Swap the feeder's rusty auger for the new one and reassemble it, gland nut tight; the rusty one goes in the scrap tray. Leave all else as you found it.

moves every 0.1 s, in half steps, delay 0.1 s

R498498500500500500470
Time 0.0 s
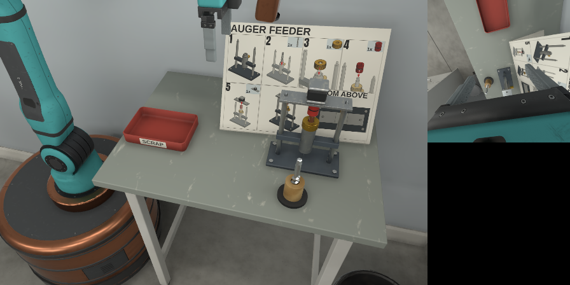C544 R500585413500600500527500596110

R498498500500498498500
R500498500502496496500
R502498500505490491500
R506500499507482487500
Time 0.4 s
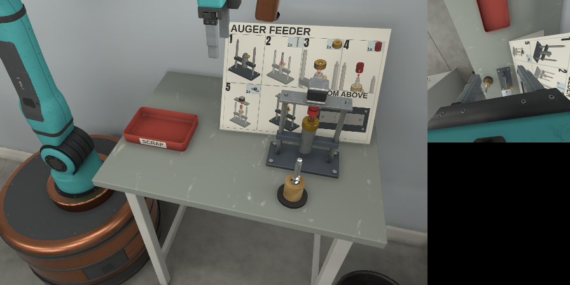C544 R500585413501600500526499597080

R512500497510474481500
R516502496512470477500
R520502494514466475500
R522504494515464472500
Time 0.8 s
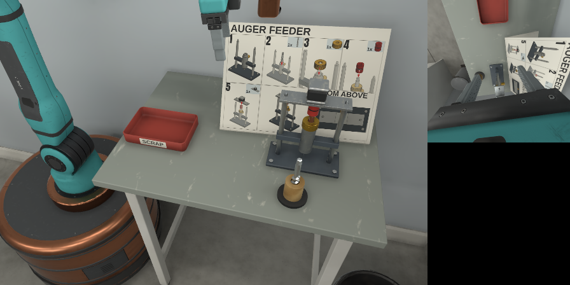C544 R502585413511599508510491599080

R525502492515464472500
R527504489515464472500
R529504487515464472500
R529506487515464472500
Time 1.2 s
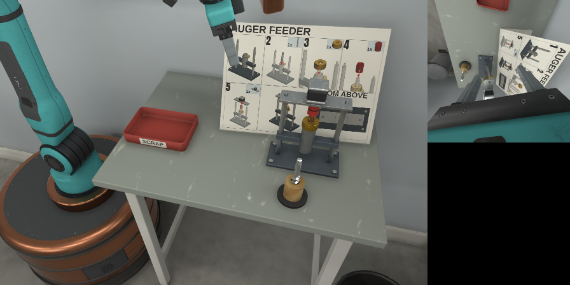C544 R507586411524595521486482597080

R529504487515464470500
R529506487513464471500
R533506485513464473500
R538508480515464472500
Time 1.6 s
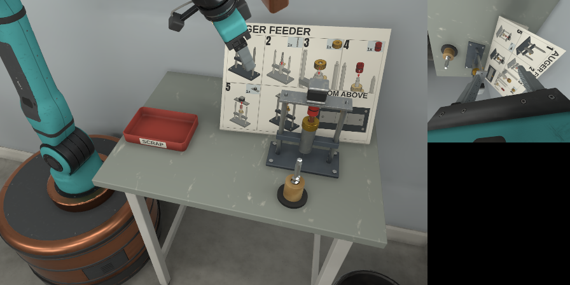C544 R513587409533588535462479590080

R546510475516464474500
R553514469515464472500
R559518464515464472500
R565520462515464472500
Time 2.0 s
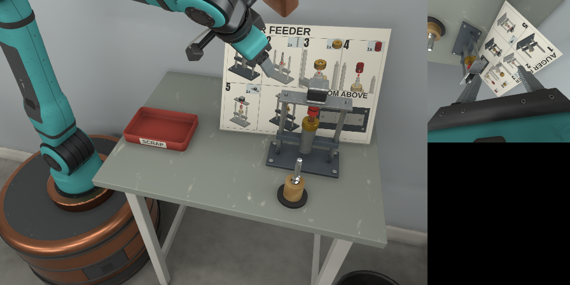C544 R521590404537578550440479577080

R568522459516464474500
R572522457516464474500
R572522457518464474500
R572522457518464474500
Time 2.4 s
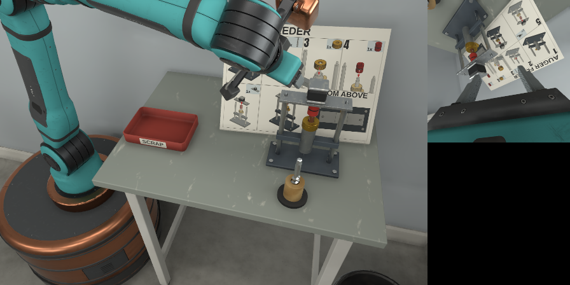C544 R533594397536567565422484560080

R569522461516464474500
R563520466516464474500
R552516473514468475500
R538512482514472479500
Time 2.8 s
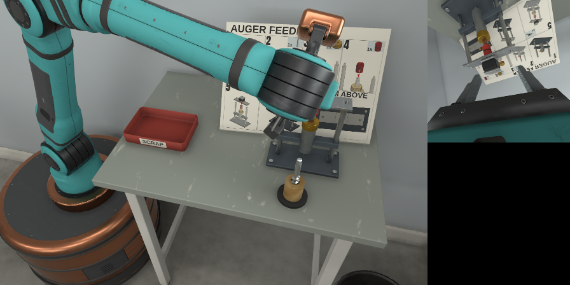C544 R545598390530555578409492540080

R521506492510478483500
R510502501507484489500
R502500504503492494500
R500498504
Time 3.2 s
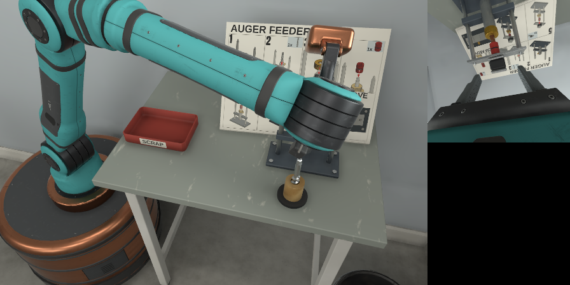C544 R549599388524548585404499528080

hold
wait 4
R498496504
R498494504
R497494506
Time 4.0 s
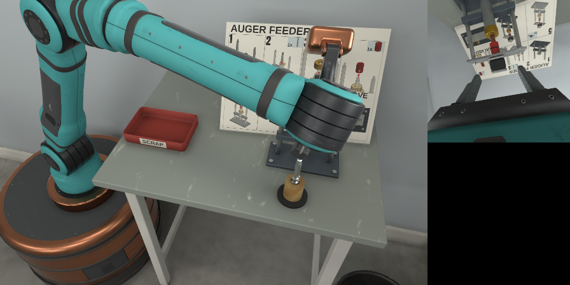C544 R550599388524547585404500527080

hold
hold
hold
R500498502500500500484
R501502510
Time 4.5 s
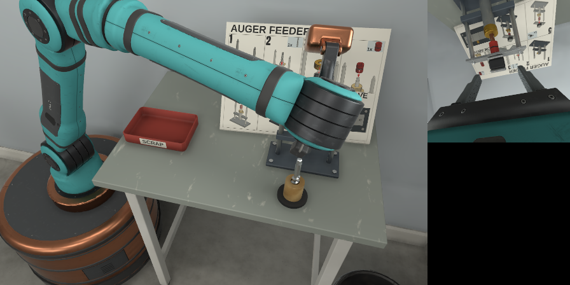C544 R549599388524547585404500527080

R504508520
R509516535
R513522547
R515526551
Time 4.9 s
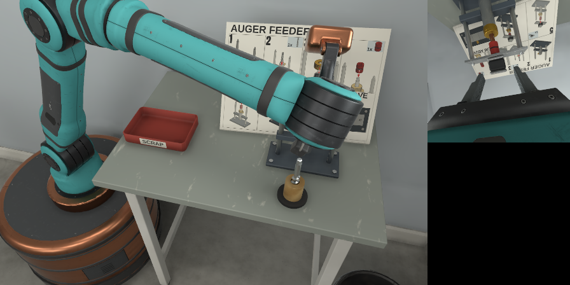C544 R550601391524547585404500527064

R513524549
R510520541
R507516533
R506510525
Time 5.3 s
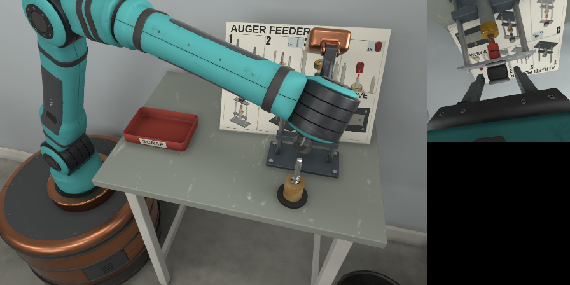C544 R553605399524547585404500527064

R504506518
R501502510
hold
hold
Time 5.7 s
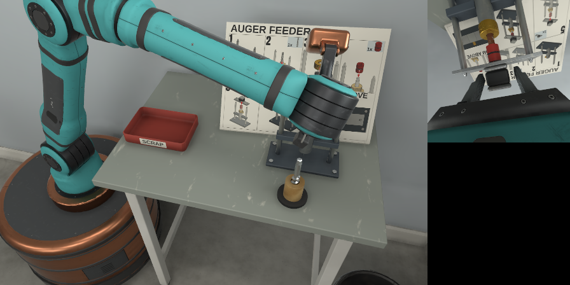C544 R554607402524547585404500527064

R498498500500498500460
R498498500500498500460
R498498502500500500460
R498496502500500500460
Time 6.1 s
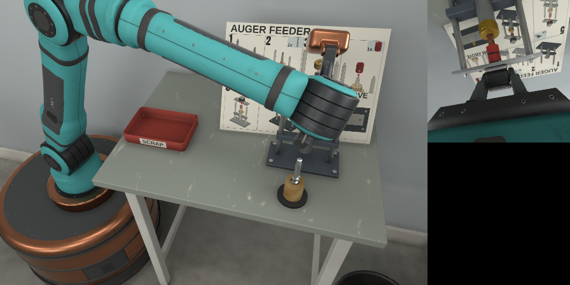C544 R554607402523547585404500527042

R498496502500500500490
R498496502500500500490
R498496502500500500490
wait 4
R498492502
R498486502
R498474502
R498464502
R498466502
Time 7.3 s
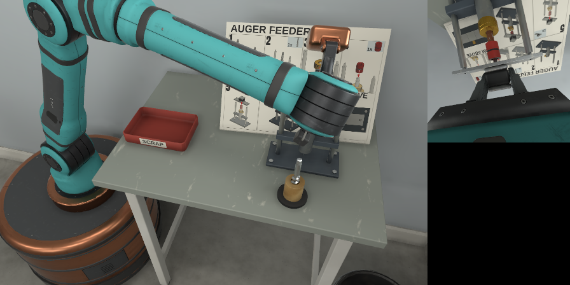C544 R554605402524547585404500527042

R498468502
hold
hold
hold
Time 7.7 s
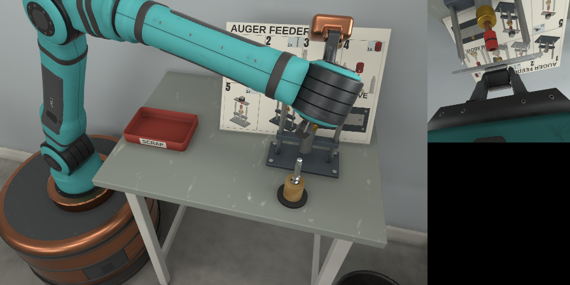C544 R554601402524547585404500527042

R498496500
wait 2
R498496502
R496496502
R494496503
R484494498494502503500
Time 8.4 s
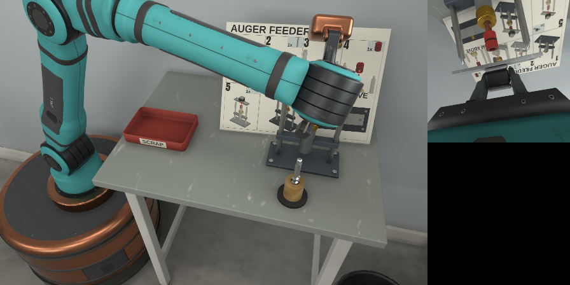C544 R554601402524547585404500527042

R467492493484502506500
R447488487475504510500
R428488483467504513500
R416502480461504516500
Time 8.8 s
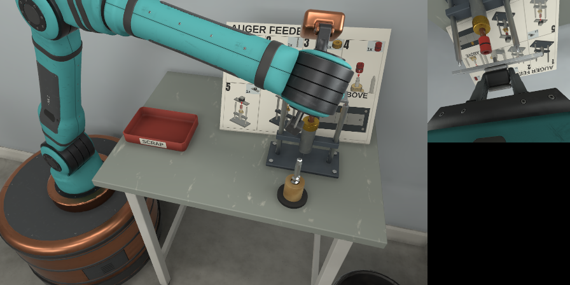C544 R548600401523556580404499528042

R410526479458504518500
R412556478458504518500
R415584478456504518500
R426602479456504518500
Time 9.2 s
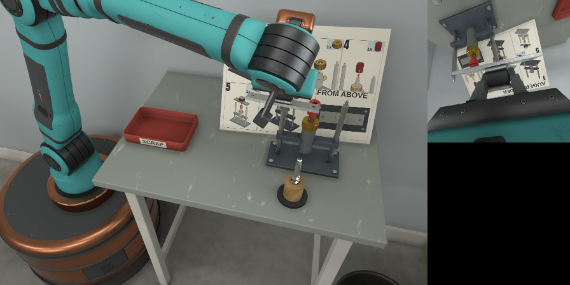C544 R533606397518575563405496532042

R436608482456504518500
R444602483455502516500
R450594483455502516500
R456586482455502516500
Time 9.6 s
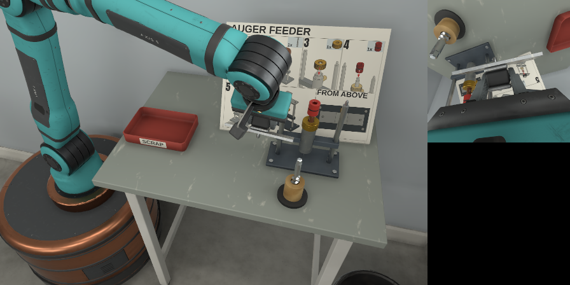C544 R522625393511590541406495535042

R460578484455502516500
R462570484455502516500
R464564485455502516500
R466558485455502516500
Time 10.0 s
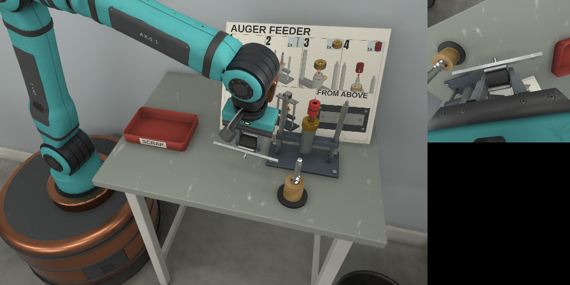C544 R515639390502599516407495537042

R469552487455502516500
R471544487455502514500
R473538487455502514500
R475534486457502514500
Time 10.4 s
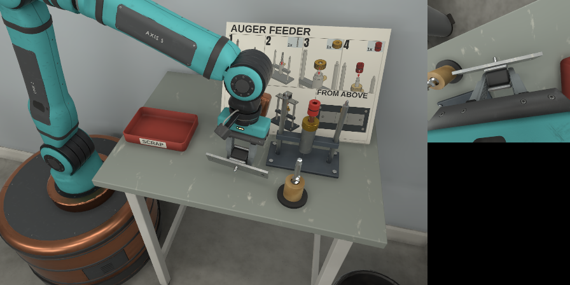C544 R510648387492599490408497540042

R477530488457504516500
R483522490461504514500
R487514493465502513500
R491508495475502508500
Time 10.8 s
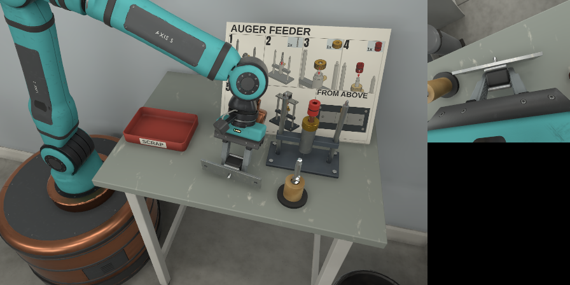C544 R506654384484593467409499542042

R494508499482500506500
R498506500
R500502500496500502500
hold
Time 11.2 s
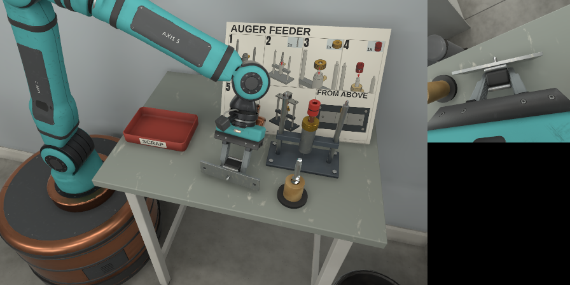C544 R505656384480588458409500542042

R498496500
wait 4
R498496500
R498496498
hold
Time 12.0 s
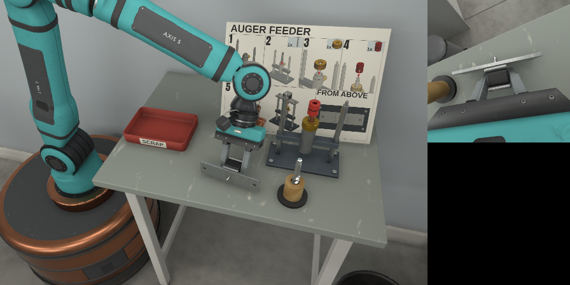C544 R505656384480588458410500543042

hold
hold
R500502502
R500510502
R498514502
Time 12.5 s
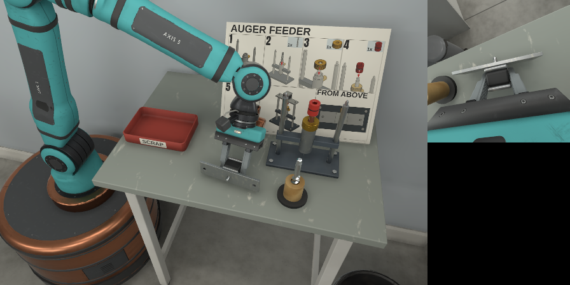C544 R505656383480588458410500543042

R498514500
R498510500
R498508500500500500522
hold
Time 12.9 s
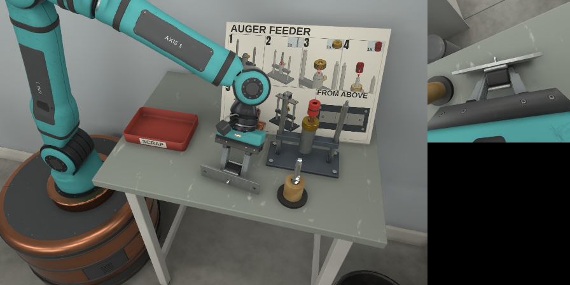C544 R505659384480588458410500543042

hold
hold
hold
hold
R501488506
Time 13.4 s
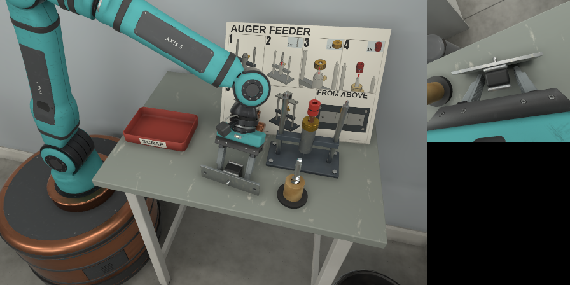C544 R505660384480588458410500543064

R503474512
R508450523
R515430533502502498480
R530408539509508493500
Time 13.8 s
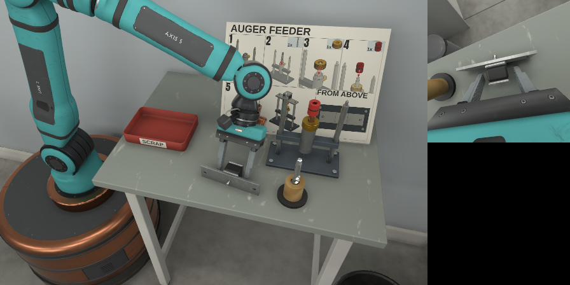C544 R506655386480588458410500543060

R544394542519516486500
R558384539525520484500
R566382536526522481500
R570382533527522483500
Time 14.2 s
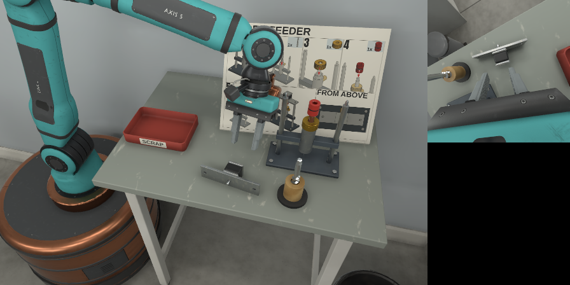C544 R514637393483594469414501551044

R572382533527522483500
R576384533527522483500
R582388532526522481500
R589408526524522482500
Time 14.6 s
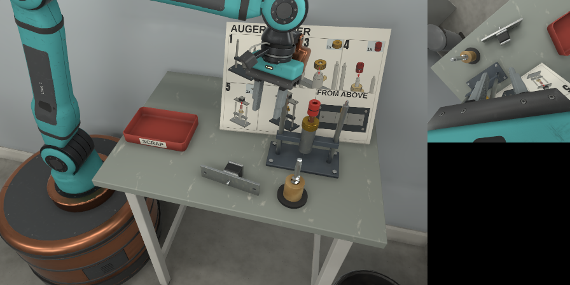C544 R527617399490598486421501562044

R598432519521520484500
R601472504515514488500
R598506493511510491500
R575532487
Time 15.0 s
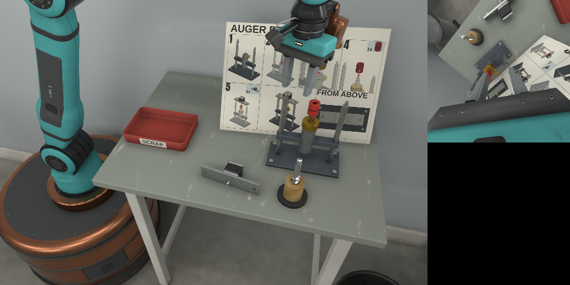C544 R544607401498600498428500570044

R549542487
R523544492
R508544495
R502538498
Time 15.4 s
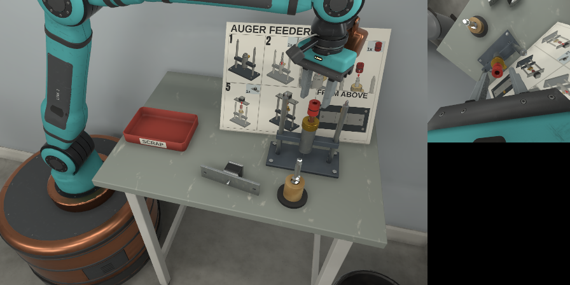C544 R553614400499600500430500571044

R500530500
hold
hold
hold
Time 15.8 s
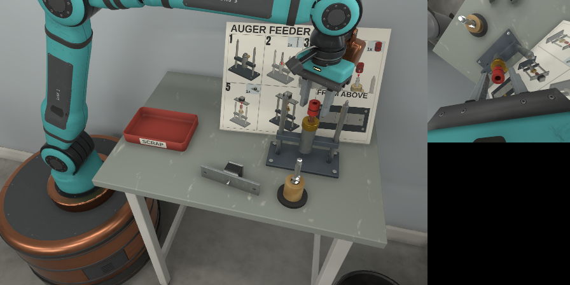C544 R553619399499600500429500571044

hold
R496498498
R496500496500500500460
R496498496500500500460
R498498498500500500460
hold
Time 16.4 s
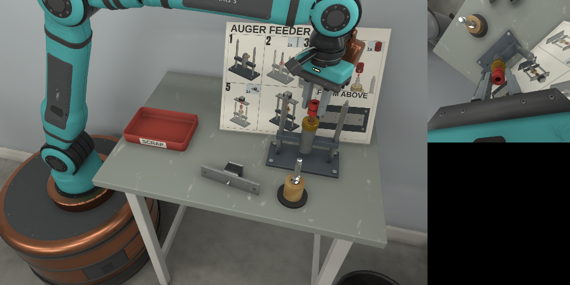C544 R553619399499600500429500571024

hold
R498490500
R498480500
R498462500
R498452498
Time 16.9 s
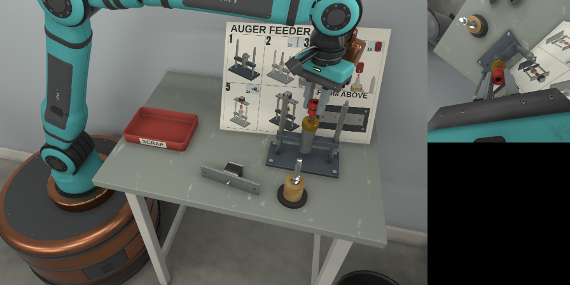C544 R553618399499600500429500571024

R507462487
R517484470500502500500
R536518440500504500500
R548544419500506500500
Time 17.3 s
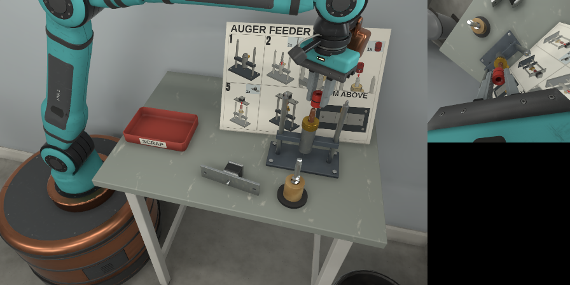C544 R554612397500600500430500571024

R552570411500506498500
R546592417500508498500
R535608430500508498500
R530616439498508500500
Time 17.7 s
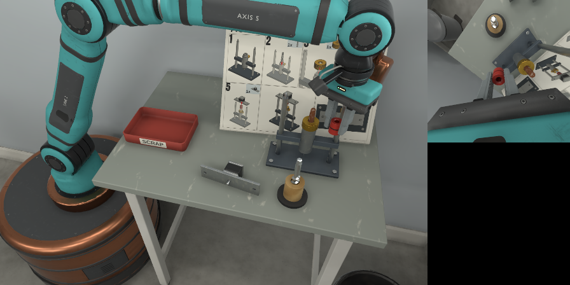C544 R563623383500600500432500574024

R529618443
R527614445498504500500
R523598452500502498500
R518580462500502498500
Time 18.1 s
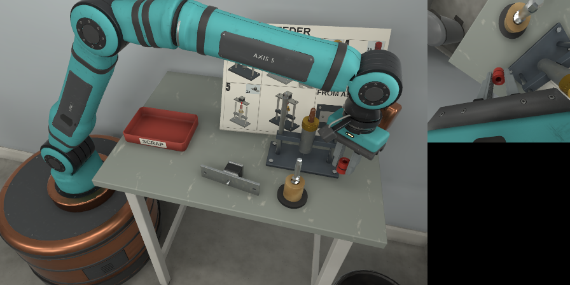C544 R568644372499600500435500576024

R512552477
R505530489
R500512498
hold
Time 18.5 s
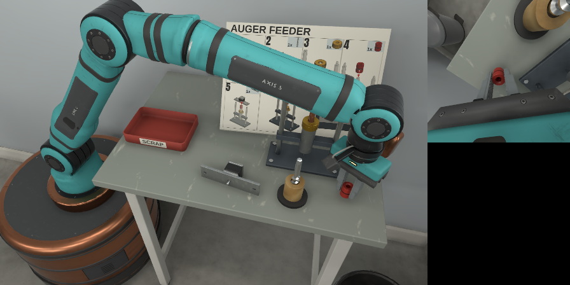C544 R571655367500600500436500577024

hold
hold
hold
R498502500
R498510500
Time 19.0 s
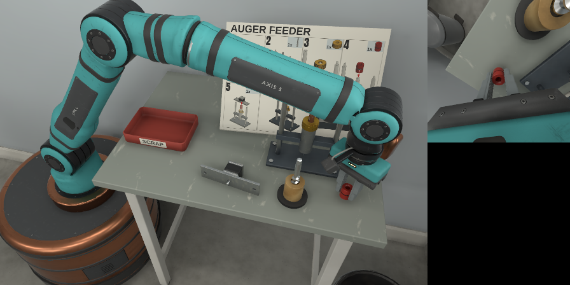C544 R571656367500600500436500577024

R498514500
R500514502
R498510502
R498506502500500500520
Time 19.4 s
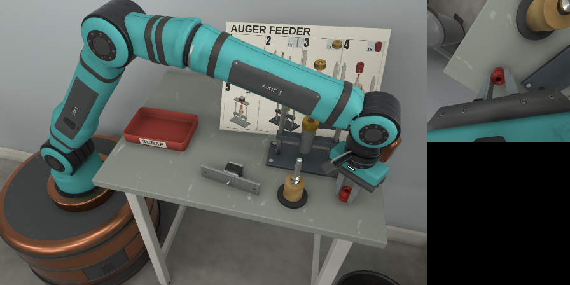C544 R571659367500600500436500577024

R498502500
hold
hold
hold
hold
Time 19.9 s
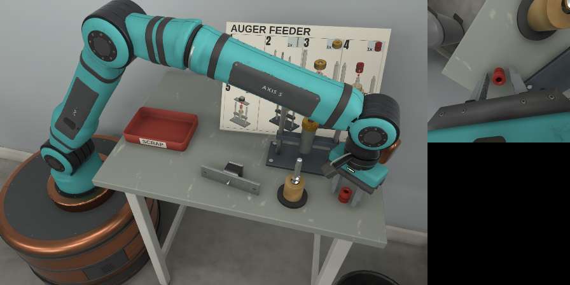C544 R571660367500600500436500577044

R498488502
R498476502
R498454502500502500500
R496436504500506500506
R491414515502512502500
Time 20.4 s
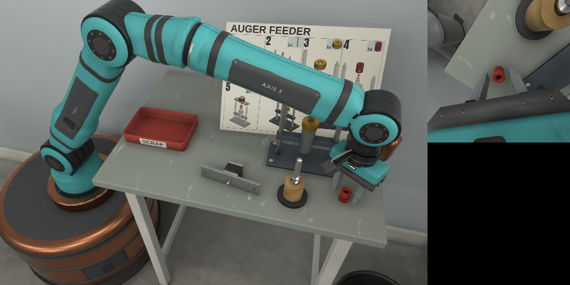C544 R571657367500600500436500577044

R485396528504516502500
R478384540504518502500
R473382551504520504500
R468388559502520504500
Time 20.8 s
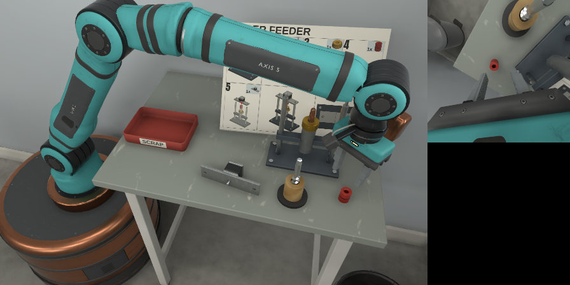C544 R569640370499600502443498582050

R464394568502522504500
R457404578502522504500
R454416587502526502500
R453442591500528500500
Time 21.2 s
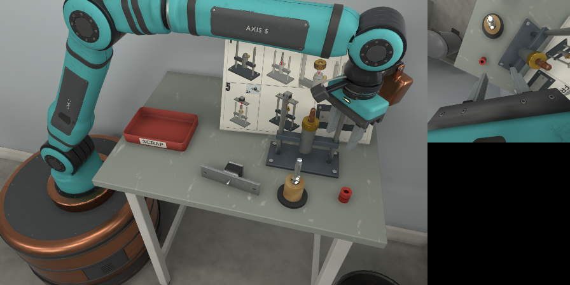C544 R563622381498600503454496589050

R452468587498530498500
R458500568496526498500
R468524547494522499500
R480546524496516498500
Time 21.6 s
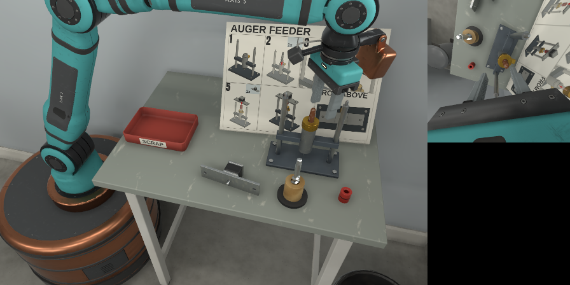C544 R555615396498600503469497595050

R489558511496510498500
R494556505
R498550502500502498500
R498536500
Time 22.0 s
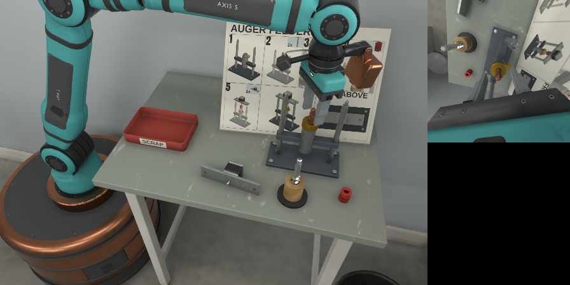C544 R553624399499600500477500597050

R498522500
R498510500
hold
hold
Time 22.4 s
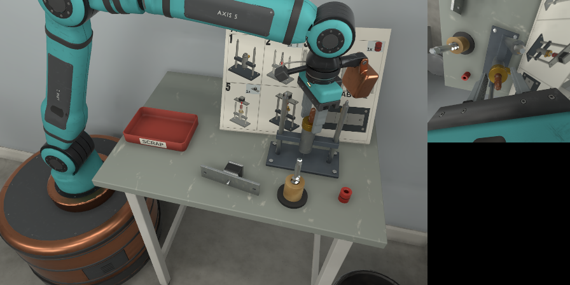C544 R553630399500600500477500597050

R498498500
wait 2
R498498498
R496498498500500500460
R496498498500500500460
R498496498500500500460
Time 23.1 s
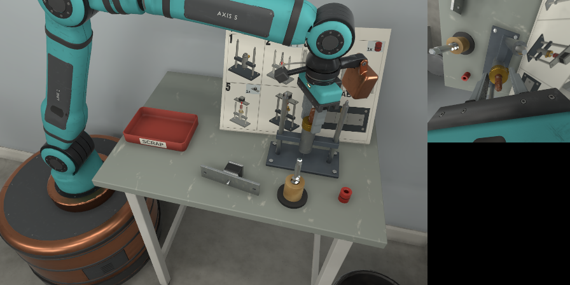C544 R553630399500600500477500597038

R498496500500500500490
R498496500500500500490
R498496500500500500490
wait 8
R496494498500454500500
R496494498500408500500
R496494498500370500500
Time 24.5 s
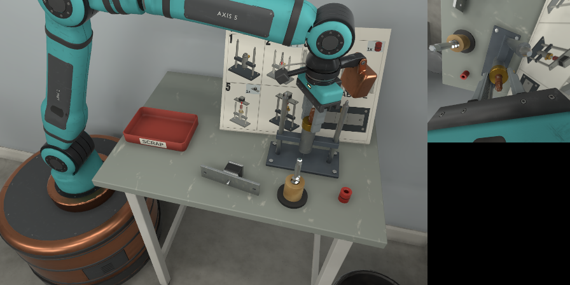C544 R553630399500600500465500594038

R498494500500362500500
R498494500500360500500
R498494500500360500500
R498494498500360500500
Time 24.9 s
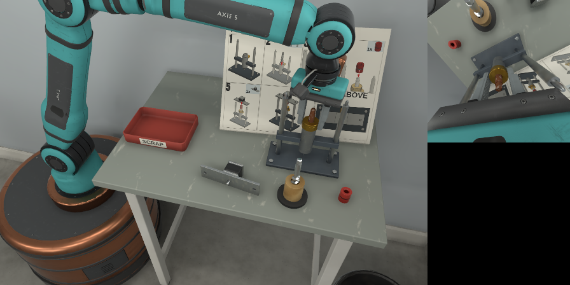C544 R553630399500600500408500538038

R498494498500362500500
R498494498500362500500
R498494498500364500500
R498494498500370500500
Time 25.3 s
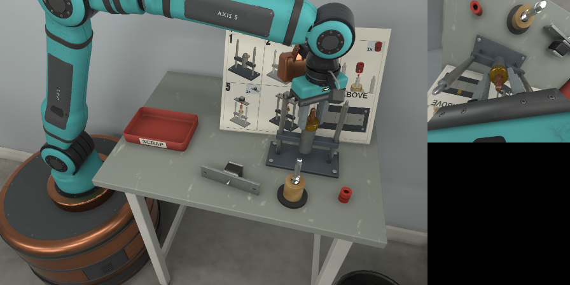C544 R553630399500600500410500457038

R498494498500384500500
R498494500500422500500
hold
hold
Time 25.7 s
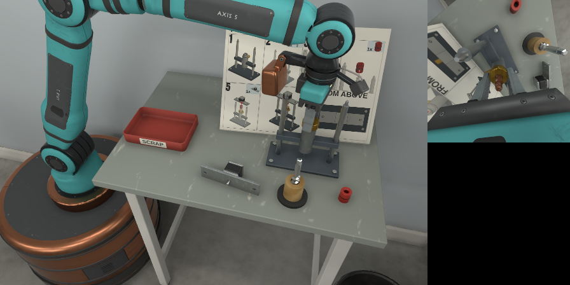C544 R553630399500600500452500412038

hold
hold
R498494498500546498515
R498494498500592498500
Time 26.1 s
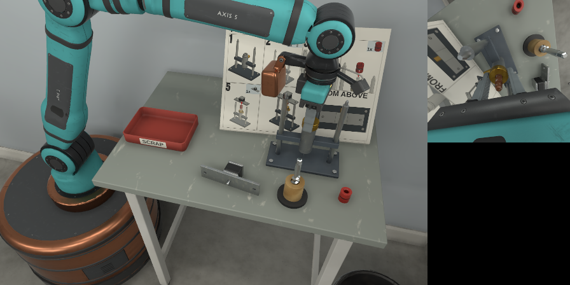C544 R553630399500600500453500412038

R498494498500628500500
R498498500500636500500
R498500502500638500500
R498498502500638500500
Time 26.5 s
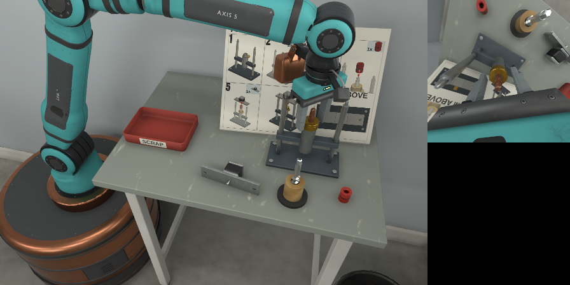C544 R553630399500600500406499466053

R498498500500638498500
R498498500500638498500
R498498500500638498500
R498496500502638498500
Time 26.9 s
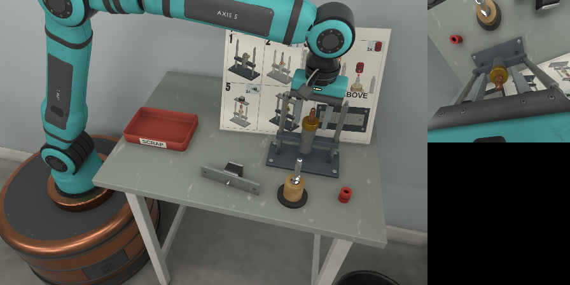C544 R553630399500600499412500547053

R498498500500638500500
R498498500500638500500
R498498500500638500500
R498498500500638498500
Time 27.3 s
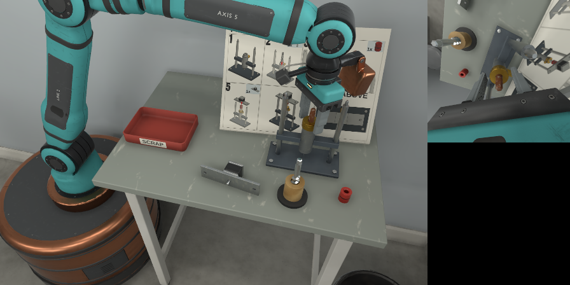C544 R553630399499600500475500597053

R498496500500638498500
R498496502500640500500
R498496502500640500500
R498498500500638500500
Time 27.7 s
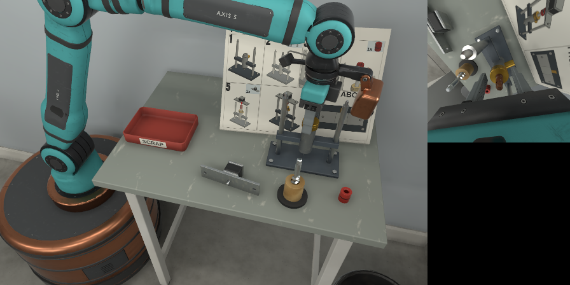C544 R553630399500600500556500583053

R498498500498638500500
R498498500500638500500
R498498502500638500500
R498498500500622500460
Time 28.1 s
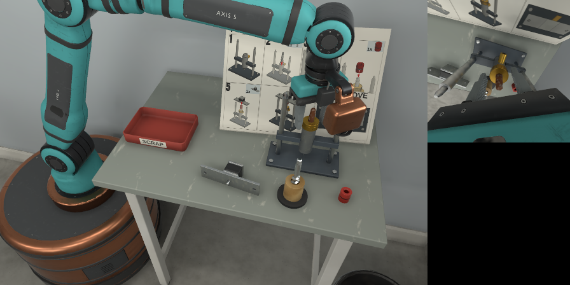C544 R553630399500600500599500514053

R498496500500546500460
R500496500500456500460
R498496500500392500490
R498496500498366500490
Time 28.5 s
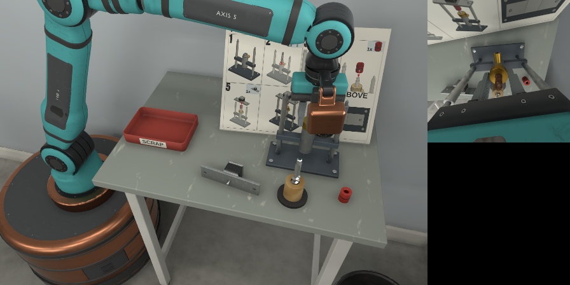C544 R553630399500600500600500496037

R498496500498360500490
R498496500498360500500
R496496500500362500500
R496496500500362500500
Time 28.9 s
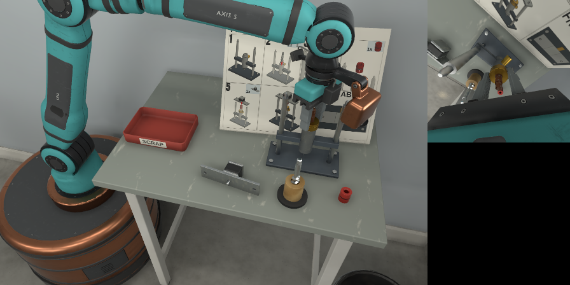C544 R553630399500600500570500571037

R496496500500362500500
R496496500500362500500
R496496500500362500500
R496496500498362500500
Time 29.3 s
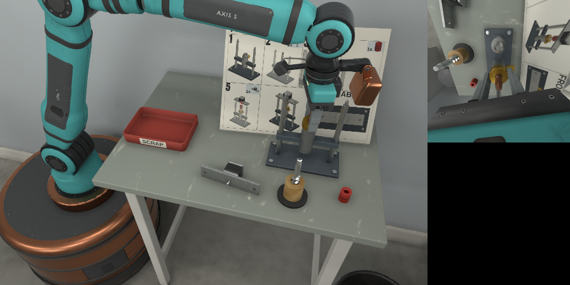C544 R553630399500600500494500600037

R496496500498362500500
R496496498500362500500
R498496498500362502500
R498496498500360502500
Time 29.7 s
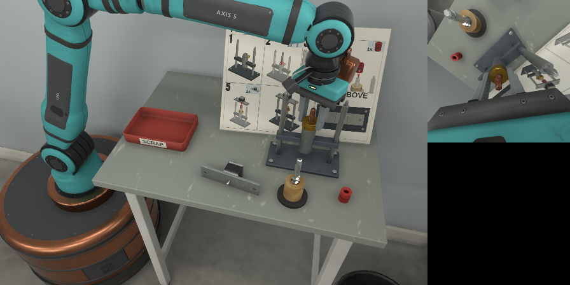C544 R553630399500600500422500563037

R498496498498360500500
R498496500500362500500
R498496500498362500500
R498496500500362500500
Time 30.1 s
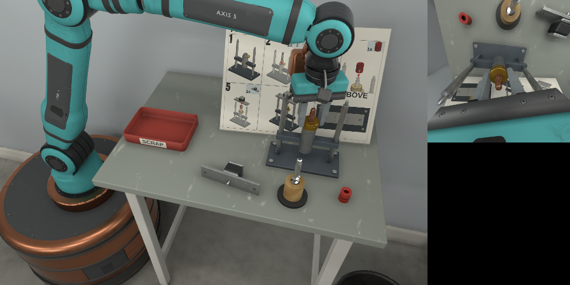C544 R553630399500600500401500484037

R498496498498362500500
R498496498498370500500
R498496498498408500500
R498498498498452500500
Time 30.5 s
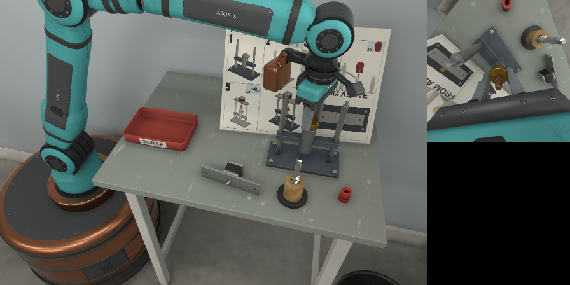C544 R553629399500600500443500418037

hold
hold
hold
R498498500500548500516
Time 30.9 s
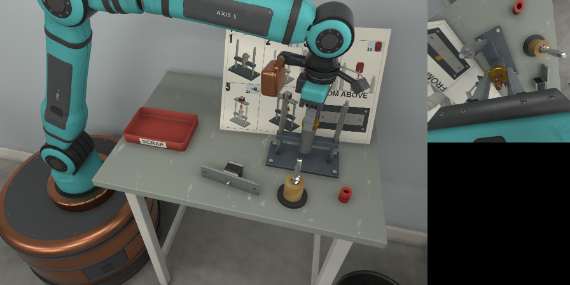C544 R553629399500600500454500411037

R498498500500594502500
R498498500500628502500
R498496500500636500500
R498496500498638500500
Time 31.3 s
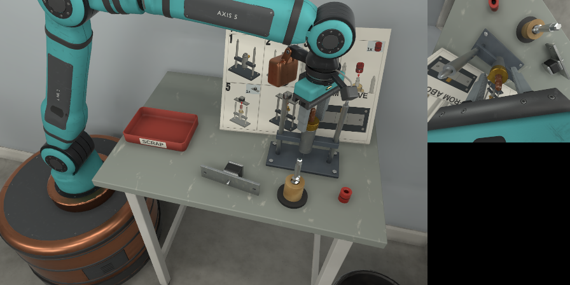C544 R553630399500600500415500447053

R498496500500638500500
R498498500500638500500
R498498500500638498500
R498498500500640498500
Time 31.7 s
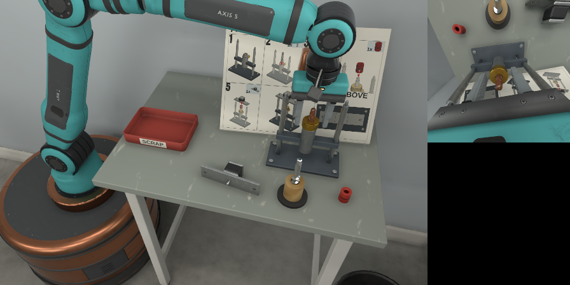C544 R553629399499600500404499527053

R498498500500640498500
R498498500500638500500
R498498500500638500500
R498496502500638500500
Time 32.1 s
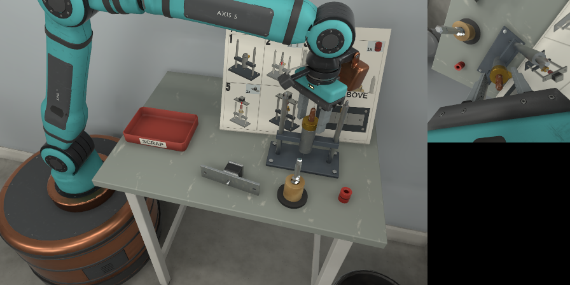C544 R553630399500600500456500590053

R498496500500638500500
R498496500500638500500
R498498500500638500500
R498498502498638500500
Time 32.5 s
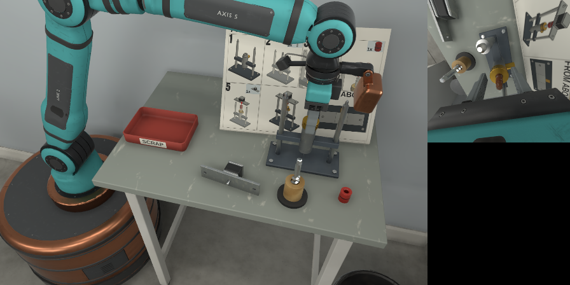C544 R553629399499600501537500593053

R498498502498638500500
R498498500498638500500
R498498500500638500500
R498496500500638500500
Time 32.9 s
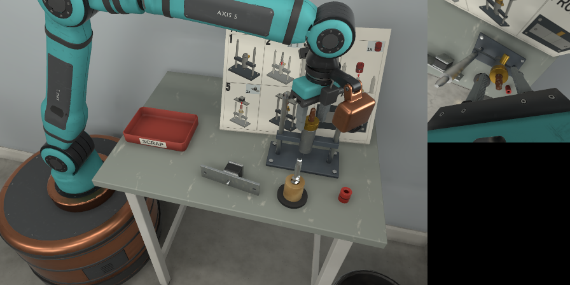C544 R553630399500600500594500535053

R498496500500624500460
R498496500500546500460
R498498500500456500460
R498498500500390500490
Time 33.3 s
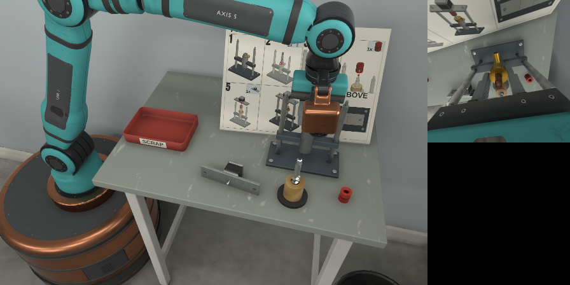C544 R553629399500600500598500480038

R498498500498366500490
R498498500500360500490
R496498500500360500500
R496498500500362500500
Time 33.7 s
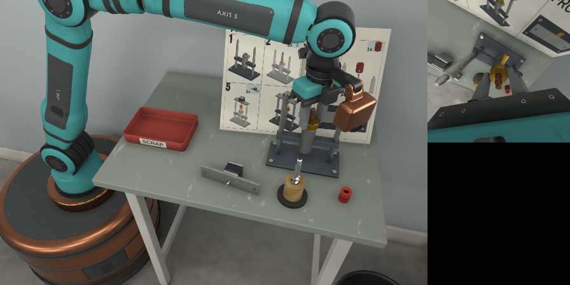C544 R553629399500600500584500555037

R496498500500362500500
R496498500500360500500
R496498500500360500500
R496498500500360500500
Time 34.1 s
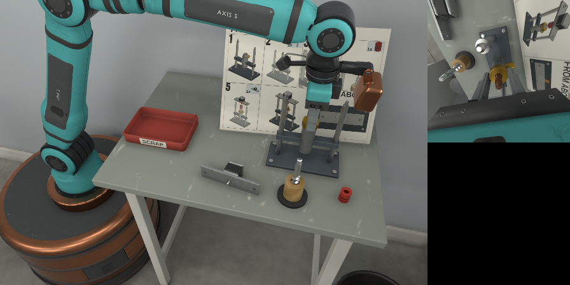C544 R553629399500600500515500599037

R496498500500362500500
R496498498500362500500
R496498498500360500500
R496498498500360500500
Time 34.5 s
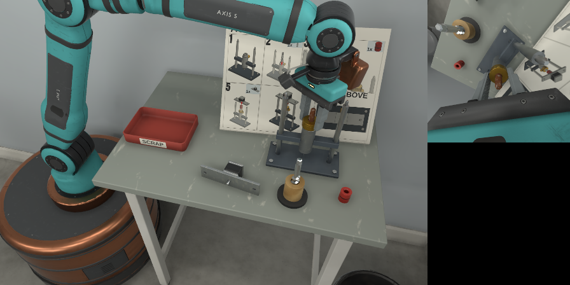C544 R553629399500600500437500578037

R496498498498360500500
R496498498498362500500
R498498498498362500500
R498498498500362500500
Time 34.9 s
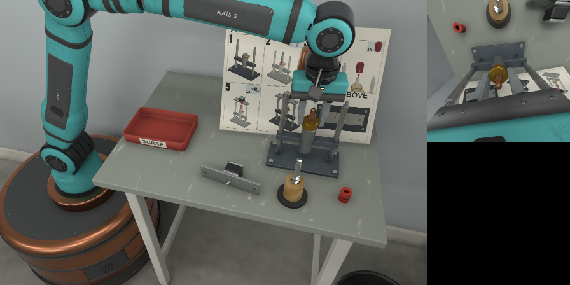C544 R553629399500600500400500505037

R498498498500360500500
R498498498500360500500
R498498498498368500500
R498498498500408500500
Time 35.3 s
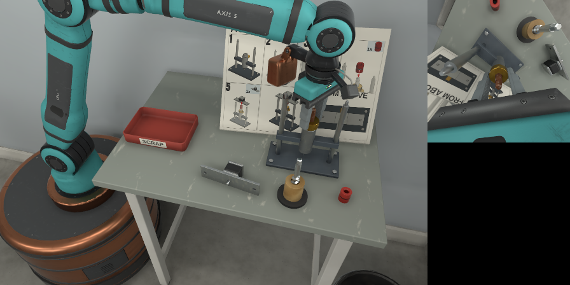C544 R553629399500600500429500430037

R498498498500452500500
hold
hold
hold
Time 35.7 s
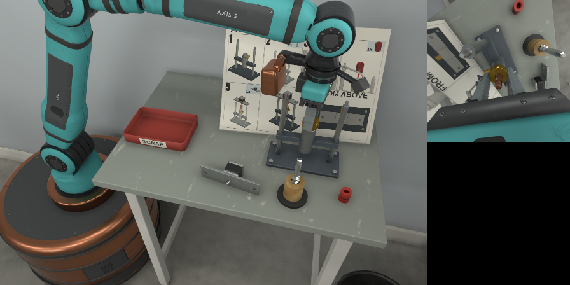C544 R553629399500600500454500411037

R498498498500546500515
R500498498500594500500
R500498498500630500500
R498498498500638500500
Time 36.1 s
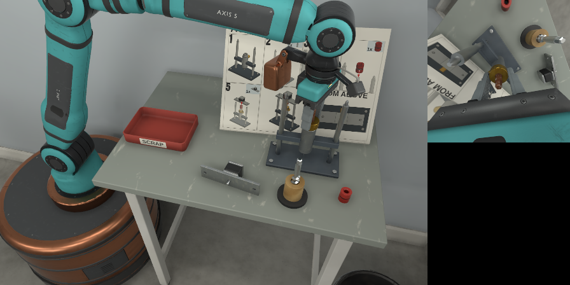C544 R553629399499600500429500430037

R498498498500640500500
R498498500500640500500
R498496502498640498500
R498498502498638498500
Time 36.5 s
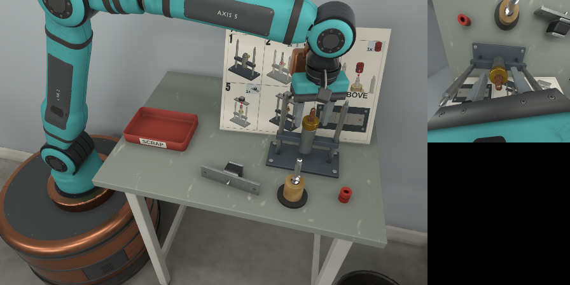C544 R553629399499600500400499507052

R498496502500638498500
R498496500500638500500
R498496498500638500500
R498498500500638500500
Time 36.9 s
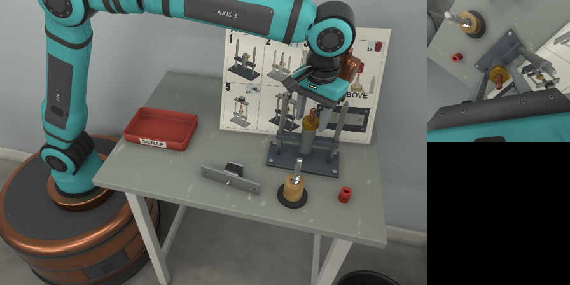C544 R553629399499600500438500579052

R498498500500638498500
R498498500500638498500
R498498500500638498500
R498498500500638500500
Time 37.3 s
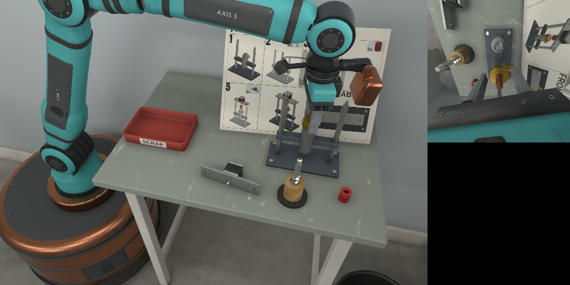C544 R553629399500600500517500599052

R498496502500638500500
R498496502500638500500
R498496502500638500500
R498498500500638500500
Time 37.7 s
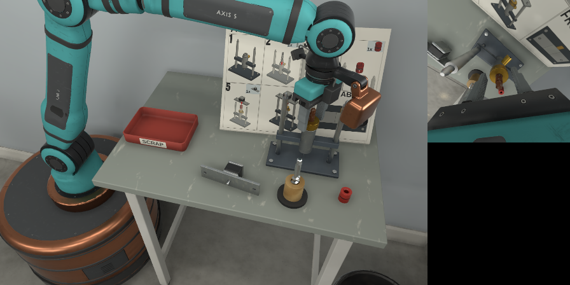C544 R553629399500600500584500554052

R498498500500638500500
R498498500500624500460
R498496500500546500460
R498496500498456502460
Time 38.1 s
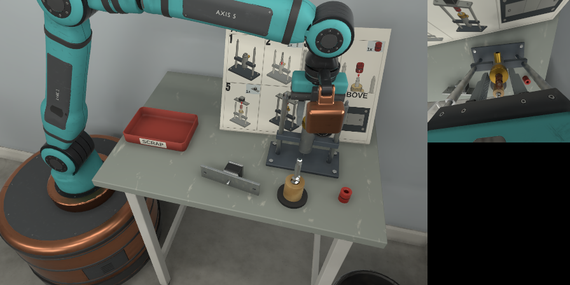C544 R553629399501600500598499478037

R498496500498390502490
R498496502500366500490
R498496502500362500490
R496496500500362500500
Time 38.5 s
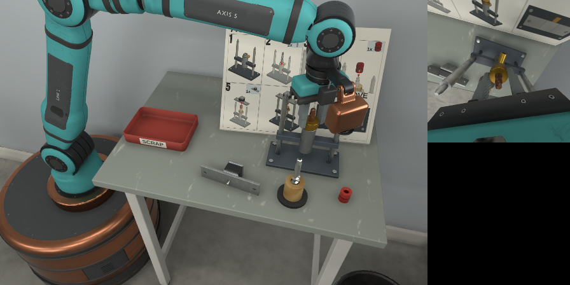C544 R553629399500600500593500537037

R496496500500362500500
R496496500500362500500
R496496500500362500500
R496496500500362500500
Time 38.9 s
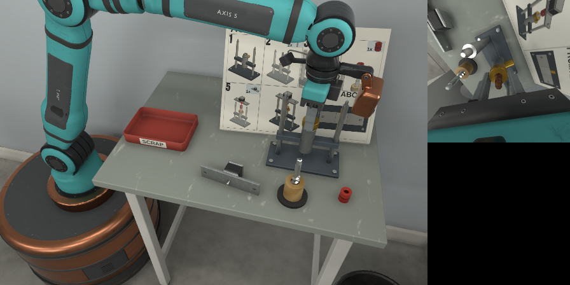C544 R553629399500600500535500594036

R496496500500362500500
R496496500500362500500
R496496500500362500500
R496496498500362500500
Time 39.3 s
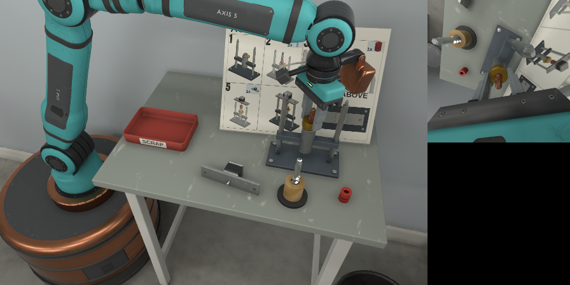C544 R553629399500600500454500589036

R496496498500362500500
R496496498500360500500
R496496498498360500500
R496496498498362500500
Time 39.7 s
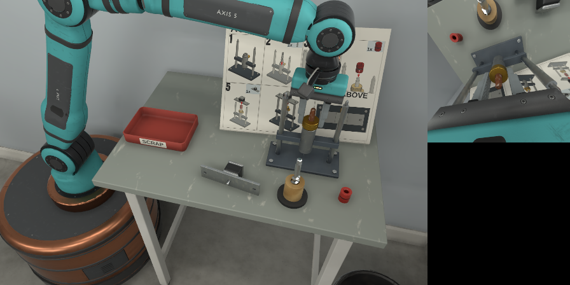C544 R553629399500600500403500526036

R498496498498362500500
R498496498498362500500
R498496498500362500500
R498496498500370500500
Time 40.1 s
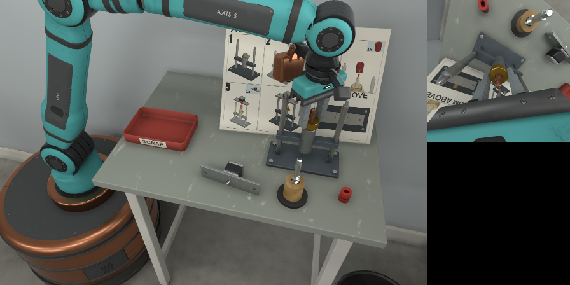C544 R553629399500600500416500445036

R498496498500408500500
R498498498500452500500
hold
hold
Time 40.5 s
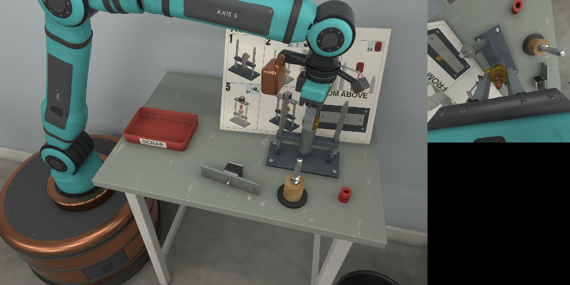C544 R553629399500600500453500411036

hold
R500498498500548500516
R500498498500594500500
R498498500500628500500
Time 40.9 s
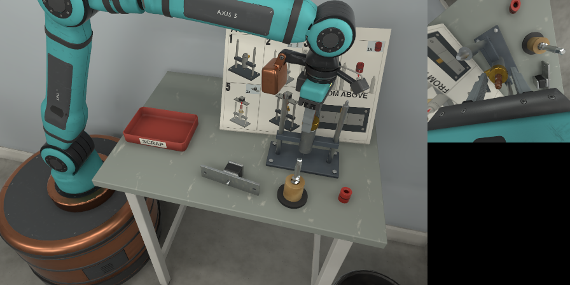C544 R553629399500600500442500418052

R498496500500636500500
R498496500500638500500
R498496500500640500500
R498498500500640500500
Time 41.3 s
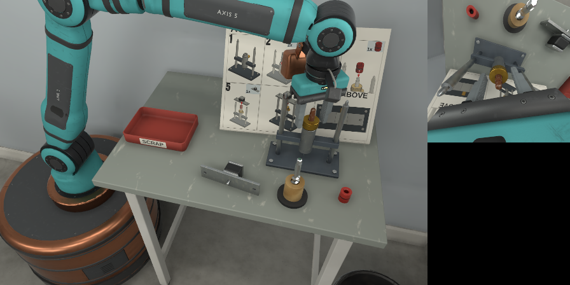C544 R553629399499600500401500486052

R498498502500638498500
R498498500500638498500
R498498500500638500500
R498498500500638500500
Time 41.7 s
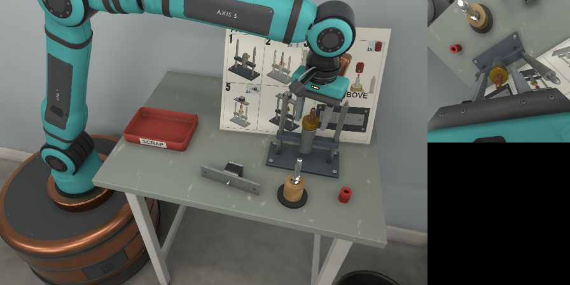C544 R553629399500600500423500564052

R498498500500638500500
R498496502498638500500
R498496502498638500500
R498496502500638500500
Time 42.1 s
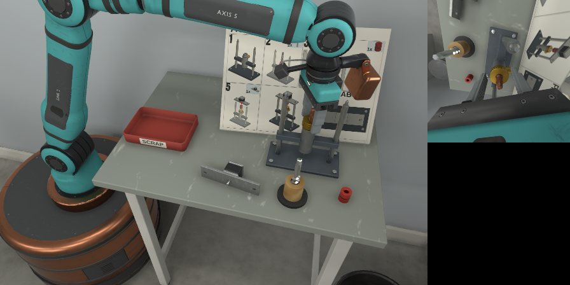C544 R553629399499600500496500600052

R498498500500638498500
R498498500500638498500
R498498500498638500500
R498498500500638500500
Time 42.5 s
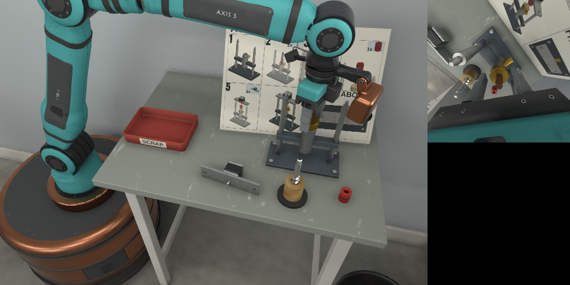C544 R553629399500600500572500570052

R498498500500638500500
R498496500500636500500
R498496500500618500460
R498496500500540500460
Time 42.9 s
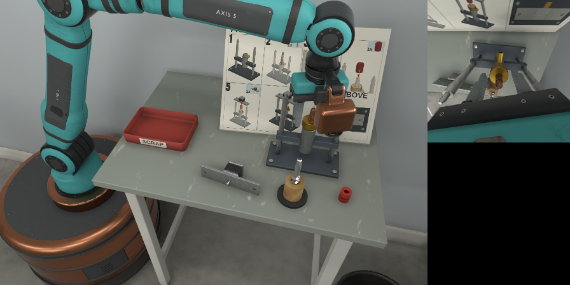C544 R553629399500600500600500495052

R498498500500452500460
R498498500500388502490
R498498500500366500490
R498498500500362500490
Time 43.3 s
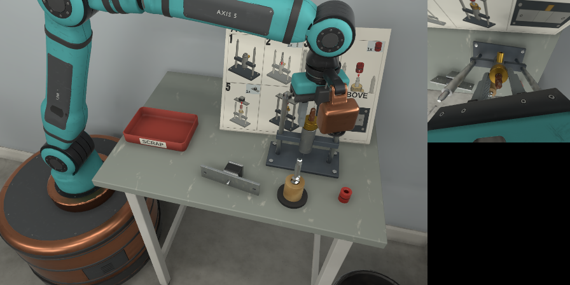C544 R553629399500600500598500519038

R496498500500362500500
R496498500500362500500
R496498500500362500500
R496498500500362500500
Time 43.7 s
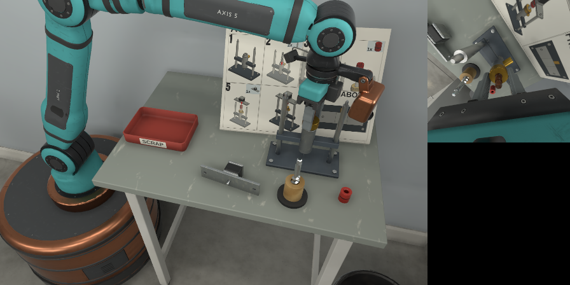C544 R553629399500600500552500586038

R496498500500362500500
R496498500500360500500
R496498500500360500500
R496498498500362500500
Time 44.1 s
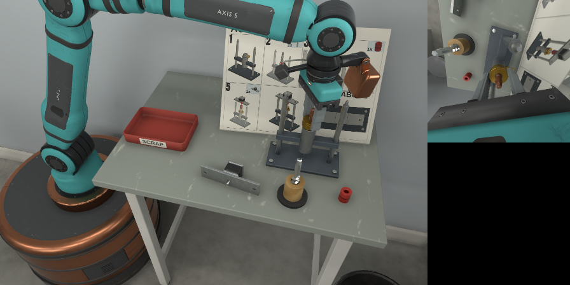C544 R553629399500600500471500596038

R496498498500362500500
R496498498500362500500
R496498498500362500500
R496498498500362500500
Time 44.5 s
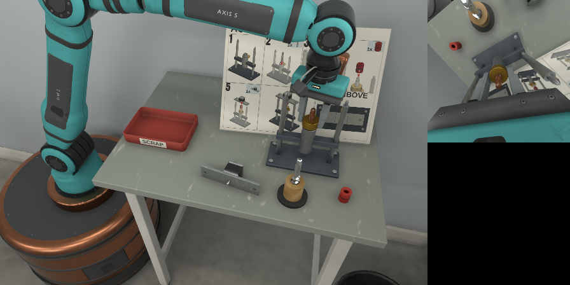C544 R553629399500600500409500542038

R498498498500362500500
R498498498500366500500
R498496498500378500500
R498494498500416498500
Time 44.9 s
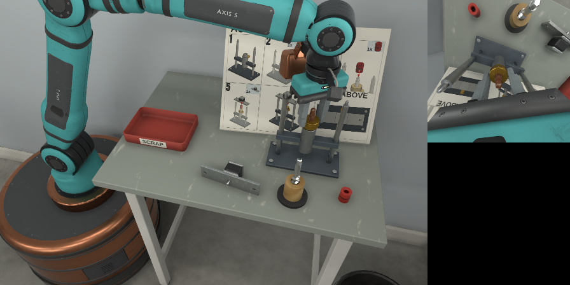C544 R553629399500600500407500463038

R498490498
hold
R498492498498498500500
hold
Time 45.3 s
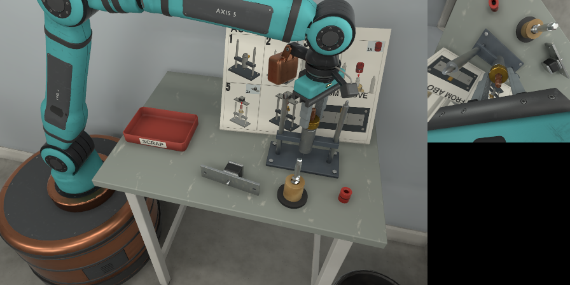C544 R553628399500600501421500439038

hold
hold
R498488500
R498480500
R498464500
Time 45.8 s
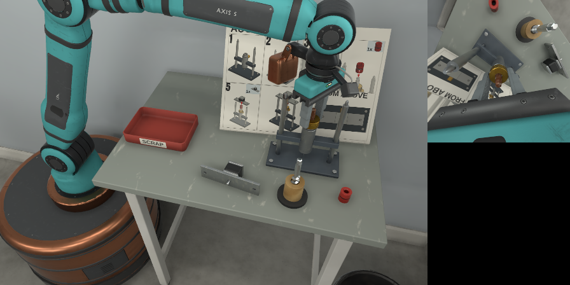C544 R553628399500600500421500439038

R498450500
R498430500
R496416500
R478416504
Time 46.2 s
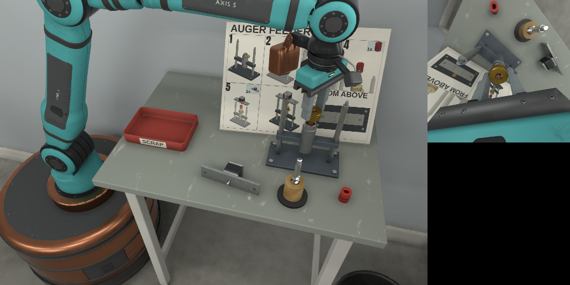C544 R553620399500600500421500439038

R455424510
R423434516
R402446522
R394472522502502500500
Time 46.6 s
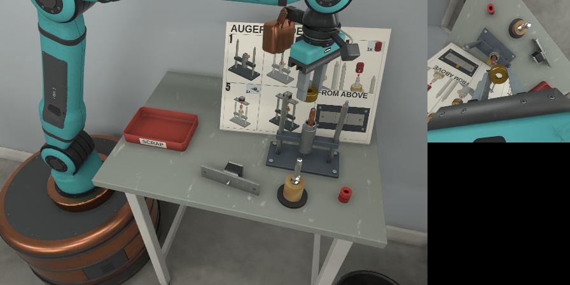C544 R547607400500600500421500439038

R396506522
R409548519
R423580516500502502500
R441604512
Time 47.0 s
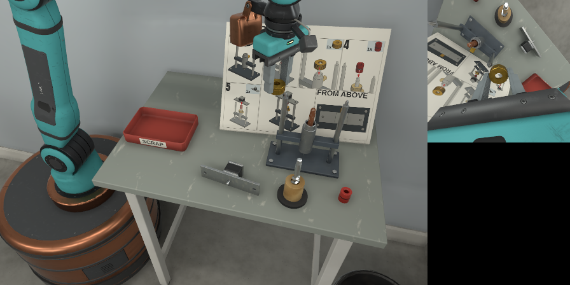C544 R529607404500600500420501440038

R455616508500504500500
R464622505
R470624503500504500500
R476622502
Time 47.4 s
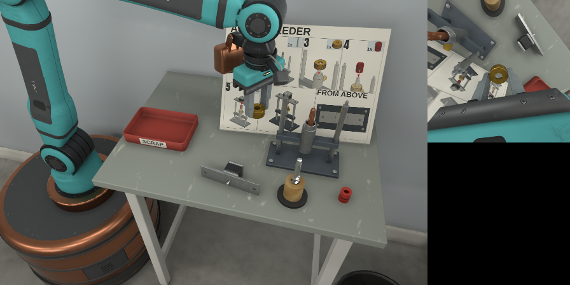C544 R520626405500600500419500441038

R480616502
R482602502498502500500
R484584502
R490558501500502500500
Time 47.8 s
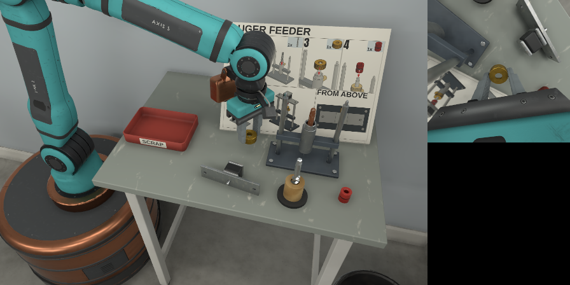C544 R517647405500600500418500442038

R494536501
R496518500
hold
hold
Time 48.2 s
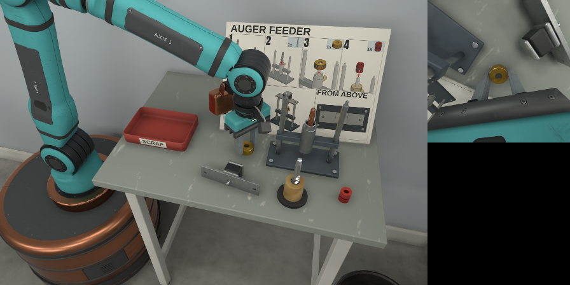C544 R516656406500600500418500443038

hold
R500502500
R500508500
R498514500
R498514500
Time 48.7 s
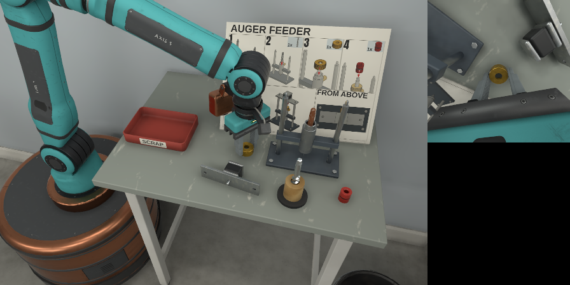C544 R516657405500600500418500443038

R498510500
R498506502500500500518
R498502502
hold
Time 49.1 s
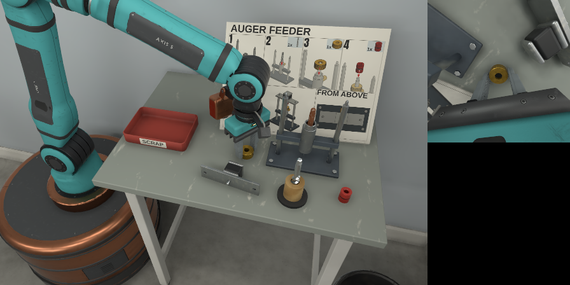C544 R516660405500600500418500443050

hold
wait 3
R498488500
R498476500
R498464498504504500500
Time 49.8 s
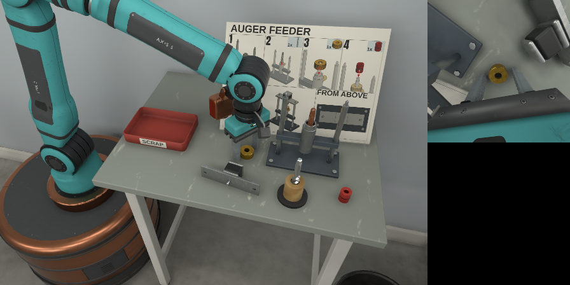C544 R516660406500600500418500443056

R500458496510508501500
R503456488520514504500
R508454479531518507477
R511454473535522509500
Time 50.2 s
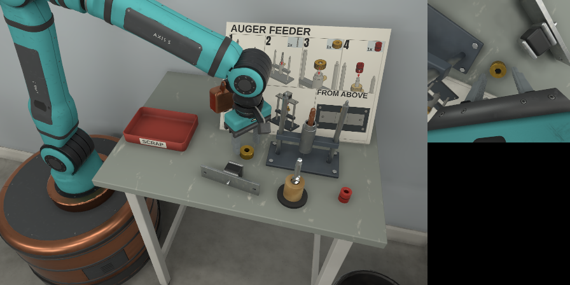C544 R516653405499600505416502446056

R513452469537524508500
R517450468537526508500
R523446470539526508500
R533444471539524508500
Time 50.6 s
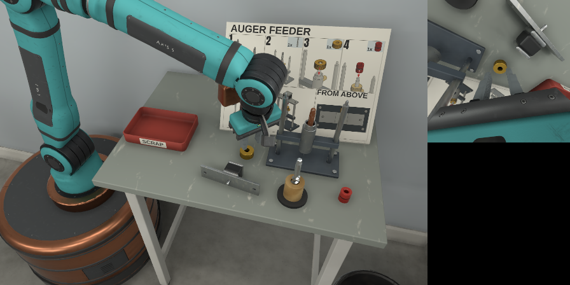C544 R518645400496596527409508460033

R543442472539524508500
R558438474539524508500
R572436477539524508500
R585436482539524506500
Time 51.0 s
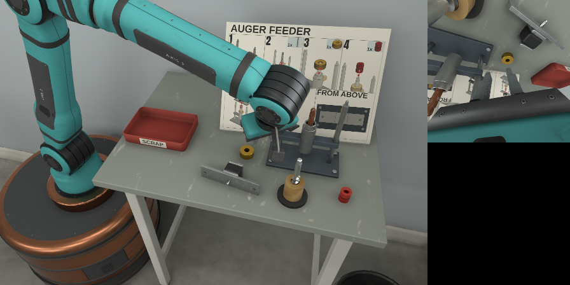C544 R526635395497587549403510476033

R589440485539524506500
R584448492539524506500
R574456495539524506500
R560466502539524506500
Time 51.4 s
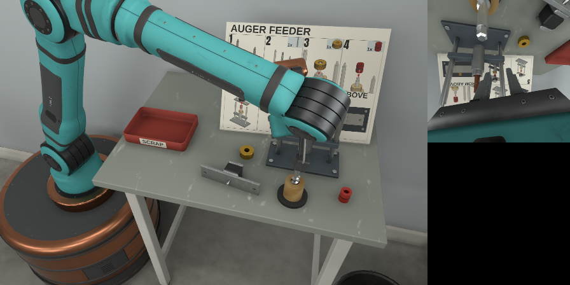C544 R540625392502574567401509492033

R549474507539524506500
R538482514539522506500
R528490517535520507500
R518498522529518505500
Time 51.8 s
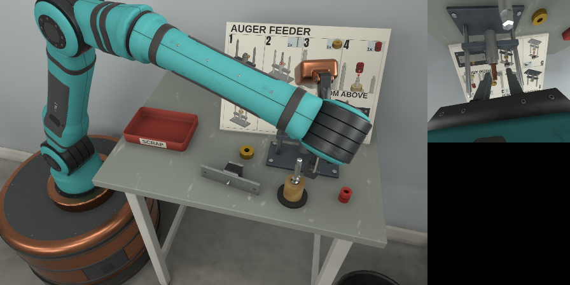C544 R550620392509557582400505508033

R511502527522514504500
R507508533514510503500
R506514540
R505514536
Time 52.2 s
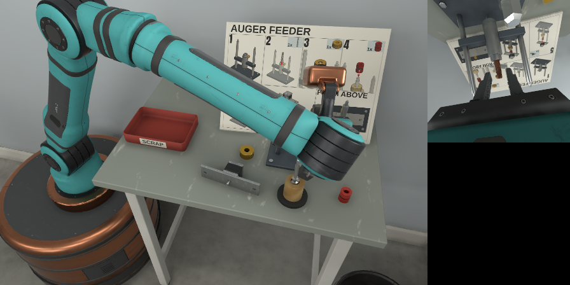C544 R552621396515545588401500517033

R503510528
R502504516
hold
hold
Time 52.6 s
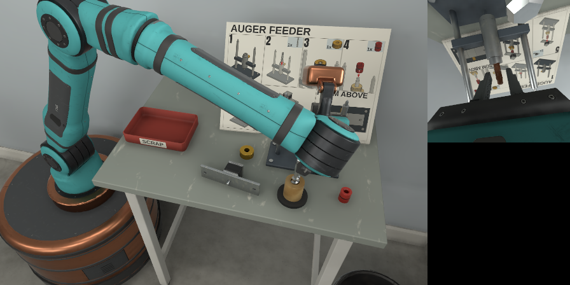C544 R553623401516544588402500518033

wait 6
R498498504
R498498504500500500468
hold
hold
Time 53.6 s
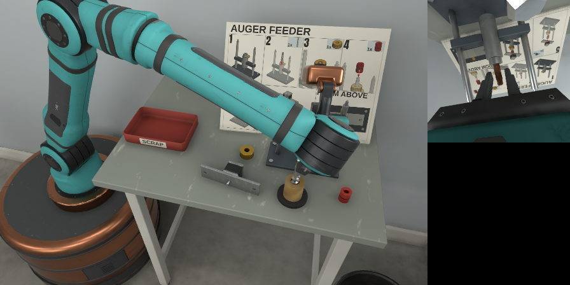C544 R553623401516544588402500518016

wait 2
R498490502
R498480502
R498462502
R498446502
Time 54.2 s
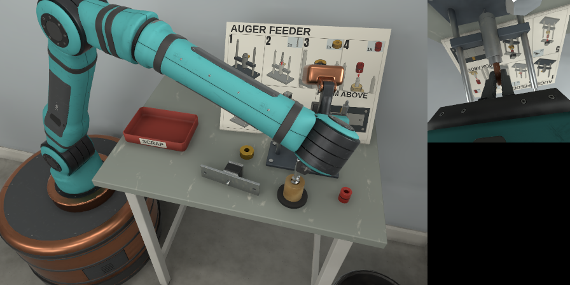C544 R553622401516544588402500518012

R498424502
R498410502
R498396502
R496398502498498498500
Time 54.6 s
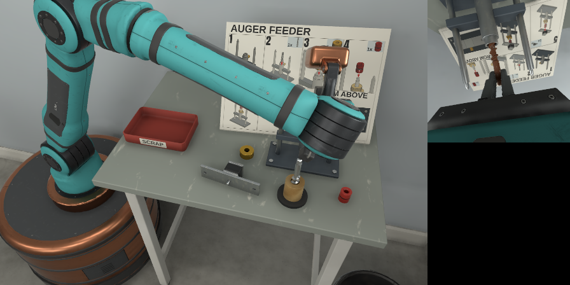C544 R553611401516544588402500518012

R486428501487492493500
R468466501475484488500
R444500501466480485500
R422516500462478486500
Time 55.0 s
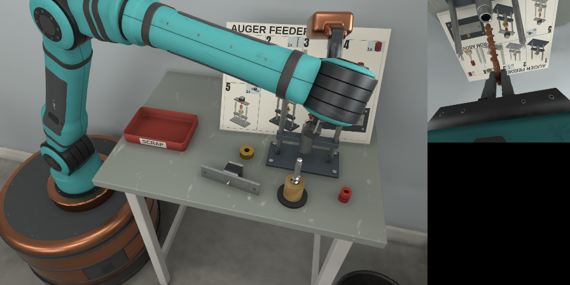C544 R551599401514549586401504514012

R402528502462476486500
R390534503460476484500
R380540508460476484500
R377542514460478486500
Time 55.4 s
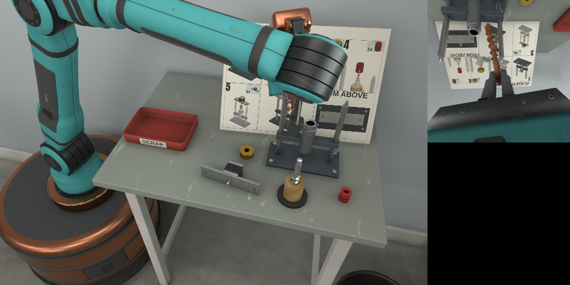C544 R536603401509566575401515499012

R377546520460478486500
R382548526460478486500
R386550531460476486500
R391550537460476486500
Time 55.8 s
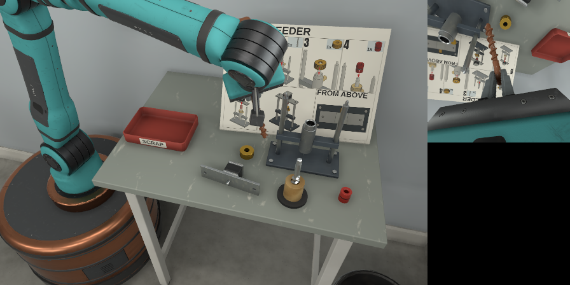C544 R516611404507581559404522481012

R396550542461476488500
R396550548461476488500
R398550550460476486500
R399550554462476486500
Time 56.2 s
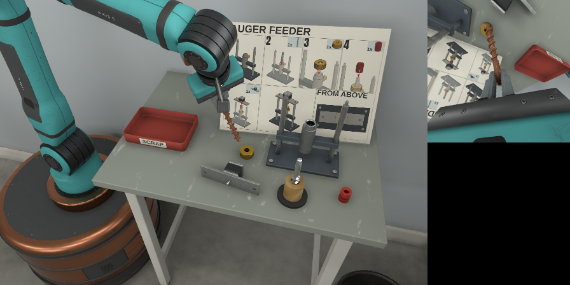C544 R497621410507592540410523463012

R399548554462476486500
R399548554463476488500
R397548556462476486500
R397548556462476486500
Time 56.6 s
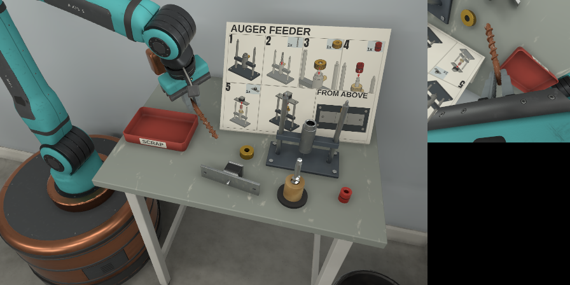C544 R480630420511597519419520445012

R397548554462476486500
R399548552463476488500
R402546550465476487500
R408542545467478487500
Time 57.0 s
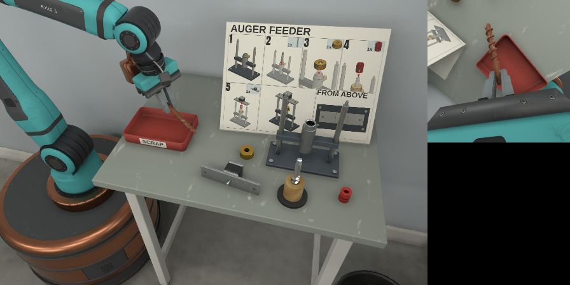C544 R462639429518598499430512430012

R425534535471480487500
R444528526475484488500
R467518515483488492500
R483510508489492495500
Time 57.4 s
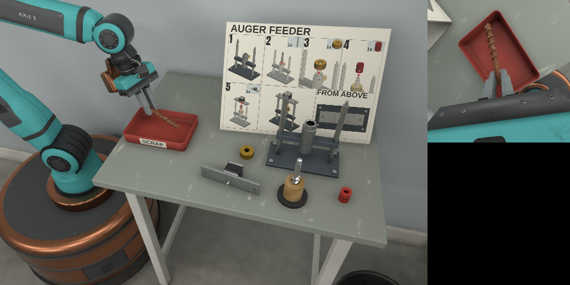C544 R449646436527595483439503420012

R494502503494496499500
hold
hold
hold
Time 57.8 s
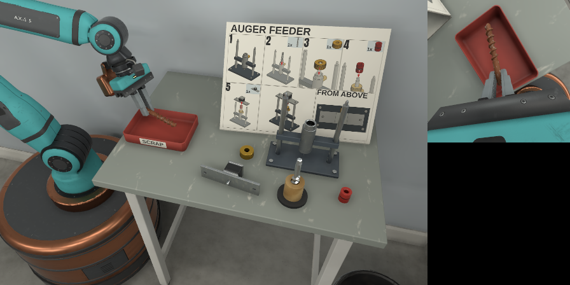C544 R447647437529593479442500418012

hold
hold
hold
R500500500
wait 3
R500506500
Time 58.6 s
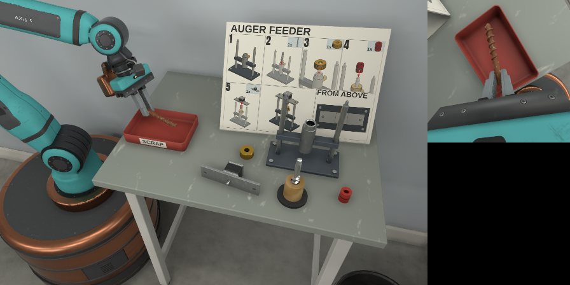C544 R447648436529593479442500418012

R500518500
R500534500
R500542500
R500542500
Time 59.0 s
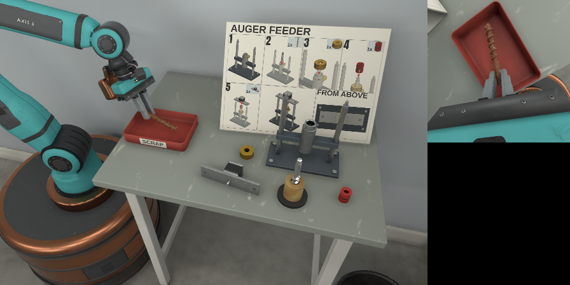C544 R447652436529593479442500418012

R500536500
R498526500
R498516500500500500516
R500508500
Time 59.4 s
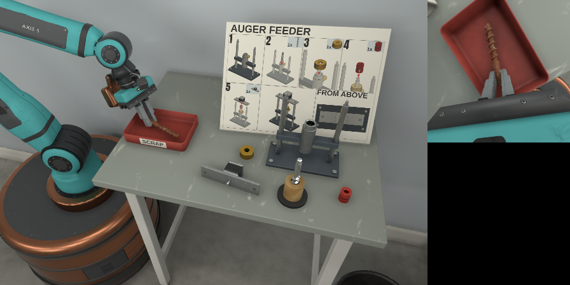C544 R447658436529593479442500418012

R500502500
hold
hold
hold
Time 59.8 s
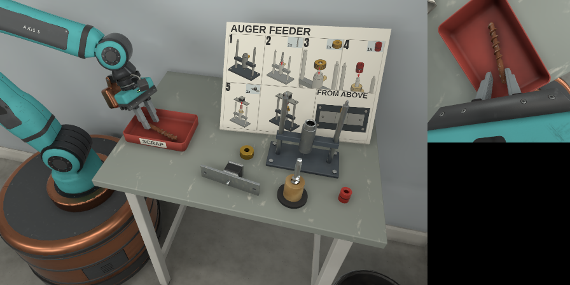C544 R447659436529593479442500418028

R498488500
R500476500
R502464498502502500500
R509458493502504502504
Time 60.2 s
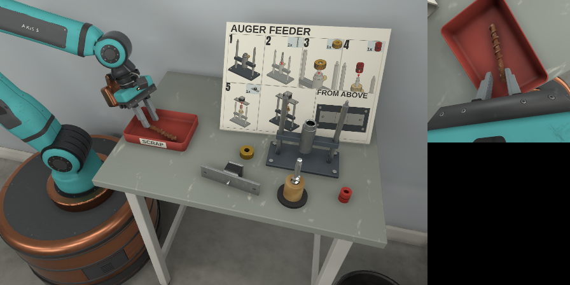C544 R447656436529593479442500418028

R538454474504508504500
R568454453504508504500
R595456439
R604458432502504502500
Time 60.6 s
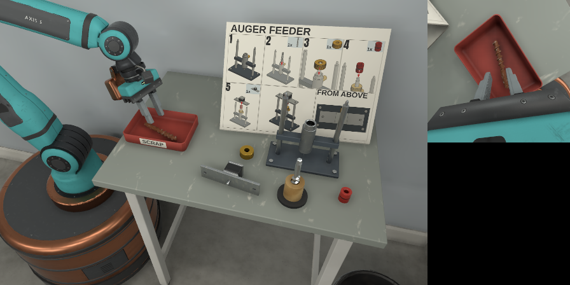C544 R454649431527594481439501421032

R606460429
R604460430
R604458430
R604458430
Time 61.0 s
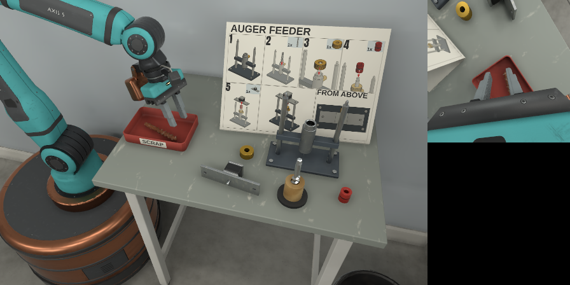C544 R473642419525595481438501421032

R604456430500504500500
R602458430502506502500
R602458430504510504500
R600460430507514505500
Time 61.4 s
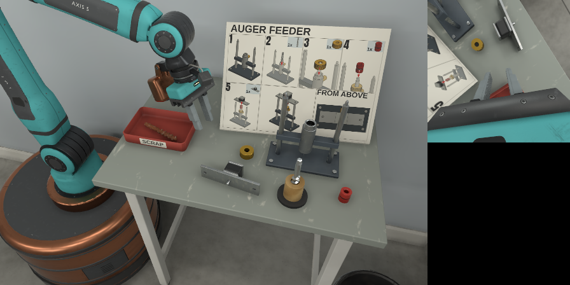C544 R491635407524595482436501423032

R600462428509520507500
R599466426513526509500
R599472426515530513500
R599478424517532514500
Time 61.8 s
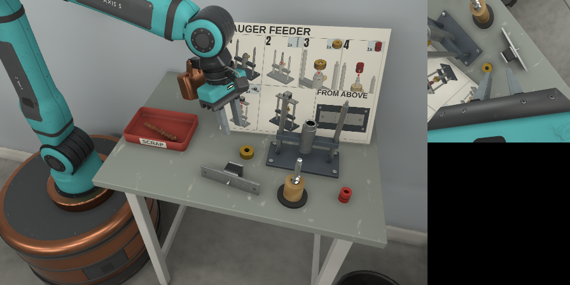C544 R509629394517597486427503431032

R599484424515532515500
R599486424515530513500
R597488426513528513500
R592490429513526511500
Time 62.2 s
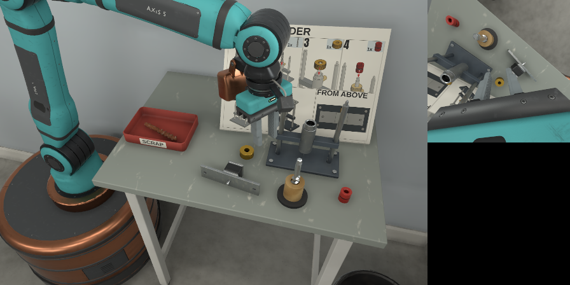C544 R526626381506600493416502446032

R578496438511520509500
R562500452509514505500
R539500470504508504500
R519500486
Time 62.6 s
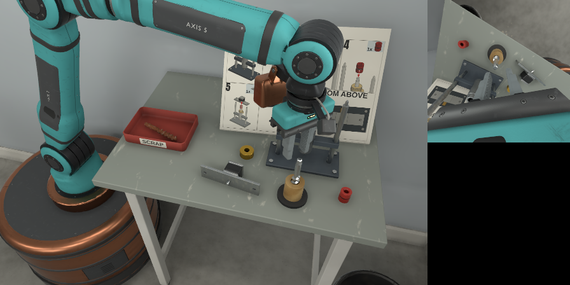C544 R540626371500600500410500457032

R508498497500502500500
hold
hold
hold
hold
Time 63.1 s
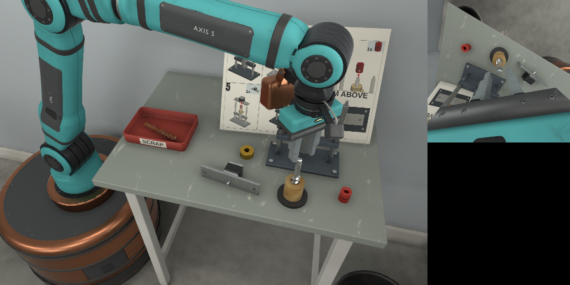C544 R542626370500600500409500458032

hold
R496498502
hold
R496496502
R498496502
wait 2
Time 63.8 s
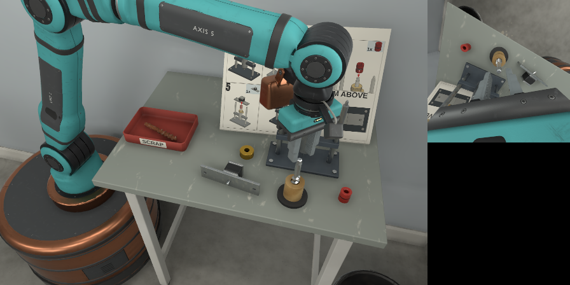C544 R541626370500600500409500458032

R498508502
R498522502
R498536502
R498542500
R498538500
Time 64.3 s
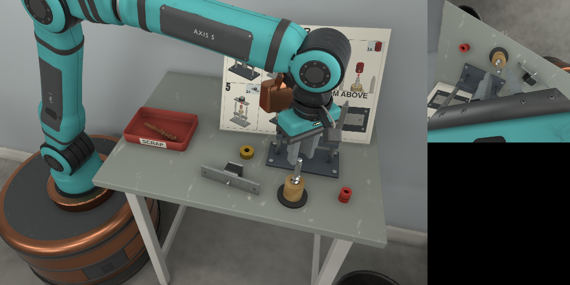C544 R541629370500600500409500458032

R498532500
R498522502
R498514502
hold
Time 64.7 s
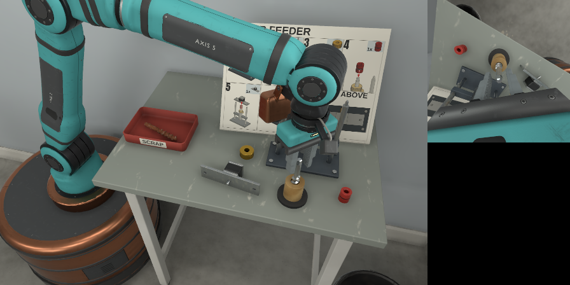C544 R541636370500600500409500458032

R498502502
hold
R498498502500500500468
hold
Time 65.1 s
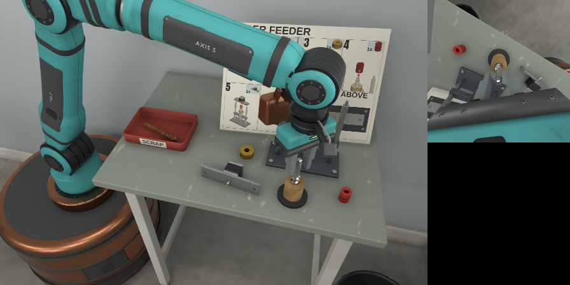C544 R541637370500600500409500458032

hold
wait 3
R498490500
R498480500
R498462500
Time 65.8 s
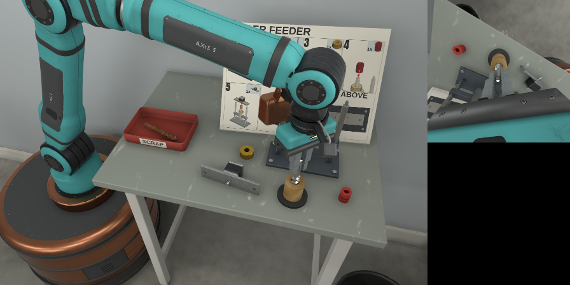C544 R541637370500600500409500458012

R498446502
R498424502
R500410504
R504406516
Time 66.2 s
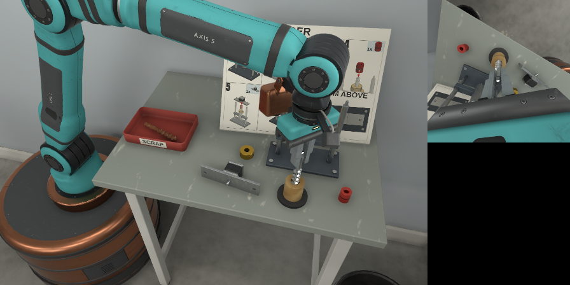C544 R541629370500600500409500458012

R509412531498498500500
R520416560498496500500
R530420583498492500500
R538430599500490500500
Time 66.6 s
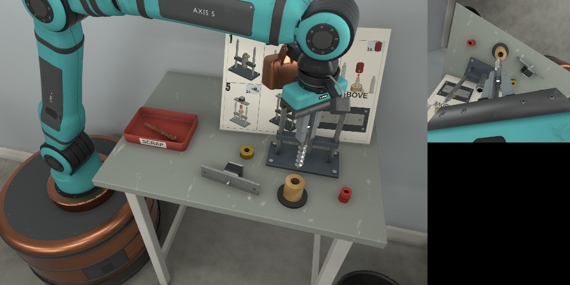C544 R543614374500600500410499457012

R540444599500490500500
R535460593502492500500
R532474581
R522486560
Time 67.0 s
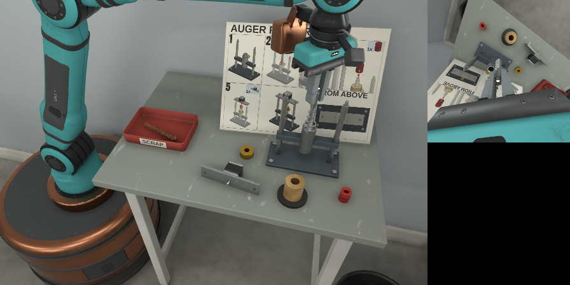C544 R550604391499600499412499452012

R514496537502498498500
R506500520
R501500508500498500500
hold
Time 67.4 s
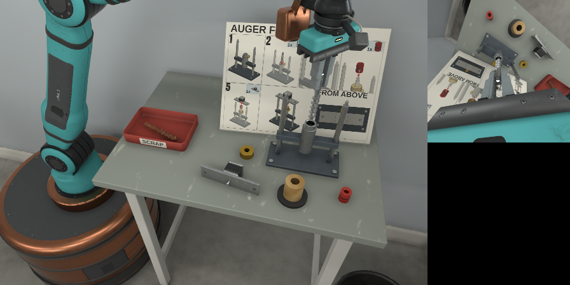C544 R553602399500600500413500451012

hold
R498498500
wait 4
R498496498
hold
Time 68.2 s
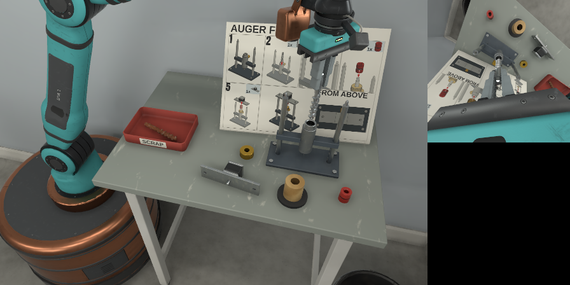C544 R553603399499600500413499450012

hold
hold
R498500500
R498502502
R496506502
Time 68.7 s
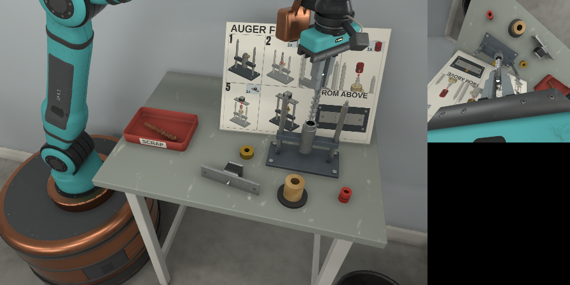C544 R553603399499600500413499451012

R496510502
R496518500
R498524500
R498532500
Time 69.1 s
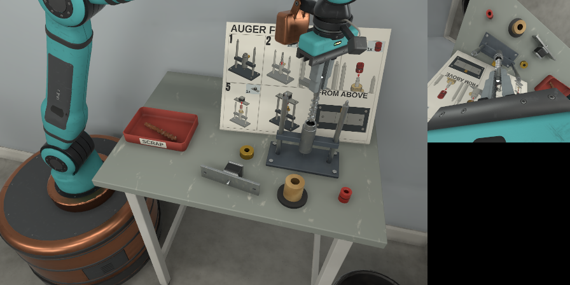C544 R553605399499600500413499451012

R498538500
R498544500
R498550500
R498554500
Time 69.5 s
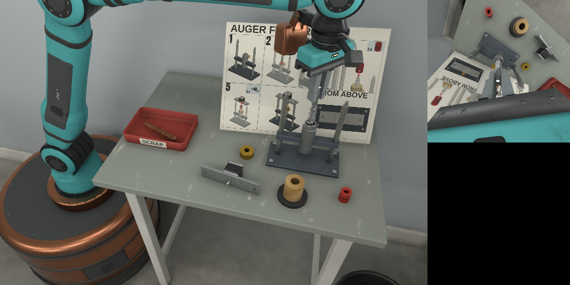C544 R553612399499600500413499451012

R498556502
R498550502
R498542500
R498528500
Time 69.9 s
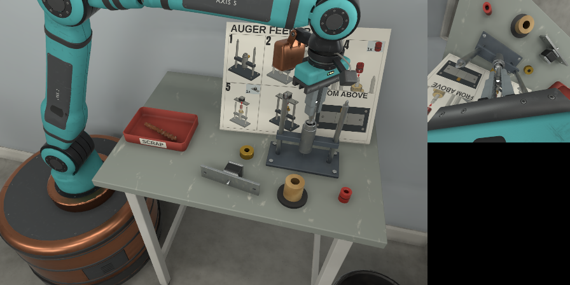C544 R553622399499600500413499451012

R498518500
R498508500
hold
hold
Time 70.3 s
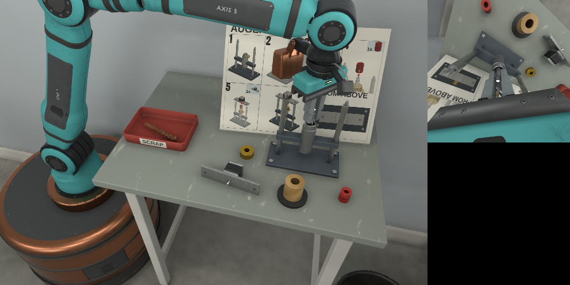C544 R553626399499600500413499451012

R498500500500500500520
hold
hold
hold
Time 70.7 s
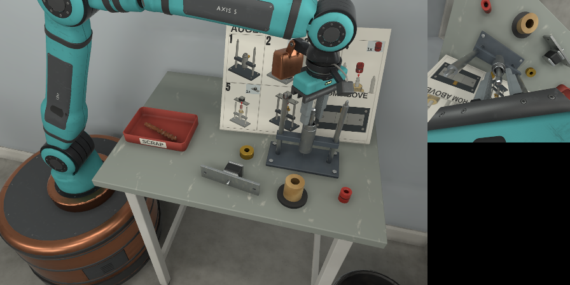C544 R553627399500600500413500450032

hold
hold
hold
hold
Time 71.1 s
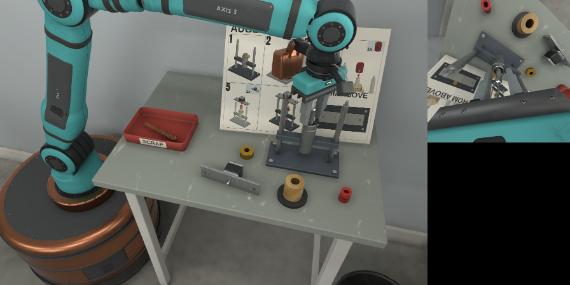C544 R553627399500600500413500450032

hold
R498486500
R498474500
R496450502
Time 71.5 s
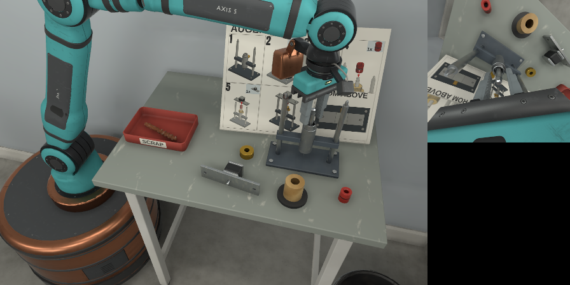C544 R553626399500600500413499450032

R490430503500498500523
R471412511500496500500
R447406517500492500500
R424422529500492500500
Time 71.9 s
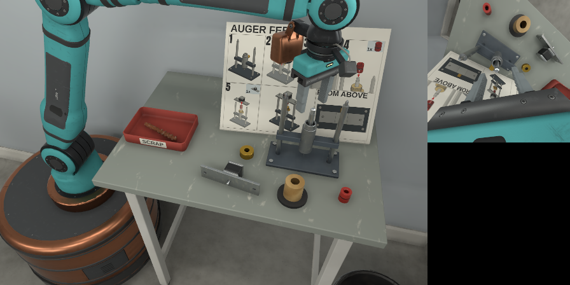C544 R550614400499600500414499449055

R413452535500492500500
R407500537500492500500
R407540531
R412576523500496500500
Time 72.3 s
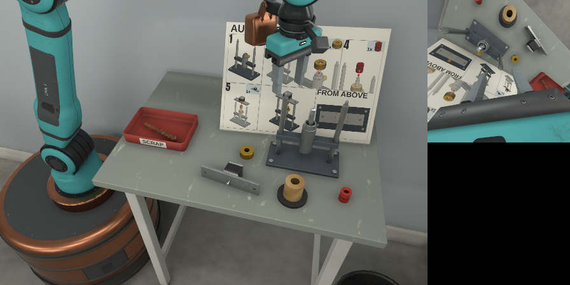C544 R536608406500600500417500445055

R421598512
R434612500500498500500
R443618493
R453618491
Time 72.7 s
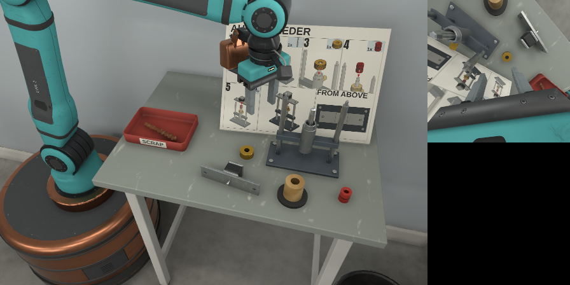C544 R523625407500600500417500444055

R461616490
R471604491500498500500
R481588494
R490564497
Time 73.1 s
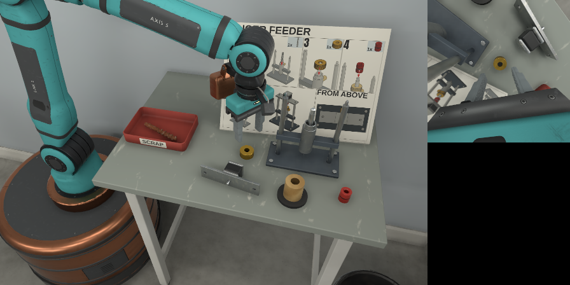C544 R517645406500600500418500443055

R494542499
hold
R498506500
hold
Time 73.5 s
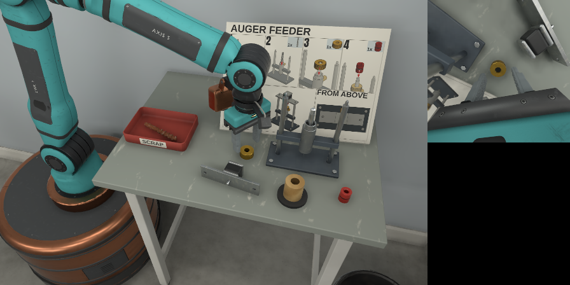C544 R516653405500600500418500443055

hold
hold
R498506500
R500514500
R500524500
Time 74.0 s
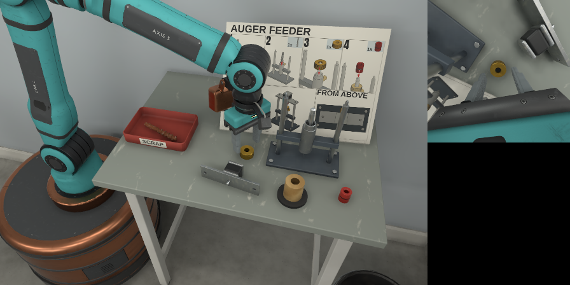C544 R516653405500600500418500443055

R500526500
R500524500
R500520500
R498514500
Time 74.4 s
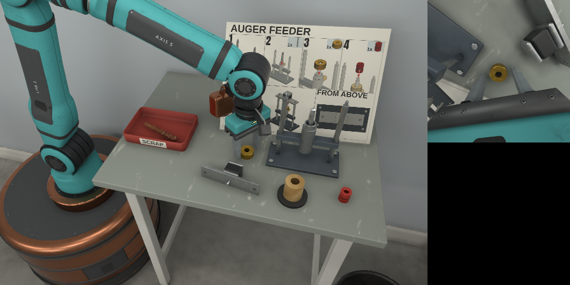C544 R516658405500600500418500443055

R498510500
hold
hold
hold
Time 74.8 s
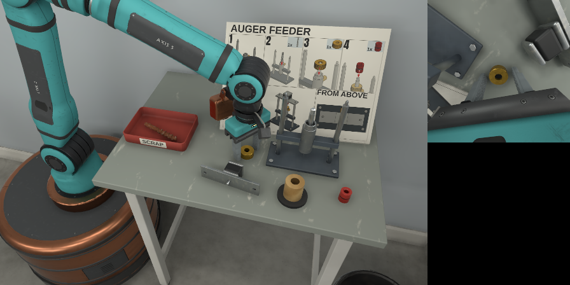C544 R516660405500600500418500443055

R498498500500500500460
R498498500500500500460
R498498500500500500460
R500496500500500500490
R500496502500500500490
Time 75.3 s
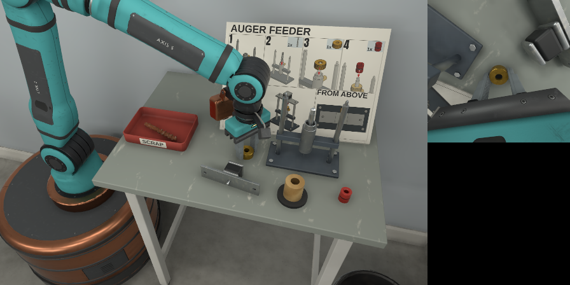C544 R516660405500600500418500443038

R500496502500500500490
R498498502
R498498500
hold
hold
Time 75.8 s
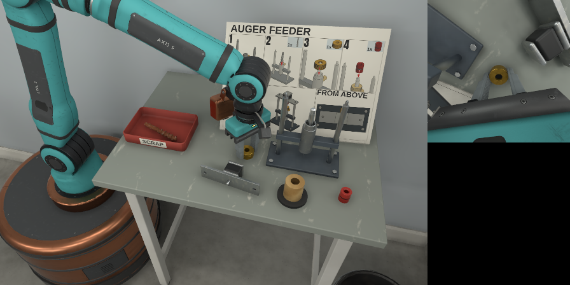C544 R516660405500600500418500443038

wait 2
R498488500
R498474500
R498452500
R498430500
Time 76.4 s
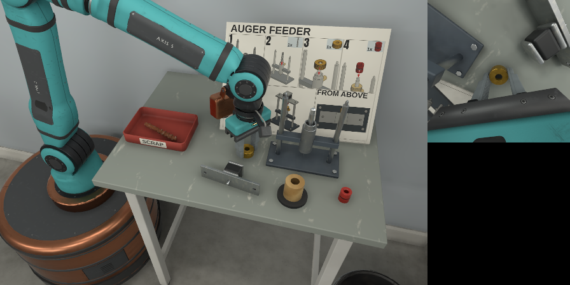C544 R516658405500600500418500443038

R502404502
R506386501
R510376501500498500500
R514374501
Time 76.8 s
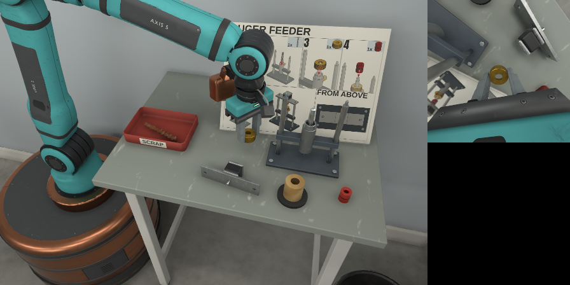C544 R517642405500600500418500443038

R520372500
R528374497500498500500
R540378494
R552386493500496500500
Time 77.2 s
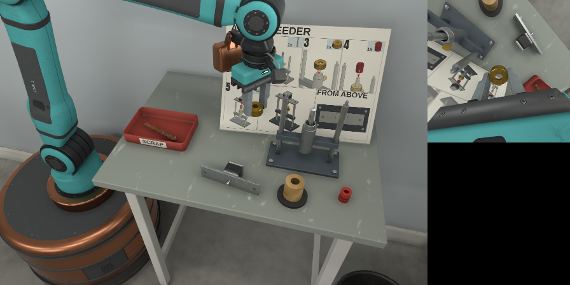C544 R521620405500600500419500442038

R569404489
R583428484
R595466481500498500500
R601500480
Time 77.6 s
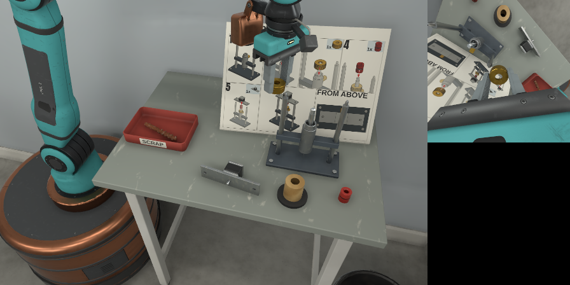C544 R533604403500600500420500441038

R595528481500496498500
R579542484
R555542489
R538536494
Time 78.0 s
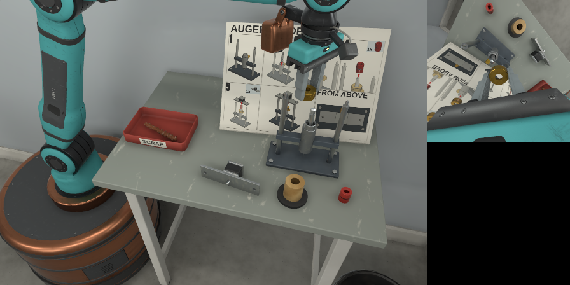C544 R549609400500600500421500439038

R522526496
R510514499
hold
hold
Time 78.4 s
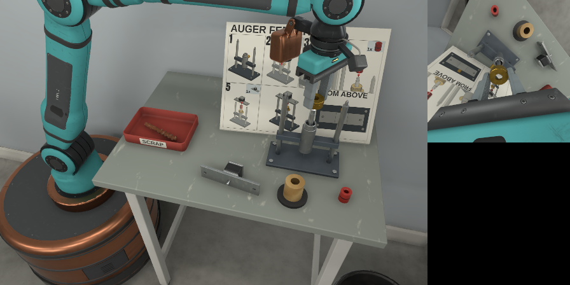C544 R553614399500600500421500439038

R498498500
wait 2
R498500500
R498502500
R498508500
R498512500
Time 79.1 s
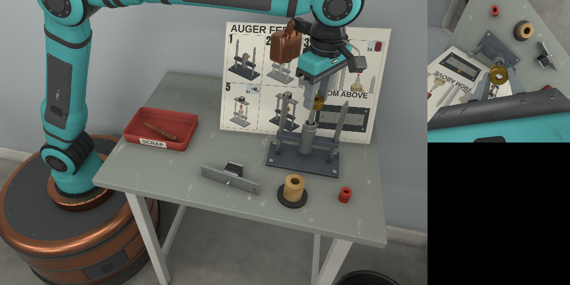C544 R553614399500600500421500439038

R498520500
R498524500
R498532500
R498538500
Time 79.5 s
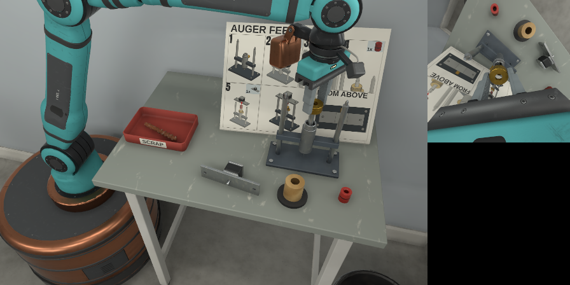C544 R553618399500600500421500439038

R498540500
R498538500
R498532500
R498526500
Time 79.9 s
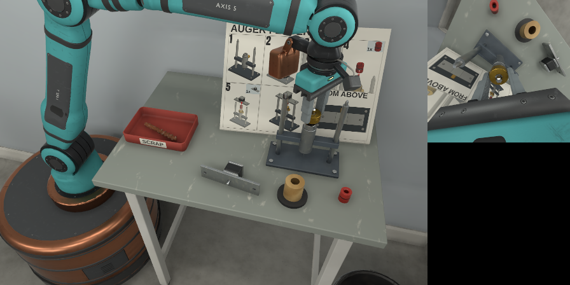C544 R553625399500600500421500439038

R498518500
R498512500
hold
hold
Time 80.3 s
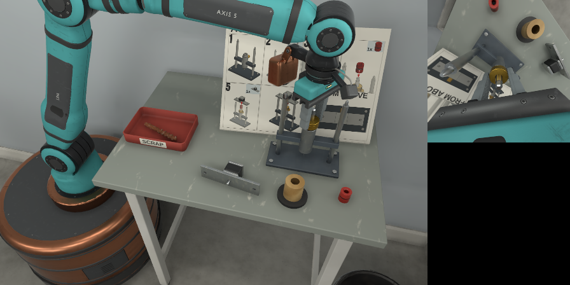C544 R553629399500600500421500439038

R498502500500546500500
R498502500500592500500
R498502500500628500500
R498502500500636500500
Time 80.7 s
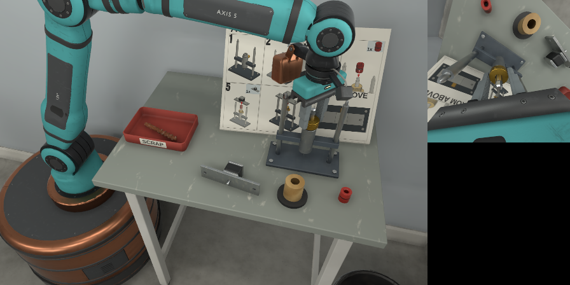C544 R553629399500600500409500458038

R498502500500640500500
R498502500500640500500
R498502500500640500500
R498502500500640500500
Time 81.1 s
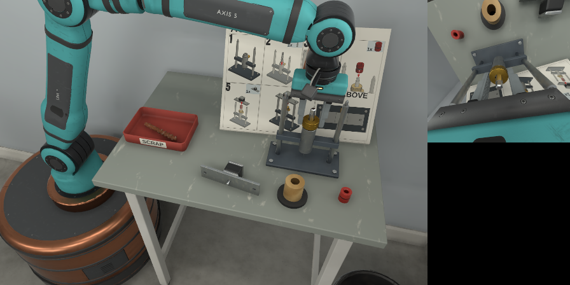C544 R553629399500600500408500538038

R498502500500640500500
R498502500500640500500
R498502500500640500500
R498502500500638498500
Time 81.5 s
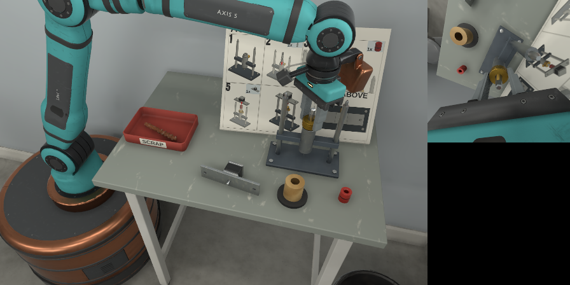C544 R553629399500600500467500594038

R498502500500638498500
R498502500500640500500
R498502500500640500500
R498502500500640500500
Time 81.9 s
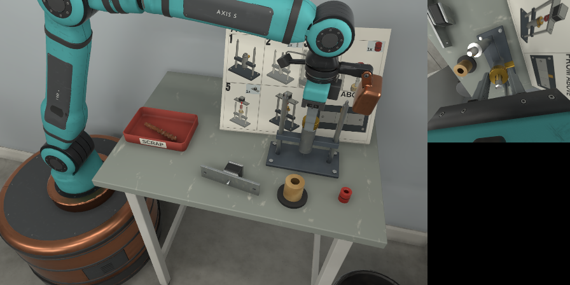C544 R553629399500600500547500588038

R498502500500640500500
R498502500500640500500
R498502500500640500500
R498502500500640500500
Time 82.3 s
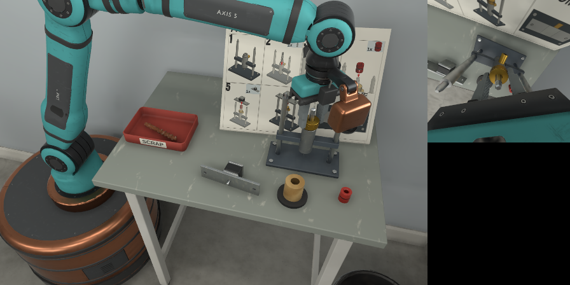C544 R553629399500600500597500524038

R498502500500640500500
R498502500500640500500
R498502500500640500500
R498502500500638500500
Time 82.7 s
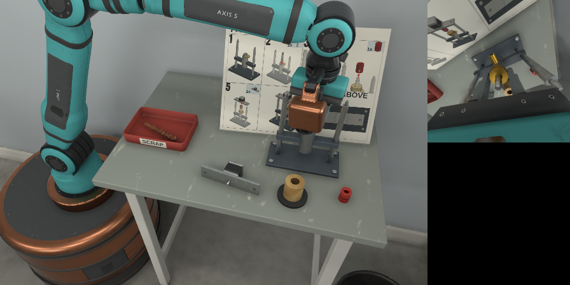C544 R553629399500600500583500444038

R498502500500638500500
R498502500500628500500
R498502500500590500500
R498502500500548500500
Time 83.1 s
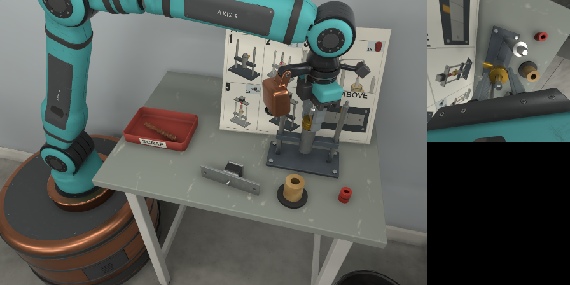C544 R553629399500600500516500401038

hold
hold
hold
R498502500500454500515
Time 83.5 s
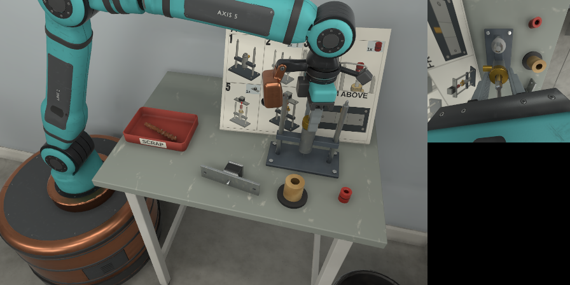C544 R553629399500600500495500400038

R498502500500406500500
R498500500500372498500
R498496500500364498500
R498496500500362498500
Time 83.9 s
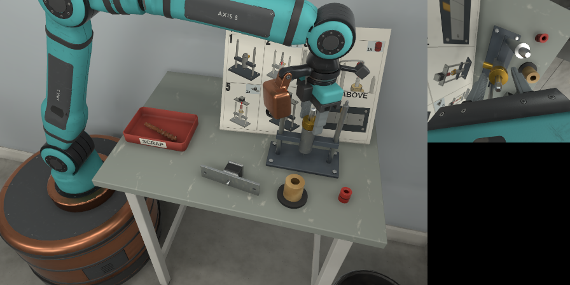C544 R553630399500600500537500407053

R498496500498362500500
R498498500498362500500
R498498502498362500500
R498498500500362500500
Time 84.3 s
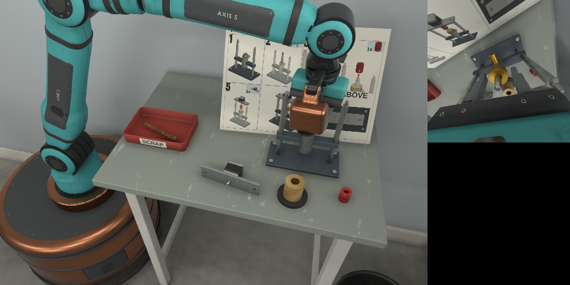C544 R553630399500600500594500465053

R498496500500362500500
R498496500500362498500
R498496500500362498500
R498498500500362500500
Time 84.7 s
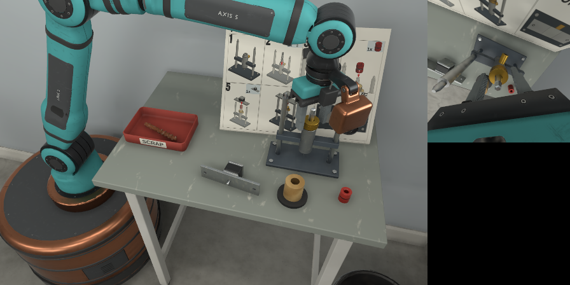C544 R553630399500600500589501546053

R498498500500360500500
R498498500500360500500
R498496500500362500500
R498496500500362500500
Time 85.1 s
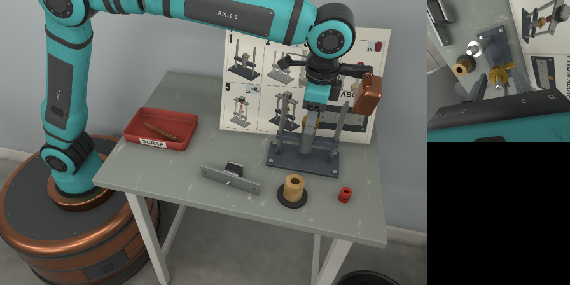C544 R553630399500600500525500597053

R498498500500362500500
R498498500502362500500
R498498500502362500500
R498498500500362500500
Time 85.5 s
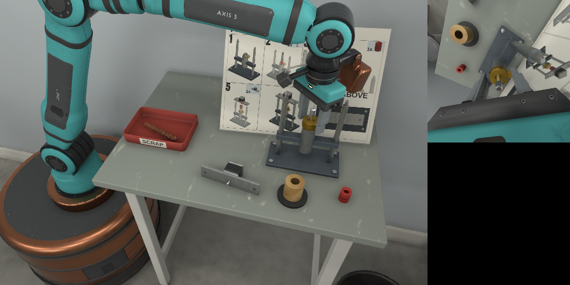C544 R553630399500600500445500584053

R498498500500378500460
R498496502500454500460
R498496500500544500460
R498498500500608500490
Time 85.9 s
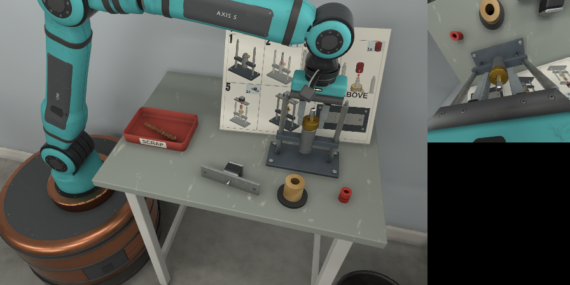C544 R553630399500600500405500530037

R498498500500634500490
R498498500500638500490
R498498500500640500500
R498498500500638500500
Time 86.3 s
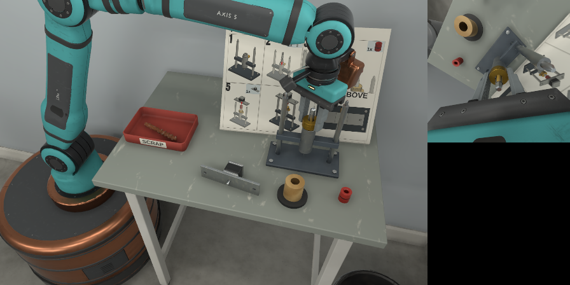C544 R553630399500600500447500585037

R498498500500638500500
R498498500500638498500
R498498500500638498500
R498498500500638498500
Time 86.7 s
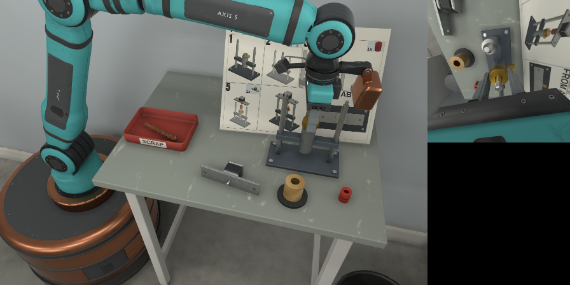C544 R553630399500600500527500596037

R498498500500638500500
R498498500500640500500
R498498500500640500500
R498498500500638500500
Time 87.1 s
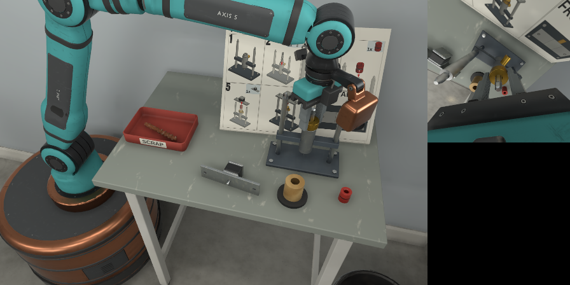C544 R553630399500600500590500545037

R498498500500638500500
R498498500500638500500
R498498500500638500500
R498498500500638500500
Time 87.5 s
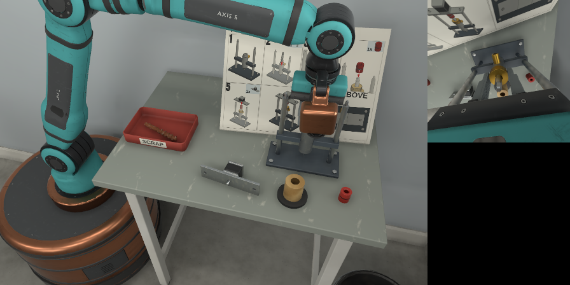C544 R553630399500600500593500463036

R498498500500638500500
R498498500500638500500
R498496500500632500500
R498496500500592500500
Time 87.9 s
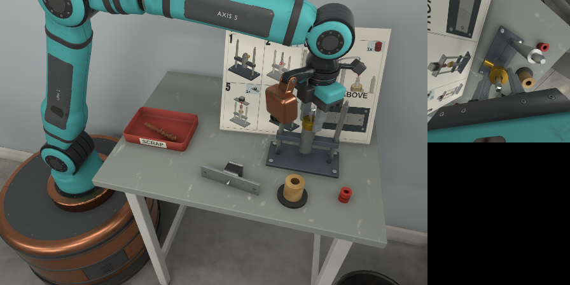C544 R553630399500600500535500406036

R498496500500548500500
hold
hold
hold
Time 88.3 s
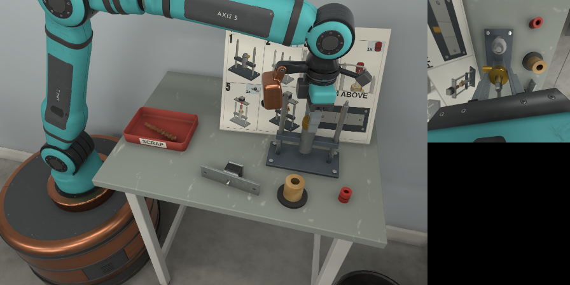C544 R553630399500600500495500400037

hold
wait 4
R498496500500454500516
R498496500500408500500
R498496500500372500500
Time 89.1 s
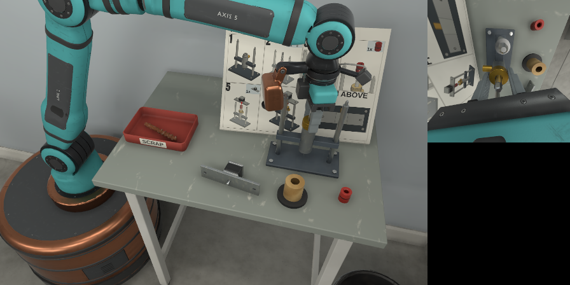C544 R553630399500600500508500400049

R498496500500364500500
R498498500500362498500
R498498500500362498500
R498498502498360498500
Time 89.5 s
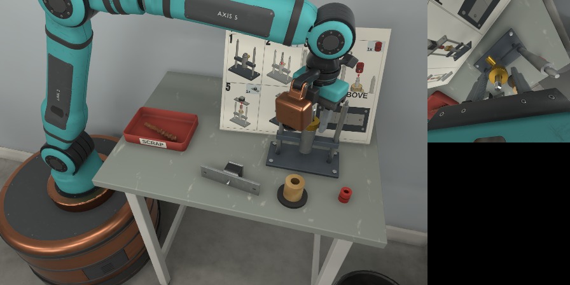C544 R553630399500600501578501438053

R498496502498360500500
R498496502498362500500
R498498500500362500500
R498498500500362500500
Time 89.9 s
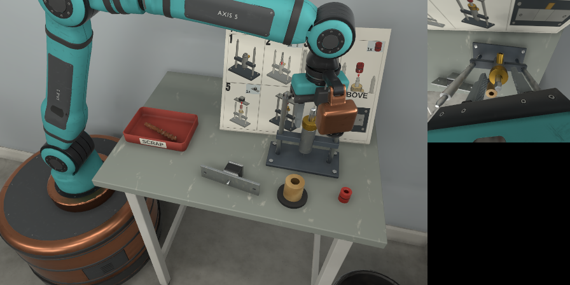C544 R553630399499600500599501517053

R498498500500362500500
R498496500500362498500
R498498500502362498500
R498496500502362500500
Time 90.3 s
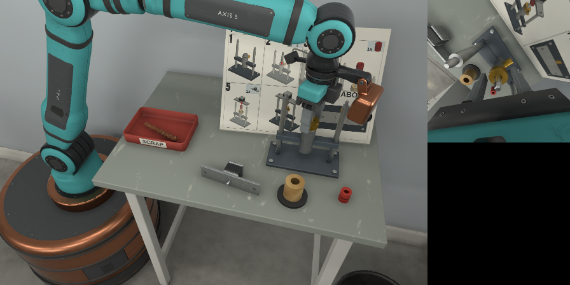C544 R553630399500600500554500584053

R498498500500362500500
R498498500500362500500
R498498500500362500500
R498496500500362500500
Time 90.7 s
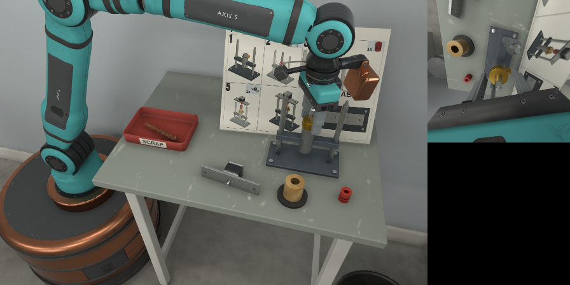C544 R553630399500600500474500596053

R498496500500362500500
R498498500500362500500
R498498500500376500460
R498498500500454500460
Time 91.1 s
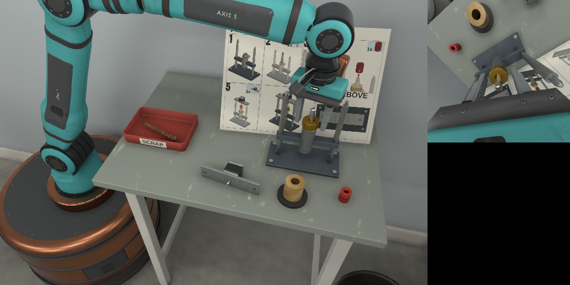C544 R553630399500600500411500545049

R498498500500544500462
R498498500500610500500
R498498500502634500500
R498498500502638500500
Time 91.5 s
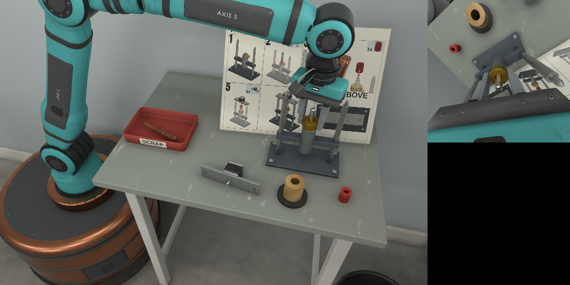C544 R553630399500600500423500564037

R498498500500638500500
R498498500500638500500
R498498500500638500500
R498498500500638500500
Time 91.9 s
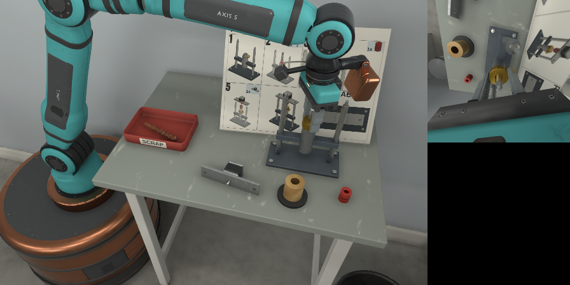C544 R553630399500600500496500600037

R498498500500638500500
R498498500500638500500
R498498500500638500500
R498498500500638500500
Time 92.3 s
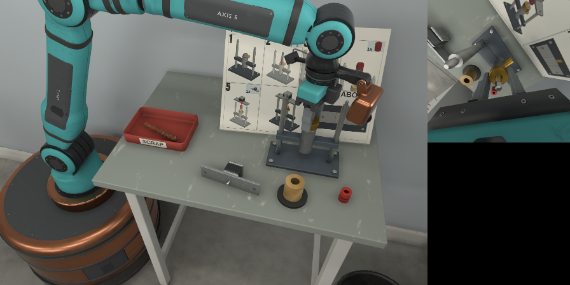C544 R553630399500600500571500570037

R498498502500640500500
R498498502500640500500
R498498502500638500500
R498498500500638500500
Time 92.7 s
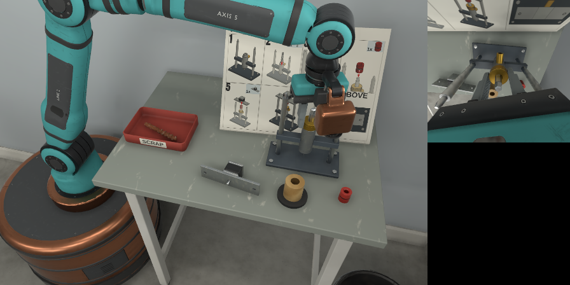C544 R553630399500600500600500493037

R498498500500638500500
R498498500500638500500
R498498500500638500500
R498498500500638500500
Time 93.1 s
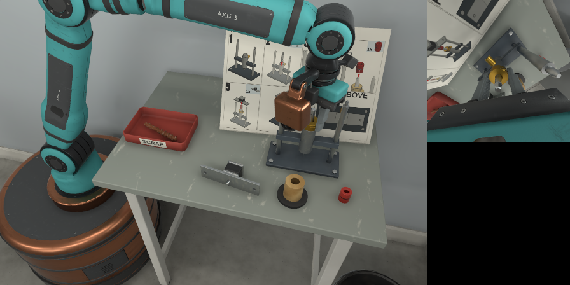C544 R553630399500600500562500422037

R500498500500632500500
R500498500500592500500
R500498500500548500500
hold
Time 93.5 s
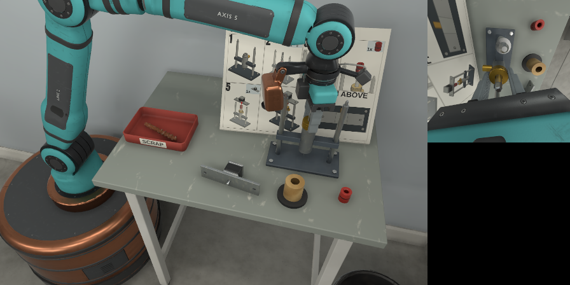C544 R553630399500600500498500400037

hold
hold
R500496500500452498515
R500496500500406498500
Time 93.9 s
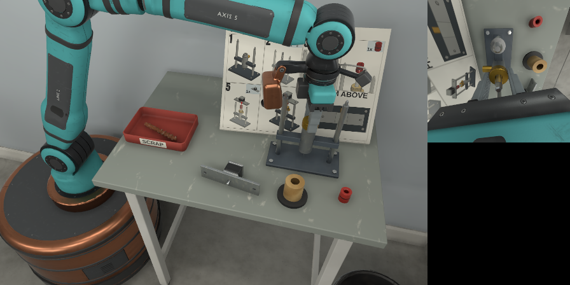C544 R553630399500600500495500400037

R498498500500372500500
R496498502498362500500
R498498502498362500500
R498496502500362498500
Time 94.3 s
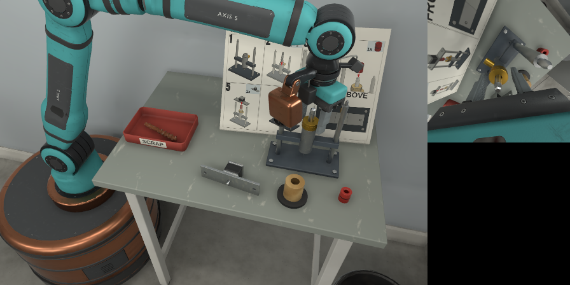C544 R553630399500600500564500423052

R498496500500362500500
R498496500500362500500
R498498500500362500500
R498498500500362498500
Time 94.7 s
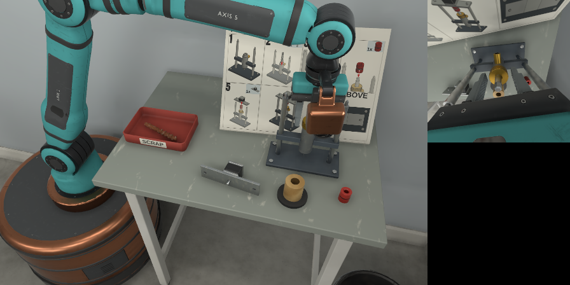C544 R553630399499600500600501495052

R498498500500362498500
R498496500500362498500
R498496500500362500500
R498498500500360500500
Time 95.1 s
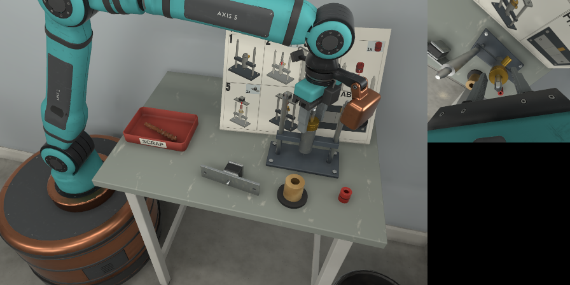C544 R553630399500600500570500571052

R498498500500360500500
R498498500500362500500
R498496500500362500500
R498498500500362500500
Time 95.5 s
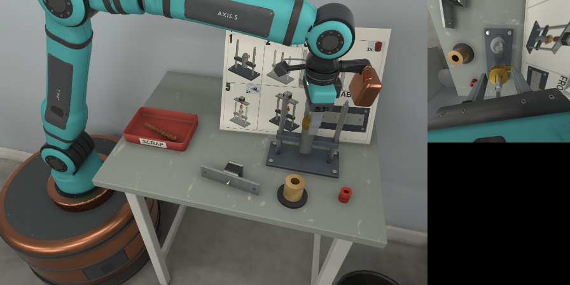C544 R553630399500600500494500600052

R498498500500362500500
R498498500500362500500
R498496500502362500500
R498496500502378500460
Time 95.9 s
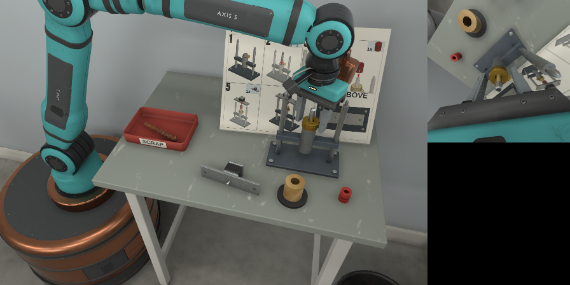C544 R553630399500600499422500563052

R498498500500454500460
R498498500500544500460
R498498500500608500490
R498498500500634500490
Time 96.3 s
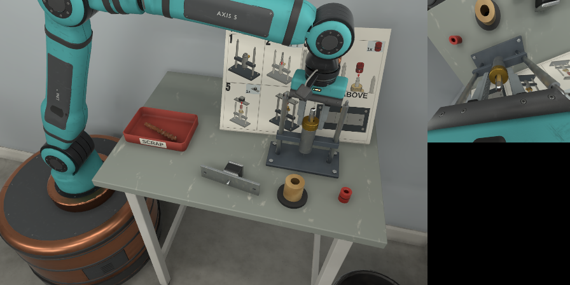C544 R553630399500600500412500547037

R498498500500638500490
R498498500500640500500
R498498500500638500500
R498498500500638500500
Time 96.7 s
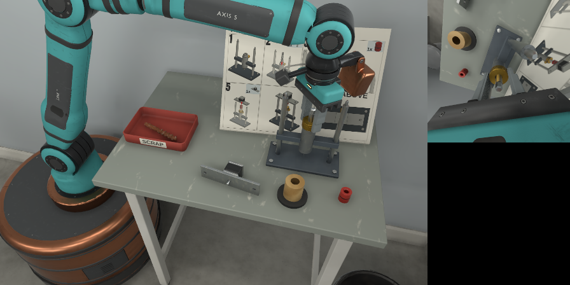C544 R553630399500600500475500597037

R498498500500638500500
R498498500500638500500
R498498500500638500500
R498498500500638500500
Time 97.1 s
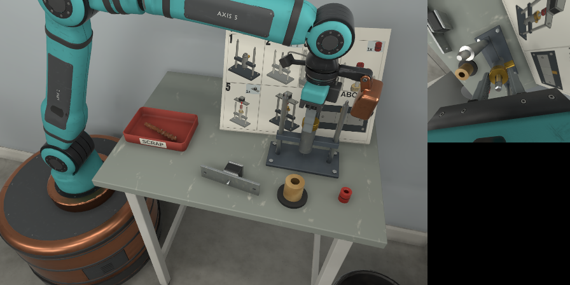C544 R553630399500600500555500583037

R498498500500640500500
R498498500500640500500
R498498500500638498500
R498498500500638498500
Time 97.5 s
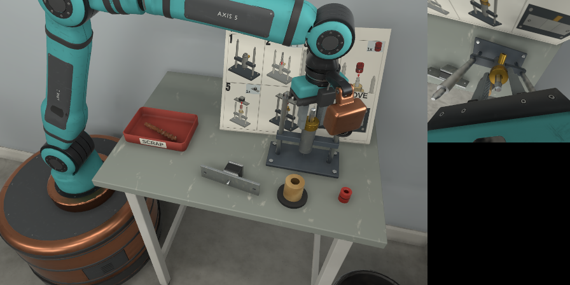C544 R553630399500600500599500514037

R498498500500638500500
R498498500500638500500
R498498500500638500500
R498498500500638500500
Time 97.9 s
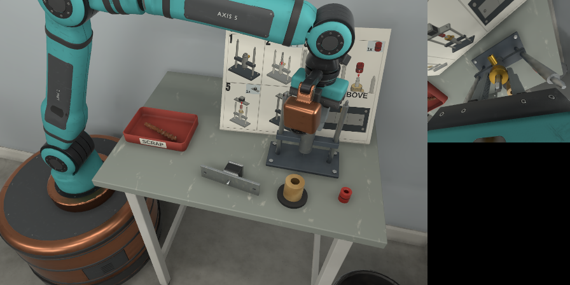C544 R553630399500600500577500437037

R498498500500638500500
R498498500500632500500
R498498500500592500500
R498498500500548500500
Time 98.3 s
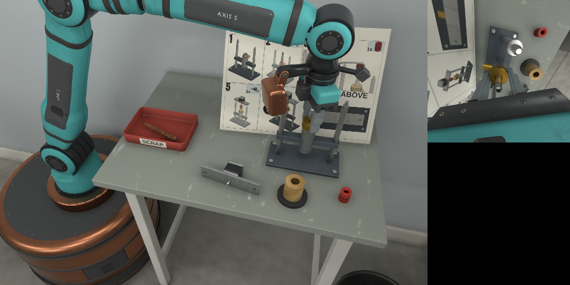C544 R553630399500600500507500400037

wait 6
R498500500
hold
hold
R498500500500454500515
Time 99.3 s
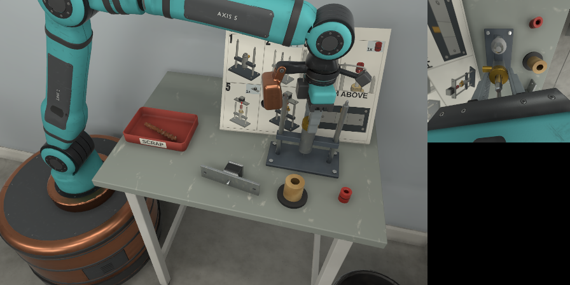C544 R553630399500600500496500400037

R498500500500408500500
R498500500500372500500
R498498500500364498500
R498496500500362498500
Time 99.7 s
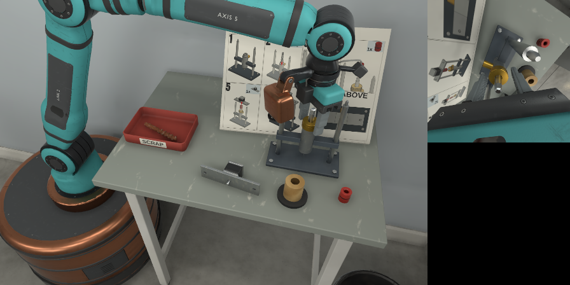C544 R553631399500600500547501412052

R498496500498362498500
R498496502498362500500
R498498502498362500500
R498498500500362500500
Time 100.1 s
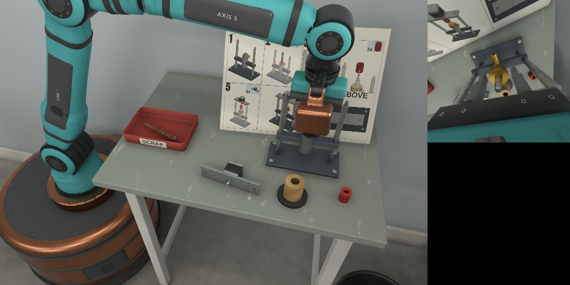C544 R553631399500600500597500475052

R498498500500362500500
R498496500500362500500
R498496500500362498500
R498498500500362498500
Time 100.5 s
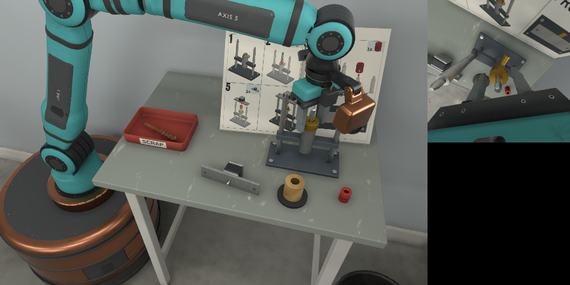C544 R553631399499600500583501555052

R498498500500362500500
R498498500500362500500
R498498500500362500500
R498496500500362500500
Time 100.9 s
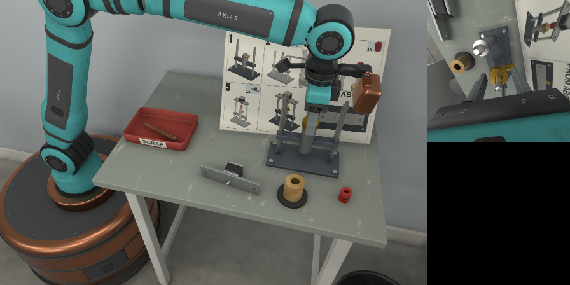C544 R553631399500600500515501599052

R498496500500362500500
R498498500500362500500
R498498500502364500500
R498498500502378500500
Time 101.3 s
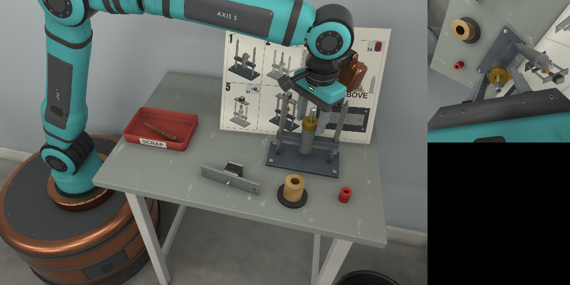C544 R553631399500600499437501578052

R500496500500408500460
R500498500500484500460
R498498500500560500462
R498498500500616500500
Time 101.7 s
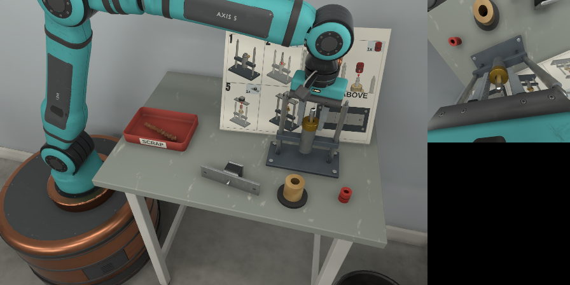C544 R553631399500600500411500546037

R498498500500630500500
R498498500500606500500
R498498500500572500500
R498498500500538500500
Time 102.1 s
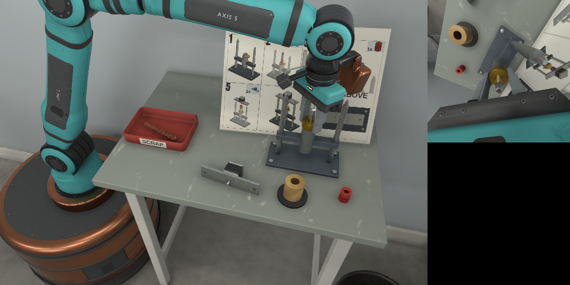C544 R553631399500600500460500591037

hold
hold
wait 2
R498498500500504498514
hold
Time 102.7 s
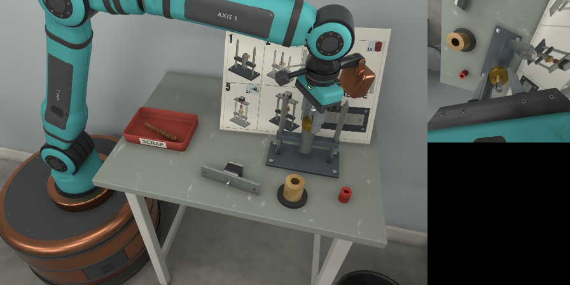C544 R553631399500600500468500595037

hold
hold
R500496500500502500500
hold
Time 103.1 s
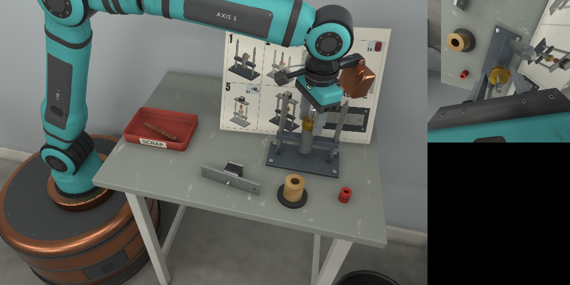C544 R553631399500600500470500595051

hold
hold
R498486502
R498474502
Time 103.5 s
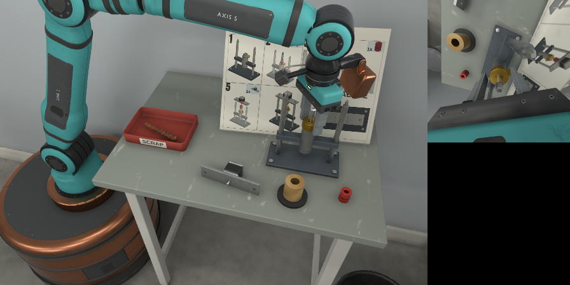C544 R553631399500600500470500595051

R498448502500498500500
R498428498500496502494
R503424490504486502500
R512434475508476503500
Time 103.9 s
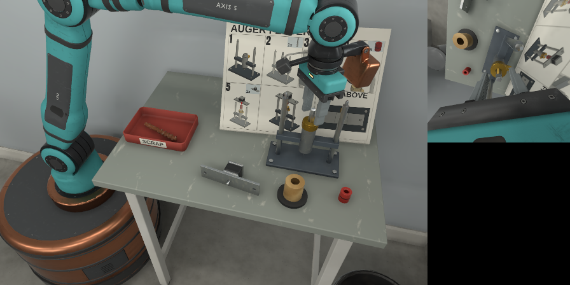C544 R553622399500600500469500595045

R527462447508470503500
R543492424506470503500
R549528409502474502500
R551560407500478500500
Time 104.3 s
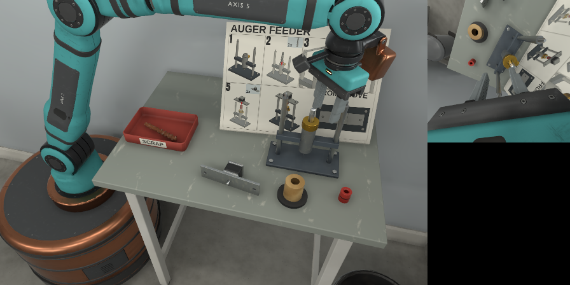C544 R558616389498600504453495588045

R546584415498482496500
R539598424496484496500
R534606436494484497500
R529608445494484497500
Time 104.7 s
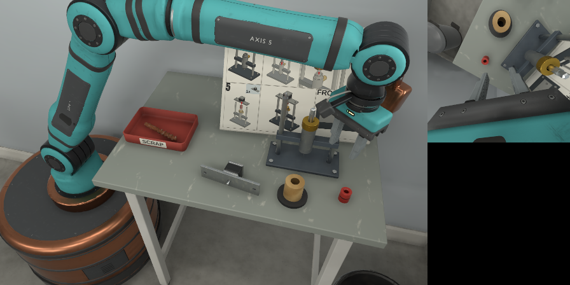C544 R567631375498600503444496582045

R522600458496486496500
R515582468496488498500
R508558481
R503536492498496498500
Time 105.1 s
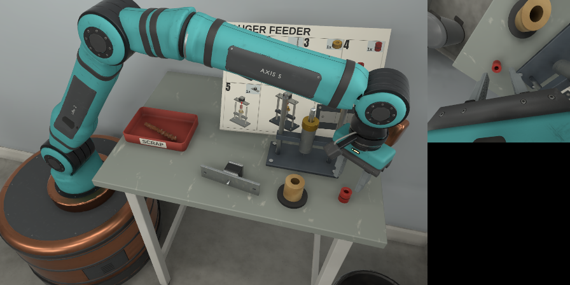C544 R571648367499600501437499578045

R502516498
hold
hold
R498498500
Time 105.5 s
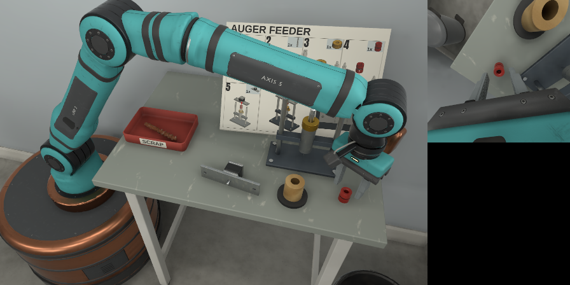C544 R571652367500600500436500577045

hold
R498498500
R498506502
R498514502
R498524502
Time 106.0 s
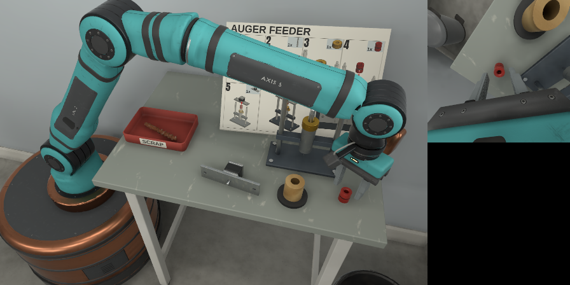C544 R571652367500600500436500577045

R498528502
R498528502
R498522502
R498516502
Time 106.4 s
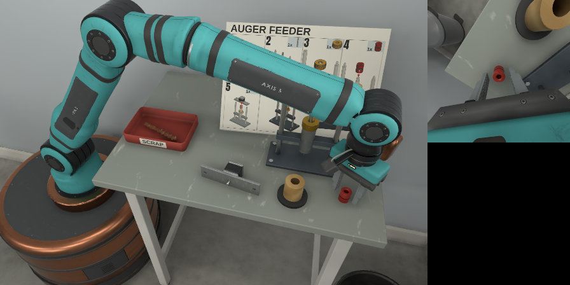C544 R571658367500600500436500577045

R498508502
hold
hold
R498498500500500500460
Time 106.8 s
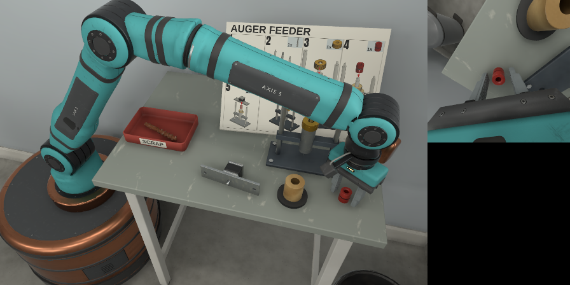C544 R571659367500600500436500577045

R498498500500500500460
R500498500500500500468
hold
hold
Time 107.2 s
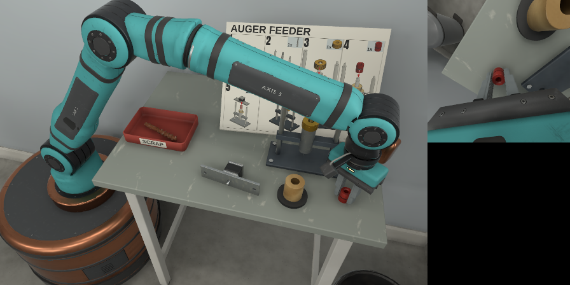C544 R571660367500600500436500577024

R498498502
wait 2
R498488502
R498476502
R493458509
R488442517500502500500
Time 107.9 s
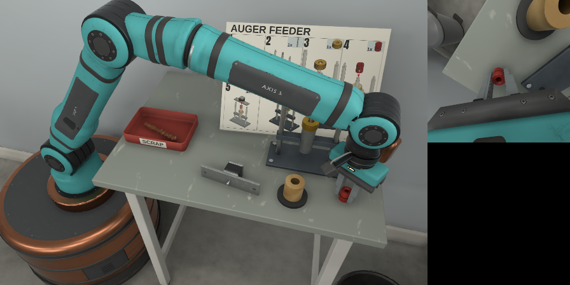C544 R571658367500600500436500577024

R479420532
R474402545500504500500
R469388553502506500500
R469382555502508500500
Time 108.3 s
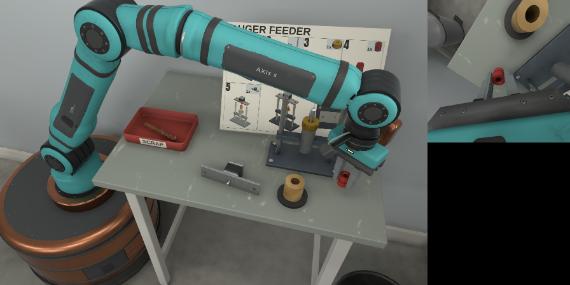C544 R568646371500600500437500578024

R469382555502510500500
R467384555500512500500
R462394564500512500500
R457406575500512500500
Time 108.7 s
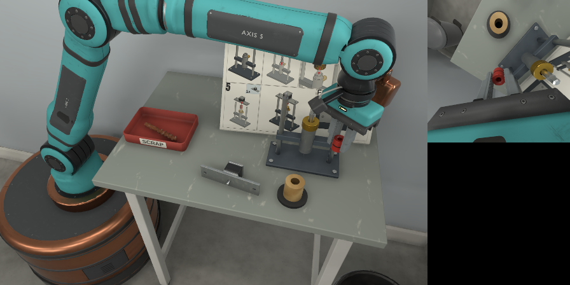C544 R563627380500600501442500581024

R456430581500512502500
R457454576498510502500
R468478559
R478492540500504500500
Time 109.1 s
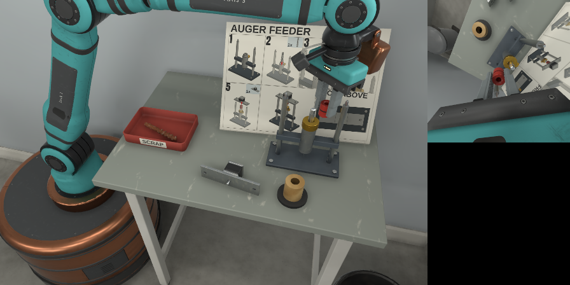C544 R556614393500600500447500585024

R488498521
R493500511
hold
hold
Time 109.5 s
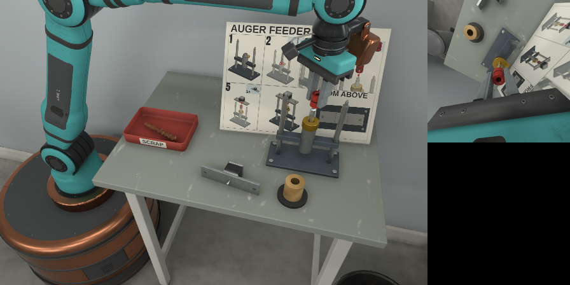C544 R553613399500600500449500586024

R498498500
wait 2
R498500500
R496502500
R496506500
R496508500
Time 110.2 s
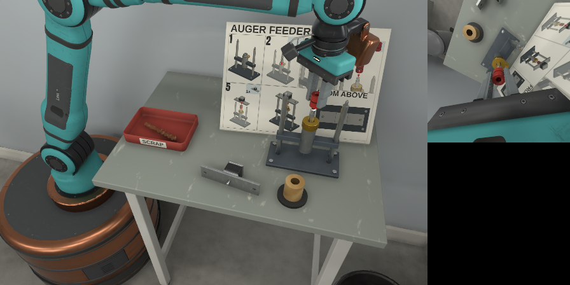C544 R553614399500600500449500586024

R498516500
R498520500
R498522500
R498518500
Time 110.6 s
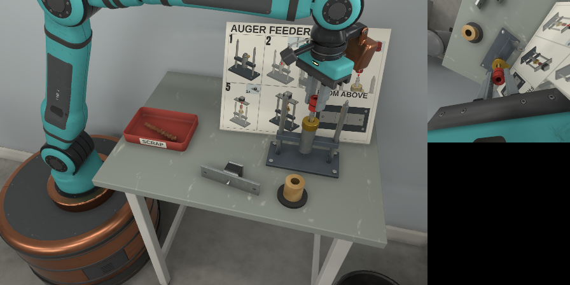C544 R553616399500600500449500586024

R498512500
R498506500
hold
R498502500
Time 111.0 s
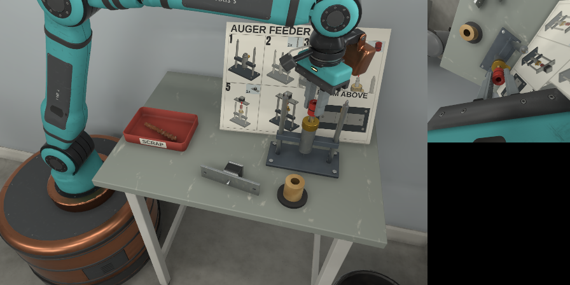C544 R553619399500600500449500586024

hold
hold
R498502500500500500520
hold
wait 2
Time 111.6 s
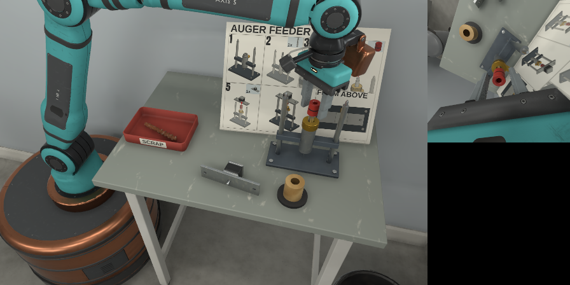C544 R553620399500600500449500586044

hold
R498496502
hold
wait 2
R498488500
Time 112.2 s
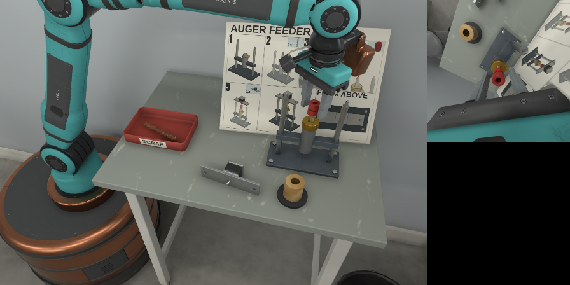C544 R553620399500600500449500586044

R498476500
R496462500
R490452503498498500520
R465444511498494504500
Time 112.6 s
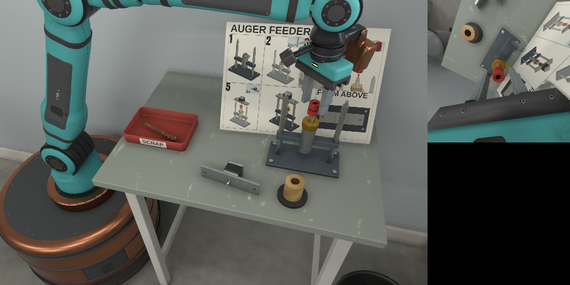C544 R553616399500600500449500586044

R436442520497486508500
R409458519493480513500
R398484510491476515500
R399524496485472515500
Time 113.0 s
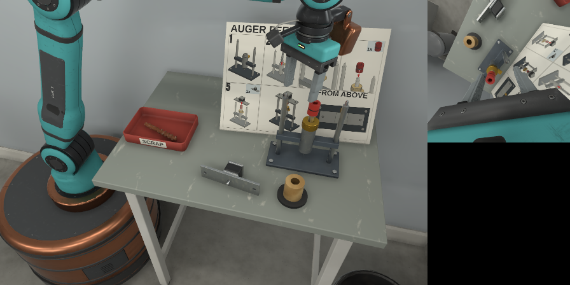C544 R542607401495600497442500581064

R402556485484470518500
R409580477480468518500
R419592472478468518500
R427598469477468516500
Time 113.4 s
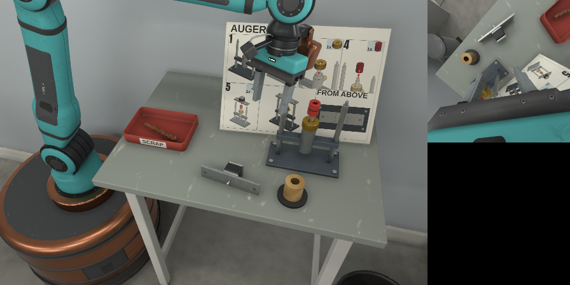C544 R525618399487598485428501569064

R433602468477468516500
R439600468477470516500
R445598469477472514500
R453586474481474514500
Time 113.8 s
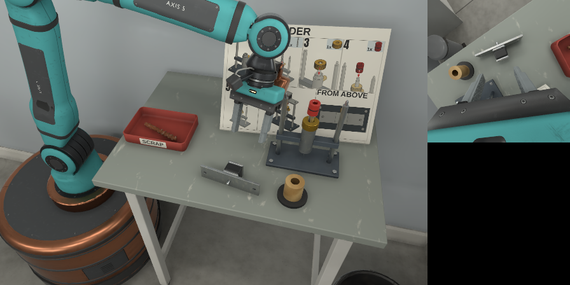C544 R514635393481593469416501554064

R462568478485478512500
R474546484489484507500
R485528489492490505500
R493512495
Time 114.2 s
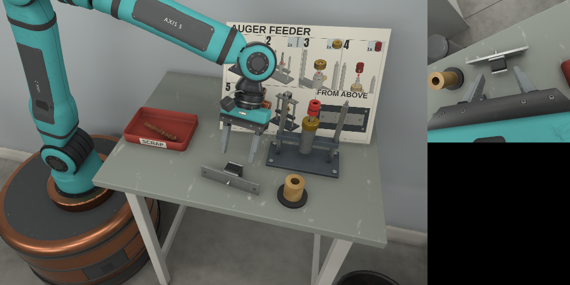C544 R508647389480589459410500544064

hold
hold
hold
R496508496
R493520491
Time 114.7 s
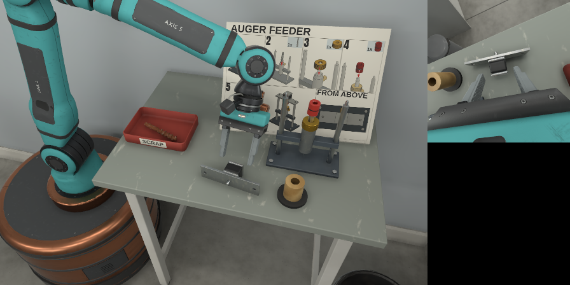C544 R508649389480588457409500542064

R488534483
R488542479
R488540479
R490536483
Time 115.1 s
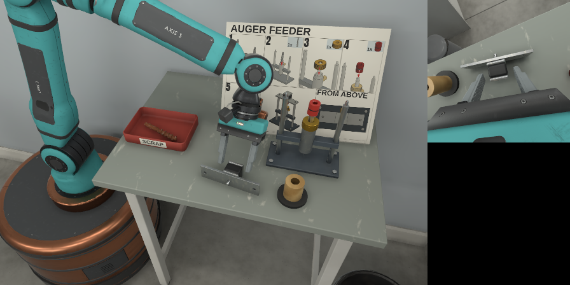C544 R507654386480588458409500542064

R493524487
R495516492
R496506496
hold
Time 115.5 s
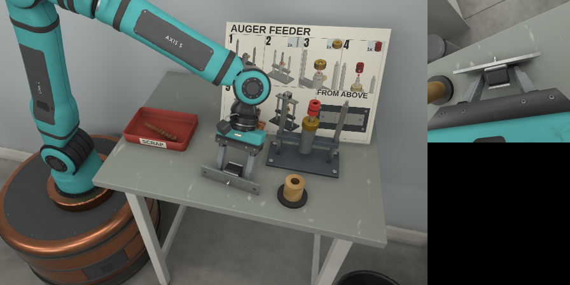C544 R505659384480588458409500542064

R498498500
R498498500500500500460
R498498500500500500460
R498498500500500500460
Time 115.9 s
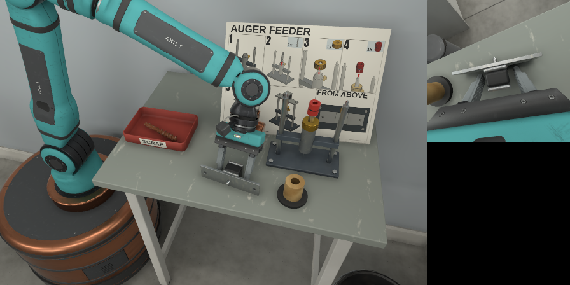C544 R505659383480588458409500542053

R498498500500500500490
R500498500500500500490
R500498500500500500490
hold
R498498500
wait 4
R498488500
R498478500
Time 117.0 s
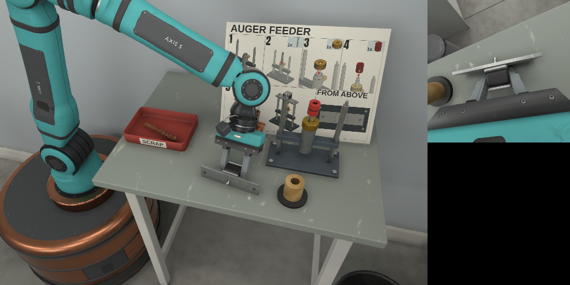C544 R505660383480588457409500542042

R500470502508500497500
R503470506515500492500
R509466509527498489500
R515460515535496487500
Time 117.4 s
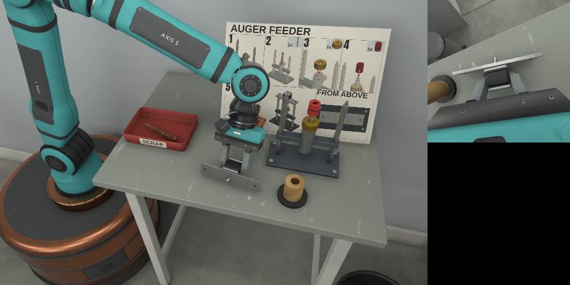C544 R506656384482591463409499542042

R524448516541496484500
R528440519542496482500
R532430519544496482500
R534422521544496482500
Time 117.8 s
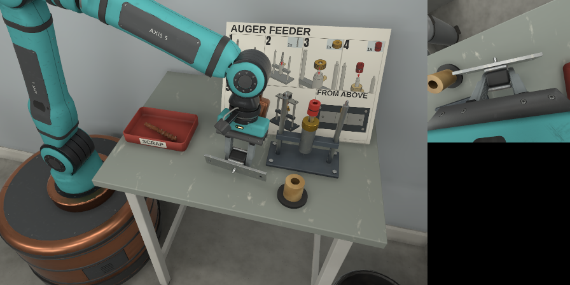C544 R510648387491599485408498540042

R538416520544494482500
R540410522544494482500
R542404522544494482500
R545398524544496482500
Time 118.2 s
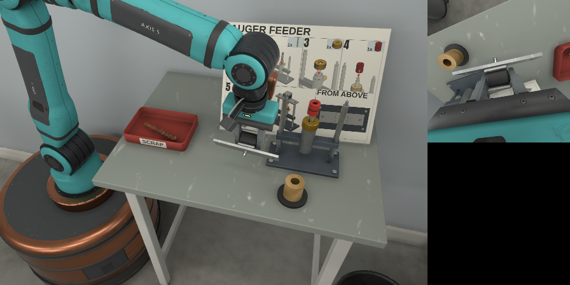C544 R517634390502599512407498536042

R545396524545496484500
R547396524545494484500
R552398521547494483500
R556400521546496481500
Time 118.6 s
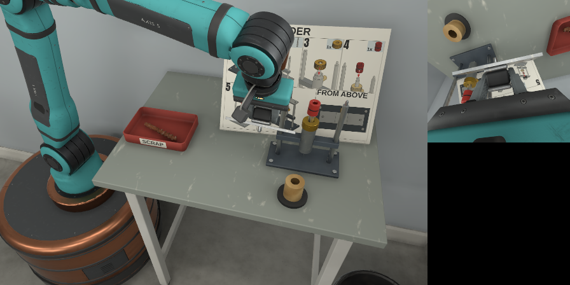C544 R525617394511592537406498533042

R564410520546496481500
R572424521547496483500
R583448522547496483500
R588470522547496485500
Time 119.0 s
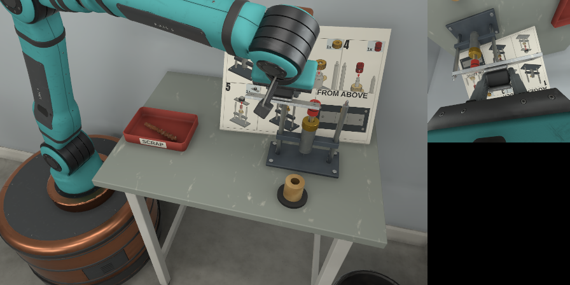C544 R536603398518577561405499530042

R584488520543498486500
R572498517539498488500
R552502513533498489500
R531502511527498489500
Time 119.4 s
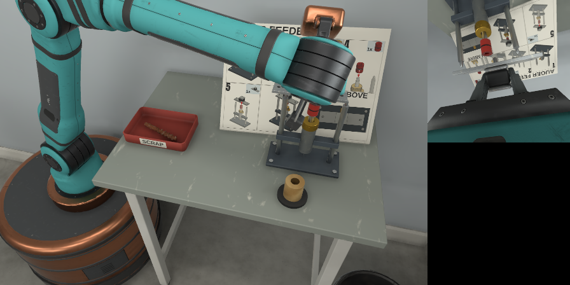C544 R550601401522558578404499528042

R517502506519500492500
R507500505512500495500
hold
hold
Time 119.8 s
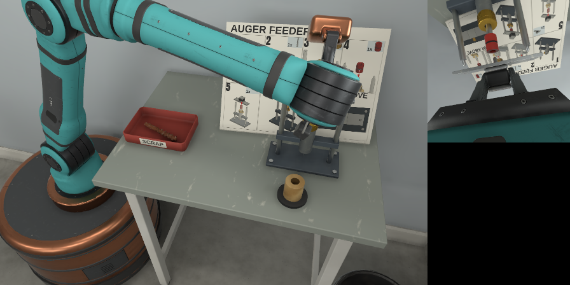C544 R554602402524548584404500528042

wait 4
R498496504
hold
hold
hold
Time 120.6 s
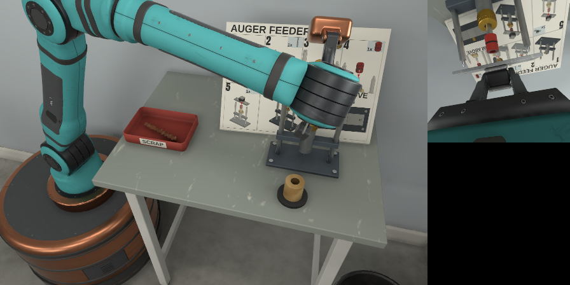C544 R554602402524548584404500528042

hold
R498496502502500500500
R500498502
R500502502
R500506502
R498512504
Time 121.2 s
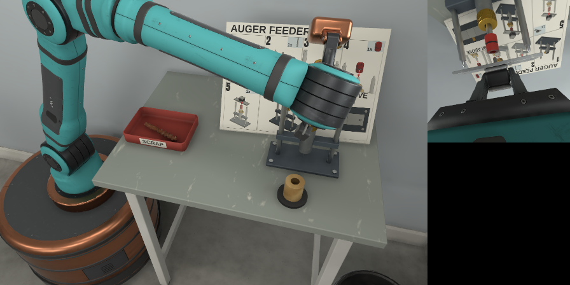C544 R554602402524547585404500528042

R498516502
R498518502
R498516502
R498510502
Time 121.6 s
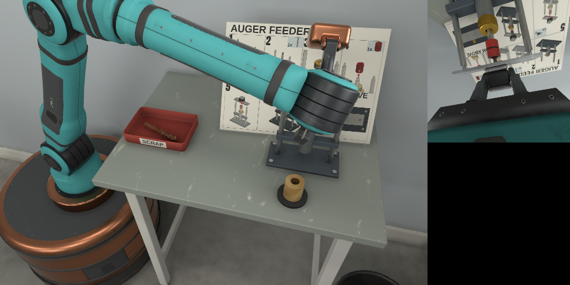C544 R554605402524547585404500528042

R498504502
hold
hold
R498504502
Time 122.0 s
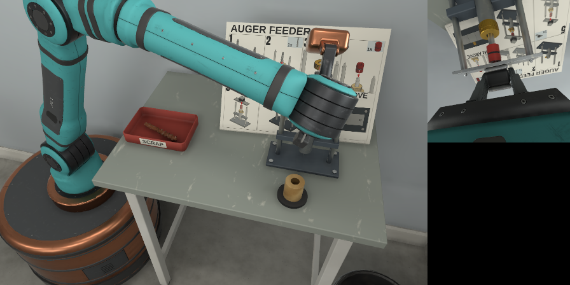C544 R554607402524547585404500527042

R498510502
R498514502
R500518502
R500520502
R498516502
R498510502
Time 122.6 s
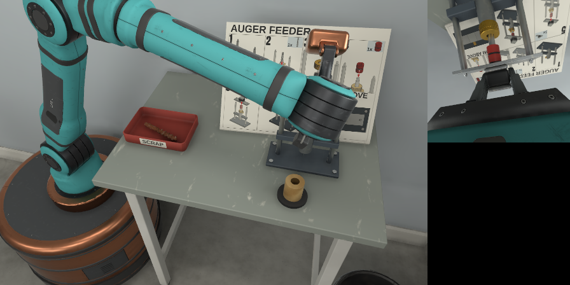C544 R554607402524547585404500527042

R498502502
R498496502
R498490502
R498488502
hold
hold
R498490502498500500528
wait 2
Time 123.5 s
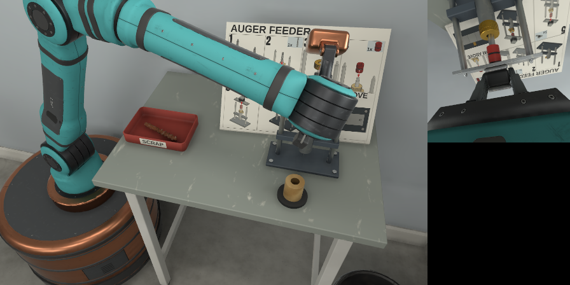C544 R554607402524547585404500528042

hold
R500500500
R498494496
R495488486
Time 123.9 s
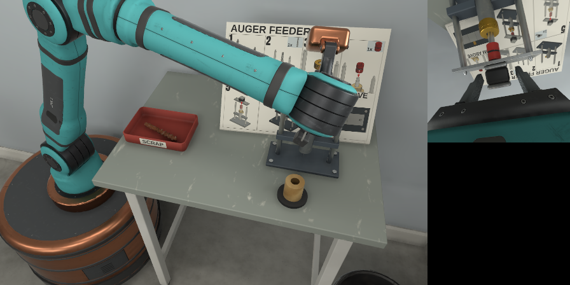C544 R554606402524548585404500528070

R489476473
R484466457
R480456444
R480452438
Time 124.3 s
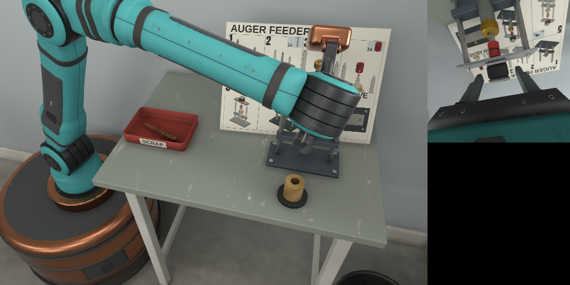C544 R553603398524548584404500528070

R482456441
R483462451
R489472467
R492480479
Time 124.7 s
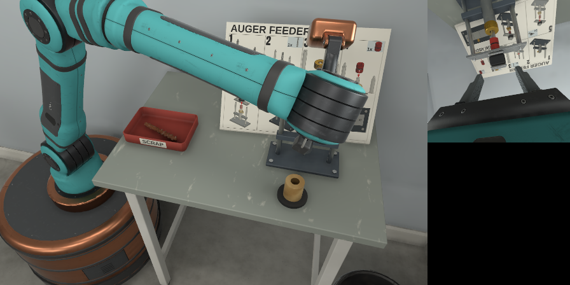C544 R550596387524548584404500528070

R495488490
hold
hold
hold
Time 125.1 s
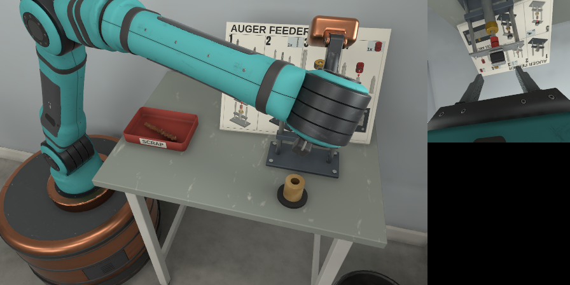C544 R549594384524548585404500528070

hold
hold
hold
hold
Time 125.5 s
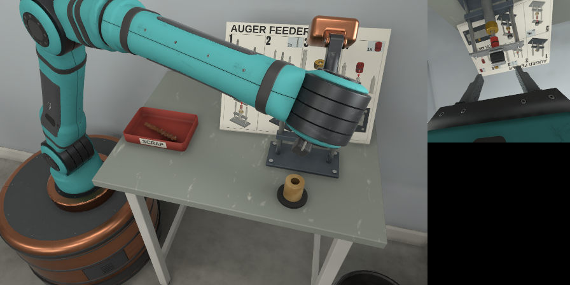C544 R549594384524548585404500528070

hold
hold
hold
hold
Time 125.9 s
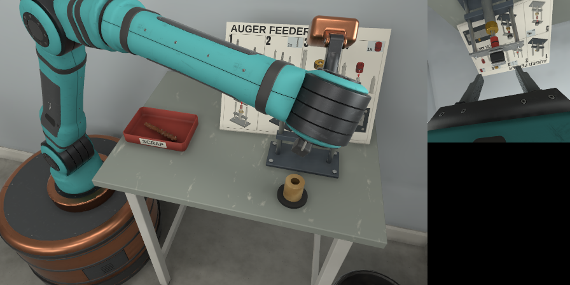C544 R549594384524548585404500528070

done
